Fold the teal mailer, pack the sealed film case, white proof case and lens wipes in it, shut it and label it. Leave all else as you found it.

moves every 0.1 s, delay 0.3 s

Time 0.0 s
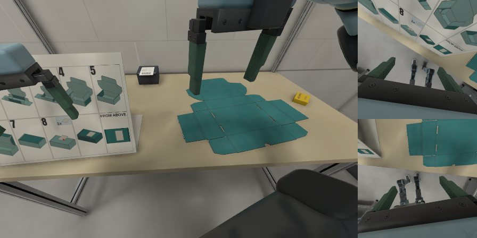C543 R519526300500600500593500538110e586508310 L429543292500600500593500538110e383522241 E477544

hold
R500498500 L500498500
R500493499e500493499 L500493500e501493499
R500486499e501486497 L501486499e502486498
R500481499e501481496 L501480499e502481498
R501477499e500479496 L500476500e503478498
R500475500501500500500e500478496 L500475500501500500500e503477498
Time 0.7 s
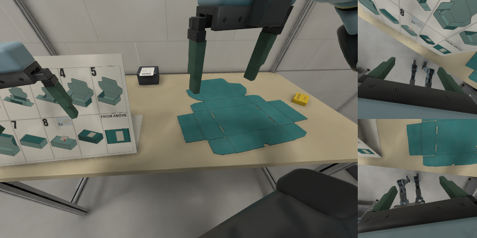C543 R518526300500600500593500538110e585509310 L429542293500600500593500538110e383523241 E477544

R500478500e500480497 L500479500e502480498
R500479500e501479497 L499479500e503479498
R500479501e502478496 L499478500e503478498
R500479500e501479496 L500479500e503478498
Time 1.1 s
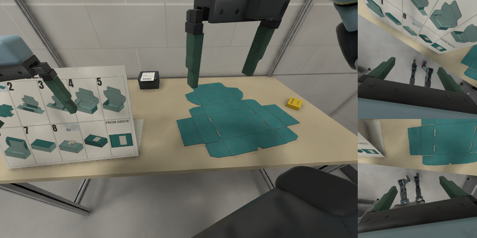C543 R518524302500600501593500538110e584508311 L428540294500600501593500538110e383522243 E477544

R500481500e501481497 L500482500e503481498
R500481500e500482498 L500481500e503481499
R500481500e500481498 L500480500e503480499
R500479500e501479497 L500479500e503478498
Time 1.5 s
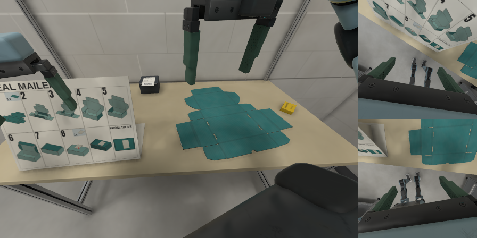C543 R517524305500600501592500538110e584507311 L427540297500600501593500538110e383522244 E477544

R500479500e501479496 L500480500e503479498
R500482500e501482497 L500482500e503482499
R499483500e501483498 L500483500e503483499
R499483501e501482498 L500483500e502481498
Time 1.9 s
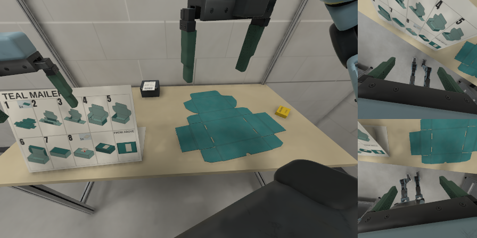C543 R516524307500600501593500538110e583508312 L426540299500600501593500538110e383522245 E477544

R500486501e503482498 L500487500e502482497
R500493501499500500500e503488498 L500493501499500500500e501488498
Re501497500 L500500501
R500501501 L500502501
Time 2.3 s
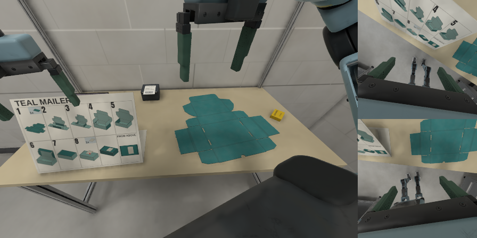C543 R514526310500600501593500538110e582509314 L425542302500600501593500538110e383523247 E477544

hold
hold
hold
E504502
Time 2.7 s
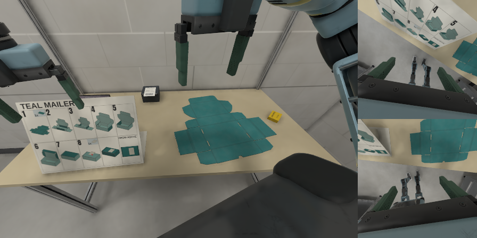C543 R514528312500600500593500538110e582510315 L425545303500600499593500538110e383524248 E477544

E523512
E551526
E576537
E582540
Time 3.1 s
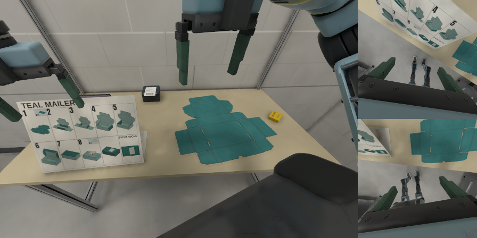C544 R515528311500600500593500537110e583509314 L425544304500600500593500537110e383523249 E478544

E565532
hold
hold
hold
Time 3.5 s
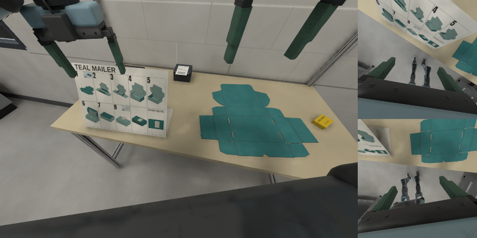C552 R538525305500600500600500508110e604506287 L451541324500600500600500508110e394520284 E495552

hold
hold
hold
hold
B500499500
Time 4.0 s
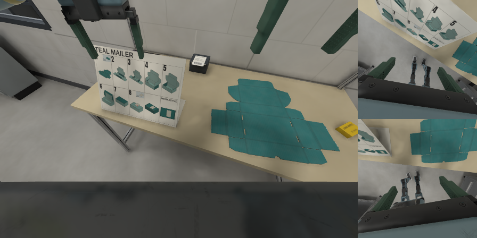C555 R544524301500600500600500499110e608506278 L459540328500600500600500499110e399519293 E500555

B500496499
L500500500 B500492497
B501488496
B501484495
B501481494
B501477493
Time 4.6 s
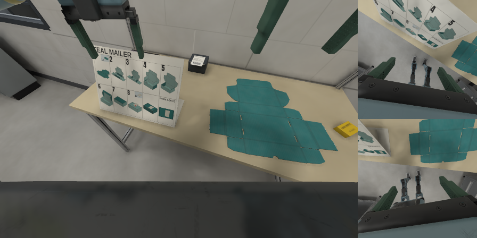C555 R545524301500600500600500499110e608506278 L459541329500600500600500499110e399520293 E500555

B502474492
B502471491
B502469490
B502467489
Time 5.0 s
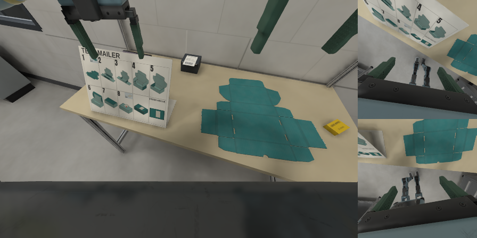C555 R545524301500600500600500499110e607506279 L459541329500600500600500499110e398520293 E500555

B502465489
B502463489
B502463488
B501462488
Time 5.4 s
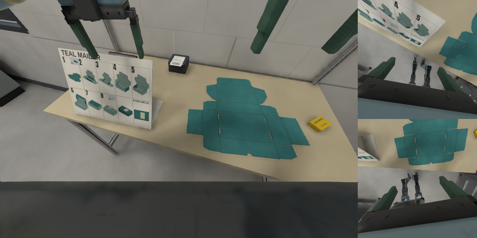C555 R545524301500600500600500499110e606506279 L459541328500600500600500499110e397520293 E500555

B501462488
B502463488
B502464488
B502465489
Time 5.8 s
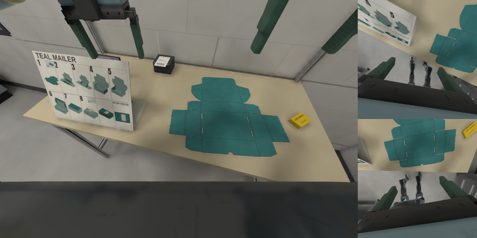C555 R545524301500600500600500499110e606506279 L459541328500600500600500499110e397519293 E500555

B502467490
B502469490
B502472491
B501475492
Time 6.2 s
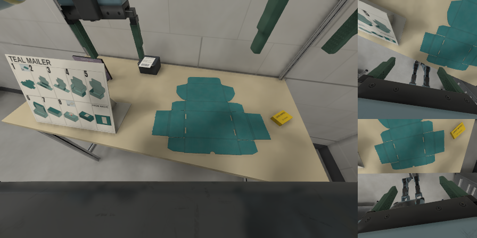C555 R544524301500600500600500499110e606506278 L459541328500600500600500499110e397520293 E500555

B501478493
B501481494
B501485495
B501489497
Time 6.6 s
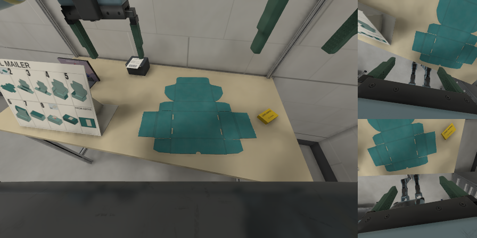C555 R544524301500600500600500499110e607506278 L459541328500600500600500499110e398519293 E500555

B501492498
hold
hold
hold
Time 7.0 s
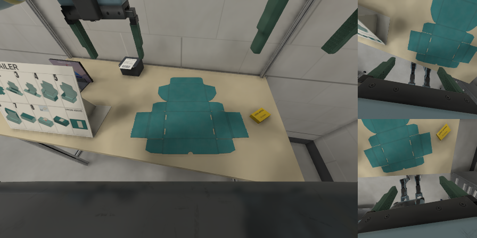C555 R544524301500600500600500499110e608506278 L459540328500600500600500499110e398519293 E500555

hold
hold
hold
R504522500500500500480e511502492 L500517494500500500480e490499494
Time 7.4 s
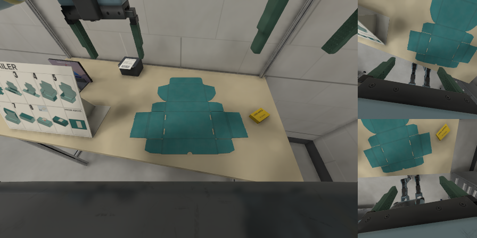C555 R545524301500600500600500499110e609506278 L459541328500600500600500499110e399520294 E500555

R508544500500500500460e521505485 L500535487500500500460e482496488
R512551500e523514487 L500542484e480496487
R513549501500500500460e520521492 L500541485500500500460e483504491
R512550501500500500470e517525495 L498542485500500500473e486515495
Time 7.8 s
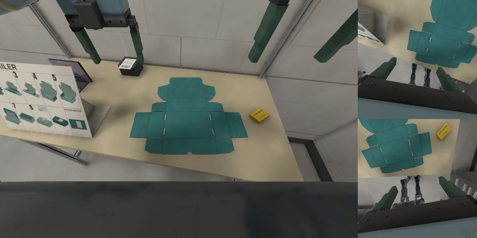C555 R546531301500600500600500499100e610506277 L459546327500600500600500499097e398519293 E500555

R511550502500500500464e516526495 L497542486500500500467e487519497
R511550501e515525494 L498540486e489519497
R512551500500500500474e514525493 L500540485500500500475e492519498
R513550501e513524492 L502540484e492519498
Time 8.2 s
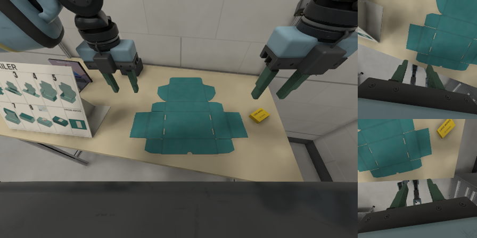C555 R551553302500600500600500499042e619514273 L458564320500600500600500499041e390521289 E500555

R512550501500500500486e511524492 L502541484499500500486e494519499
R511550500e510523493 L500541485e496519499
R510550500e508522493 L499541485e494519498
R510550500e508521493 L499540486
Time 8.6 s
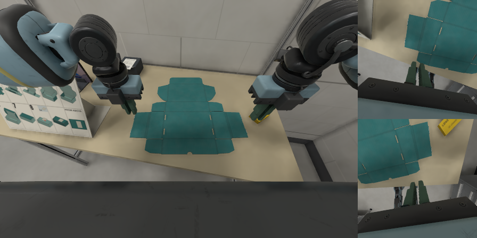C555 R556576302500600500600500499001e625525270 L459582313500600500600500499002e386530288 E500555

R510549500e506521494 L499539487
R508541500e505517495 L500533488
R507531500e502513497 L499525490
R504518500e503507497 L499514494
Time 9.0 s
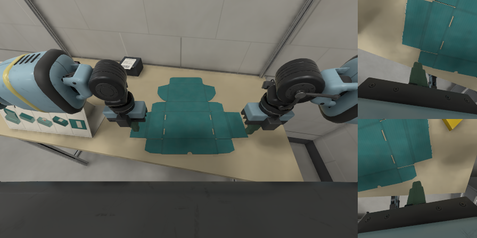C555 R561598302500600500600500499000e629535267 L458600307500600500600500499000e384538287 E500555

R502508500e502503498 L499506497
R501503501
hold
hold
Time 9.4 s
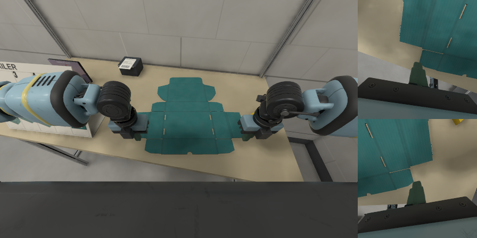C555 R563609302500600500600500499000e630541266 L458609303500600500600500499000e384544287 E500555

hold
R500521500 L499521501
R500541500 L497540502501499499500
R500540499 L498539500
R499526499 L500526499
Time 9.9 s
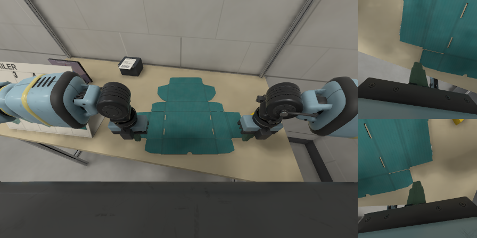C555 R563610302500600500600500499000e630541266 L458610303500600500600500499000e383544287 E500555

R498515499 L502514498
R497507500 L503506500
R494502501 L505502501
R491502501e495498507 L506500501
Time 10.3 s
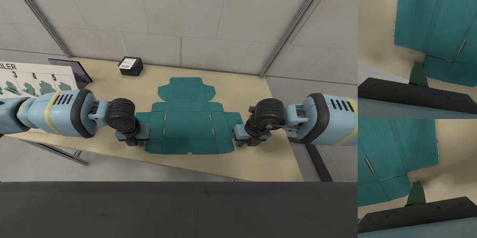C555 R563626302500600500600500499000e628548267 L457625303500600500600500500000e384553286 E500555

R493499501 L505498501
R495496501 L502495500
R497492500 L502491500500501500500
R496489500 L503488500
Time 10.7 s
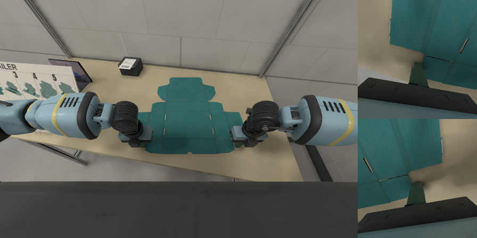C555 R562626302501600500600499499000e627548269 L459626303500600500600500500000e385553287 E500555

R495487500 L505487500
R494485500 L506486500500500499500
R492484500 L507485500e504490504
R490484501 L509485499
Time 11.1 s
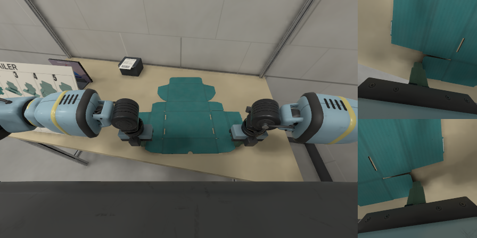C555 R561624302501600500600499499000e627547270 L459623303499600500600501499000e386552288 E500555

R488485500 L511486499
R486487500500500503500 L514488499500500498500
R481492500500500509500 L519493500500500491500
R475498500500499516500 L524498500500501484500
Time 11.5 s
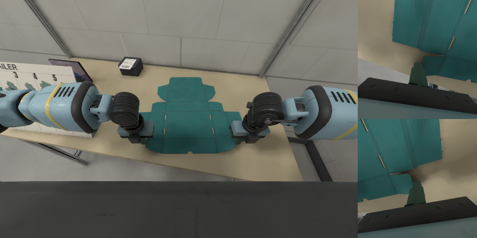C555 R559617303501600500600499499000e626545271 L461617303499600500600501500000e387548289 E500555

R470503500500499519500 L529503500500501481500
R471501500500500519500 L529502501500500481500
R471500499500501519500 L530502499500500481500
R471501500500500519500e502508496 L530502499500500481500e497514495
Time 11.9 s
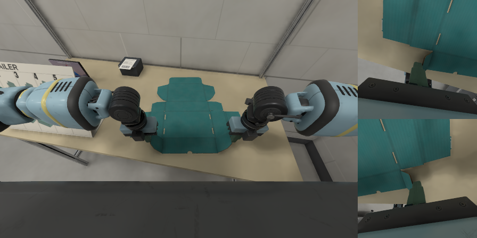C555 R551613303489599500599511500000e626545271 L469613303511599500599489500000e388549290 E500555

R472506500500500517500 L529506500500500483500
R475511501501500514500 L526511500500500486500
R478515500501500509500 L522515500500500491500
R482518500 L517518501
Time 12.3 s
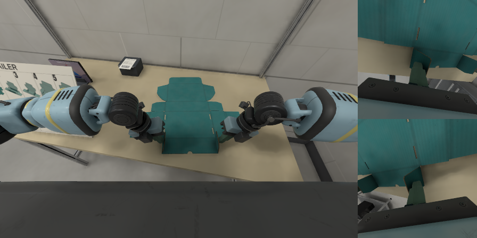C555 R538614302462593500593538500000e627549269 L482614303538593500593462500000e386555287 E500555

R487519500 L513519500
R493515501 L508515500
R504494500500500498500 L497493500500500502500
R514474501500500496500 L487473502500500504500e492478502
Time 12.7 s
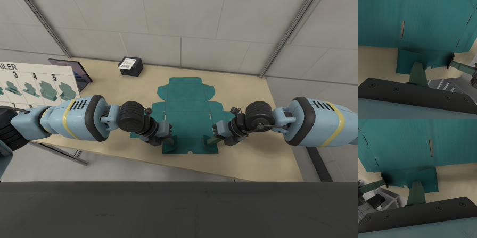C555 R528621303450587501587550500000e623556272 L492621303550586500586450500000e390564287 E500555

R524463504500500494500 L476461504500500506500
R531462507500500492500 L469460505500500508500
R534467515500500490500e507475494 L465467514500500510500
R535474524499500489500 L464475526500500511500
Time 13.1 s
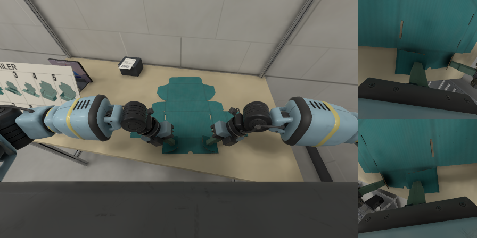C555 R530618303452588501588548500000e625553271 L491618303548588500588452500000e389561288 E500555

R534485535499500489500 L466485536499500511500
R532494541500500490500 L469493541499500510500
R528499544500500490500 L474499544500500510500e509490508
R524501545500500490500 L478503545500500510500e514491511
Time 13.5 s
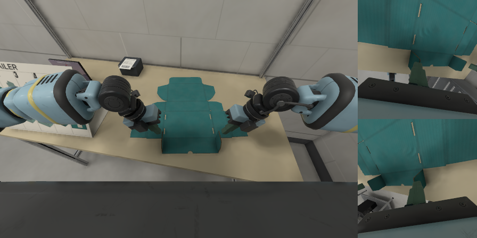C555 R544604309465594501594535500000e628543268 L476603310535594501594465500000e384549286 E500555

R520505547500500490500 L480507546500500510500
R516509549500500490500 L483510546500500510500
R511513549501500490500e468499529 L487514546501500510500
R508515547501500490500 L491515545501500510500
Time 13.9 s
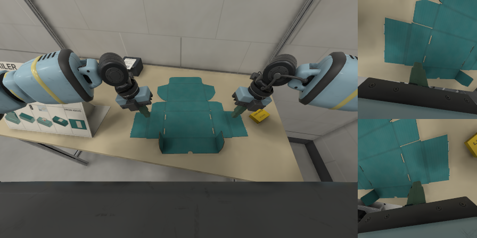C555 R557602328479598500598521499000e623541274 L465602329521598500598479500000e387544289 E500555

R506513540501500491500 L494513539501500509500
R505511530501500493500 L496510530501500506500
R502506518501500496500 L497506518501500504500
R501503508 L498503508
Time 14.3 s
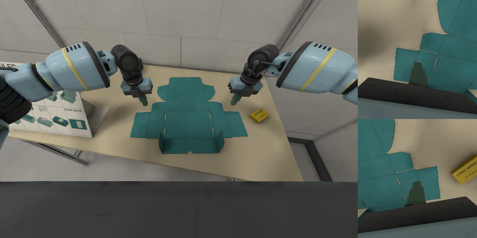C555 R562607349493600500600507500000e610541286 L459607349507600499600493500000e399545296 E500555

L500501503
R500500500 L500500501
hold
hold
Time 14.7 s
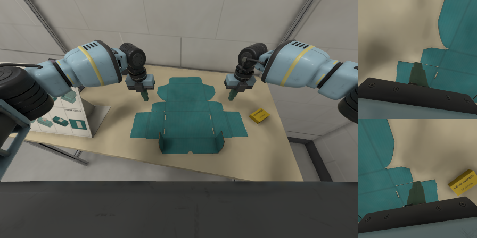C555 R564610357500600500600500500000e602543292 L457610358500600500600500500000e408546299 E500555

R499521503 L500520503e504507501
R498540506500499500500 L499539505500499500500e509517502
R498541504 L500539504e509519501
R499525502 L500525502
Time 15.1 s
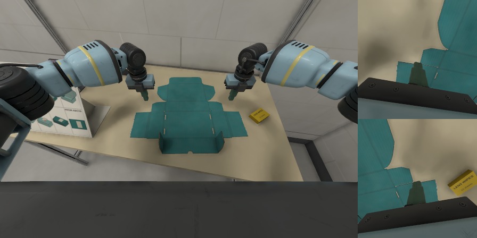C555 R564611358500600501600500499000e602543292 L457611358500600501600500500000e408546300 E500555

R498514499 L502514499
R496507500 L503507499
R494503501 L506502501
R493502500 L506501500
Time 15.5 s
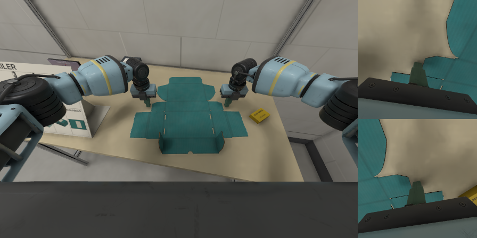C555 R563625359500600500600500500000e598550293 L457625359500600500600500501000e411552300 E500555

R494499499 L504498500
R496496499 L502495500
R496492500 L503492500
R495489500 L504489500
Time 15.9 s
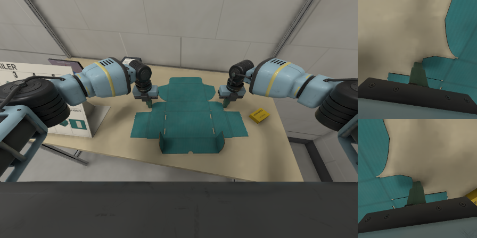C555 R561626359500600500600500500000e597551294 L459626359500600500600500501000e413554300 E500555

R493488500 L506487500
R492486500 L508485500
R491485501 L510485500
R490485501 L511486500
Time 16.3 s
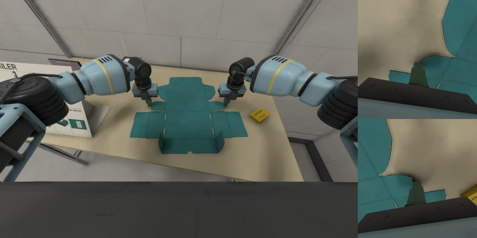C555 R561623359501600500600499500000e597550294 L459622359499600500600501501000e413552300 E500555

R488486501 L513486499
R486487501500500502500 L515487499500501498500
R480492500500500509500 L520493500500501491500
R474498500500499516500 L525499500500500484500e495505498
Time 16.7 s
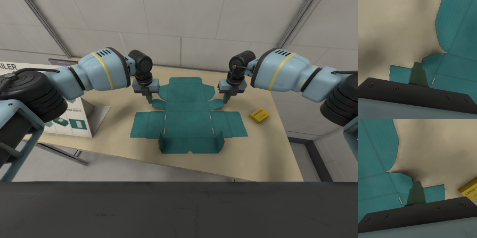C555 R558617359501600500600499500000e597547294 L462616360499600500600501501000e413549301 E500555

R468504500499499519500 L530505500500500481500
R470503501500500519500 L531506500500501481500
R470500500500500519500 L531502500500500481500
R470499499500500519500 L531501499500500481500
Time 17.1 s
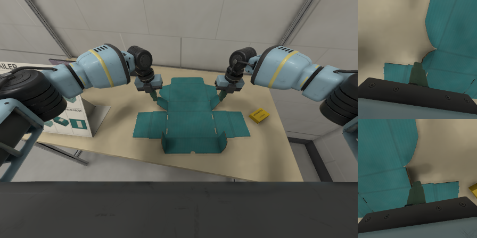C554 R550614359486599500599514501000e597547295 L470613360514599500599486501000e413549301 E500555

R471505499500500517500 L528506500500500483500
R474513500500500514500 L525512501500500486500
R478517500500500508500e492512501 L522516500501500491500
R483518500 L518518500501500497500
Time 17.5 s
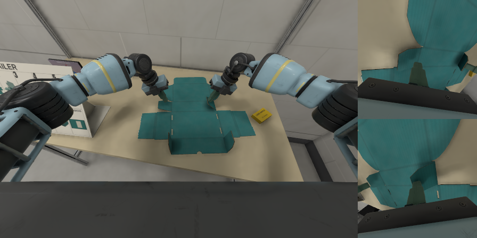C555 R536614359459591500591541501000e597553293 L484614359541591500591459500000e413556300 E500555

R487518500 L512518501
R492515499 L508514501
R503494499500500498500 L496493501500500502500e499491502
R512475497499501496500 L486471502499499504500e488477503
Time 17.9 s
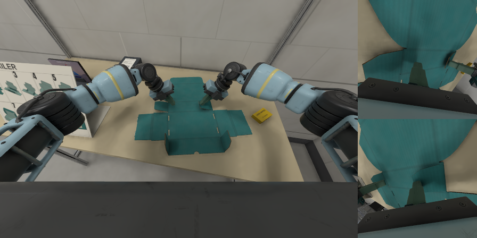C555 R527621359450587500587550501000e594559294 L493621359550586500586450500000e417563299 E500555

R513457491497507496500 L476460502498495508500
R507455480493514496500 L473462499496490512500
R495462470491520496500 L476468500495487512500
R484474463490523495500 L481478500495486510500
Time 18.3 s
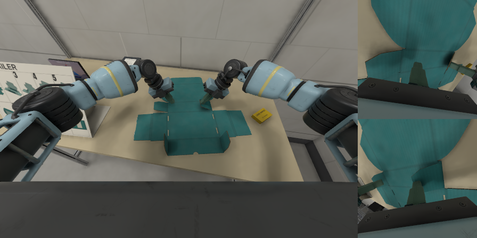C555 R530613357454589500589546496000e597554293 L488613360544590500590456504000e415557300 E500555

R475485460490522495500 L489489501495485508500
R470492459491522496500 L495496501496484505500
R468495457491522496500e494486504 L499500501497483504500
R468496456491521496500e488485507 L499500501497482503514
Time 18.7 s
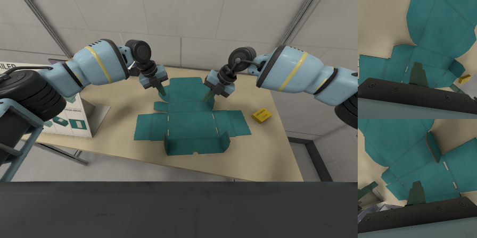C555 R526601345460591502586539466000e603546291 L480603360531595502592469523000e412549301 E500555

R468497456492521496500 L500499500497482503508
R469499456492522496500 L500500500497482504515
R469501457491522496500 L500500500497483504500e506493502
R468505458491522495500 L499500501497483503519
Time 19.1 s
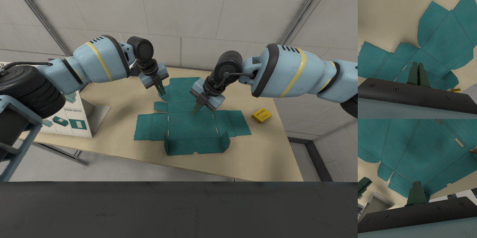C555 R512599326466594502572527436000e601540292 L479603360525597504585477548010e414547301 E500555

R470512460493524492500 L498500501498482503500
R473519462495526488500 L499500500498482504513
R473525462496527487500 L500499500497482504500
R474528464497526487500 L500500500497483503512
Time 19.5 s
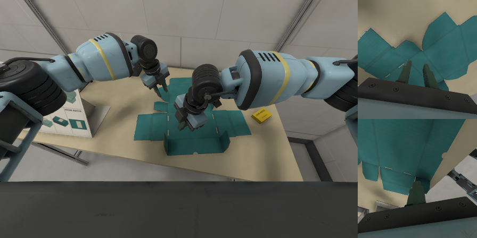C555 R497600307474597501548513413000e590537297 L479603361518598505570483570030e416544302 E500555

R479524469497521489500e449507504 L499501500497483503500
R484516476498516492500 L499500500497482503513
R491509486499510495500 L500500499497482504500e510494502
R496503494 L500500500497482504513
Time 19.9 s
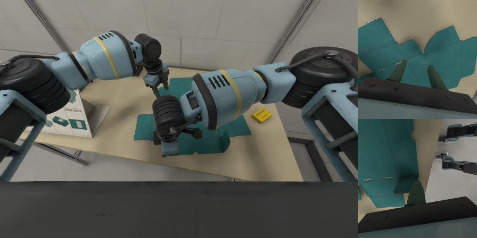C555 R486611291494600501513502401000e567539303 L479603360511599505549490587055e418543302 E500555

R499501498500501500500 L500500500498483503500
L500501499497483503508
L500501499498486503500
L501501500498490502500
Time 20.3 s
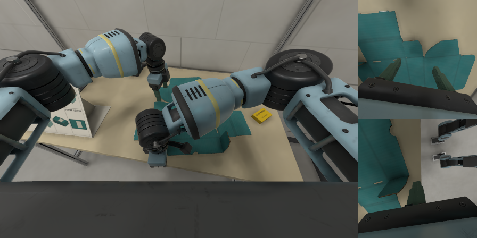C555 R482615286500600500501500400000e555540303 L479603360505600503524496597081e422542303 E500555

L500500500499494501500
L500500500500497501500
hold
hold
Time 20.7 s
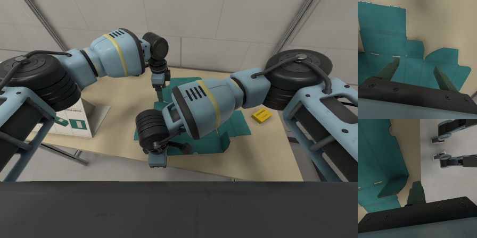C555 R482615286500600500500500400000e555540303 L478603360501600500505500600089e426542304 E500555

R513482507501487507500 L495501498500500496484
R525464515502474514500 L491503496500499492467
R529459519503469517500 L489503496500499490500
R528465522503469516500 L489503496500499490460
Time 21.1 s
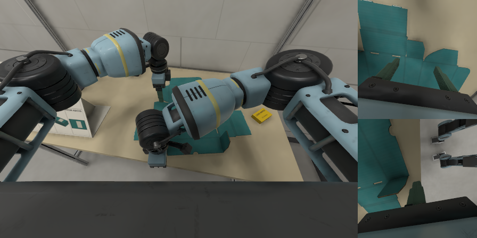C555 R483614286499600500503500400000e555540303 L479603360501600500503499600089e426542304 E500555

R528476531503471509500 L488503497500499490460
R529488541503474501500 L488503497500499490460
R529498546503476496500 L488504497500499491465
R528503548504476495500 L488504497500499491465e477505491
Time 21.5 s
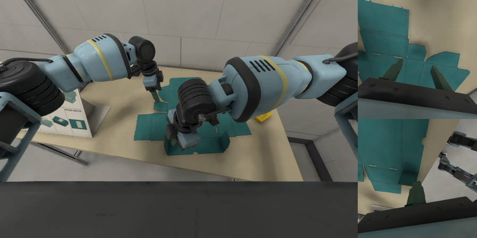C555 R496598295475597499545511412000e583535300 L473604358515599501501499600065e414544302 E500555

R527505549504477495500 L489503496500499490500
R526506549504477495500e498500501 L489503496500499490485
R525506549505477495500e495500502 L490505497500499491500
R525506550505477495500e492502503 L490506497501499491500
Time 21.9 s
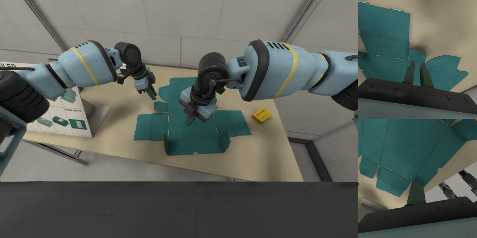C555 R508597315481598496575512435000e593535296 L468606357529596501500499600008e404547298 E500555

R525507550505477495500e489503504 L491507497501499490500
R524511549505477495500 L492511498500499491500
R520521544504480494500 L494517498500499492500
R515533539503484494500 L495523499500500492500
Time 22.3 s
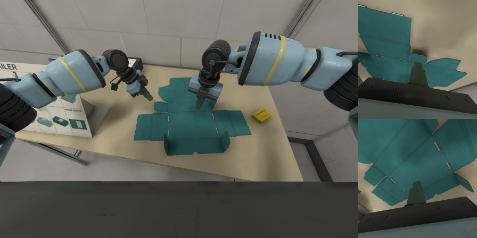C555 R520599337489599497593509464000e591536297 L464608356542591503498498600000e395551293 E500555

R508544531502488495500 L497526499500500492500
R502548522502492496500 L499525500501500494500
R499538511501496498500 L501521500501500497500
R499524503 L503515501500500499500
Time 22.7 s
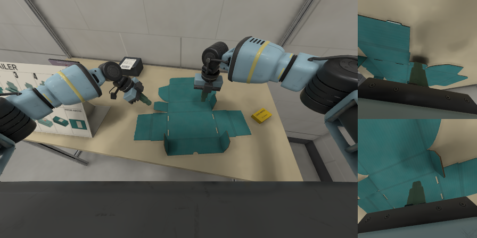C555 R528610355497600499600503491000e583541300 L461616355554584503497498600000e391558289 E500555

R500514500 L506508501
R499509499 L509502500
L509500500
L508498500
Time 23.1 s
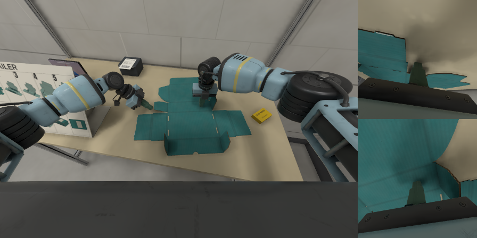C555 R529625360500600499600500497000e574551301 L463624355557582503497498600000e392565288 E500555

L507495501
L507491501
L510488501
L511488501
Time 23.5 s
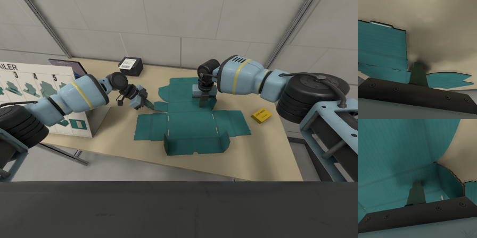C555 R529626360500600500600500497000e574552301 L466624355557582503497498600000e394565289 E500555

L512488501e504492505
L514488501e505491506
L520488502500500504500
L526489503499500508500
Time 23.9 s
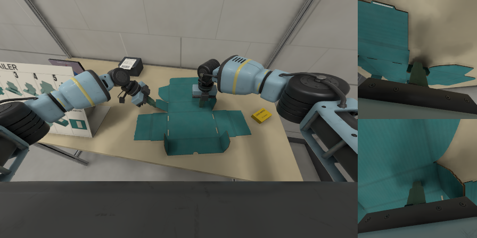C555 R529626360500600500600500497000e574551301 L470619356557582503497498600000e395563291 E500555

L531493504500500507500
L531499503500500503500
L529505502
L526510501
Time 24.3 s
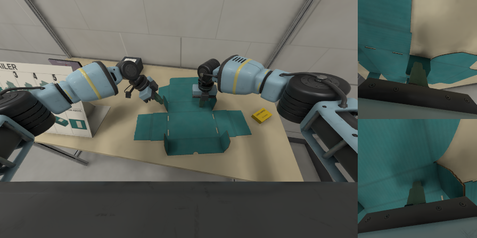C555 R529625360500600500600500497000e575551301 L479614356551586503497498600000e401558295 E500555

L522516501
L518519501
L513520501e514507502
L507515501
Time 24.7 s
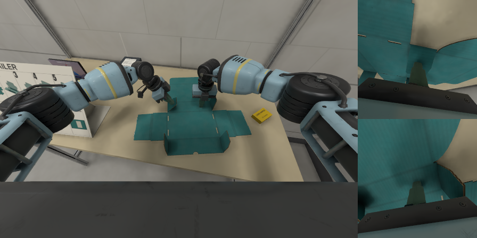C555 R529625360500600500600500497000e575551301 L492617357550587503497498600000e412559299 E500555

L496494500500500502500
R500498498 L485475499500500504500
R502482490500501501500 L475461501500500509500
R505463481500502502500 L471460500499500513514
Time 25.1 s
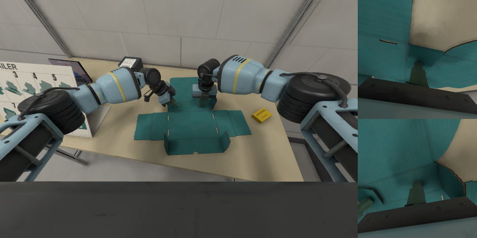C555 R529625360500600500600500497000e575551301 L496622357550587503497498600000e418562300 E500555

R506453476500503503500e532470494 L475467499499500516509
R504455473499504503500 L482478499498500518536
R500462468499508504500 L489488500498500519500
R497471461498512506500 L494497501498500519540
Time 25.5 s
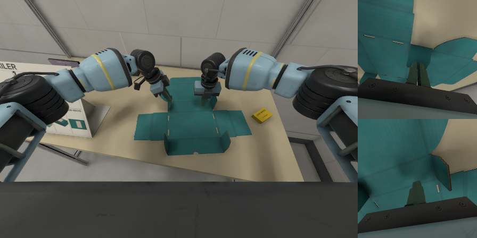C555 R530615354498600500600502495000e582546300 L486607357536593503497498600011e412552300 E500555

R493480455497516507500 L498500501499500516540e526487505
R488488451496519508500 L500500500500500512540
R481494450495522507500 L499500500500500507536
R476497452495524506500e509498495
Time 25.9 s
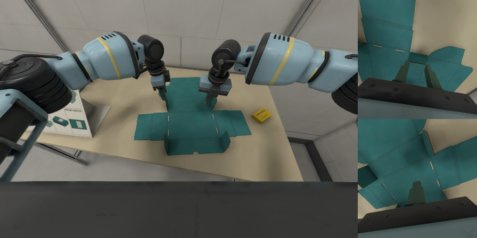C555 R529600339491600500598509481000e595537295 L481603357509600500497500600047e420543303 E500555

R471499456494526505500e500497500 L499501501500500501500
R468499459493526505500e490499505
R465502461493526505500e485501508
R464506462493527503500
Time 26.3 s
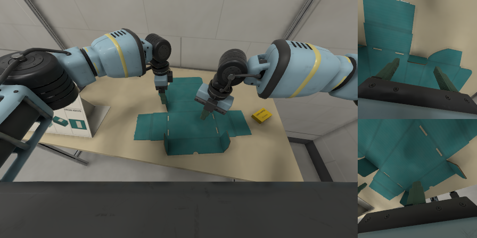C555 R520597318481598499584516449000e603536291 L481603357501600500497500600090e426540303 E500555

R466512464495528498500 L500499500
R468518465496529492500
R470524467497529488500
R473527470497528487500
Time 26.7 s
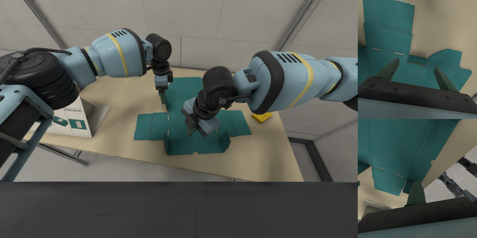C555 R505599301476597499556513418000e596536294 L481603357500600500497500600090e426540304 E500555

R479523476498523489500
R485517482498517491500
R491510489499510494500
R496505495500505498500
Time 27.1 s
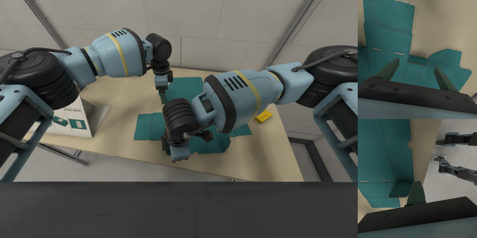C555 R492610287493600501519502402000e573538302 L481603357500600500497500600090e426540303 E500555

hold
hold
hold
hold
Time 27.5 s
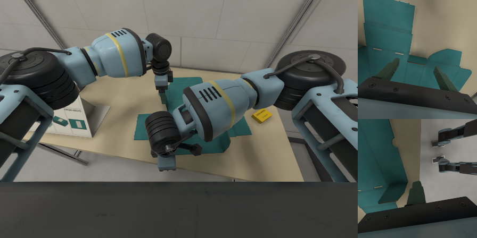C555 R489613283500600500506500400000e561541303 L481603357500600500497500600090e426540304 E500555

R499516506 L501523500500501500500
R498531512499501500500 L502544501
R499530511 L502544501499501500500
R499519507e497507499 L501527500
R499511503 L501512497
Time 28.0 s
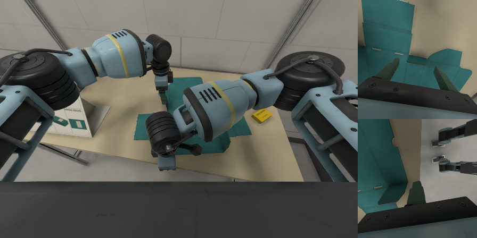C555 R489616284500600501506501400000e561542303 L481606358500600501498499600090e426542304 E500555

R500506503501500500500 L501502495
R501503504 L500500494
R500501505 L500499494
L500494494
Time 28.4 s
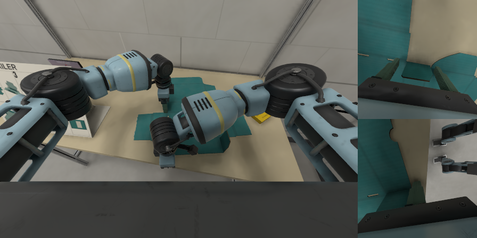C555 R488626288500600499505499400000e560548302 L482620357500600500499500600090e429550303 E500555

L500489494e493490500
R501501503 L501486492e493488500
L502486488e492490500
L502486485
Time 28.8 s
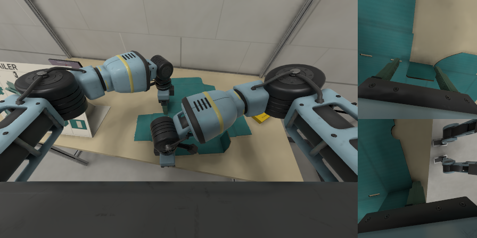C555 R488626289500600500505500400000e560548303 L482619354500600500499500600090e426549303 E500555

L502486482499500500503
L502488479
L502492477498501500491
L500495476497505500500
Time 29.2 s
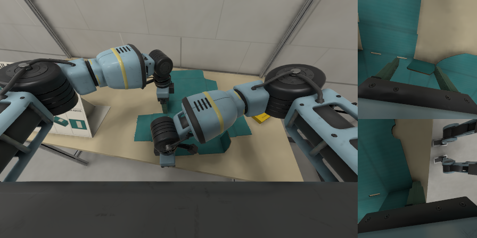C555 R488626288500600500505500400000e561548302 L482612351500600501498499600091e422544303 E500555

L498498474497509500494
L496501475498514500500
L495504477498517501500e488498497
L495507479497517501500e490499497
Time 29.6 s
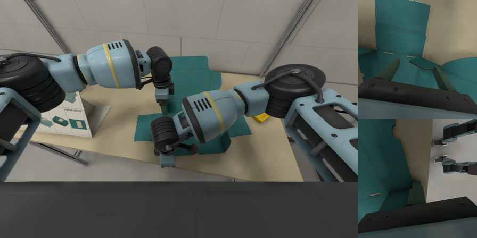C555 R488626289500600500505500400000e560548303 L482607343500600502501498600086e417541302 E500555

L495508481497515500500e491502497
L496509483498510500500
L498510486498505500500
L499509492498503501500
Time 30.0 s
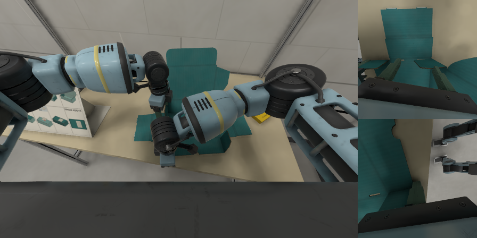C555 R488626289500600500505500400000e561548303 L480606334500600502523498597082e411540301 E500555

L500509497
L500508499
hold
hold
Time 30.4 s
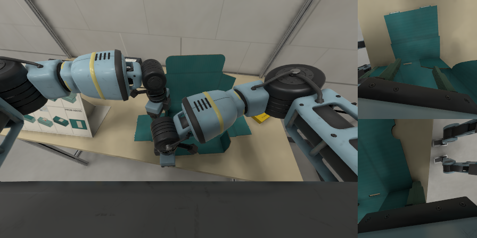C555 R488627289500600500505500400000e561548303 L479609328501600501533499594082e408541300 E500555

R500501504
R500500506
R500497506
R500494504
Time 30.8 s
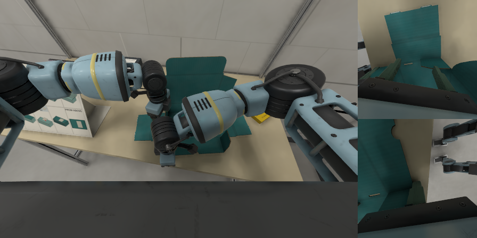C555 R488627289500600500505500400000e561548303 L480609328500600502533498594081e408541300 E500555

R500490503
R500487504
R499484506
R498483507
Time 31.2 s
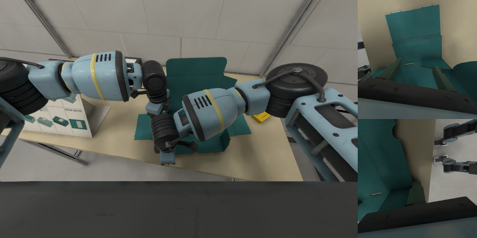C555 R488625290500600500505500400000e561547303 L480610328500600502533498594082e408541300 E500555

R499496501
R501511495
R501517492
R500516493
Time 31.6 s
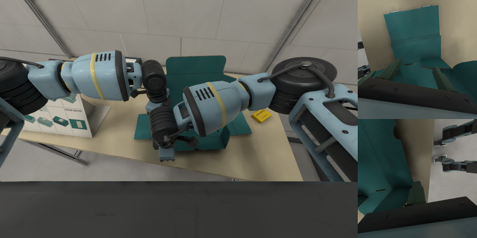C555 R488619291500600499505499400000e562544303 L479609329501600502533498594082e408541300 E500555

R500509500
R500500507
R500493508502500501500
R499488507504500501500
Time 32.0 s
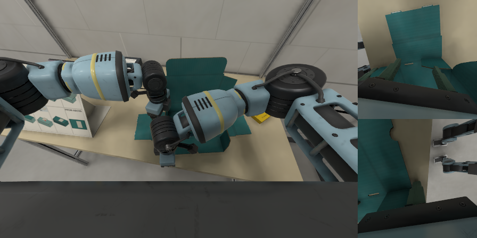C555 R488626289500600500505500400000e561548303 L479610328500600502533498594082e408541300 E500555

R499486507508500503500
R499486509512500505500
R500487512515500505500 L500506498
R500487514516500505500
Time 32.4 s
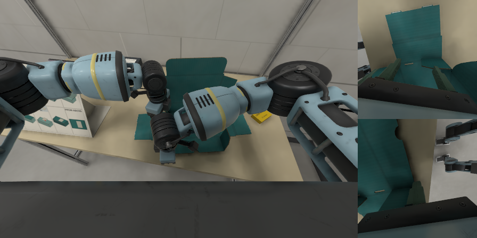C555 R488623291499600504505504400000e561546303 L479610328500600502533498594082e408541300 E500555

R499489515517499505500
R499490517517499506500e501489500
R499491518515499505500
R499492521513499504500
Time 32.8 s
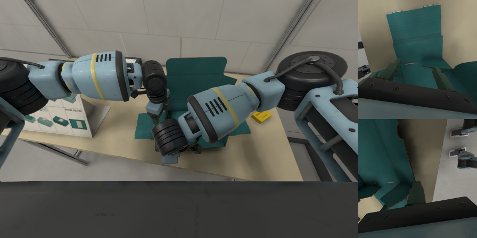C555 R488617295491596525505525403000e563541303 L480610329500600502533498594082e408541300 E500555

R499496521511499504500
R499499517509499503500 L500502500498499500500
R499500513507499502500 L501501499496495500500
R499500511505499502500 L503500499493490500500
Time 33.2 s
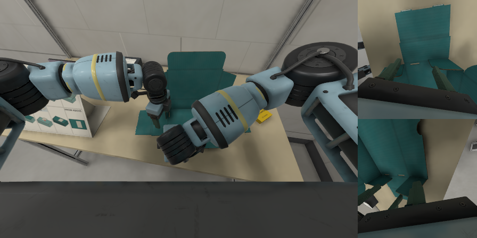C555 R488613303484588544504546411000e564537303 L480610328500600501533499594082e409542300 E500555

R500501507503499501500 L505499499491487501500
L507499499490484501500
R500500500 L508500500493480502500
L508502501498478503500e511498503
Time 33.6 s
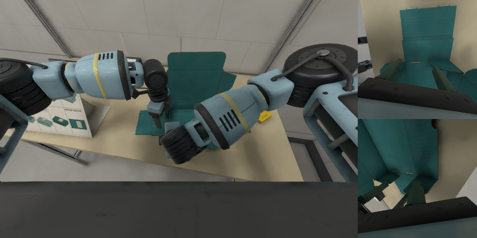C555 R487613309481583553504554416000e566538303 L481609327500600493521507597082e411542301 E500555

L506505500506485502500
R500498497499500500514 L503505500512494501500
R505486483493501498509 L500505499509499500500
R513473472487500495508 L500504499503500500490
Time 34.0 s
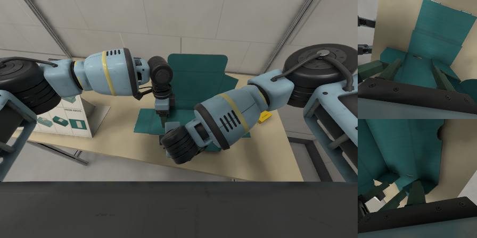C555 R487613308481583553504554416000e566538303 L484609327500599489496511599082e414542302 E500555

R528473479490489491500
R542481493495477489512e544467489
R550487505497473489500
R552490511497473489508
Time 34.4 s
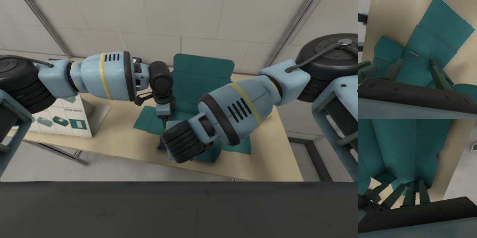C555 R492606301484589542509544410015e568534302 L484610327500600500494500600071e413541301 E500555

R553492514498473490500
R553491515498473490507
R553491514498473489500e546485468
R552491514498473489508e539488468
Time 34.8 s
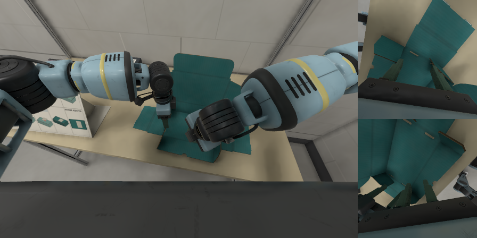C555 R513601303484593532549535421030e590522295 L484610327500600500494500600071e413541301 E500555

R550493515498473490500e536495469
R550497518498474490504e530502473
R548504522497477493500e526508477
R545510525495480497500e520514483
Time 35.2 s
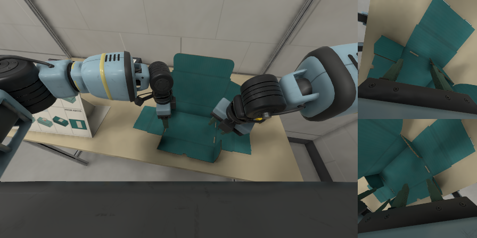C555 R536597309487596523581524447045e611516281 L484610327500600500494500600071e413541301 E500555

R542516528495482499500e513515490
R540519529495484499500
R539519529494484499500
R537517530495484500500
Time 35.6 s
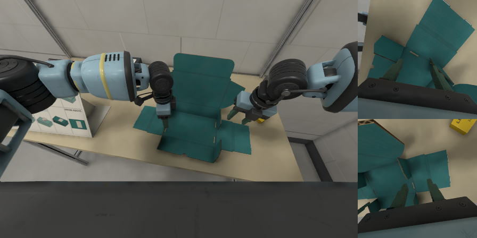C555 R557599319488598514596515476049e623520271 L484610327500600500494500600071e413541301 E500555

R531516526496487500500 L500501500
R524513519497490499500
R514507511499494499500
R506503505500497499500
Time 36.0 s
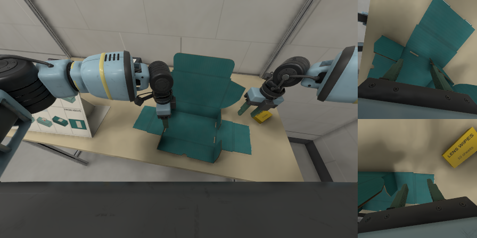C555 R574607331486599503599514497049e625526271 L484610327500600500494500600071e413541301 E500555

R502501502500499500500
hold
hold
hold
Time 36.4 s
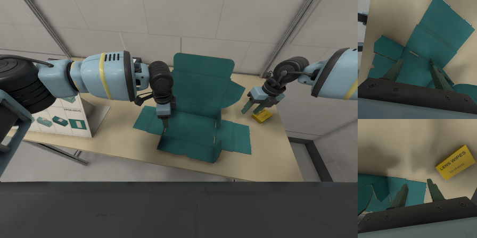C555 R579610336486599499599514505049e623529273 L484610327500600500494500600071e413541301 E500555

R496492486499514499509
R492484472498528497518
R489482468498532497500
R485483471498532497509
R480485475498533497500
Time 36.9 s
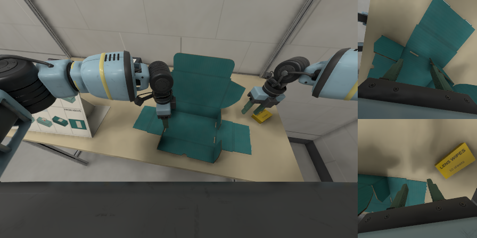C555 R578608333487599500599513496055e624528271 L484610327500600500494500600071e413541301 E500555

R475487478498533498505
R470490482497532498500
R467492488497532498500
R466496494498533498500
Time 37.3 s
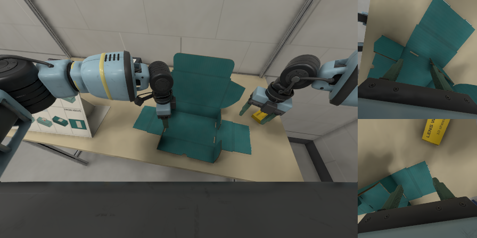C555 R571601321492600503586508450076e627524266 L484610327500600500494500600071e413541301 E500555

R468500499498533497500
R470506505497532497500
R473512511498530498500e470498526
R484520509499519499500e480504518
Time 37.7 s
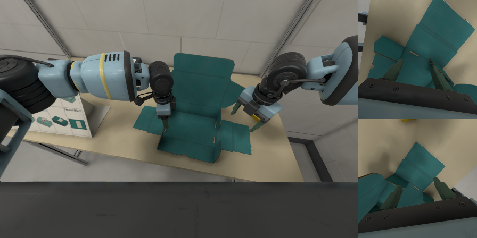C555 R558597315497600502552504415081e621519273 L484610327500600500494500600071e413541301 E500555

R495525503500507500500e491510510
R500520500e498507504
R500511499
R499506497
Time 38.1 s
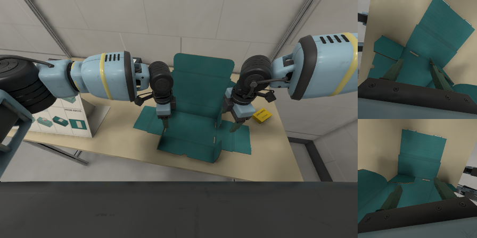C555 R547603318501600500514500401081e609519284 L484610327500600500494500600071e413541301 E500555

R499507494
R499508495
R500509498 L501498500
L500487500
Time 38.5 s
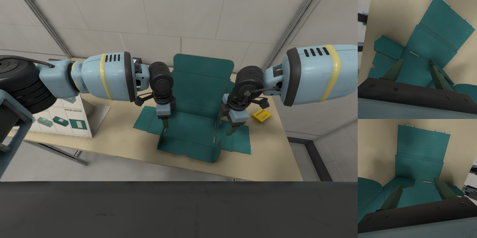C555 R546609318501600501513501401082e608521285 L484611327500600500494500600071e413541301 E500555

L499476498500502499500
L495477491501514496500
R501506499 L491485483501527494496e475493492
L489488481502533493500e473495490
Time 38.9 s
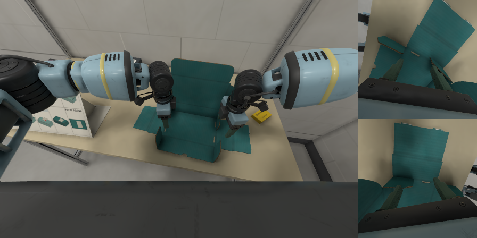C555 R546610317500600502513502401081e608522286 L484609327500600500494500600071e413540302 E500555

L490488480502534493489e474498489
L492489479502534493500e474500488
L494491478501534493492e478502489
L497492479501534493500e483503491
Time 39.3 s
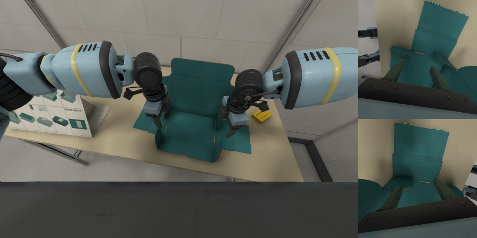C555 R546609317500600502513502401081e609522285 L481600321508600501527497596067e403537298 E500555

L500495480502534494492e487503493
L503497481504534496500
L505498483506534498492
L507500483507535498500
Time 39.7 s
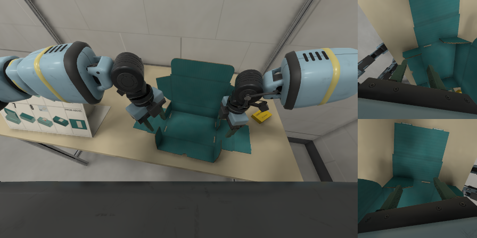C555 R546610317500600502513502401081e609522285 L478596311518598497571489570051e393537294 E500555

L509501482507535498492
L510502482506534499500e509499505
L511503482507533499492e509498505
L512503483507534498500e509501505
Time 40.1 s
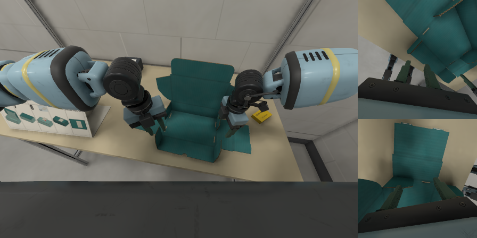C555 R546610317500600502513502401081e608522285 L480595303521598495595481523035e392539293 E500555

L513503483506534498492e511502506
L513504484507534498500e514502507
L513504485507534498495
L514504487507534498500
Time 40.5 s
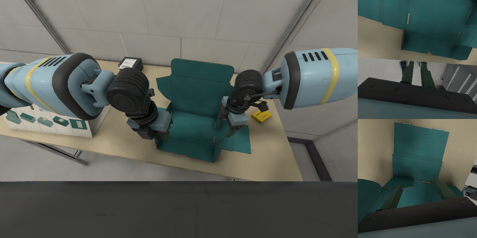C555 R546610317500600502513502401081e608522286 L484596295520598495593479471019e396539295 E500555

L517505487507534499495
L526510485506532502500
L536515483505530504500e554501515
L543519485504529506500
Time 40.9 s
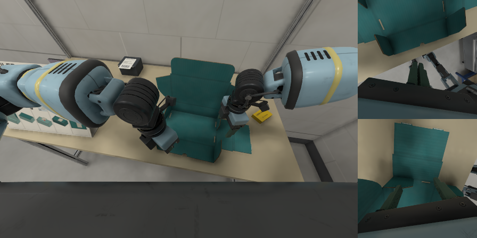C555 R546609317500600502513502401081e609521285 L490597287520598495565482426003e402539298 E500555

L546520489504529506500
L546522491505528506500
L544521492505527506500
L537516493504523505500
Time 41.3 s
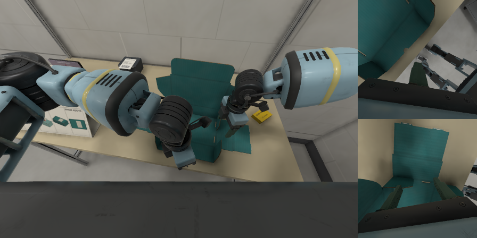C555 R546610317500600502513502401081e608522285 L505603280513599495524492403000e424541304 E500555

L528511495503517503500
L517506498502510501500
L507503500501504500500e509497498
L502501501500501500500
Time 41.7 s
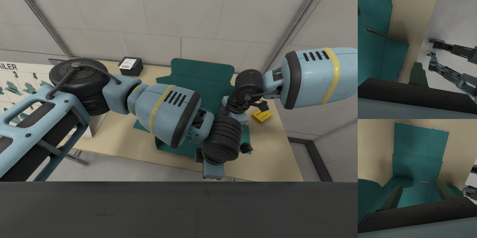C555 R546609317500600502513502401081e608522285 L523612276502600498485498401000e450544303 E500555

hold
L500500501
hold
hold
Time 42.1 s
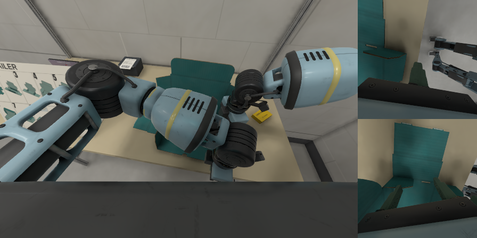C555 R546609317500600502513502401081e609522285 L528613275500600500475500403000e457544301 E500555

hold
hold
hold
L500500502
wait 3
L503517507
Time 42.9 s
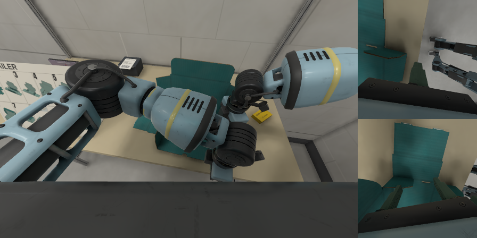C555 R546609317500600502513502401081e609522285 L528613275500600500475500403000e456544301 E500555

L506532513
L505531511
L503520506
L502511504
L502505505
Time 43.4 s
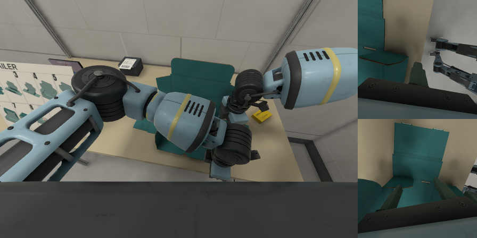C555 R546609317500600502513502401081e609522285 L529620278500600500475500403000e457548301 E500555

L502502506
L501500507
L501498506
L501495505501499500500
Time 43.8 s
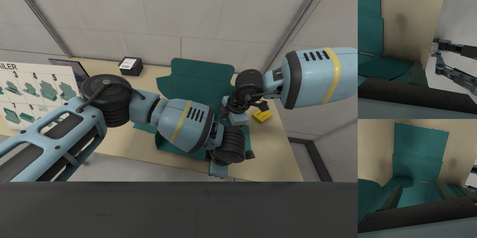C555 R546609317500600502513502401081e609522285 L530626280500600500475500403000e458552300 E500555

L501491505502499499500
L501487507504500498500
L502486509508500496500
L503486510512500493500e495481503
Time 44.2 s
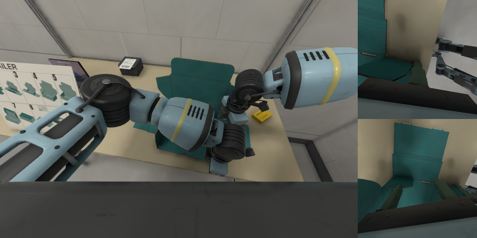C555 R546609317500600502513502401082e609522285 L531625282500600500476500403000e458551300 E500555

L503486512514501492500e494481503
L502487513514501492500
L502492509509500495500
L501496505
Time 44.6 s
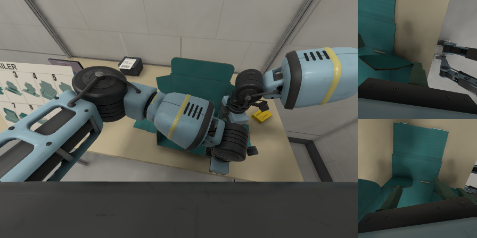C555 R546609317500600503513503401082e609522285 L531620284506599510476511404000e457546301 E500555

hold
hold
L501498507507500496500
L501496512513501493500
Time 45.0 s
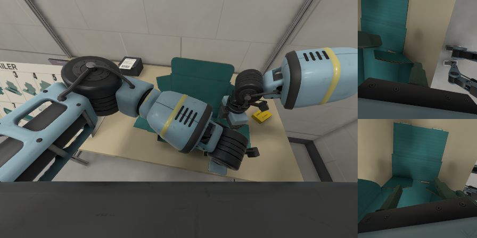C555 R546609317500600503512503401082e609522285 L532616287513597522476525406000e455543301 E500555

L502494514512501493500
L503493515508501495500
L504495517506500497500
L504498519506500497500
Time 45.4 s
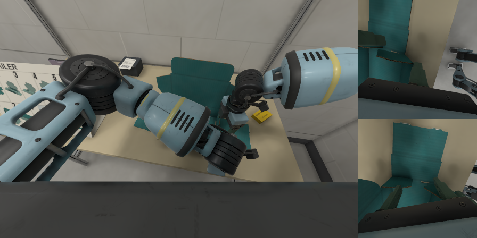C555 R546609317500600503513503401082e608522285 L532616289518593531477534409000e454542302 E500555

L504500520507501497500
R501505497496500500500 L503500520508501496500
R499504497494504500500 L503500518507500496500
R497503497492508501500 L502501514505500498500
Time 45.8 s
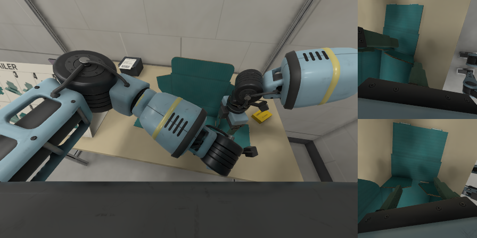C555 R546610317500600503512503401082e608522285 L534613294525589539478544413000e453540302 E500555

R496502497489512501500 L501502509503500499500
R495502497488516501500
R493503498491521499500
R492505499495524498500e490499507
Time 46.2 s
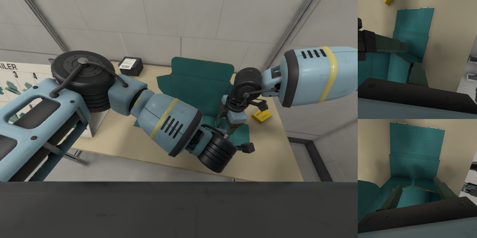C555 R545609317499600498506499400082e608522286 L535613300529583547480553418000e452541302 E500555

R496508498503517497500e493495503
R500510497509507496500e497493500 L498499500499500501514e500495500
R502508496507501498500e499496500 L490487485493499504509e496486501
R502508497502500499494 L480474473488495506515e491480501
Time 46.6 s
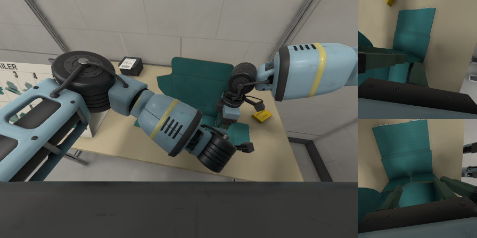C555 R541608318497599490477490403082e604522288 L535613301530583547480554418000e452541302 E500555

R502509499 L467475482486485502500e474487504
R502509500 L458482501487475496508e461495504
L452489515488471494500
R503508501 L451491522489472494507
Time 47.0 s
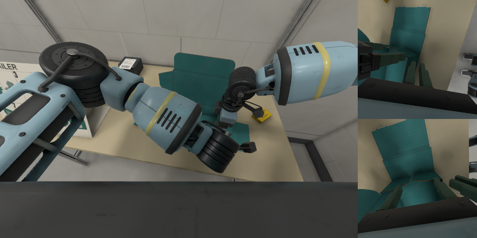C555 R541608317500600500471500404081e603519288 L531607295524588540480545413015e450536303 E500555

L451492524490473494500
L452492525490473495508
L453493525490473495500e449499488
L453494526490473495507e450499485
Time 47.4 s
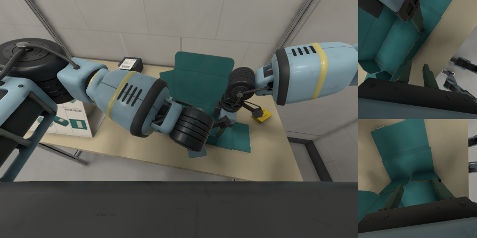C555 R541609317500600500471500404075e603519288 L511601299517593532519529406030e429536304 E500555

L454495527490472494500e454502483
L456500528489473494505e459506482
L459504531490477496500
L462509534490481499500
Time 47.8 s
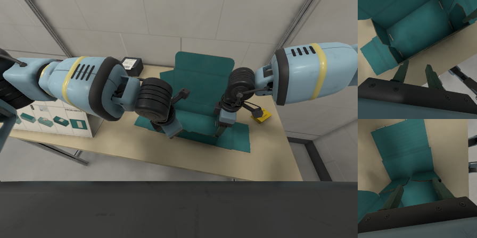C555 R541609318500600500471500404075e603519288 L490598310514596524558512419045e406536299 E500555

L465515535490484499500
L467518535490484499500
L467520537490484499500
L468520537491485499500
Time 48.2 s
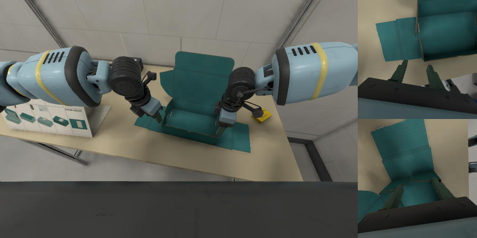C555 R541609317500600500471500404075e603519288 L472599324513598513583497444050e392539293 E500555

L474516531493488500500e505505503
L482511523495491500500
L490506514497495500500
L495503506498498500500
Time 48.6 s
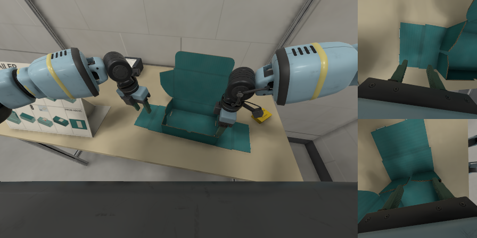C555 R541609317500600500471500404075e603519288 L457608339513599501593488467050e390545291 E500555

L499501502500499500500
hold
hold
L501520507500501500500
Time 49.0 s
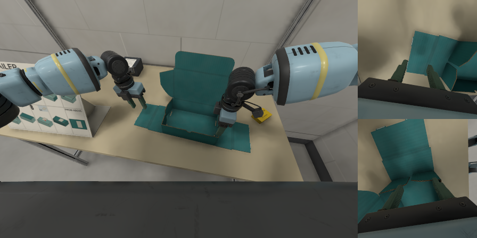C555 R541609317500600500471500404075e603519288 L451611346514599496596486476050e392546292 E500555

L501537512500502500500
L501536509
L501524504500501500500
L503514501
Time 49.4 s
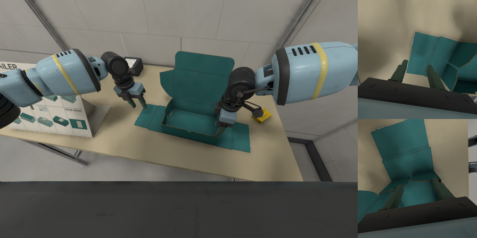C555 R541609318500600500471500404075e603519288 L451614347514599497596486476050e392547293 E500555

L506507500
L508503500
L510502499
L509500499
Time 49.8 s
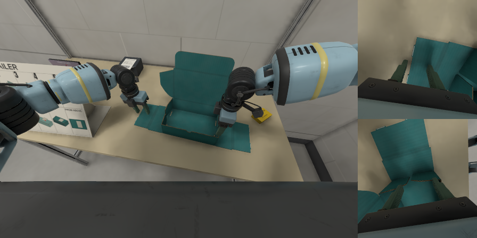C555 R541609317500600500471500404075e603519288 L452625349514599496595486474050e396554294 E500555

L506497500e501495502
L504493500
L505490500
L507486499
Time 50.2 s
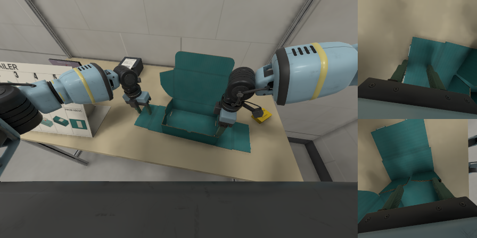C555 R541609317500600500471500404075e603519288 L454625349513599496596487474050e397554294 E500555

L510483498
L515481497
L517480498500500501478
L518486498501500506500
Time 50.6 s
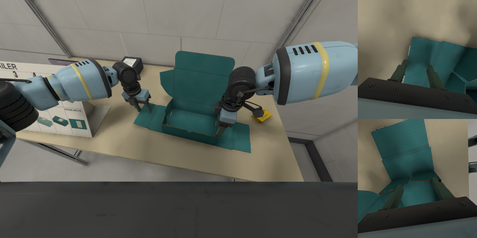C555 R541608317500600500471500404075e604519288 L455621348513599496596487474051e397550295 E500555

L517495497502500510460
L511499498502500507472
hold
hold
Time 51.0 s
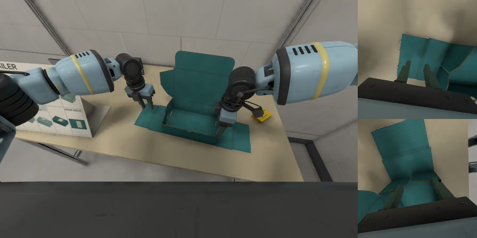C555 R541608317500600500471500404075e603519288 L462613347510599497596490474028e401547297 E500555

L501500500501500502500
L508495499503500513500
L514488497506500523500e540479514
L518477495505500520500
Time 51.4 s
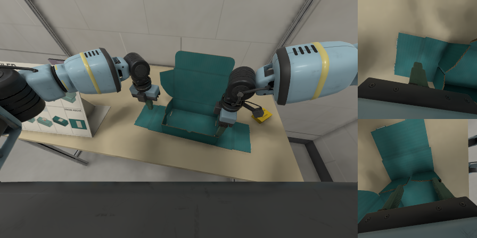C555 R541608317500600500471500404075e603519288 L464613346503600499596496474000e404545298 E500555

L519469494503500512500
L522470494
L528474494499500499500
L532480494498500495500
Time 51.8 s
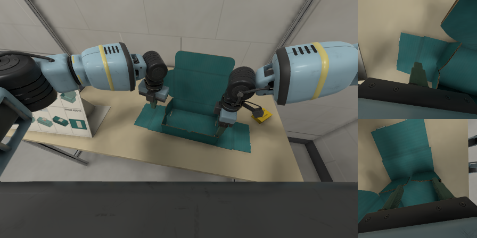C555 R541609317500600500471500404075e603519288 L469607344479598506594521474000e416539302 E500555

L530487493498500493516
L519495495498500495500
L506499499499500498500
L501501501
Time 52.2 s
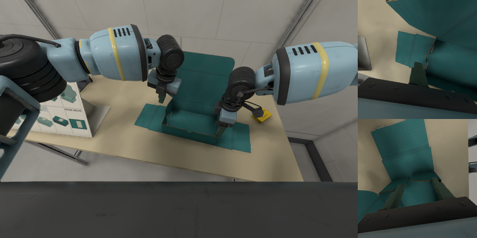C555 R541609317500600500471500404075e603519288 L482595341480598505594521474000e425534304 E500555

L498500502500500499500e496496499
L484494505498500494500e477496496
L468488509497500488500e456500492
L461489512496500485500e450503488
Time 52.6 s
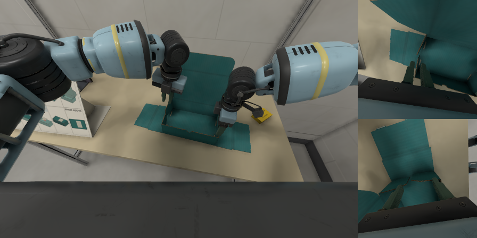C555 R541609317500600500471500404075e603519288 L485594340483598504595517474016e426534304 E500555

L460493513496500486500
L460497514496500487500
L459503513496500488500
L460508512497500488500
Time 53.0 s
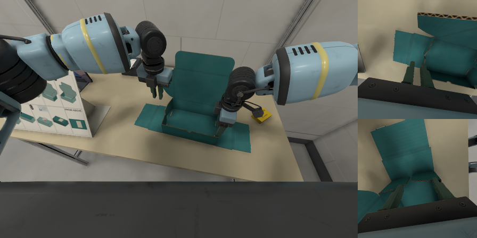C555 R541609317500600500471500404075e604519288 L474590343498600500596502474016e411533301 E500555

L464515510497500488500
L478528506497500490500
L491536503498500493500e492518494
L498525501
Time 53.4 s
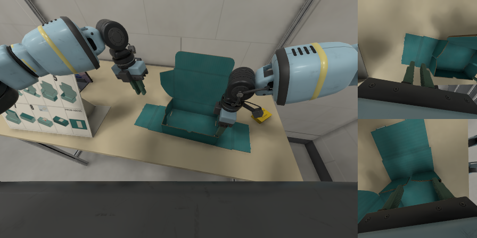C555 R541609317500600500471500404075e603519288 L456591348517598495595482474016e395539294 E500555

hold
L501501501
hold
hold
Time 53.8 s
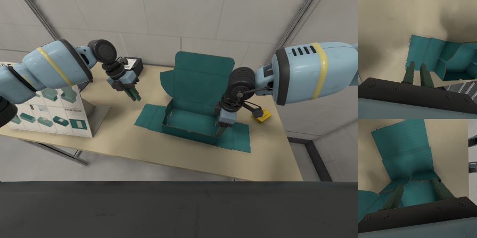C555 R541609317500600500471500404075e603519288 L450602350528596492592471475016e390546291 E500555

hold
L505521500502500508534
L509541499504500515500
R502508501500500500500 L508544499503500512500
L503537500
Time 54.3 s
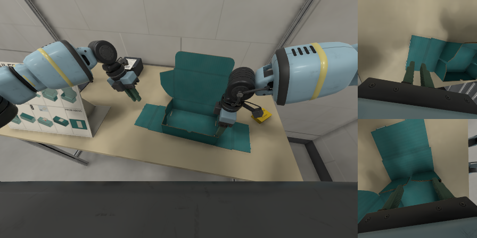C555 R541609317500600500471500404075e603519288 L450603350528596492592471475016e390546292 E500555

L501529500e504511501
L502522500e503507501
L504513500
L505506499
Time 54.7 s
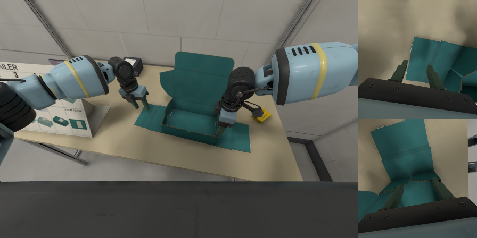C555 R541609317500600499471499404075e603519288 L452619349513599496596486474050e396552294 E500555

L507503499
L509503498
L508500498
L507497499
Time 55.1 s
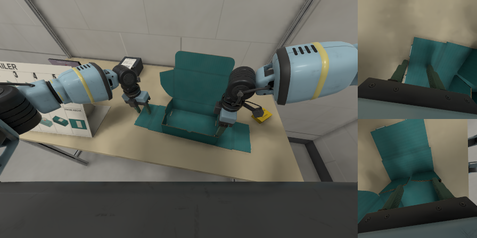C555 R541609317500600499471499404075e603519288 L454625349513599496596487474050e397553294 E500555

L508493499
L509490498
L509487498
L507484499
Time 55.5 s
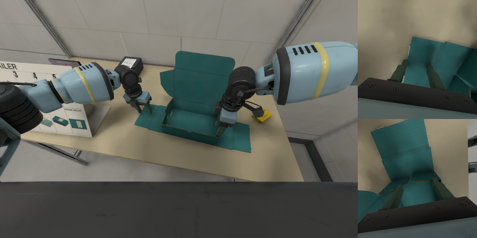C555 R541608317500600499471499404075e604519288 L455625348512599497596488474051e398553295 E500555

L510481498
L514481496
L510488497
L504497500
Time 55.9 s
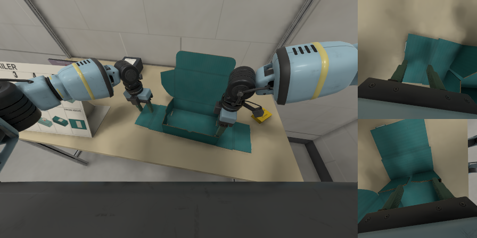C555 R541608317500600499471499404075e603519288 L458619348513599496596487474050e398551295 E500555

hold
hold
L490497506500501502479
L479494510501501505460e497490499
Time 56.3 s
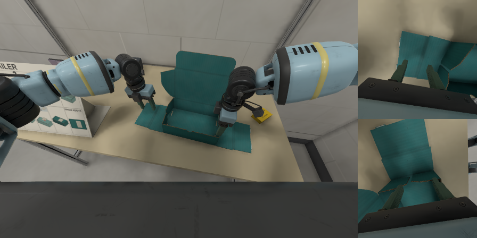C555 R541608317500600499471499404075e603519288 L461613346513599496596486474050e399549296 E500555

L473497511502500506460
L473502511502500506466
L474510510501501506500
L478514508501500506500
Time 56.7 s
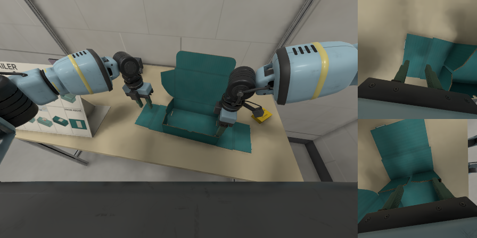C555 R541609317500600499471499404075e603519288 L457612348510599497596490473034e398547296 E500555

L487519505
L497520503
L501522501
L502520500
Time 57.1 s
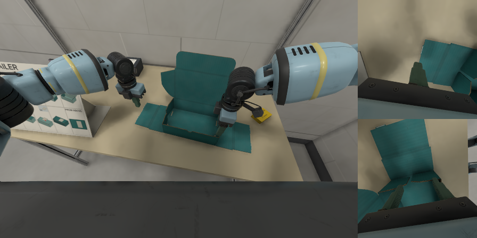C555 R541609317500600499471499404075e603519288 L446616352501600499596499473000e397548295 E500555

L502515499
L503507500
L505503499
L507502498e503497502
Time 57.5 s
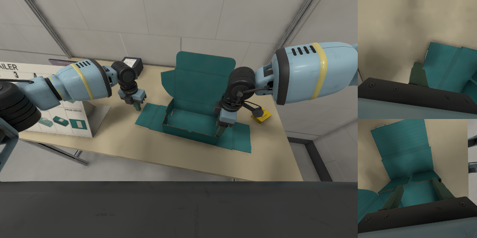C555 R541609317500600499471499404075e603519288 L445625353500600499596500473000e398552295 E500555

L506499499
L504495500
L504493499
L505491499
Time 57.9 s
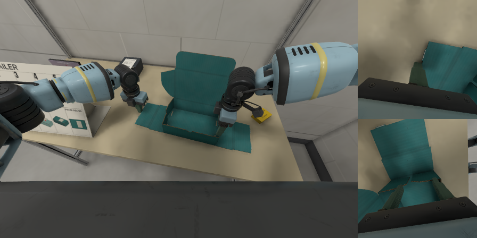C555 R541609317500600499471499404075e603519288 L447627352500600500596500473000e399553295 E500555

L506489499
L507487498
L509486498
L510486497
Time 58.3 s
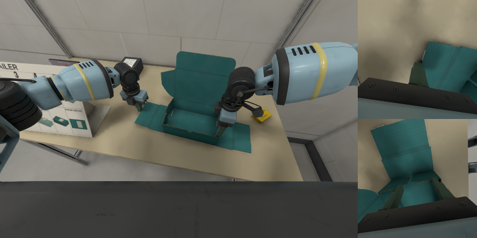C555 R541609317500600499471499404075e603519288 L448624352499600500596501473000e399551296 E500555

L512487497
L513489497499501498525
L511488498498501492500
L507488499496500487540
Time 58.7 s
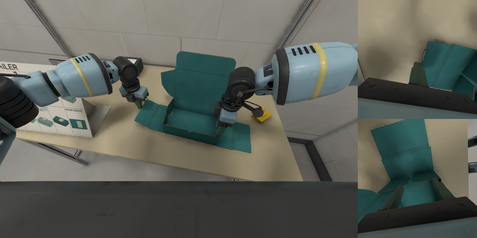C555 R541609317500600499471499404075e603519288 L449618351499600500596501473000e399548296 E500555

L503495499495500484537
L500502500496500485500
L500503501497500490500
hold
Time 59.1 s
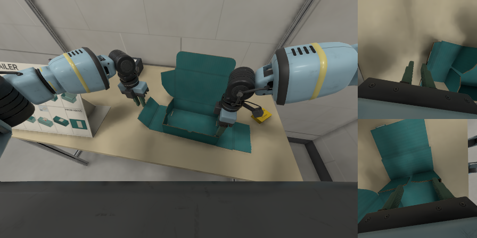C555 R541609318500600499471499404075e603519288 L452612351509600497596491473027e397547295 E500555

hold
hold
L503491500500500500505e499492501
L505483499500500500510
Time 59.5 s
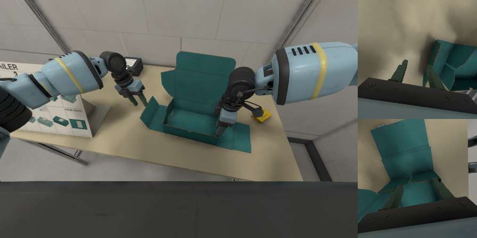C555 R541609317500600499471499404075e603519288 L452612351523597493593476473049e394550293 E500555

L508486499
L510496499
L508513499
L504527500
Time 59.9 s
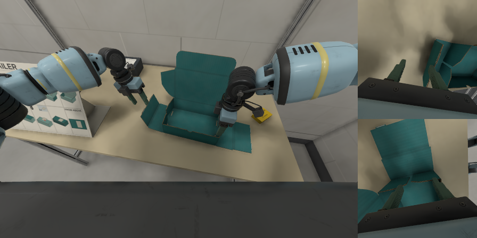C555 R541608317500600499471499404075e603519288 L453608350523597493593476473059e393547293 E500555

L502533499
L504530499500500501491
L509518498501500504500
L515503498502500508469e513493507
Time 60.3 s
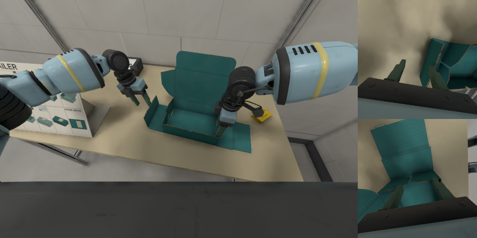C555 R541609317500600499471499404075e603519288 L456612349523597493593476473059e395550294 E500555

L522489495504500513500e520483512
L526482494505500515465e524480513
L518487495503500510500
L507495499
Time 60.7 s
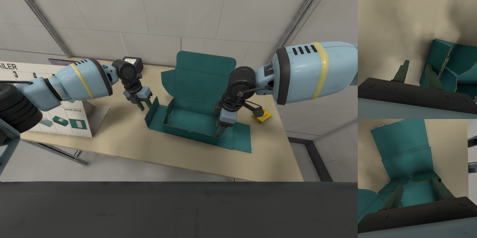C555 R541609317500600499471499404075e604519288 L460619348518598494594481473035e399552295 E500555

hold
L502499500500500502500
L508494498503500513500
L514487497506500523500
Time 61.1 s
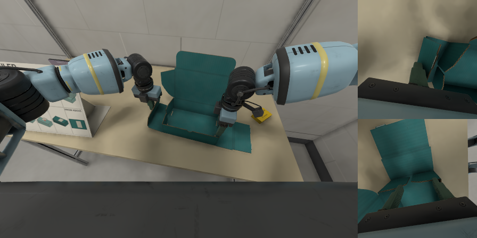C555 R541609317500600499471499404075e603519288 L466614346503600499596497473000e405546299 E500555

L518476496506500520500
R502508501 L520469496503500511500
L523469495e521480503
L527472494500500499500
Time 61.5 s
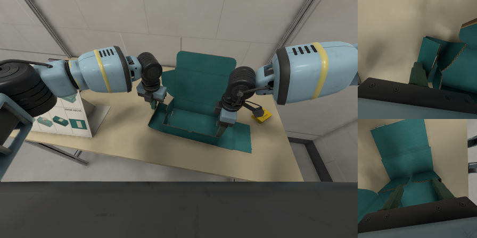C555 R541609317500600499471499404075e603519288 L469611345485599504595515473000e414543302 E500555

L532478493499500495500
L531486493498500493516
L519494496498500495500
L507499500
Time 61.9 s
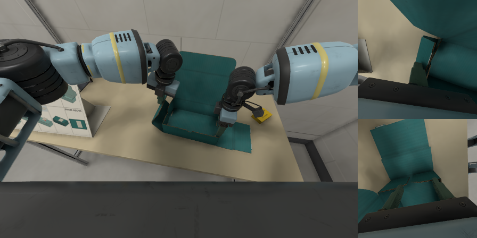C555 R541609317500600499471499404075e603519288 L479598343477597507593524474000e424535303 E500555

hold
L497499502500500499500
L484493506498500494500
L469487510497500488500
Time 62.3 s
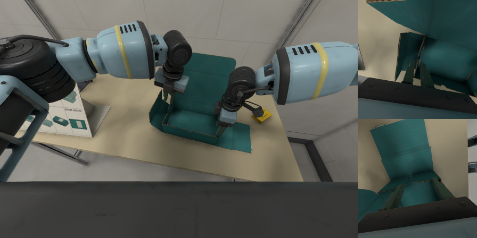C555 R541609317500600499471499404075e603519288 L487594340483598504595517473016e428534304 E500555

L460488511496500486500e450501489
L459492512496500486500e452503486
L461498512496500487500e459508486
L462504511496500487500e464512486
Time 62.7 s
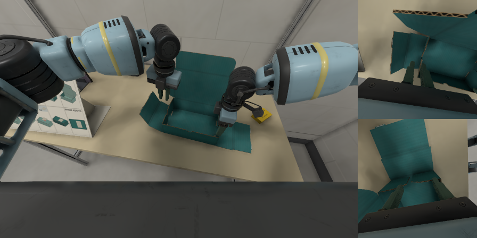C555 R541609317500600499471499404075e603519288 L480591342492600502596508473016e418535303 E500555

L463510512496500487500e469514486
L466517511496500488500
L478528507497500491500
L490536504498500494500
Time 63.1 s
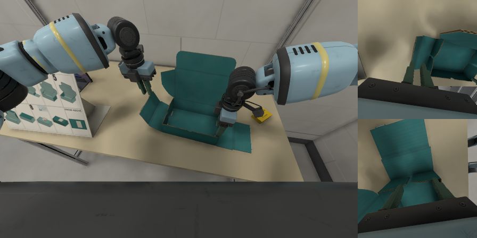C555 R541608317500600499471499404075e603519288 L463589347513599496595486473016e400537297 E500555

L498525503499500497500
L500509502
hold
hold
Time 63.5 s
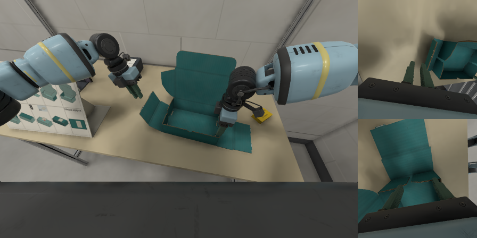C555 R541608317500600499471499404075e604519288 L453600350527596492592472474016e392546293 E500555

L511514497498500493510
L523525493496500487526
L529524491496500486500
L532514491497500487520e506515500
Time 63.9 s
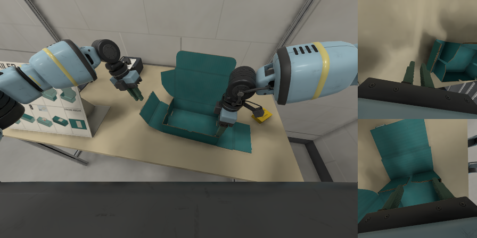C555 R541608317500600499471499404075e603519288 L453603350529595492592470474016e392549292 E500555

L533504491498500492500
L534496491
L539493490
L543493488
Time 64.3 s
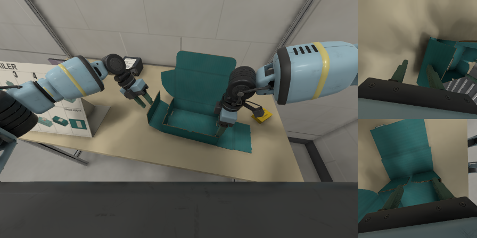C555 R541609317500600499471499404075e604519288 L464611347546588487584452476055e394556292 E500555

L544496488501501505503e524492513
L541500488503501510495e529487515
L525507493505500517500e530485514
L507512499506500522494e530484512
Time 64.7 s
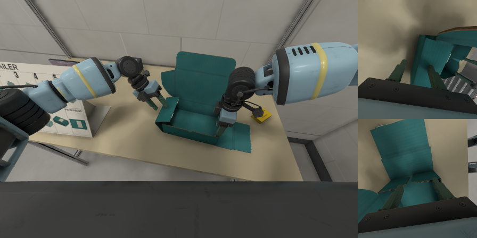C555 R541609317500600499471499404075e603519288 L481608342548587486583450476056e400557295 E500555

L500515501506500522500e530486510
L499517502505500521491
L496518502504500517500
L497519501503500510490
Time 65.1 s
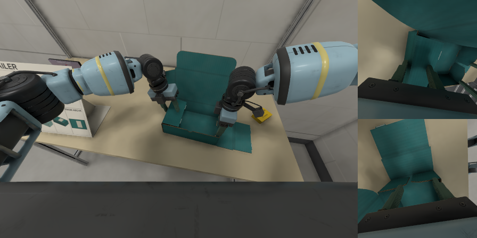C555 R541608317500600499471499404075e604519288 L491609339526596493592473473047e413549301 E500555

L495517502501500505490
L496513502501500500490
L493509505511500497500
L494507507521500495490
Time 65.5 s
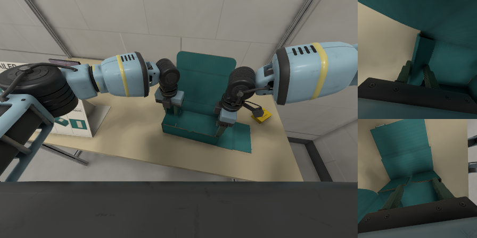C555 R541609317500600499471499404075e603519288 L489615340500600500596500472030e422547303 E500555

L494507509526499495500
L497509509526499495500e481502495
L498515507522499496497e488508496
L498520505516499497500e493514496
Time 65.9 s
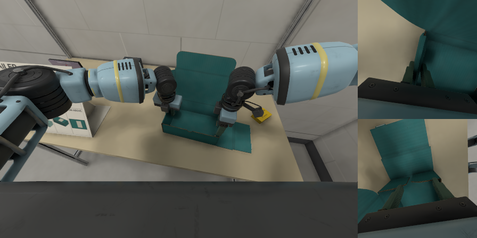C555 R541609317500600499471499404075e603519288 L487618341504599516596501472016e416547302 E500555

L498520503508499499500
L498514502503499501493
L498511501501499501493
L499511501501499501495
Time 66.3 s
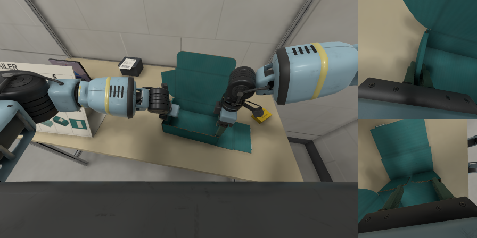C555 R541609318500600499471499404075e603519288 L488622343511588546596502473013e410550300 E500555

L499511501501499502495
hold
hold
R496503503 L499513501501498502508
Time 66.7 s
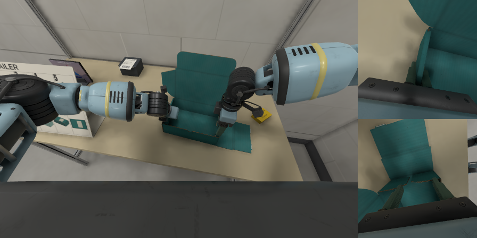C554 R541609318500600499471499404075e604520289 L487623344513587548596501473008e409551300 E500555

R491497504 L499516501
R492488504 L499517501
R500481503501497500497 L499517501501499502508
R516489500501484500500 L499517501
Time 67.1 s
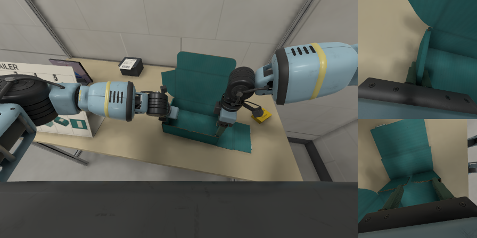C554 R541609318500600499471499404075e603519289 L487623344513587548596501472008e409551300 E500555

R531502497500471500497 L499516501
R538508497499465500500
R538508497500463500497e529507479 L499515501
R537508496500463500500e530512477 L499513501
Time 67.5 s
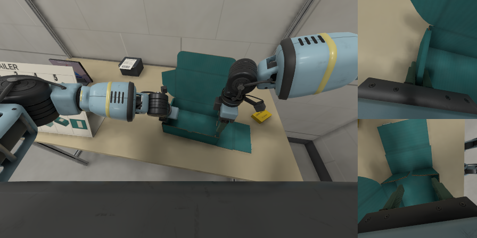C554 R541603318501600500482500402072e605517287 L488623344513587547596501473010e410551300 E500555

R538508496499463500497e531517475 L500510501
R538507495499464500500e528516474
R537506495500464500497
R536507495500463500500e523516474
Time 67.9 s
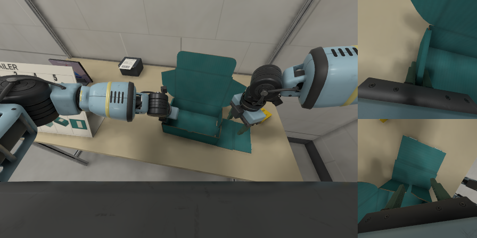C554 R558606316500600501535500406066e618522278 L487623343512587547596501473009e410551300 E500555

R535506496500464499497e520514474
R531506497500470499500
R523505497500478500497
R513504499499487500500
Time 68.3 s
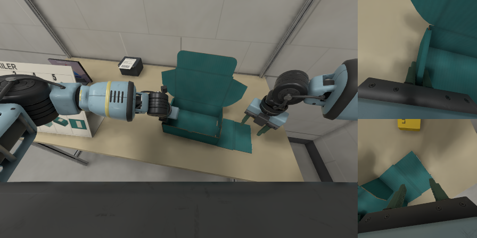C555 R574608313500600500579500439060e629528265 L487623343512588547596501473009e410551300 E500555

R506502500499494499497
R502501501
R501501501500499500497
hold
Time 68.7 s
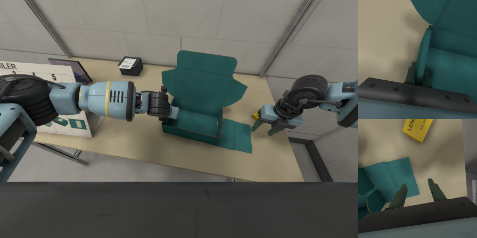C555 R584610311500600500595500470054e634531258 L487623343512588547596501472009e410551300 E500555

R500501501500500500497
hold
R500501501500500500497
hold
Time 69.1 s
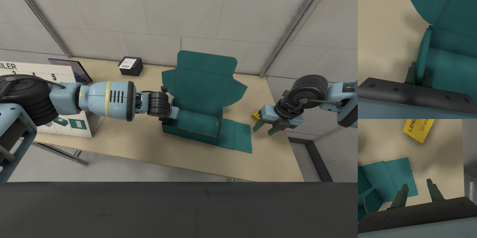C555 R585610311500600500596500472048e634531258 L487623343512588547596501472009e410551300 E500555

R500501501500500500497
hold
R500500501500500500497
hold
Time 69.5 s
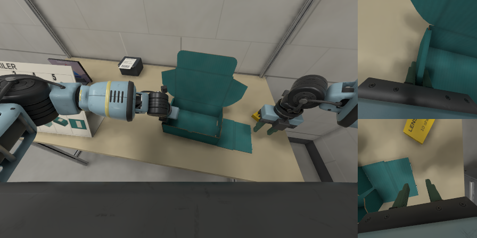C555 R584610311501600500596499472039e634531258 L487623343512588547596501473009e410551300 E500555

R501501500500500500497
R501501500
R500501501500500500497
hold
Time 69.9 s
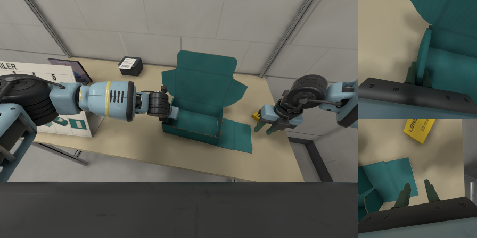C555 R584610311501600500596499472036e634531258 L487623343512588547596501473009e410551300 E500555

R500501501500500500497
hold
R501501501499500501497
hold
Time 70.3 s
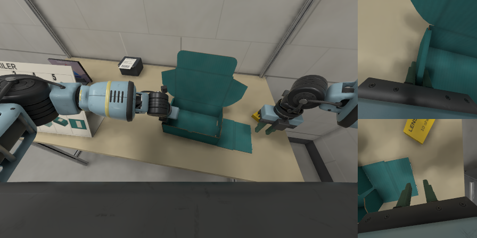C555 R584610311501600501596499472030e634531258 L487623343512588547596501473009e410551300 E500555

R500500501500500500497
hold
R500501501500500500497
R501501501
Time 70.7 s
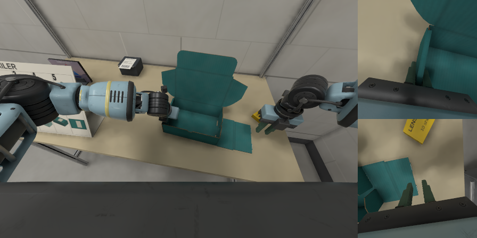C555 R584610311500600500596500472024e634531258 L487623343512588547596501473009e410551300 E500555

R501501501500500500497
hold
R500501500500500500497
hold
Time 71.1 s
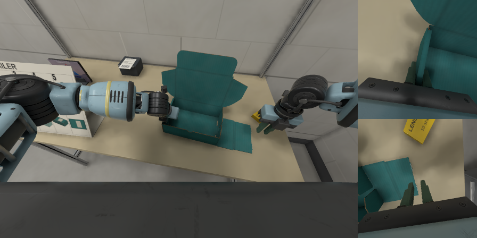C555 R584610311500600500596500472018e634531258 L488623343512588547596501473009e410551300 E500555

R500500501500500500497
hold
R500501501500500500497
R501501501
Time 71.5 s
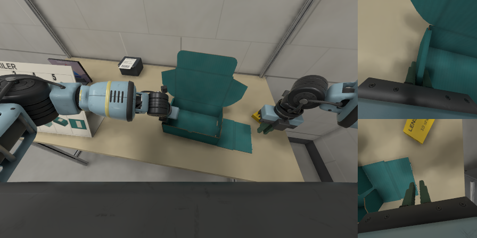C555 R584610311500600500596500472009e634532257 L487623343512587547596501473009e410551300 E500555

R501502501499500500495 L499509501502499501490
R502517501
R503536500500500500500
R502538500
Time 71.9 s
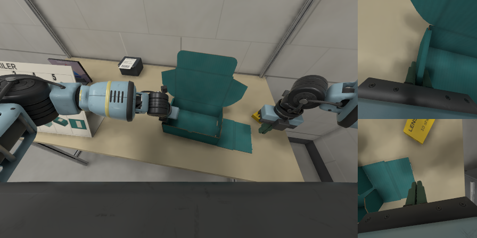C555 R584610311500600500596500472001e634532257 L488623343512587547596501473009e410551300 E500555

R500528501e497514506
R499516501
R498508501
R495503502
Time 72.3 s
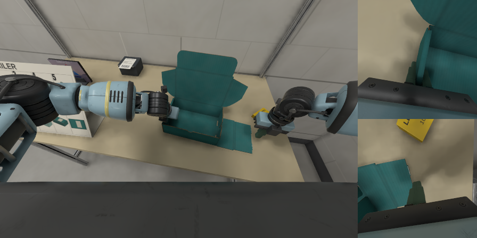C555 R585622311500600500596500472000e633535260 L488623343513588547596501472009e409551300 E500555

R492503504
R493501504
R495498502
R496494502
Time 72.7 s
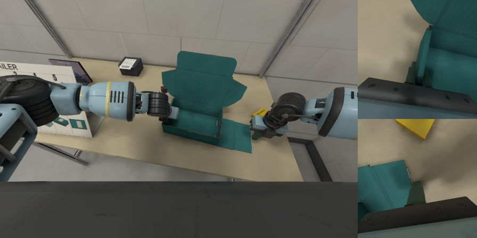C555 R584626312501600500596499472000e632539262 L487623343513588547596501472009e410551300 E500555

R495491502
R494489503
R492487503
R491486504
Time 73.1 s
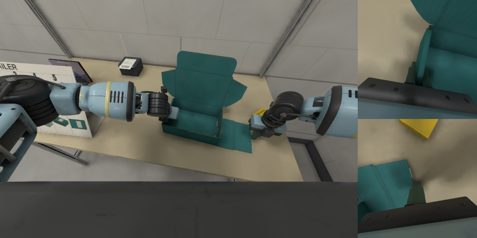C555 R583625312501600500596499472000e632538263 L487623343513588547596501472009e409551300 E500555

R489486504
R487486505
R485488505501500502525
R487488504502500507500
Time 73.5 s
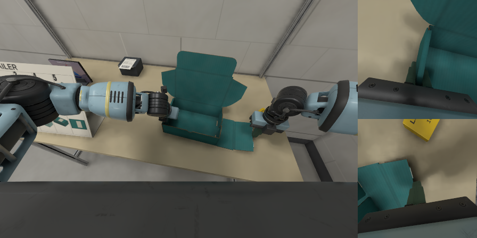C555 R582620312502600499596498472000e632537263 L487623343513588547596501472009e409551300 E500555

R490488503504499514540
R494495501505499517530
R498503500504500517522
R498496500502500511500
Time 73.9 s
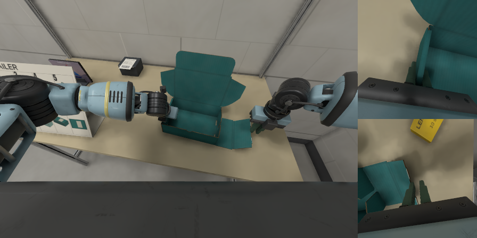C554 R579613314499600501596501471020e632535262 L487623344512588547596501473009e409551300 E500555

R497485501500500504503
R494485502500500501500
R493495502
R494512502e497499507
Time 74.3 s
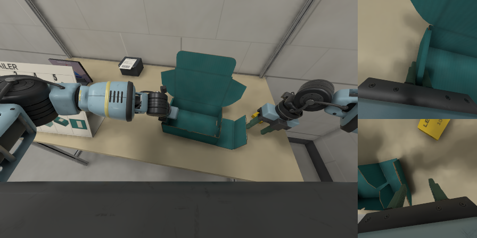C555 R578610314478597507593523472057e637537252 L487623343513588547596501472009e409551300 E500555

R498529502e496503509
R500534501
R500530501500500500490
R494517503500500497500
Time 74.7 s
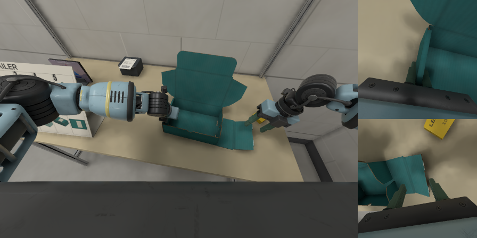C555 R575609314477597507593524472060e636536254 L488623343513588547596501472009e410551300 E500555

R487503505498500493472
R478488507496500489500
R472479509496500486463
R478484507497500489500
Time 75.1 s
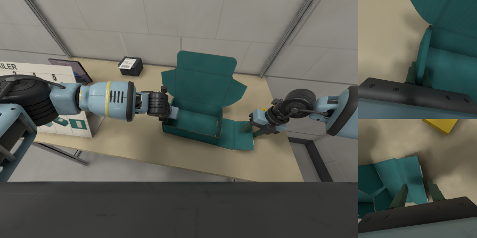C555 R574620315479598507594522472050e634539258 L487623343513588547596501472009e409551300 E500555

R491493504499500495500
hold
R500500501500500499500
R496496502497500489500e481488519
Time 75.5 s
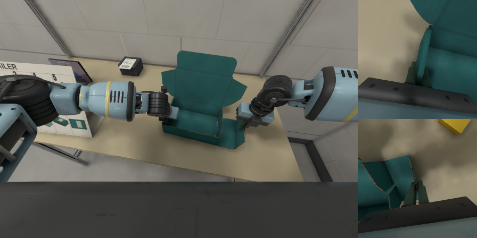C555 R565614317496600502596504472003e625534272 L488623343513588547596501472009e410551300 E500555

R489490504493500478500
R484480506494500479500
R480473506496500488500
R476470507
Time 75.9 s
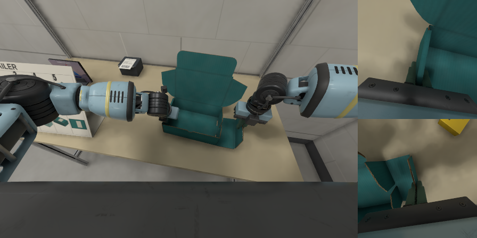C555 R564613318503600499596497472002e621532276 L487623343513588547596501472009e409551300 E500555

R472471508
R468477509501501505500
R467484509502500507514
R478491506502500506500e490495504
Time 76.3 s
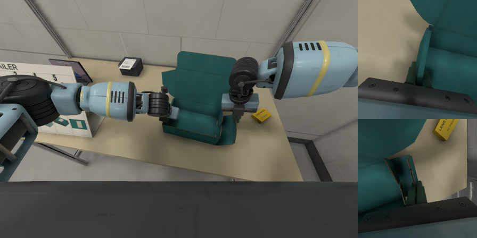C555 R556602320525597493593474473002e605524288 L488623343513588547596501473009e410551300 E500555

R491497503
hold
R501501501
R514495497501500505500
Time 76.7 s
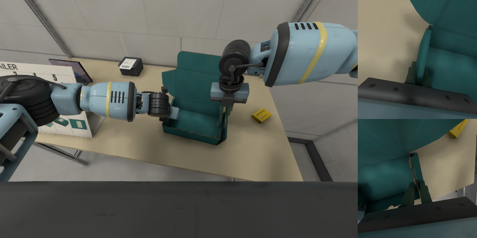C555 R543595323517598495594482472016e600522291 L488623343513588547596501472009e410551300 E500555

R529488492503500511500
R538487489504500514500
R540491489504500514500
R540496491504500513500
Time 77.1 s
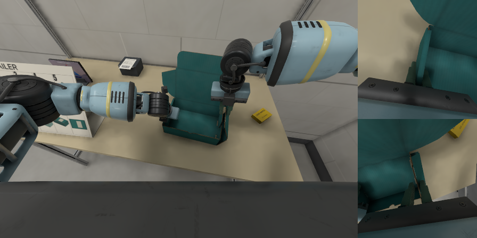C555 R545594323514599496595485472016e603521289 L488623343513588547596501472009e410551300 E500555

R540501491503500513500
R539507491503500513500e533517450
R537514491503500512500
R526525494503500510500
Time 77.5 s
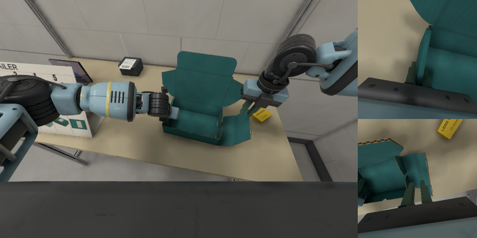C555 R562589318493600503596507472016e626526269 L488623343513588547596501472009e410551300 E500555

R513537497502500507500
R504529500
R501511501500500501500
hold
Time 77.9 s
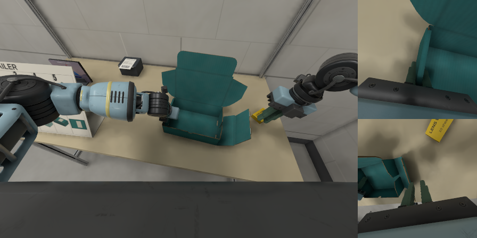C555 R577595314475597508593526473016e638534250 L488623343513588547596501472009e410551300 E500555

hold
R500501500
hold
R496506503500500502510
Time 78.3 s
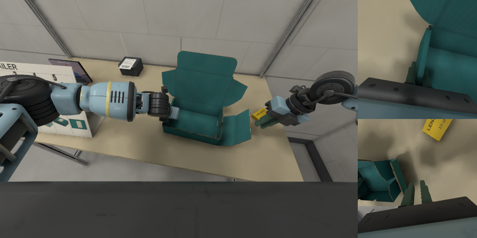C555 R578603314472596509592529473016e639536248 L488623343513588547596501472009e410551300 E500555

R486517507502500508500
R477524510504500513522
R471520510504500514500
R468510509503500512516e494503514
R465501509502499507500
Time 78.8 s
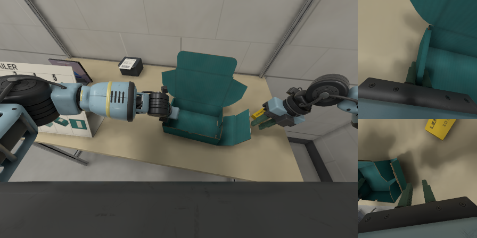C555 R576606315467594510590534474026e638538249 L488623343513588547596501472009e410551300 E500555

R467493510
R462492511
R457494513499500498500
R457498514498500494500e470489543
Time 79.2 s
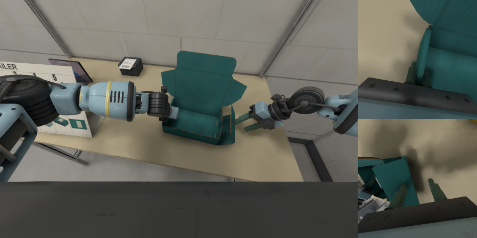C555 R563610319452587514583550476056e636539255 L488623343512588547596501473009e410551300 E500555

R464503512496500488495
R481509506494500481500
R496513502494500477494
R503514500494500477500
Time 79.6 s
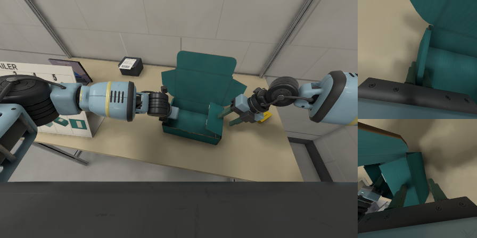C555 R545607324455589513585546475056e627536270 L488623343512588547596501473009e410551300 E500555

R504515500494500480491
R505516499495500485500
R505515499497500491488
R507514499499500496500e493500504
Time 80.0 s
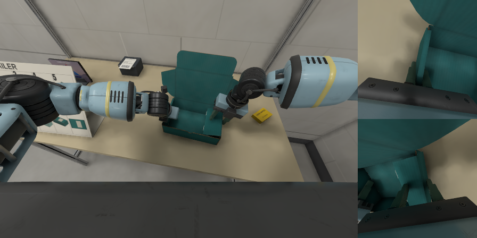C555 R540611325484599505595516473047e611531285 L488623343512588547596501473009e410551300 E500555

R506511500504500497492e500500500
R510509501514500494500e502496498
R510507503522500492490
R509506505525501491493
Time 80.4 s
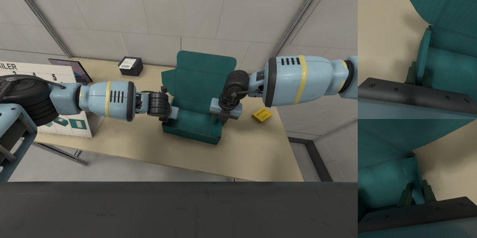C555 R542616325500600500596500472027e604530290 L487623343512588547596501473009e410551300 E500555

R506509506524501491497
R505515505519501492500
R504519504513501495500e494522506
R503519502506501497500e499524503
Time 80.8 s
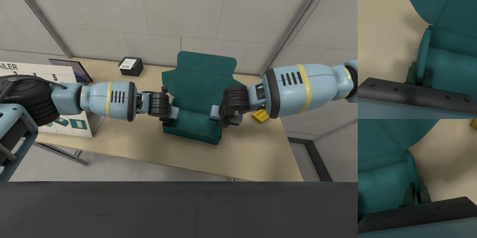C555 R545618326510595528596499472014e604528290 L488623343512588547596501473009e410551300 E500555

R502513501502501498487e501517501
Re500511501
R501511500500501498500
hold
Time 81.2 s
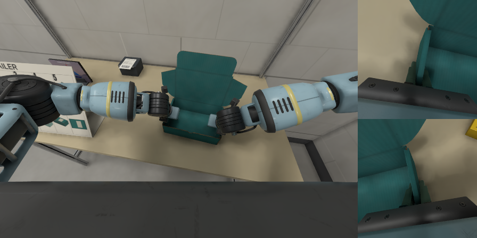C555 R546622327516587547596498471013e602535292 L488623343512588547596501473009e410551300 E500555

hold
hold
R501513500500502497508 L498511501502499502508
R501515500 L499512501
R501516500500502497508 L499514501
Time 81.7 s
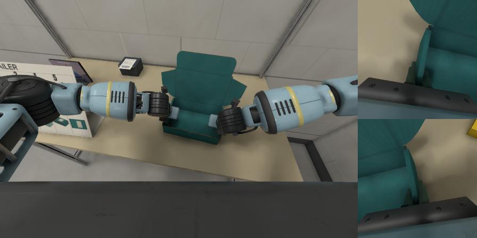C554 R546623327514587548596499472008e603536291 L488623343512588547596501473009e410551300 E500555

R501517500 L499515501502498501500
R501515501501501497508
R502515501501501497514 L499515501503498502515
R504514501501503494510 L497515501503497505511
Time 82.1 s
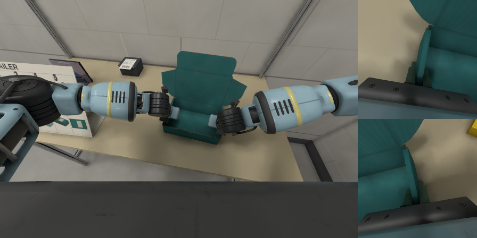C554 R546623327515587546596499471010e603536292 L488623344512588547596501473009e410551301 E500555

R506514500501505490508 L495514501504495508508
R507513500500507487500 L494514502505493510500
R507513500500508487500 L494514503506492511500e521504505
R504513501501506490500 L497513503506494508500
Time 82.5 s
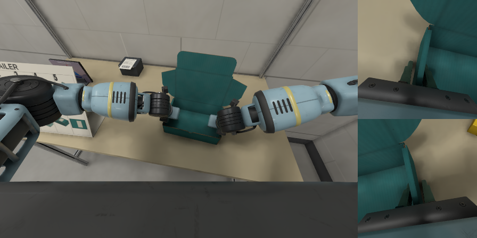C554 R546624327518588544595495470020e601536293 L487624344508588547597505474023e412551301 E500555

L499514502
R503514502
hold
hold
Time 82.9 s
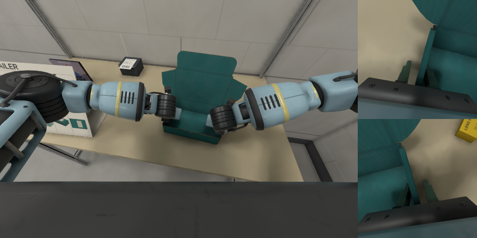C554 R548624326530587540593484465032e597536295 L485623344496586550597516481032e417550303 E500555

hold
R502504502503501498505 L501504501503499500505
R501492502503500500500e501492499 L502492500502500498500
R498476501503498503500e509483494 L502474498500501497500
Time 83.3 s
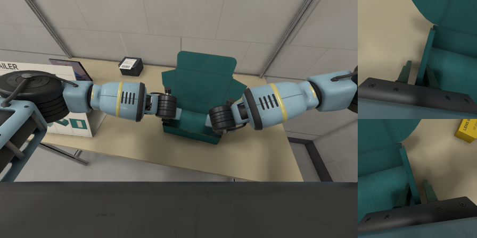C554 R548624326530587540592484465032e597536295 L485623344496586550597516481032e417550303 E500555

R496460498501497506497e517476488 L501458496498503495497
R493455495499496508500e520473485 L502454493495504493500
R493457495499498509500e520476484 L499457494494504494500
R500466496500509512500e521486484 L484464499495508499500
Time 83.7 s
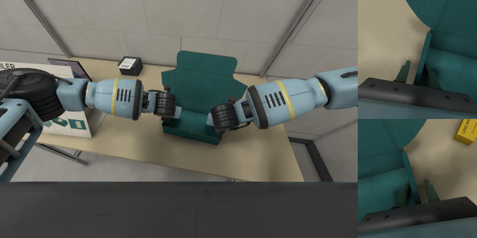C555 R547618325527587542593487466037e599532292 L486618342499587549597512479037e414547301 E500555

R507475497501521514503e521494485 L467470503497511503500
R510481496501526515500e518498486 L457474504497512504500e481490490
R509481497501527515503 L455473504497513505505e464485480
R509481497501527514500 L455473504497514504500
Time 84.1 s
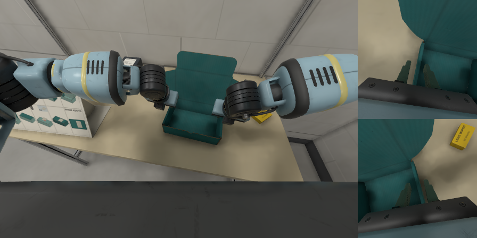C555 R546600324515590541593501464034e608523286 L484599341509590542595504470034e405537299 E500555

R509479497501527514503 L456470505498513504500
R510482496501527515500 L456474504497512505500
R511480497501527515500 L456472505497512506500
R510480497501527515500 L457473504497513506500
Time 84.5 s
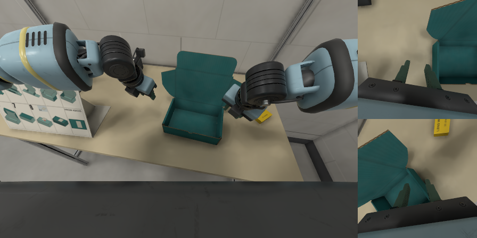C555 R550591322510592538569521431040e616522279 L465586343511592537587509452039e389530290 E500555

R509481498501526514500 L456473503497513505505
R507484498501522511500 L456473502497513505500e485490481
R505488498501517509505e507498490 L457474502498513505500
R504494499501510505500e505497493 L457474503498513505500
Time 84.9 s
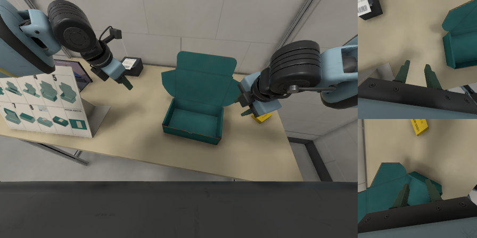C555 R554582321504593537529534410043e623522272 L445574345510594531576513436039e378526281 E500555

R502497500500504502497 L456474504497513506500
L454479504497513506500
L453482504498513505500
L451487505497513505504
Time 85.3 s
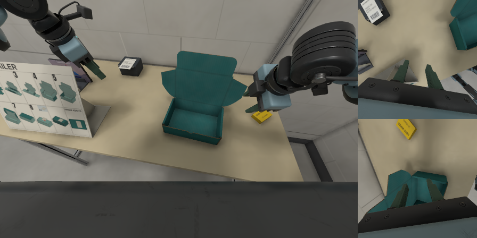C555 R557576320501593538500538407048e626521267 L426562346509596526560516422044e372522273 E500555

L451491506497513506500
R500501500 L449496507498513506500e498497496
L447499507498513506497
L447499507498513506500
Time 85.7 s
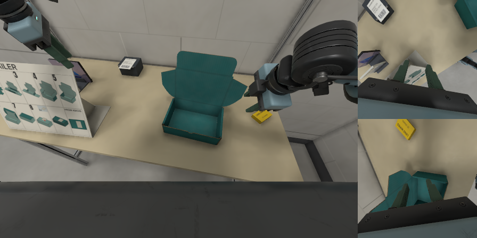C555 R557576320501593537499537407045e626521267 L405553348506598520542516411045e369522270 E500555

L449500507498512505500
L458501506498510504500
L469501505498508504500
L483501504499505503500
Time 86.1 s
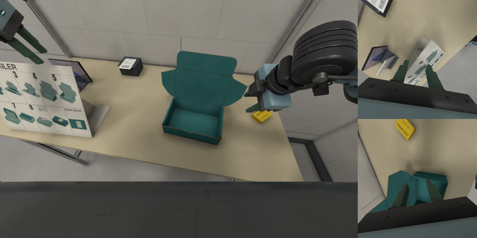C555 R557576320501593537499537407045e626521267 L382552351502599516522515404045e369521269 E500555

L492501503500502502500
hold
hold
hold
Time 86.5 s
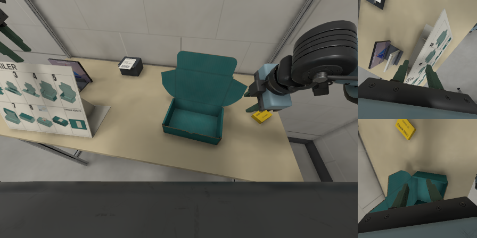C555 R557576320501593537499537407045e626521267 L368552353500599513510513401045e371521272 E500555

L500500500 B500501500
B501504498
B502508496
B504512493
B505516491
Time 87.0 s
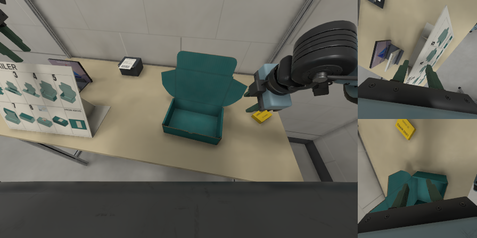C555 R557576320501593537499537407045e626521267 L368552353499599514509514401045e371521272 E500555

B506520490
B506524488
B507527486
B508529484
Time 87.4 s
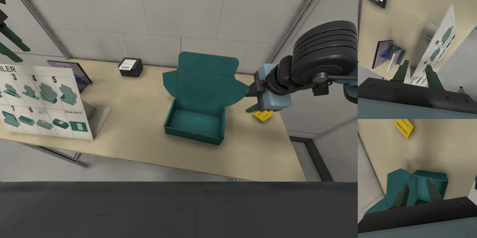C555 R557576320501593537499537407045e626521267 L368552353498599514509514401045e371521272 E500555

B509531483
B510534482
B511536482
B511537481
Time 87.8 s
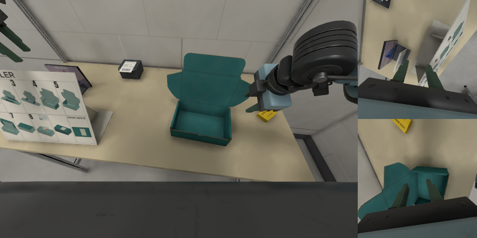C555 R557576320501593537499537407045e626521267 L368552353499599514509514401045e371521272 E500555

B511537480
B510537480
B510537481
B511536481
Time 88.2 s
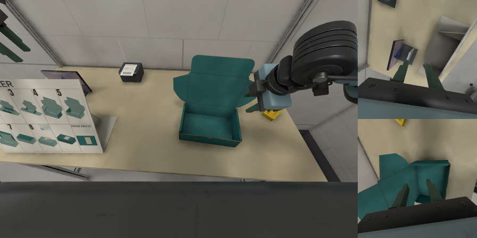C555 R557576320501593537499537407045e626521267 L368552353499599514509514401045e372521272 E500555

B511535481
B510534482
B509531483
B508529485
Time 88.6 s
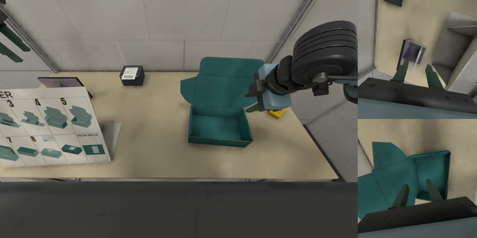C555 R557576320501593537499537407045e626521267 L368552353499599514509514401045e372521272 E500555

B507526486
B506523488
B506520490
B505516492
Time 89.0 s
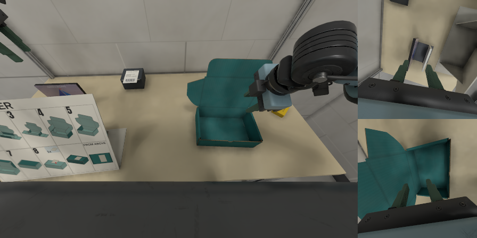C555 R557576320501593537499537407045e626521267 L368552353499599514509514401045e372521272 E500555

B503512493
B502508495
hold
hold
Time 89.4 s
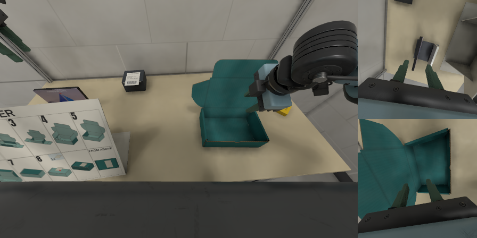C555 R557576320501593537499537407045e627521267 L368552353499599514509514401045e372521272 E500555

hold
hold
hold
L498519500
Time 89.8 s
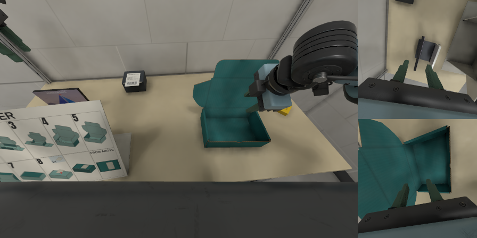C555 R557576320501593537499537407045e626521267 L368552353499599514509514401045e372521272 E500555

L497536500
L495543500
L496539500
L498533499
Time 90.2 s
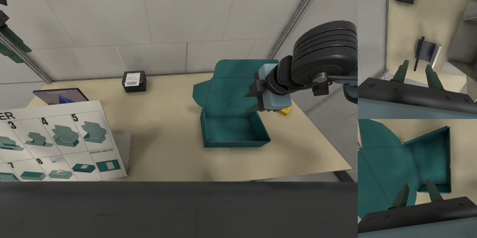C555 R557576320501593537499537407045e626521267 L367555353499599514509514401045e371522272 E500555

L499524500
L499514500
L500506500
L500502500
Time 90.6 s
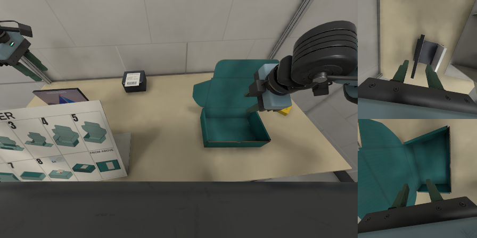C555 R557576320501593537499537407045e626521267 L366572353499599514509514401045e367530269 E500555

hold
hold
hold
hold
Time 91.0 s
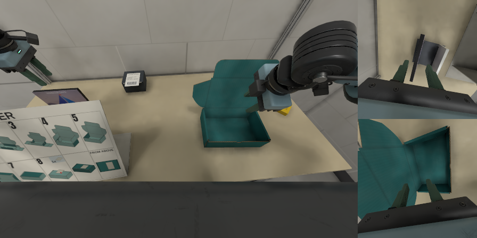C555 R557576320501593537499537407045e626521267 L366576353499599514509514401045e367532269 E500555

L501500499
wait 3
L491518503495500499500e508501511
L483536506490500499500
L485545505490500499500
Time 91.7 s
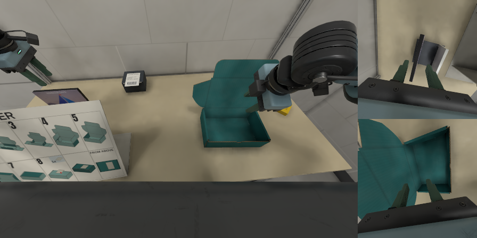C555 R557576320501593537499537407045e626521267 L366576353499599514509514401045e367532269 E500555

L492543502493500500485
L497532500
L500517500500500500500
hold
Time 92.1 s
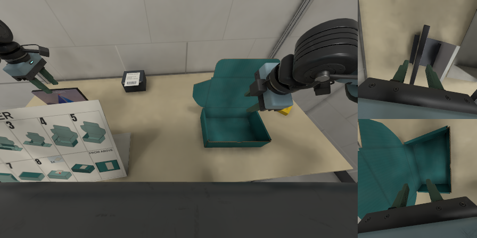C555 R557575319501593537499537407045e626521266 L361591354500600501509501400045e373534276 E500555

L499502500
L500500500
L500500500500500500470
hold
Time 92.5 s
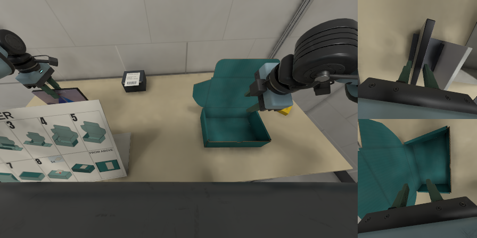C555 R557575320501593537499537407045e626521267 L360598354500600500510500400030e374539279 E500555

hold
hold
L500498500
L500490500
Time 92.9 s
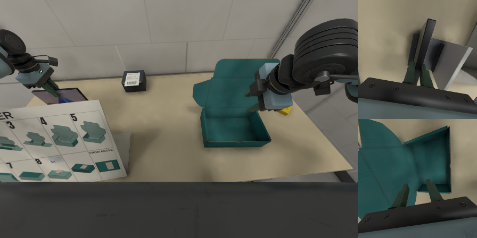C555 R557575320501593537499537407045e626521267 L360597354500600500510500400013e374539278 E500555

L500479500
L501466499
L504457499e502479500
L517464495501499500500e494481491
L532476490503499501500
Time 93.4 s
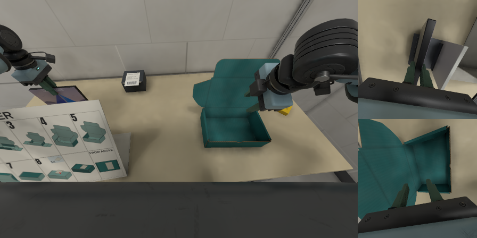C555 R557575320501593537499537407045e626521267 L360593354500600500509500400013e374537278 E500555

L540483485503499501500
L543479485503498500500
L546477485503498500500
Re499500500 L547476484504499500500e494490490
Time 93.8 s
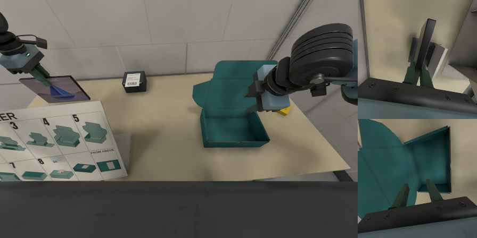C555 R557577320501593537499537407045e626522267 L367580353499600502510502401013e371532274 E500555

L547476483504499500500e496489491
L547477483503498500500e500491497
L549478485504498500500e504490503
L550484487504498500500e506492506
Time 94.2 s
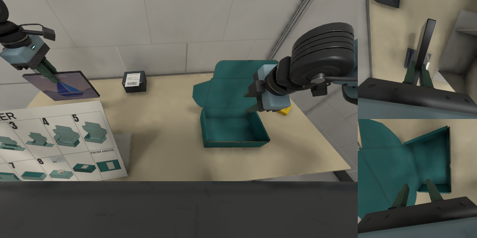C555 R557576320501593537499537407045e626521267 L387570345498600508513509401013e367528268 E500555

L552488487504499500500e509492510
L553493487503499500500e512491513
L553497488503498500500e515491516
L552501489503498501500e518491518
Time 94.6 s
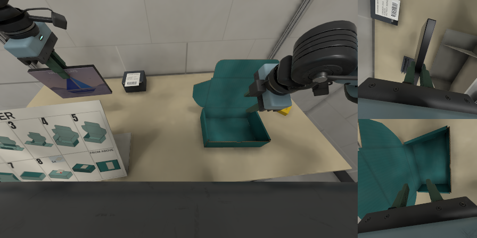C555 R557576320501593537499537407045e626521267 L408560339497599515516515402013e368524268 E500555

L552502490504499501500e521491520
L553502490504499500500e524491521
L552503490504499500500e526491521
L551506489504498501500e529493522
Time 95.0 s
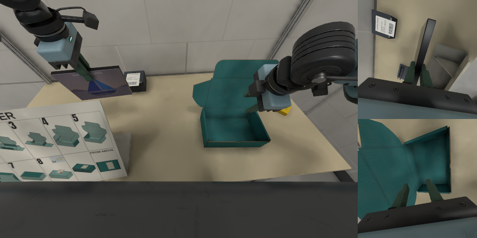C555 R557576320501593537499537407045e626521267 L431559333495598520518520404013e374520275 E500555

L551505489504498500500e534491522
L552505489503499500500e538492522
L552504490504499501500e542492521
L553504490504499501500e547491519
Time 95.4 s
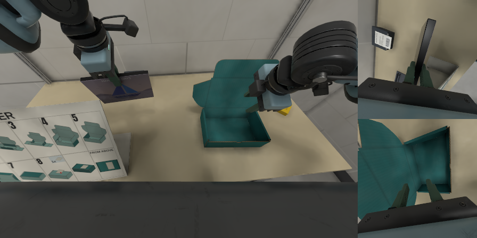C555 R557576320501593537499537407045e626521267 L453560328493596526520527406013e386516284 E500555

L553503491504499500500
L552504491504498500500
L544504492503498500500
L534502494503499500500
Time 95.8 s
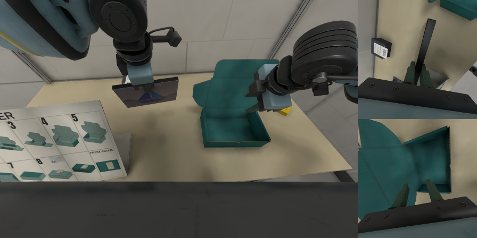C555 R557576320501593537499537407045e626521267 L477563323492595531521532408013e405512293 E500555

L521501496
L510500498
L503500500
hold
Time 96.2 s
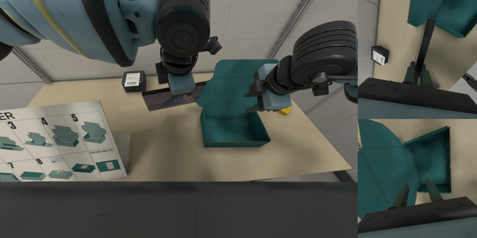C555 R557576320501593537499537407045e626521267 L496564320490593535524537410013e424511298 E500555

hold
hold
B500497496
B501491488
B502484478
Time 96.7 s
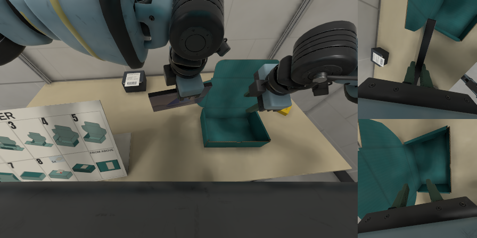C555 R557576320501593537499537407045e626521267 L499565320491593536524537410013e427511298 E500555

B503477469
B503472461
B503469457
B503468456
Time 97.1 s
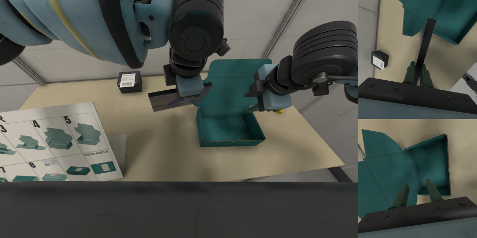C555 R557576320501593537499537407045e627521267 L499565320491593536524537410013e427511299 E500555

B503469458
B503472462
L499500500501500500500 B503478468
B502484477
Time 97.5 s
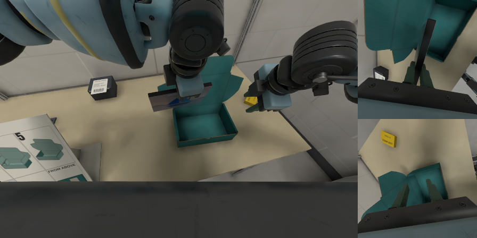C555 R557576320501593537499537407045e626521267 L499565320491593536524537410013e427511298 E500555

B501492488
hold
hold
hold
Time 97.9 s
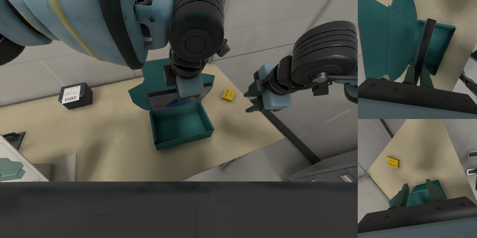C555 R556576320501593537499537407045e626521267 L498565320490593536524538410013e426511298 E500555

hold
hold
hold
hold
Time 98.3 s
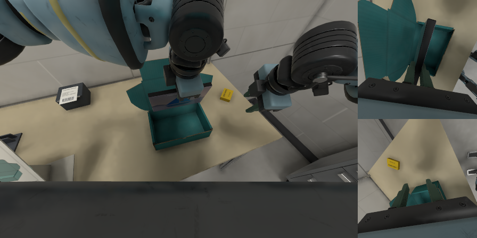C555 R557576320501593537499537407045e627521267 L499565320491593537524538410013e427511298 E500555

L500523502
L501544504
L500543507502501500500
L499531510504501501500
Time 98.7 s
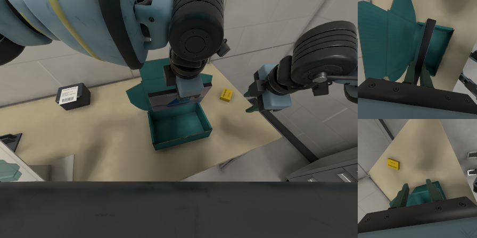C555 R557576320501593537499537407045e626521267 L499565320490593536524538410013e427511298 E500555

L497527511504500501500e503510503
L497528511504500501500
L496534512505500501500
L496539512506500502500
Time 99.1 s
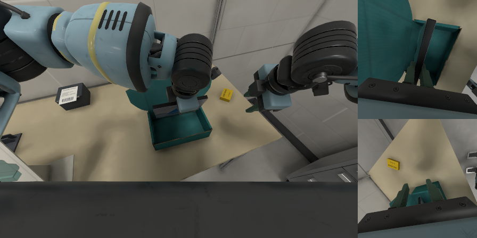C555 R557576320501593537499537407045e626521267 L499582323490591539523540411013e428520301 E500555

L497531508505500502500
L499519503503500500540
L500508501502500500540
L499502500501500500540
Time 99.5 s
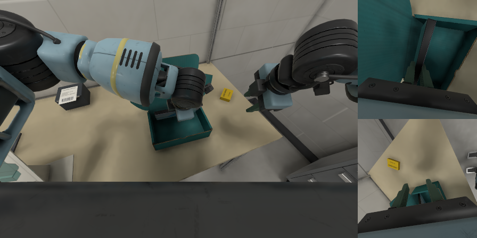C555 R557576320501593537499537407045e626521267 L497596328488588546522547415013e429527303 E500555

L500500500500500500540
L500500500500500500540
L500500500500500500540
L500500500500500500533
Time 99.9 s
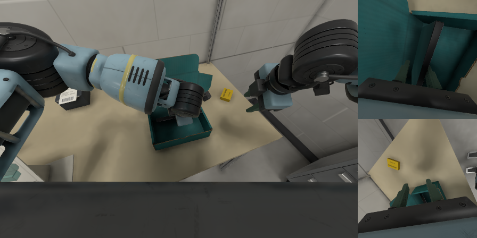C555 R557576320501593537499537407045e626521267 L497601329488586549522550416046e430530303 E500555

hold
hold
hold
L500501500499500500500
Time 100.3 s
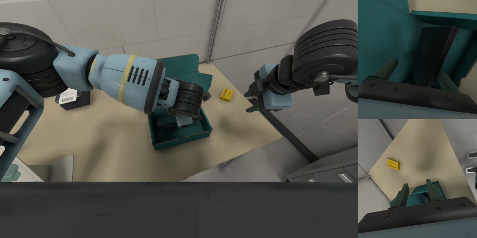C555 R557576320501593537499537407045e626521267 L497601329488586549522550416104e430530303 E500555

L500507500497500499500
L499514500494500499500
L500519498493500498500e498509500
L502520496492500497500
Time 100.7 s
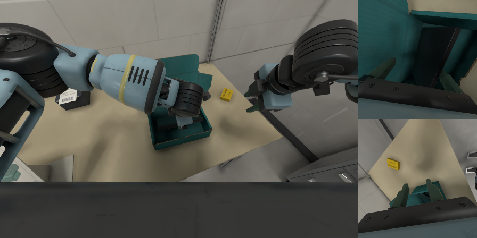C555 R557576320501593537499537407045e626521267 L497602329488587548522549416108e430530303 E500555

L502520495490500497500
L501521494489500497500
L501518496489500497500
L501517497489500497500
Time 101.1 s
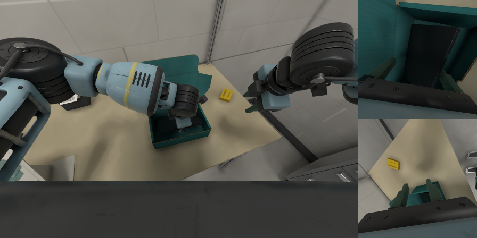C555 R557577320501593537499537407045e626521267 L497611328491592537523538411108e429535304 E500555

L501515498491500498500
L500513499493500498500
L500510500496500498500
L500507499497500499500
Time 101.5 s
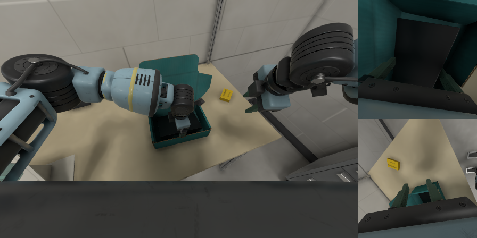C555 R557577320501593537499537407045e626521267 L498619326495598521525522406108e428542304 E500555

L501504497
L502498495
L502485494
L501470494e496480501
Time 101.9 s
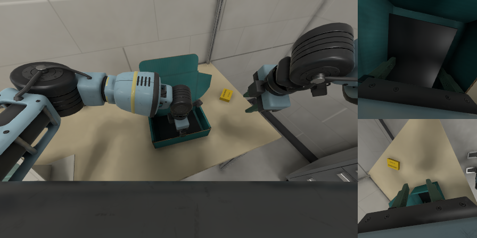C555 R557577320501593537499537407045e626521267 L498623326496599515525515404108e427546304 E500555

L500457493e496472501
L497452491
L480463490500501500500
L461479490500502500500
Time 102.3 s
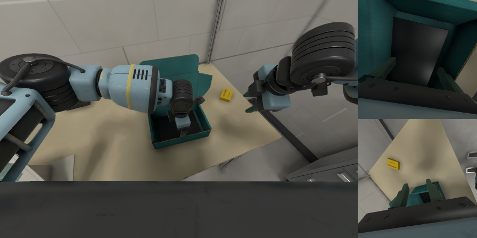C555 R557576320501593537499537407045e626521267 L498614323496599515525516404108e427542304 E500555

L452489489499503500500
L451490489499502500494e454491484
L451490489500502501500e453490480
L451490490500502501492e452492476
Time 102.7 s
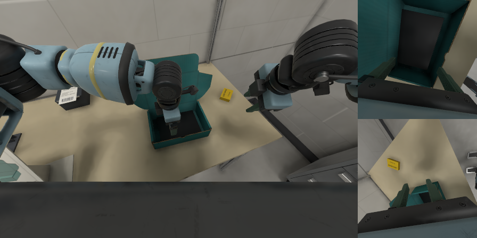C555 R557576320501593537499537407045e626521267 L487599318497599516523516404108e416532301 E500555

L450491490499502500500
L450491491499503500493
L450491492
L451491495499502501492
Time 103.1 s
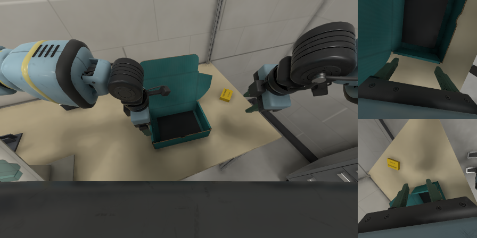C555 R557577320501593537499537407045e626521267 L465596314497599516520516403094e394529293 E500555

L451492502499503501500e466499464
R504501501499499500500 L451492509500503500492
R521506508497494499500 L452493515500502500500
R540512515494489498507 L453493519500502500493
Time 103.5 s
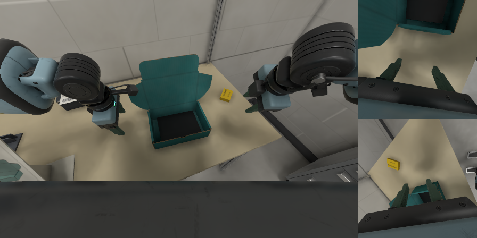C555 R557577320501593537499537407045e626521267 L443592312498599515516515402079e375530278 E500555

R550516517493486497500 L454493520500502501500
R551517517493485497515 L453494519500502501492
R550517516493485497500 L452494518500502500500
R548516516493485497509 L452493519500502500493e493500486
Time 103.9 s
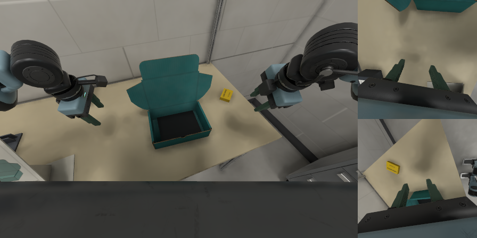C555 R569580324499595531510531406052e630524262 L422588319499599515512515402064e363531264 E500555

R547517516493485497500 L453493519500502501500e495498491
R548518517493486497510e499503503 L454494519500502501496e496500494
R549518517493486497500 L454494519500502500500e498501496
R549514519493485497505 L452493519500503500500e500499499
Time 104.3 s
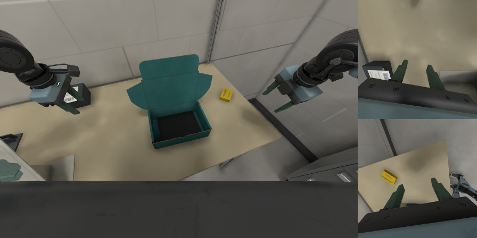C555 R593588332497598519536519408070e635531256 L399585328499599514508514401049e359532255 E500555

R549516518493485497500 L453494519
R547515517494486497500 L454493520500502501500
R539512513495488497500 L453493520500503501500
R529509510496491497500 L454494519
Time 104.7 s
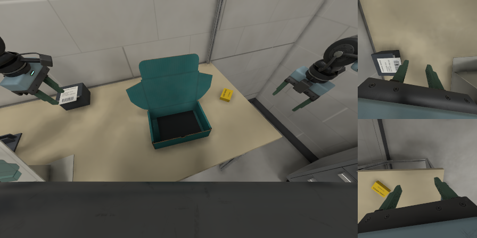C555 R612594338497600508553508416085e633531259 L380582335500599514505514401045e358532254 E500555

R517505506498494498500 L462495516501501501500
R508502503499497499500 L472495512501501501500
R503501501 L484497507
L493499503500501500500
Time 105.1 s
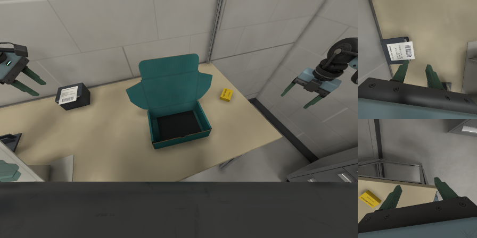C555 R628599343500600500566501425085e629534266 L360579344500599514502513401045e360531258 E500555

R501500500
hold
hold
hold
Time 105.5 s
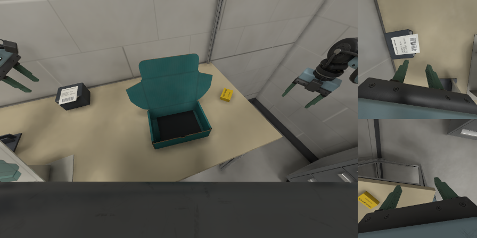C555 R629600344500600500567500426085e628534268 L354578346501599514500514401045e363531262 E500555

B500500501
B500502509
B499504524
L498501500 B499506541
B498508555
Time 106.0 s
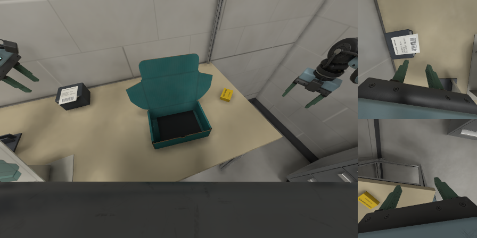C555 R629599344500600500567500426085e628534267 L354578346500599514500514401045e363531262 E500555

B498509563
B498509566
B498509563
B498508556
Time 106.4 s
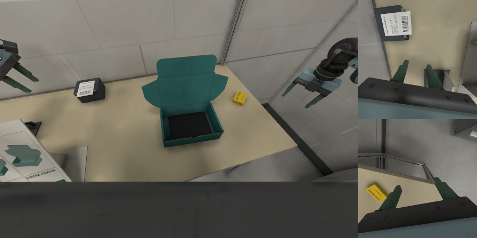C555 R629600344500600500567500426085e628534267 L354578346500599514500514401045e362531262 E500555

B498506544
B499504528
B500502512
R501501500
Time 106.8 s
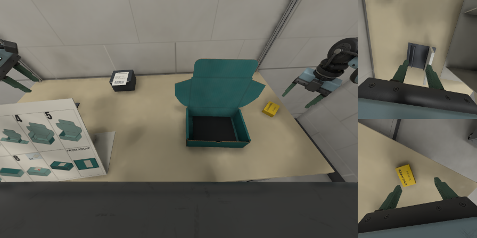C555 R629599344500600500567500426085e628534268 L354578346500599514500514401045e363531262 E500555

hold
hold
hold
hold
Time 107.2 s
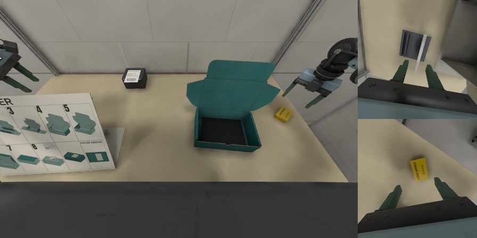C555 R629599344500600500567500426085e628534267 L354578346501599514500514401045e363531262 E500555

hold
hold
L501519500494500500500
L501539500489500500500
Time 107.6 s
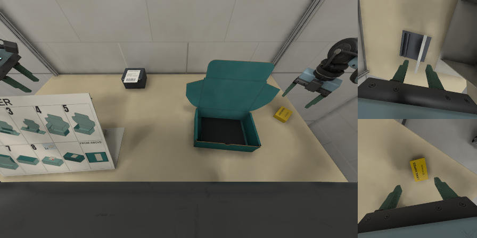C555 R629599344500600500567500426085e628534267 L354578346500599514500514401045e363531262 E500555

L501548501490500500500
L500544501494500501485
L499531499
L499516499
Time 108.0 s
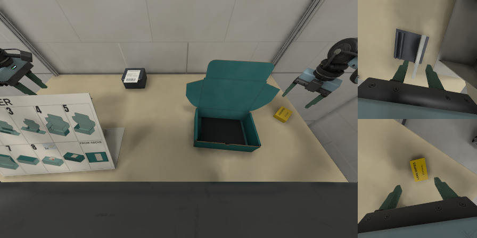C555 R629600344500600500567500426085e628534267 L354589346500600504500504400045e365534267 E500555

L500506499
hold
hold
L500500500500500500470
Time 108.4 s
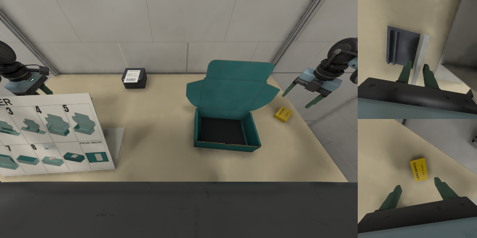C555 R629599344500600500567500426085e628534267 L354601346499600500500500400030e367539271 E500555

hold
hold
hold
L500498500
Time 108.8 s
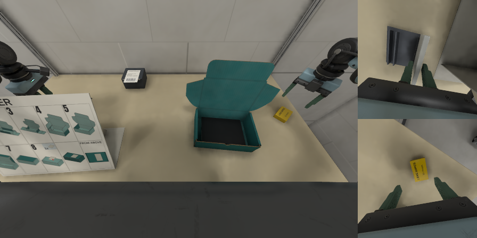C555 R629599344500600500567500426085e628534267 L354601346499600500500500400016e367539270 E500555

L500490501
L500480501e501488502
L501466500
L505457499
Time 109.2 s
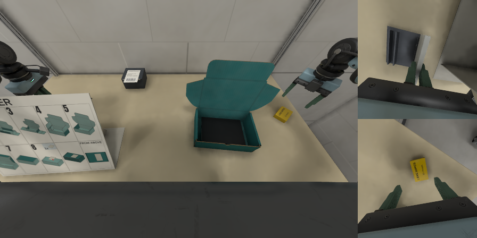C555 R629599344500600500567500426085e628534267 L354600346499600500500500400010e367539270 E500555

L521465495501500500500
L538477492503500500500
L547483490504500499500
L549483490504500499500
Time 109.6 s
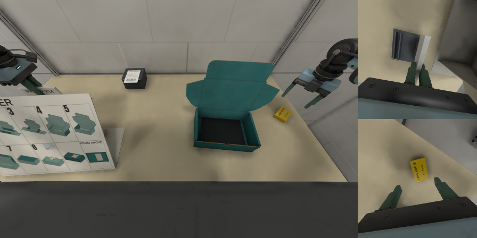C555 R629600344500600500567500426085e628534268 L356586346499600501500501400010e367534270 E500555

L548483490504500499500e495493491
Re500498500 L548484489504500499500e498492494
L548484488504500499500e499493497
Re501503500 L547485487503500500500e500494500
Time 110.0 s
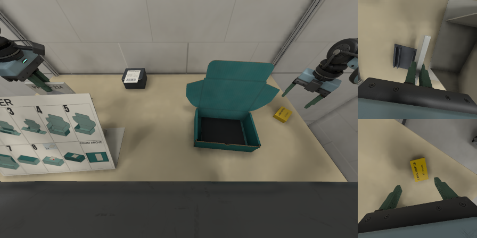C555 R629600344500600500567500426085e628534268 L376578342499600507500507400010e363532263 E500555

L547482490504500500500
L548484492504501500500
L549483492504501499500
L549484490503500499500
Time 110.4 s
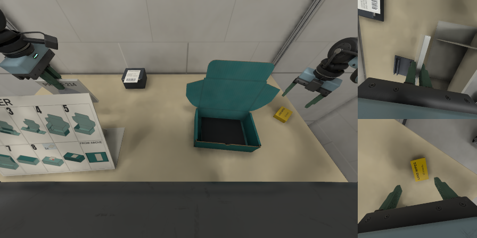C555 R629599344500600500567500426085e628534268 L397571336499599513500513401010e362528261 E500555

L549484490504500500500e513487515
L549484490504500500500e515482515
L548483490504500499500
L548483490504501499500
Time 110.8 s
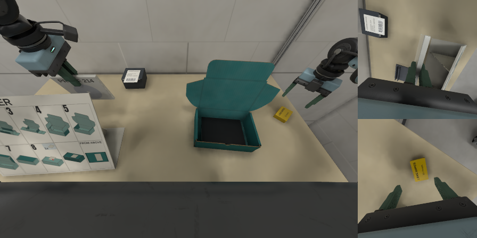C555 R629599344500600500567500426085e628534267 L418563332500598519500519402010e366524266 E500555

L548486489504501500500
L548491488504500500500
R502500499 L546504487505500500500e524488518
R503500499 L542519485505500500500e521495517
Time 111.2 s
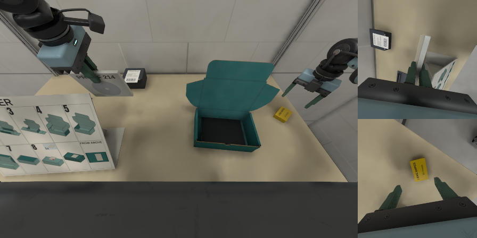C555 R629600344500600500567500426085e628534268 L442556327500597526500526403010e376516275 E500555

R502500499 L532532485505500500500e516503515
R501500499 L522538486504501499500
R501500499 L515534489503501499500
L511527492502500500500
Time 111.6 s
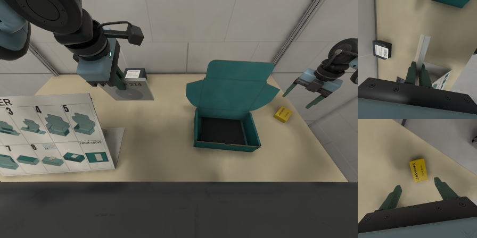C555 R630600344500600500567500426085e628534267 L459560321499595533500533405010e384513281 E500555

L507516495502500500500
L503508498
hold
hold
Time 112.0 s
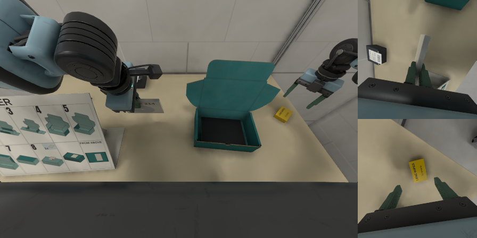C555 R630600343500600500567500426085e629534267 L465574317500593537499537407010e388517286 E500555

hold
hold
R504521501
R507543501
R507552500
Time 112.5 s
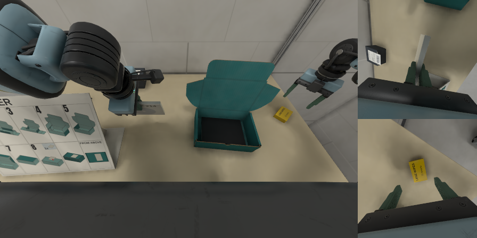C555 R630600343500600500567500426085e629534267 L465575317500593537499537407010e389518287 E500555

R504547500500500500490
R501534500
R500519500
R500508500
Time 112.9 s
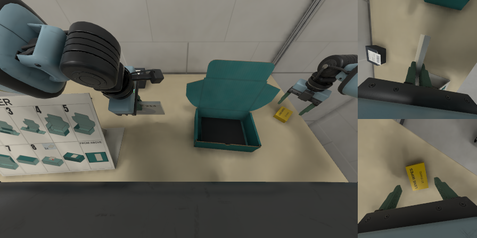C555 R632615343500600500567500426085e627540269 L465575317500593538499538407010e389518287 E500555

hold
hold
R500499500500500500469
hold
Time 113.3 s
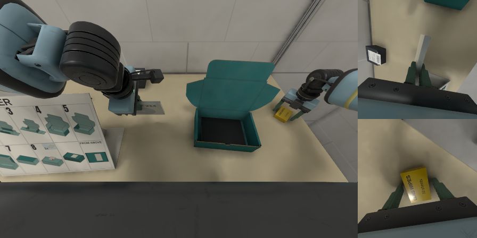C555 R633625343500600500567500426075e626545271 L465575317500593538499538407010e389518287 E500555

R500500500
hold
R500499500
R500493501
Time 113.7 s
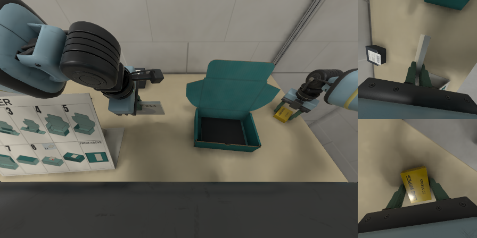C555 R633625343500600500567500426055e626545271 L465575317500593538499538407010e389518287 E500555

R500484501
R500472500
R499465497501500500500
R490468486502504501500e516483476
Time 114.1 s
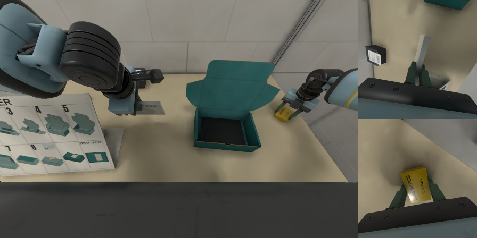C555 R633624343500600500567500426052e626545271 L465575317500593537499537407010e389518287 E500555

R480475473504509502500e522483466
R474477466505511502500e524490457
R472477465505511503500e520496460
R471478467505511503500
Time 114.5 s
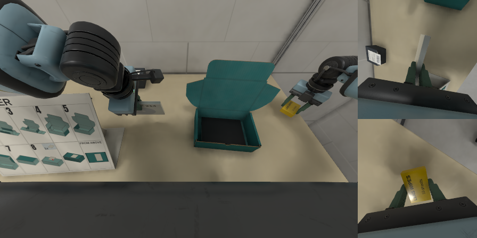C555 R631610341500600502565501424052e630539265 L465575317500593537499537407010e389518287 E500555

R469476471505511503500
R465478475505511503500
R461479482505512503500
R457481489505512503500
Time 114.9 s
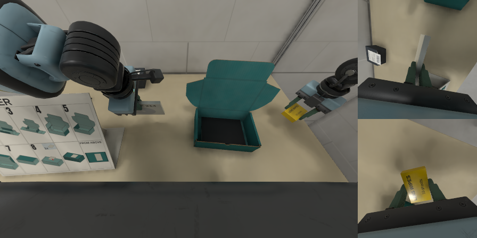C555 R619600327498599511552510415052e639536247 L465575317500593538499538407010e389518287 E500555

R454482495505511502500
R452482498505511502500
R451482500506511503500e492488522
R451483500506511503500e489485523
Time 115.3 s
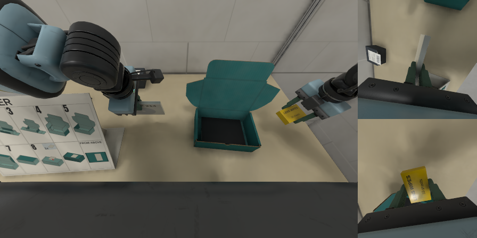C555 R602591319497598519535519408052e641536241 L465575317500593538499538407010e389518287 E500555

R452484500505511503500e487485528 L500501500
R453486500505511502500e484486531
R455484501505510502500e482484531
R462488500504509502500e482485527
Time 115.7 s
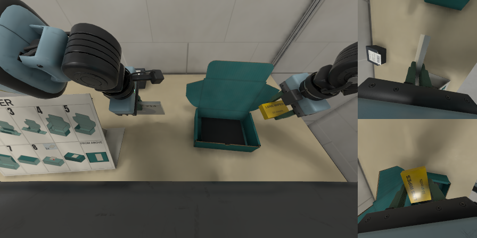C555 R581584319498596528519528406052e638531250 L465576317500593538499538407010e389518287 E500555

R471490500504507502500
R483494499502504501500
R492497499501502501500
R497499500
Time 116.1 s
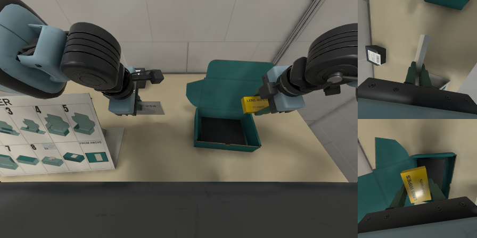C555 R562577319500594535504535406052e630524263 L465575317500593538499538407010e389518287 E500555

hold
hold
hold
B498497498
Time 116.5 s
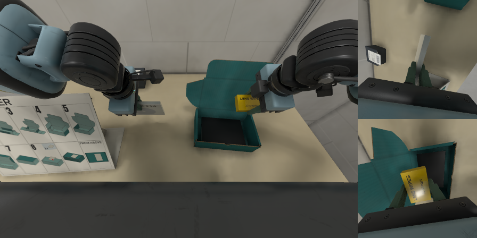C555 R557575318500593537499537407052e627522266 L465575317500593538499538407010e389518287 E500555

B495490495
B492483492
B488476490
B485472488
B484469486
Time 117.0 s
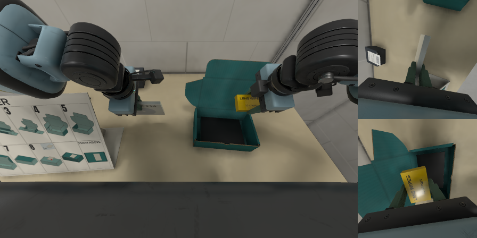C555 R557575318501593537499537407052e628522266 L466576317501593537499537407010e390518287 E500555

B484468485
B484468486
B485470487
B487475488
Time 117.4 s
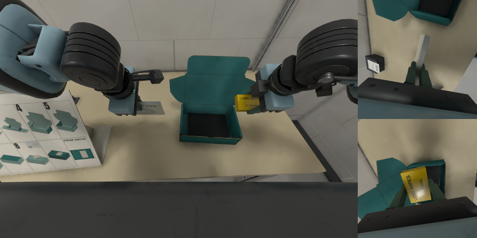C555 R557575318500593537499537407052e627522266 L465575317500593537499537407010e389518287 E500555

B490481491
B493487494
B497494497
hold
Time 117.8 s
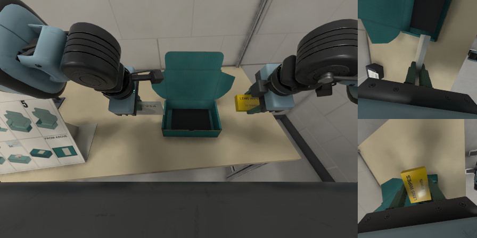C555 R556575319500593537499537407052e626522266 L465575317500593538499538407010e388518287 E500555

hold
hold
hold
hold
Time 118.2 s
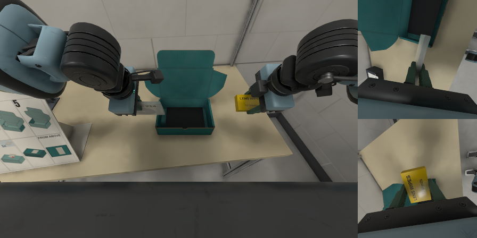C555 R556575319500593537499537407052e627522266 L465575317500593538499538407010e388518287 E500555

hold
hold
L519501508
L539502517
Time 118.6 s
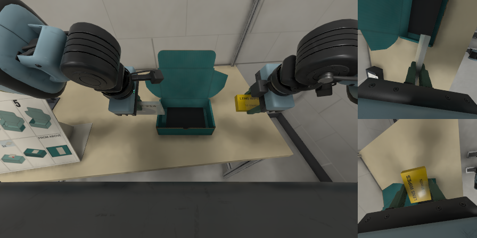C555 R557575318500593537499537407052e627522266 L465575317500593538499538407010e389518287 E500555

L547504520
L546505520e544499519
L545504519
L545503518
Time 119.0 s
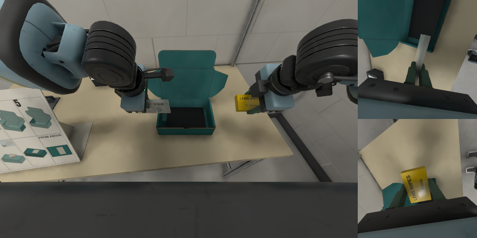C555 R557575318500593537499537407052e627522266 L474576320500593537499537407010e397518292 E500555

L546502519
L543505520
Re500500500 L526517522504500499500e527509505
L508530522508500499500
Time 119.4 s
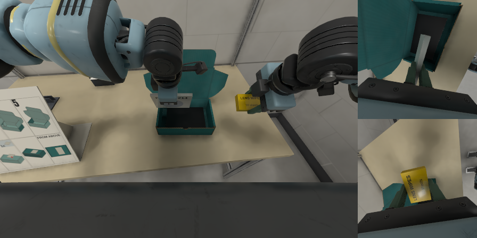C555 R557574318500593537499537407052e627522266 L494577328500593537499537407010e418518299 E500555

L499539518509500500500
L498541513508500500500
L499532508506500500500
L500520503503500500540
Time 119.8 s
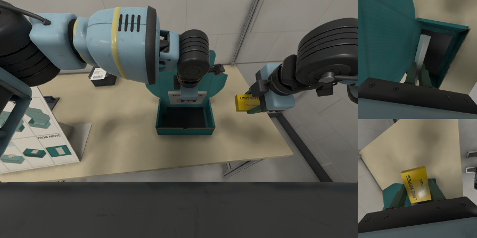C555 R556575318500593537499537407052e627522266 L505585337500591542500542409010e430523302 E500555

L500510501501500500540
L499503500500500500540
L499501500500500500540
L500500500500500500540
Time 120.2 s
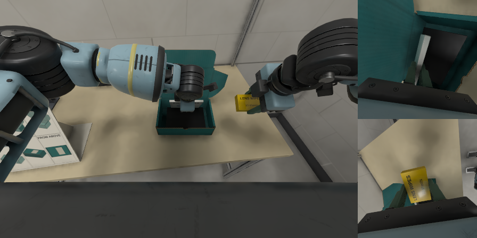C555 R557575318500593537499537407052e627522266 L505599341500587550500550413017e432531303 E500555

L500500500500500500540
L500500500500501500534
hold
hold
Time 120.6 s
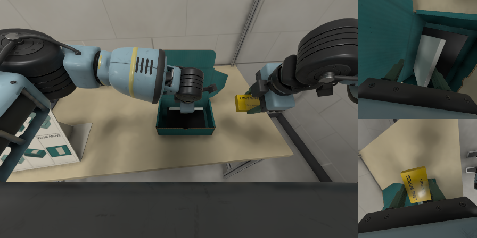C555 R557575318500593537499537407052e627522266 L505600341500587550500550413074e432532303 E500555

hold
hold
L500505502497499500500
L500511503494499500500
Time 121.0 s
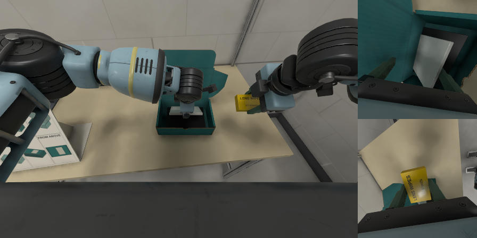C555 R557575318500593537499537407052e627522266 L505600341500587550499550413108e431532303 E500555

L500516500492500500500e502506500
L500518497491500499500
L500519495490500499500
L500520495490500500500
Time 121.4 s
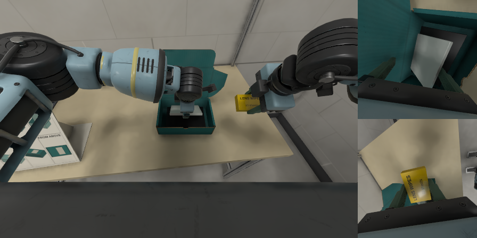C555 R557575318500593537499537407052e627522266 L505602342500589546500546411108e432534304 E500555

L501518496489500500500
L500517496489500500500
L500514498491500500500
L500511499493500500500
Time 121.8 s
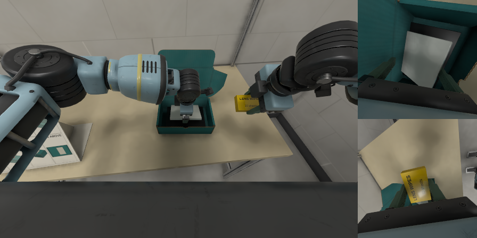C555 R557576319500593537499537407052e627522266 L505611340500595532500532405108e433539304 E500555

L500509499495500500500
L500507499497500500500
L500504497
L500499495
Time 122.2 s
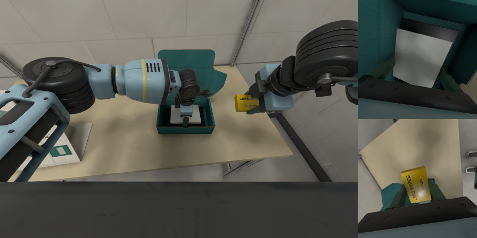C555 R557576319500593537499537407052e627522266 L505617339500598518500518402108e435544304 E500555

L500485494
L500469494e495480501
L499457493e492471500
R497501501 L496453492
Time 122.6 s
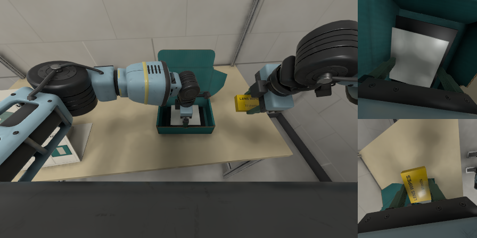C555 R557576319500593537499537407052e627522266 L505619338500599516500516401108e435546304 E500555

R482506505496500500500 L480462492502500500500
R466513510492500500500 L464476492503500500488
R458516512491500500500 L454484492504500500500
R459516511492500500500e462498534 L453484492504500500480e453486488
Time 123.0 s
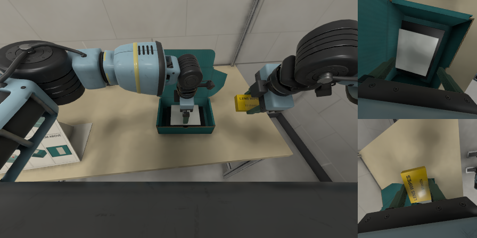C555 R556576319500593537499537407052e626522267 L505602335500599516500516401108e432535304 E500555

R460517510492500500500e460500532 L455484490504500500500e454487485
R459517511491500500500e458505530 L456484490504500501485e455489482
R458517512491500501500e458507527 L455485491504500501500e456491479
R458515512492500501500e458509523 L455485491504500500485e457492476
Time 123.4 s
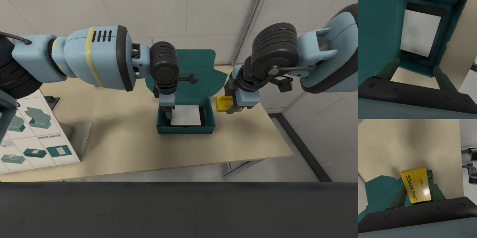C555 R540582323501597525499525403052e612521282 L487592331501598522500522402083e413528300 E500555

R459515511492500500500 L456484490504500500500
R460515510492499500500 L456482489504500500491
R467512509493500500500 L455483490504500501500
R475508507495500500500 L456484491504500501500
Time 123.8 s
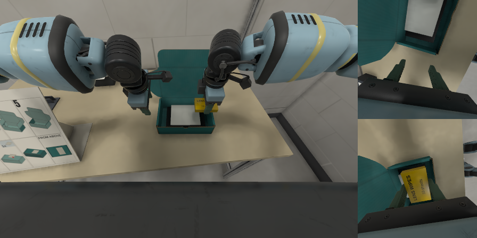C555 R522589328500599512499512401052e593524294 L467586327501596529500529404054e393524291 E500555

R485504505 L464486491503500500500
R494502502499500501500 L474490493502500500500e479499475
R499500501 L485495496
L493498499501500501500
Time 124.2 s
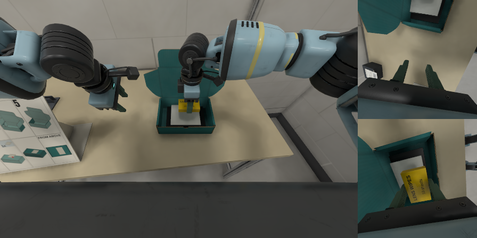C555 R507594333501600501499501400052e577529300 L447578323500594535499535406045e375524277 E500555

L497499500
L499500500500500500500
R500500500
hold
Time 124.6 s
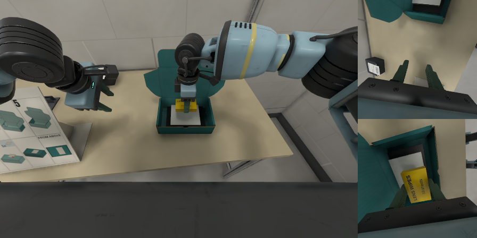C555 R505595333500600500499500400052e575530301 L439575321500593538499538407045e368524269 E500555

R500503500
R500519502 L501500499
R499536503
R499544504
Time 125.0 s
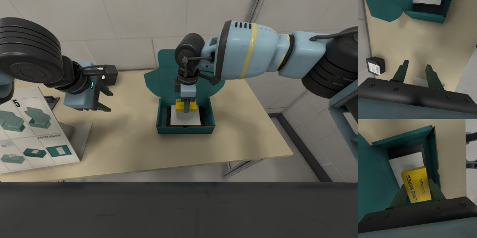C555 R505595333500600500499500400052e575530301 L439575321500593538499538407045e368524269 E500555

R499543505
R499533503
R500520501501500500521
R500508500
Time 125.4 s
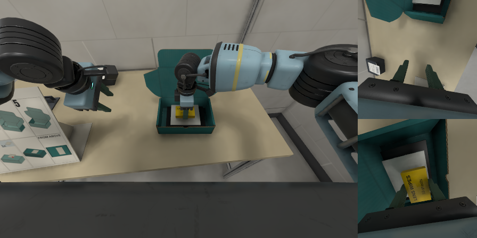C555 R505610335500600500499500400052e573537302 L439575320500593538499538407045e368524269 E500555

hold
R500500500
R500498500
R500488500e500490500
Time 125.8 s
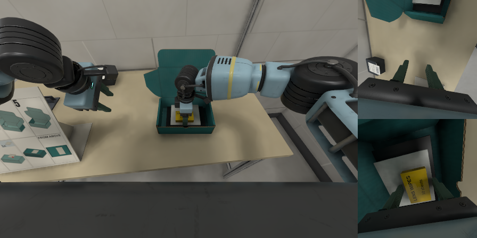C555 R505618335500600500499500400073e572543302 L439575321500593538499538407045e368524269 E500555

R500476500
R500462500
R502454499
R508449501499500502500
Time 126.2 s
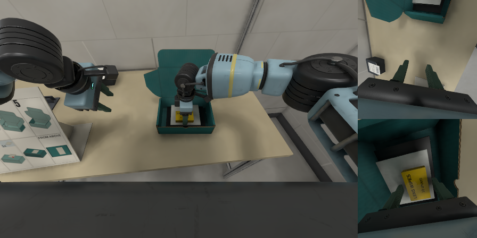C555 R505614335500600500499500400073e572542302 L439575321500593538499538407045e368524269 E500555

R514450501498500505495
R517450501498500506500
R518451500499500506488 L502499503499500499500
R517450500499500506500e522478490 L509494518495501496500
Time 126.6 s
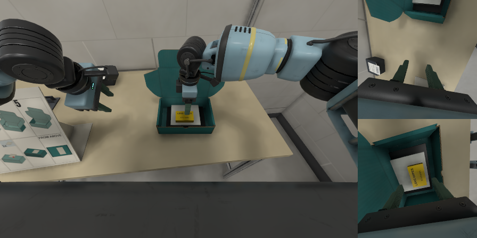C555 R507594336498600500499500400073e576532301 L439575321500593538499538407045e369524269 E500555

R518451501499500506491 L518489535491501492495
R523454504499500506500 L522487543489501490500
R530459508498500507492 L523487544489501490495
R537470514498500507500 L523487543489502490500e532498529
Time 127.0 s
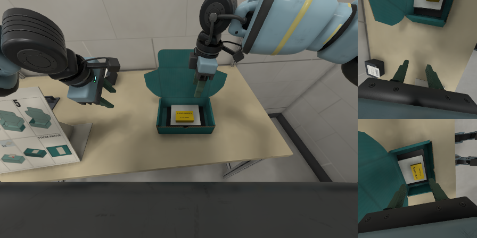C555 R515572336488599499499499400052e586522297 L442573326505594533500533405042e370523271 E500555

R543482520499500506491 L523487541489502490496e536496528
R541494523499500506500 L523489539489501490500e538501528
R536503524499501506500 L522493536489501490500e540506527
R531511527499501506497 L518499530490501491500
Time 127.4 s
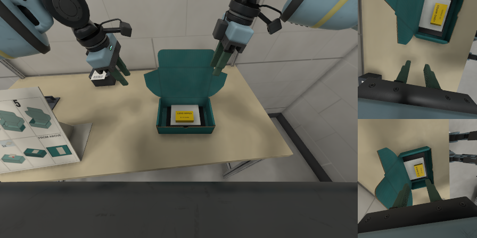C555 R529556340478597497500497400035e596519292 L452568345520597515501515401031e383523284 E500555

R526521531499500506500 L512508522492500492500
R517527529499500505500 L506513513494500494500
R507528523499500504500 L502510505497500497503
R501520515500500503500 L500504500
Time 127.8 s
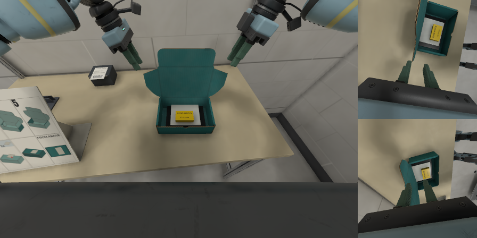C555 R545558351468595495499495400030e602522289 L461565359533594498500498400031e400524295 E500555

R500511508
R500504503 L500500500500500500496
R500502501
hold
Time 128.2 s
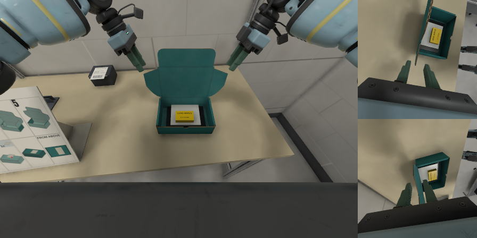C555 R548568360463593494500494400030e598529293 L463569361537593494500494400034e404528297 E500555

hold
hold
hold
hold
R494515501498500501496 L505515500499500500496
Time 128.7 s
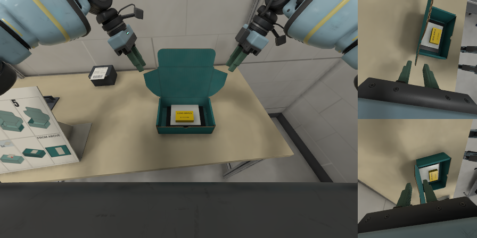C555 R548569360463593494500494400030e598530293 L463569361537593494500493400030e405528297 E500555

R488529501497500501488e492511505 L510529499497500500488
R487531501 L511531499
R490522499499500500482 L509521500500500500482
R495513497 L506511499
R498503499 L502503499
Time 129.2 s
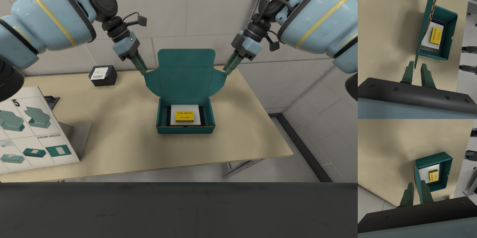C555 R546575361462592492500491400018e596533294 L465575361537592492500491400018e406531299 E500555

R498502500500500500500
R498502499500502500500 L502502498500498500500
R498502495501512499500 L503502494500489501500
R498502490502522498500 L503502490501479502500e477493489
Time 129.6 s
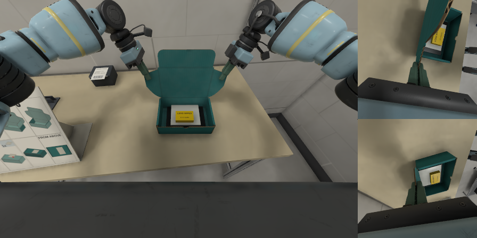C555 R543581361462592492500491400002e595535295 L467581361537592492500491400002e407534299 E500555

R497502487502526498500 L504502486503474502500e474488487
R496501487503527498500 L505502485503472501500
R495502487503528499500 L506502485503472501500
R494502486503528499500 L506503486503473501500
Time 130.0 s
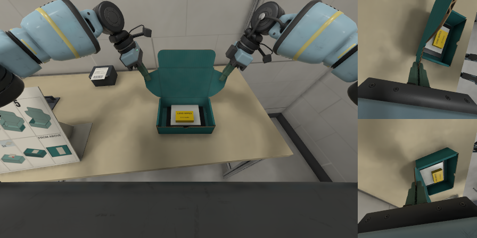C555 R543581359463593500483493402002e602535292 L467581359537593500517493402002e401533297 E500555

R493502486504528500500 L507503486504473500500
R493503486504527500500 L508504486504473500500
R492503486504527501500 L508505486505473499500e502487499
R491504487505527502500e498491500 L508505487505473499500
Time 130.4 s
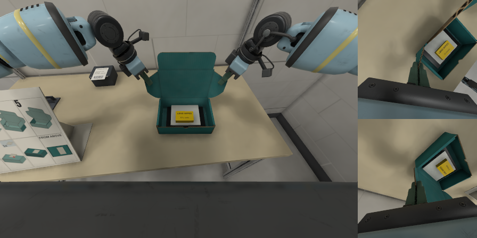C555 R541582353469593521444500417002e611532285 L469581353531593521556500417002e392528292 E500555

R491504488505527502500e495493503 L508506488505473498500
R490504489505527503500e490496507 L509506489505473497500
R490505489506527504500 L509507490506473496500
R490505490506526505500 L509507491506473495500
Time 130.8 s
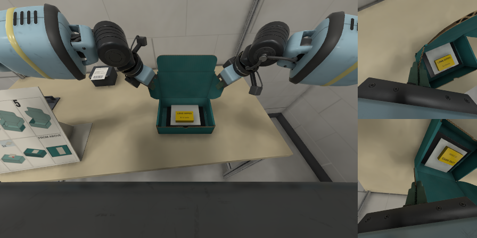C555 R538582347480589541415505448002e614529282 L472582347520589541585505447002e392523291 E500555

R490506491507526506500 L509507492507473495500
R491507492507525506500 L509508493508475494500
R494509491510515504500 L505510492510485496500
R498511490512505502500 L502512491512495499500
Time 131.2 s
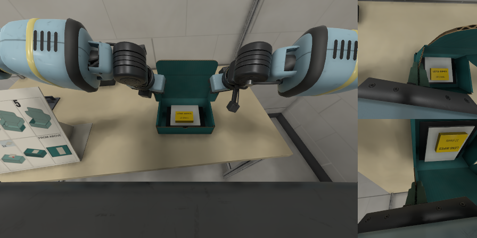C555 R535584343495583556401503487002e609529286 L476584343506583556599503486002e399522294 E500555

R499512489512501501500e499510502 L501512489513499500500e508507503
R499513490512500500500 L501512489513500500500
R499514490513500500500 L500513491513500501500
R499514491512500500500 L500513492512500501500
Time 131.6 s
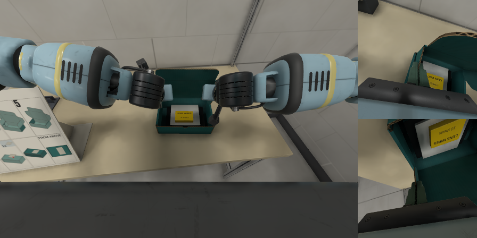C555 R532587339504571570401496510002e605533290 L478587339496571570599496509002e406525298 E500555

R499512493509500500500 L500511493510500500500
R497510493507499501500e491501505 L500508494507500500500
R495509493505499501500e475470512 L501507495506500501500
R499507495504499500514e465451513 L501505495505500501500
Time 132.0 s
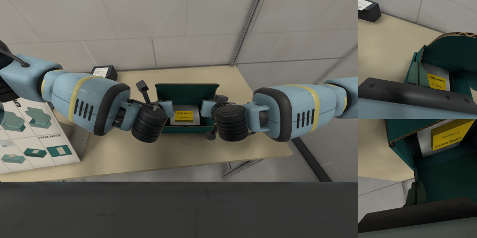C555 R532591335505554584401494509002e603540291 L478592335496554584599494508002e410531300 E500555

R500505498502499499507e476464508 L501503497
Le502496501
R501500500
R500496495
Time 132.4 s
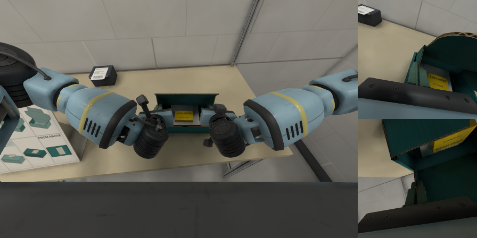C555 R531594332504544590401493509010e594530295 L478594332496544590599493508002e414536301 E500555

R498490477
R501485467498500500503
R515490478494500500500e519487490
R528496494491500500500e536483479
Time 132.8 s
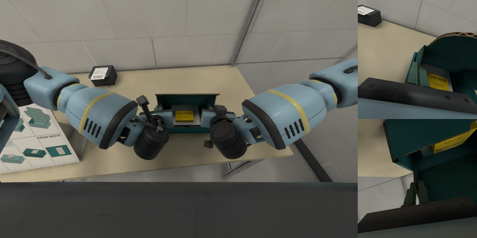C555 R532594331505544590401493509008e591526295 L478594332496544590599493508002e414534301 E500555

R532499501489500500500e544486472
R527499502487499503504e548491467
R514497501482497514500e556505457
R503492502480495524504e555507450
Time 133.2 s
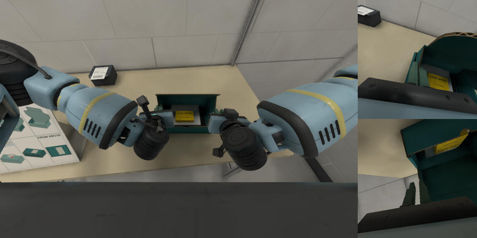C555 R538590323504551586401494509011e600522291 L478594332497544590600493507002e415534301 E500555

R500494501478493526500e544507452
R498490502479492526504e533504458
R497489503482494526500e522503468
R498491502484496525504e516508476
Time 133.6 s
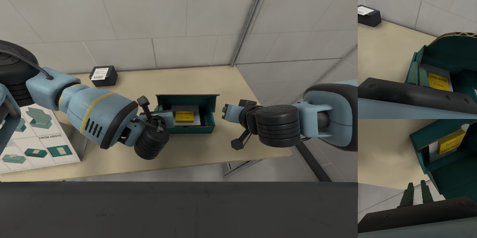C555 R545589323489570570403477508019e622522273 L478595332496544590600493507002e415535302 E500555

R498492502484498525500e515519481
R499492502484499526500e512525485
R499493502484500526503e509527488
R498491502482501526500e506529492
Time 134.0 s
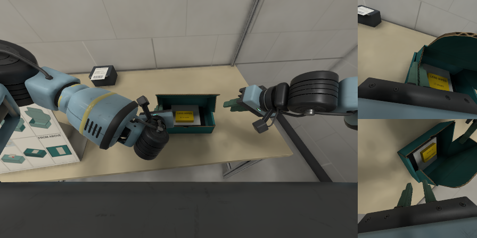C555 R544585324455576547418444511027e632525258 L478594332496544590600493507002e415534301 E500555

R497490502480501526500e504528495
R498489502478501527500e500522500
R497490501476499527500
R496489501476497527500
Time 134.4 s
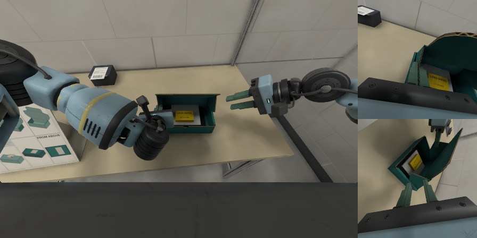C555 R543580325427562530445421528030e636536253 L478594332496543590600493507002e415534301 E500555

R496488502477495528500
R497490501479494529500
R498490501482494528500
R499494501489497518500
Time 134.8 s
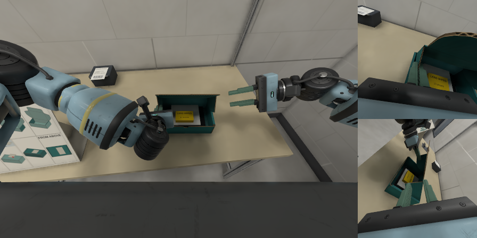C555 R542576326407535512477420556030e636545255 L478594332496544590600493507002e415535301 E500555

R499498501496499507500
hold
hold
hold
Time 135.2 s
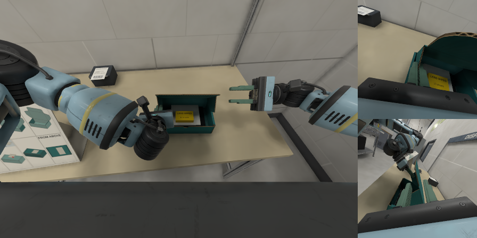C555 R542572326400501501500432574030e632554259 L478594332496544590600493507002e415534301 E500555

hold
R499501499
hold
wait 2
R483501499500500499496
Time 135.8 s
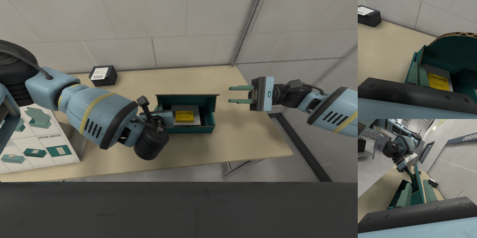C555 R542572326400499501501433574030e632555260 L478594332496544590600493507002e415535301 E500555

R468501498501500499488
R467501498
R476501500500500500482
R487500501
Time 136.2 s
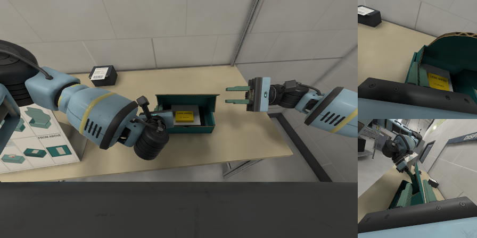C555 R536573326400500500500433574022e631555261 L478594332496544590599493507002e415535302 E500555

hold
hold
R498501499502500500500 L501499497499500500514
R498504496512500500500 L501491482499500500507
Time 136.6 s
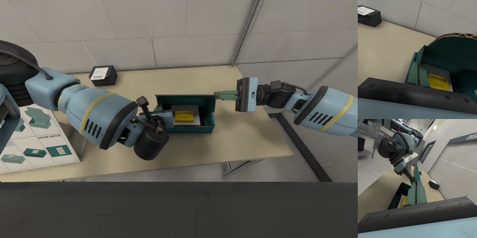C555 R528573326400500501500432574002e628557265 L478594332496543590599493508002e415535301 E500555

R499507494523500500500e501505496 L498484469499500500500
R500509494529500500500 L483487477493500500500
R500509495530501500500 L468494493486501500500e453481483
R499509496530500500500 L464495503481502498500e441477473
R500509497531500500500 L470491505478504495500e439478465
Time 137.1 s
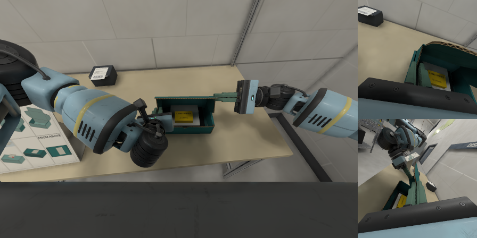C555 R528574324400500500500420561002e628558264 L478591325496545589599493508008e415534301 E500555

R500509498531501500500e500505497 L477487504476506493500e445480461
R500511498530501500500e499511496 L481486503474507491503e454484462
R500510499530500500500 L485483504473507490503
R500510501531500500500 L488482506474507490489
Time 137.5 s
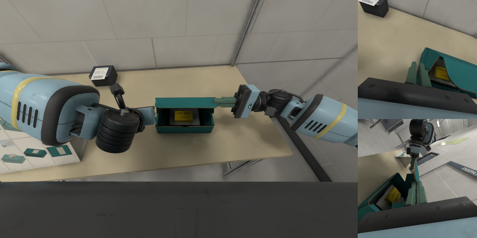C555 R528578323400500500500402520002e628563262 L464588325501567575599492506008e392526291 E500555

R500510502531500500500 L496485508476506491500
R500510502530500500500 L505488510480505493500
R500509503530500500500 L520493514487503497500
R501509504530500500500 L532499518494501501500
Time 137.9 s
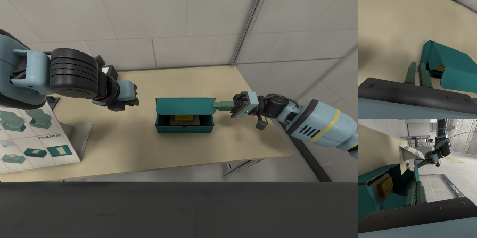C555 R528582322400500500500403475002e627568261 L457581327518589543598480502004e376520277 E500555

R501508505530500500500 L538501521497500503500e539493529
R500509504529500500500 L538501520498499502500e541493526
R501514498525501500500 L539504513499499502500e541496523
R501519493521501500500 L540508505499500502500e537499519
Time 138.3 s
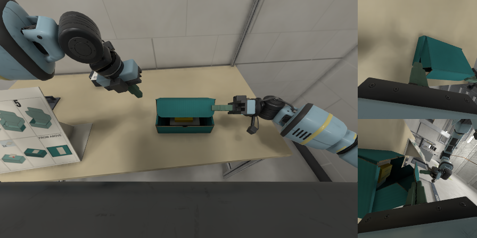C555 R528586323400500500500424435002e625573260 L465578333524594523597475502000e384519284 E500555

R501519492517500500500 L539513494e532501515
R500517493515500500500 L537517485e526502511
R500516494513500500500 L535519481e526503510
R499514495512500500500 L532519481
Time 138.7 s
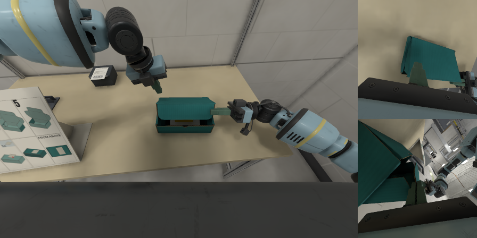C555 R528592323400500501499454411002e624578258 L482579338521596520598478503000e402517294 E500555

R499513496508500500500 L519523482
R499513496504500500515 L506527483
R499507497502500500506 L500517490
L499505497
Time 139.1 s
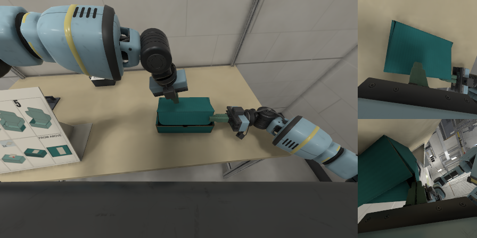C555 R528599320400500501499472404002e622583255 L497588331521596520598478503000e414519299 E500555

hold
R501499501 L499502500
R507499501
R516500501e507493498
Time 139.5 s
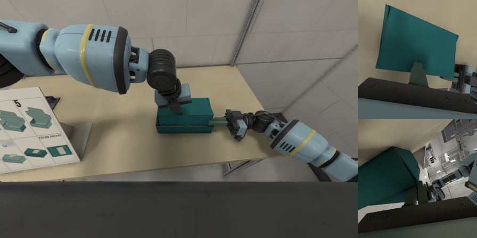C555 R528603319400500501499476403005e622585254 L499595327521596521597478503000e415522300 E500555

R525501501
R528501500
R519501500
hold
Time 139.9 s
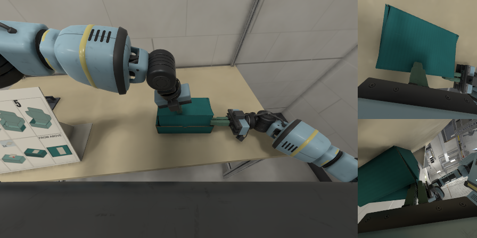C555 R531602319400500501499476403005e623583254 L499595327521596520597478503000e415522300 E500555

R500500500
hold
hold
L499504500500499500500
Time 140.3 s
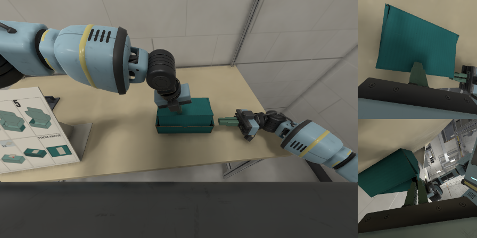C555 R539603319400500501499476403005e625581252 L499595326521596520597478503000e415522300 E500555

R499498503498502500505 L499508500
R495488515489510499500 L499517497e503506502
R490477528480519498507 L499524496e502507502
R489473533474521496500 L499524496
R490475532472520495505 L499520498
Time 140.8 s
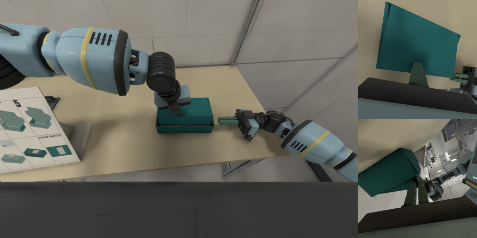C555 R539602320400500504496472404010e626581252 L499597326521596520597478504000e415523300 E500555

R491479531474519497500 L500515498
R491483530476519499503 L500510499
R493488526480519500500 L501499500
R496494522484517500500 L501486501
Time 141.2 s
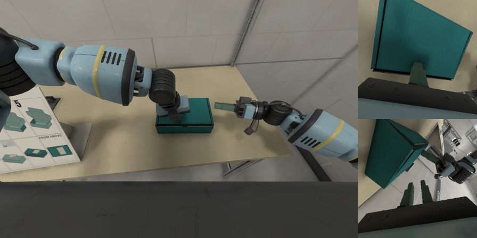C555 R534590336407514534465437431018e629569256 L499607325521596521597478504000e416528301 E500555

R497498520486515501500 L501476502
R496499520486515501504 L500473503499498499500
R495499523486518503500 L500472507497490495500e492487496
R495500527487521505500 L499471512495481490500e488489495
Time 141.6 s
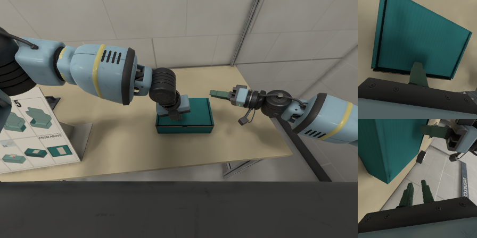C555 R532587345416524549453423457021e629559262 L499604325521596520597478504000e416527301 E500555

R495501530487524507505 L499469515494475487500
R495499534488528510500e473475529 L501465516493472484500
R495500535490530512500 L501463516492470483500
R494500535494531514500 L499461518491469483500e488490493
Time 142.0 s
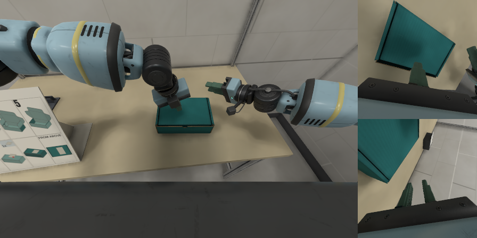C555 R530586356431530566451414488030e624544273 L499591329526594520592469525000e412522299 E500555

R493500535499531516500 L499462519491470484500
R492501535504530516500 L500462519492470484500
R493502530507527515500e460532522 L499467517493472485500
R495501523508522512500e464527516 L499472514494477487500
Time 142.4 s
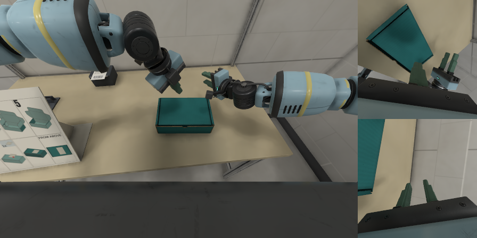C555 R527586371460528587471406517030e612539285 L499574336540589524561455566000e406519296 E500555

R497500516507515508500e473520510 L500480510496484491500
R498499509505508504500 L500488506498492496500
R499502504502503502500 L500497502499497499500
hold
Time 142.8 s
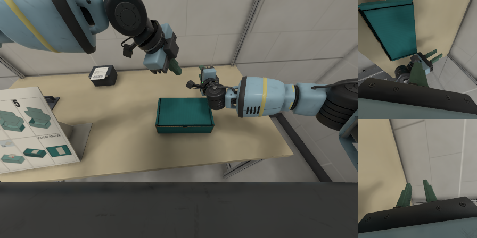C555 R525586383490514599496401513030e596550294 L499560343547583531522455587000e403515294 E500555

R500500500 L500500500
hold
hold
hold
hold
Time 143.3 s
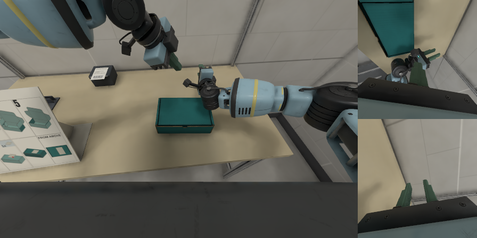C555 R525586385494511599499401511030e591553296 L498558344547582532516456588000e403514293 E500555

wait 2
B501501503
B503505512
B506511525
R498500501 B510518539
B513523552
B514527562
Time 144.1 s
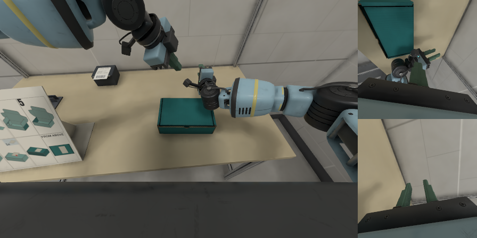C555 R525586385494511599500401511030e592553295 L498558344547582532517456588000e403514294 E500555

B515530568
B516532571
B517532572
B516531570
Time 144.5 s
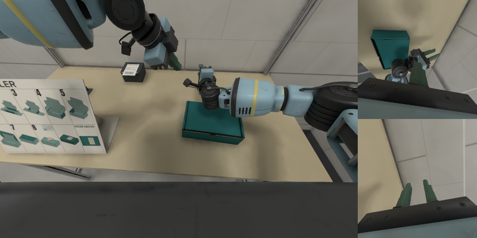C555 R525586385494511599499401511030e595553292 L498558344547582532516456588000e406514294 E500555

B515529565
B513525557
B511520546
B508515534
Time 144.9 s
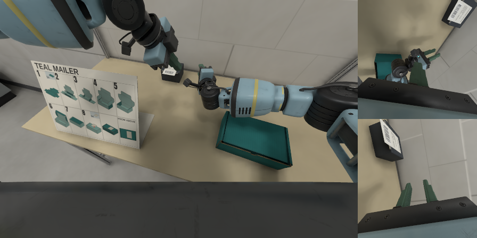C555 R525586385494511599499401511030e595553292 L498559344547582532516456588000e407514294 E500555

B505509520
B501503508
hold
hold
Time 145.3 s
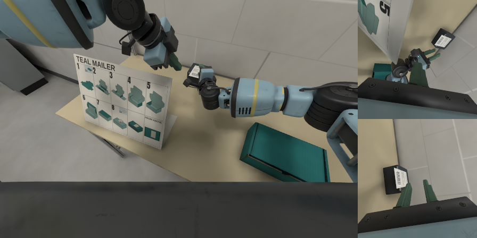C555 R525586385494511599499401511030e593553294 L499558344548582532516456588000e404514293 E500555

hold
hold
hold
hold
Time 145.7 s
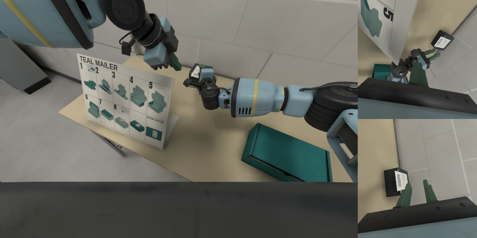C555 R525586385494511599499401511030e591553296 L498558344547582532517456588000e402514293 E500555

R502514503503500500500
R504528508505500500500
R504535511506500501500
R503533513507500501500e482524499
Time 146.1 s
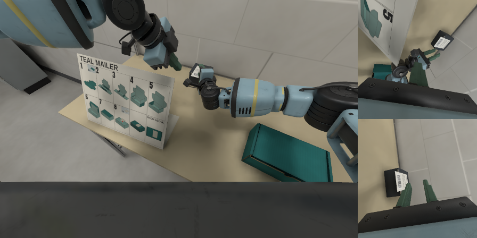C555 R525586385494510599499400510030e591553296 L498558344547582532516456588000e403514293 E500555

R500532516
R498527521502500500490
R499518522
R500506520
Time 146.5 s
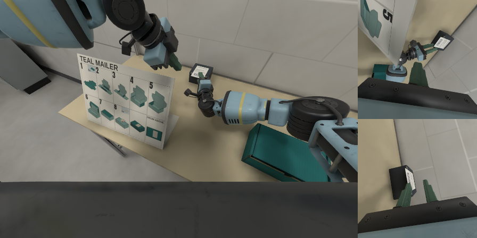C555 R526601391494501600500400501030e586564295 L498559344547582532516456588000e403514293 E500555

R500499512
hold
R501500501
R501500501500500500479
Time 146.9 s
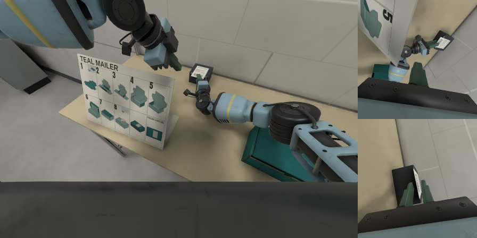C555 R526607400494500600500400500020e576570296 L498559344547582532516456588000e403514293 E500555

R500500500
hold
hold
R500498500
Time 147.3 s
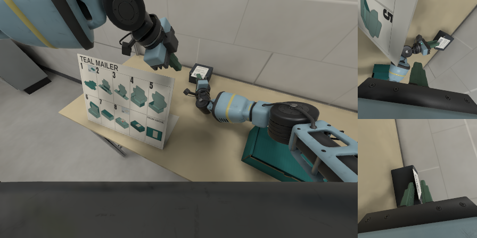C555 R526607400494500600500400500010e575570296 L498559344547582532516456588000e403514293 E500555

R500492498497500501500
R500482495495500502500
R501467492495500503500e521474504
R501459489496500502500e524469503
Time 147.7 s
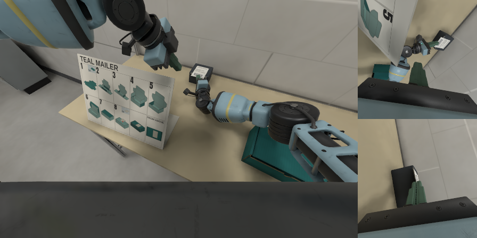C555 R526606400494501600500400501000e576570296 L498559344547582532516456588000e403514293 E500555

R497468476498496501500e528477498
R491484461499492500500e530488492
R489490455501490500500e528493490
R489490455501490500500e525494490
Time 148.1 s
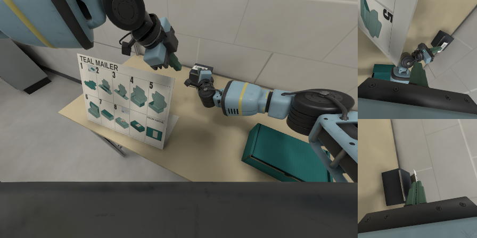C555 R526592395493507600503400507000e584560297 L498558344547582532516456588000e403514293 E500555

R489490454501490500500e524495490
R489488454501490500500e522494490
R490489453501490500500e521495489
R491489453502490500500e519496489
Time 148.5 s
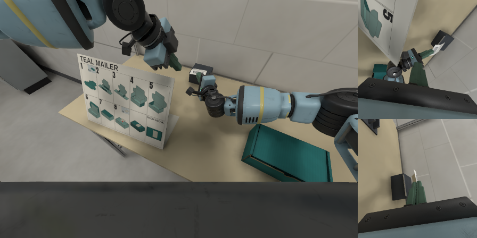C555 R521587376479507598502400508000e597555293 L498559344547582532516456588000e403514293 E500555

R491491453502490500500e517497489
R490492455501490500500e515497490
R491493463501492500500
R494495472501494500500
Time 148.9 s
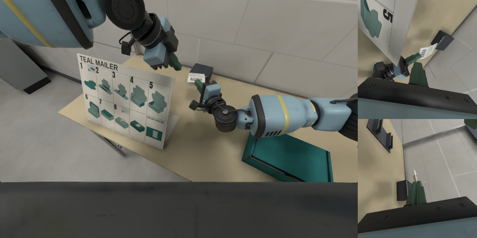C555 R517582355465505593501400506000e606553288 L498558344547582532516456588000e403514293 E500555

R496497484500496500500
R498499493
R499500498500499500500
hold
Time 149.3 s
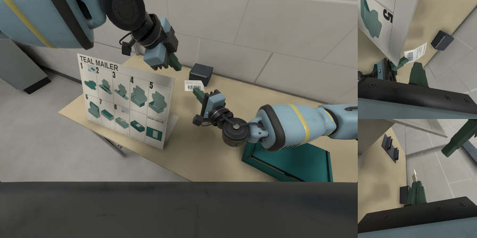C555 R514579340455505589500400505000e611552284 L498559344547582532516456588000e403514293 E500555

hold
hold
B499499496
B497495487
B494490473
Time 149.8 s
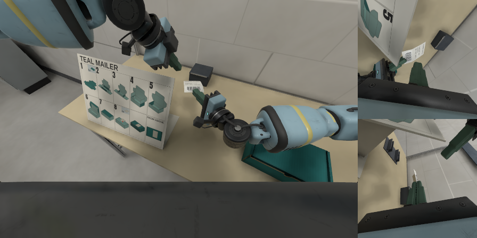C555 R513579339454505589500400505000e612552284 L498558344547582532516456588000e403514293 E500555

B492485458
B489481446
B487477438
B485475432
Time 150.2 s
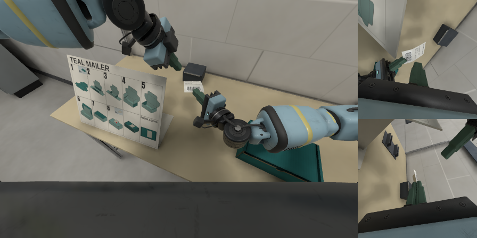C555 R514579339454505589500400505000e610552286 L499559344547582532516456588000e401514292 E500555

B484475428
B484475428
B485476431
B487478437
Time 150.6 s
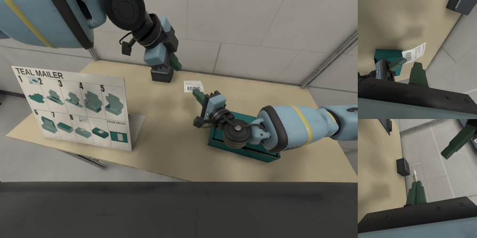C555 R514579339454505589500400505000e608552288 L498559344547582532517456588000e399514291 E500555

B489481446
B491485458
B494490471
B497495485
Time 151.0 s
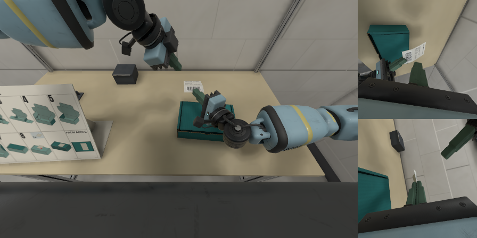C555 R513579339454505589500400505000e609552287 L498558344547582532517456588000e400514292 E500555

hold
hold
hold
hold
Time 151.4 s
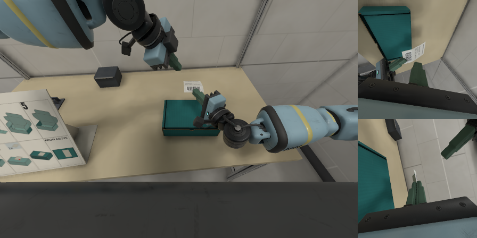C555 R513579339454505588500400505000e611552284 L498558344547582532516456588000e402514293 E500555

hold
hold
hold
R500506483 L499519500
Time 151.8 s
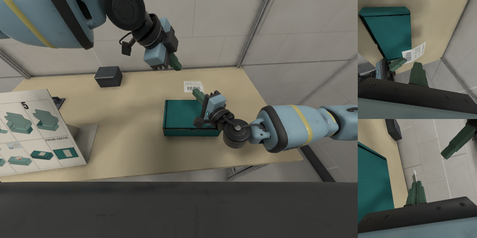C555 R513579339454505589500400505000e612552284 L498558344547582532516456588000e403514293 E500555

R500512467 L499537499
R500521465e498520496 L499544499
R498527472e495521498 L500541499
R498528483e494521498 L500535499
R499524494e495516498 L501526499
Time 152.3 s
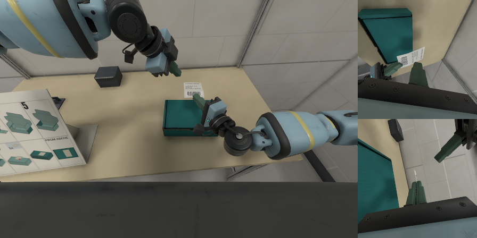C555 R513582332454505589500400506000e612556283 L498567344547582532517456588000e402518294 E500555

R500515499 L500515500
R500507501 L500506501
hold
hold
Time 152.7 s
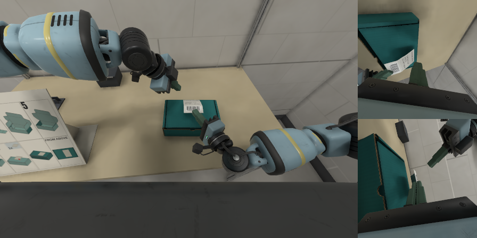C555 R513593324454505589500400505000e610564282 L498581343547582532517456588000e402524296 E500555

hold
R502505500 L510509500
R503510500 L520517500e518505508
R503512499 L525522500e524508510
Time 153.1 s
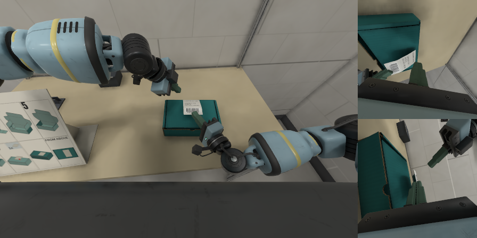C555 R513595324454505589500400505000e610565281 L498583344547582532516456588000e402525296 E500555

R501511497 L525520501e523510509
R500510496 L522522500e522512508
R500508497 L518524500e518513506
R500507498 L512527501e512514504
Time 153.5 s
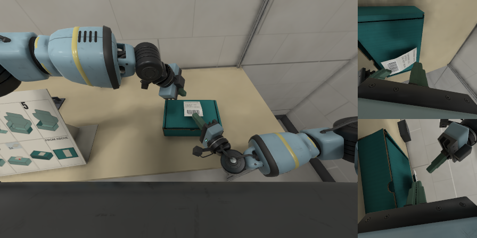C555 R514598324454505589500400505000e610567280 L505589344547582532517456588000e409528299 E500555

R500507499 L505528501e508516503
L500522501e502512501
R499501500500501500514 L500513500
R500500499500501500507 L500506500
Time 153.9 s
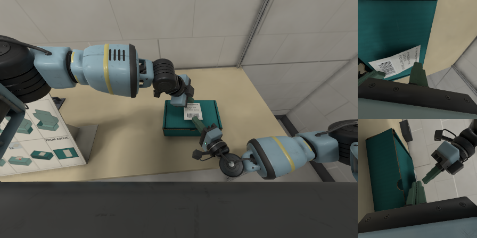C555 R514602323454505589500400505000e610569280 L513600344547582532517456588000e417534302 E500555

R500500500
hold
R501500499
R506499488
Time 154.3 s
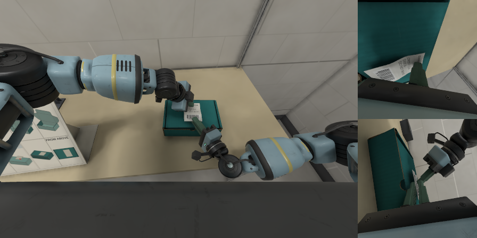C555 R514603323455505589500400505004e609570280 L514606345548582533516455588000e418537303 E500555

R514497479500500500516 L499504500
R527490483e526488483 L499495500
R536482494500500500531e535475478 L499487497
R540478505e539469471 L500489482
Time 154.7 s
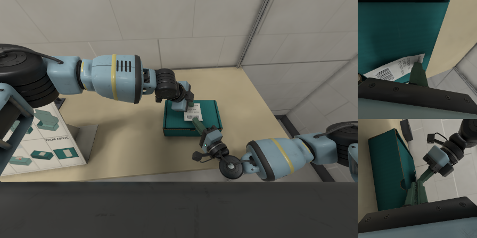C555 R515603321454505589500400505004e610570279 L514606344548582533516455588000e418537302 E500555

R543480511500500500517e538468465 L500499468e490502498
R544483513e534470461 L500510475e491518499
R544485515e529474458 L500516491e495525499
R544485517e525478456 L500511500e497520499
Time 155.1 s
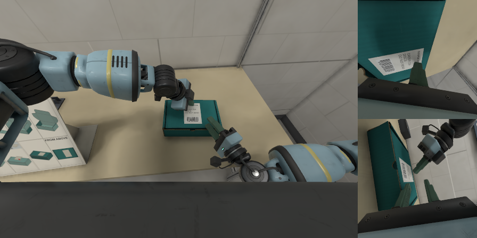C555 R529596317455505589500400506035e624562269 L513602341547582532516456588000e417534302 E500555

R544484517e520481456 L500503501e498512500
R544484515e516485457 L499494500e496507499
R542484514 L499487497500500500500e496502499
R526490508 L500490481e493512497
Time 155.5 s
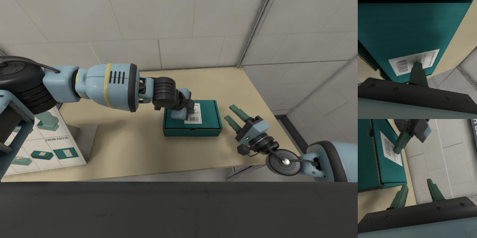C555 R548589323455505589500400505050e637550251 L513606335548582533516455588000e414542301 E500555

R509497502 L500501467e492529495
L500512476e495534494
L500517492e499531494
L501511500e500521496
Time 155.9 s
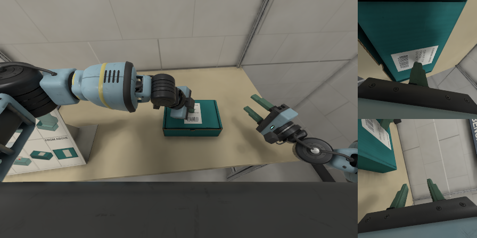C555 R565583328455505589500400506050e642545235 L513602331547582532516456588000e412546301 E500555

L501502500e501512498
L501488500e501509498
L498473500499500500528e500505498
L484469502e486496496
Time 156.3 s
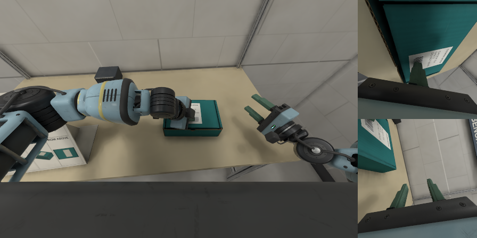C555 R565583328455505589500400506050e642545235 L513606325548581533516455588000e410558298 E500555

L469474503500500500540
L463476503500500500532
L463478501
L462477501
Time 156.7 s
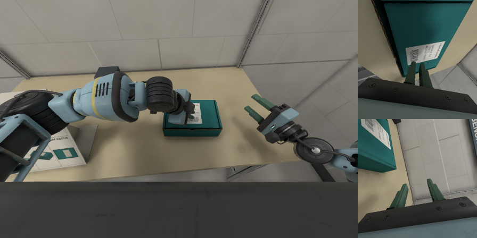C555 R565583328455505589500400505050e642545235 L510597325547582532516456588018e408560297 E500555

L464478502e468484485
L477487502
hold
L500500500
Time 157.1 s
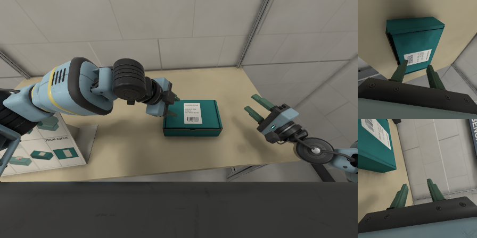C555 R565583328455505589500400505050e642545235 L494587326548582532516456588050e393554292 E500555

L501500500
hold
hold
hold
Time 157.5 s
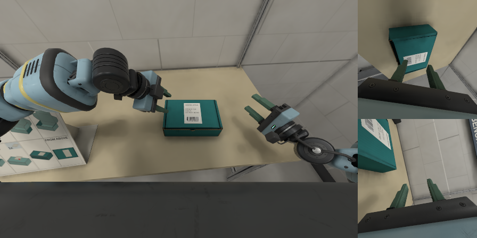C555 R565583328455505589500400505050e642545235 L488583326548582532516456588050e388551289 E500555

hold
hold
hold
hold
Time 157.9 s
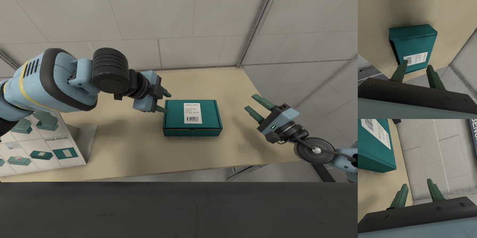C555 R565583328455505589500400505050e642545235 L488583326547582532516456588050e388551289 E500555

hold
hold
hold
hold
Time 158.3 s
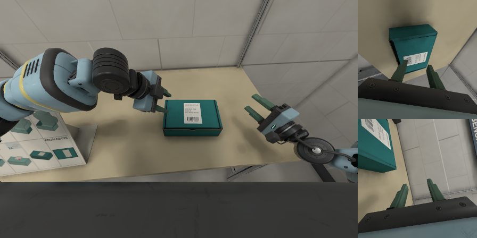C555 R565583328455505589500400505050e642545235 L488583326547582532516456588050e388551289 E500555

done
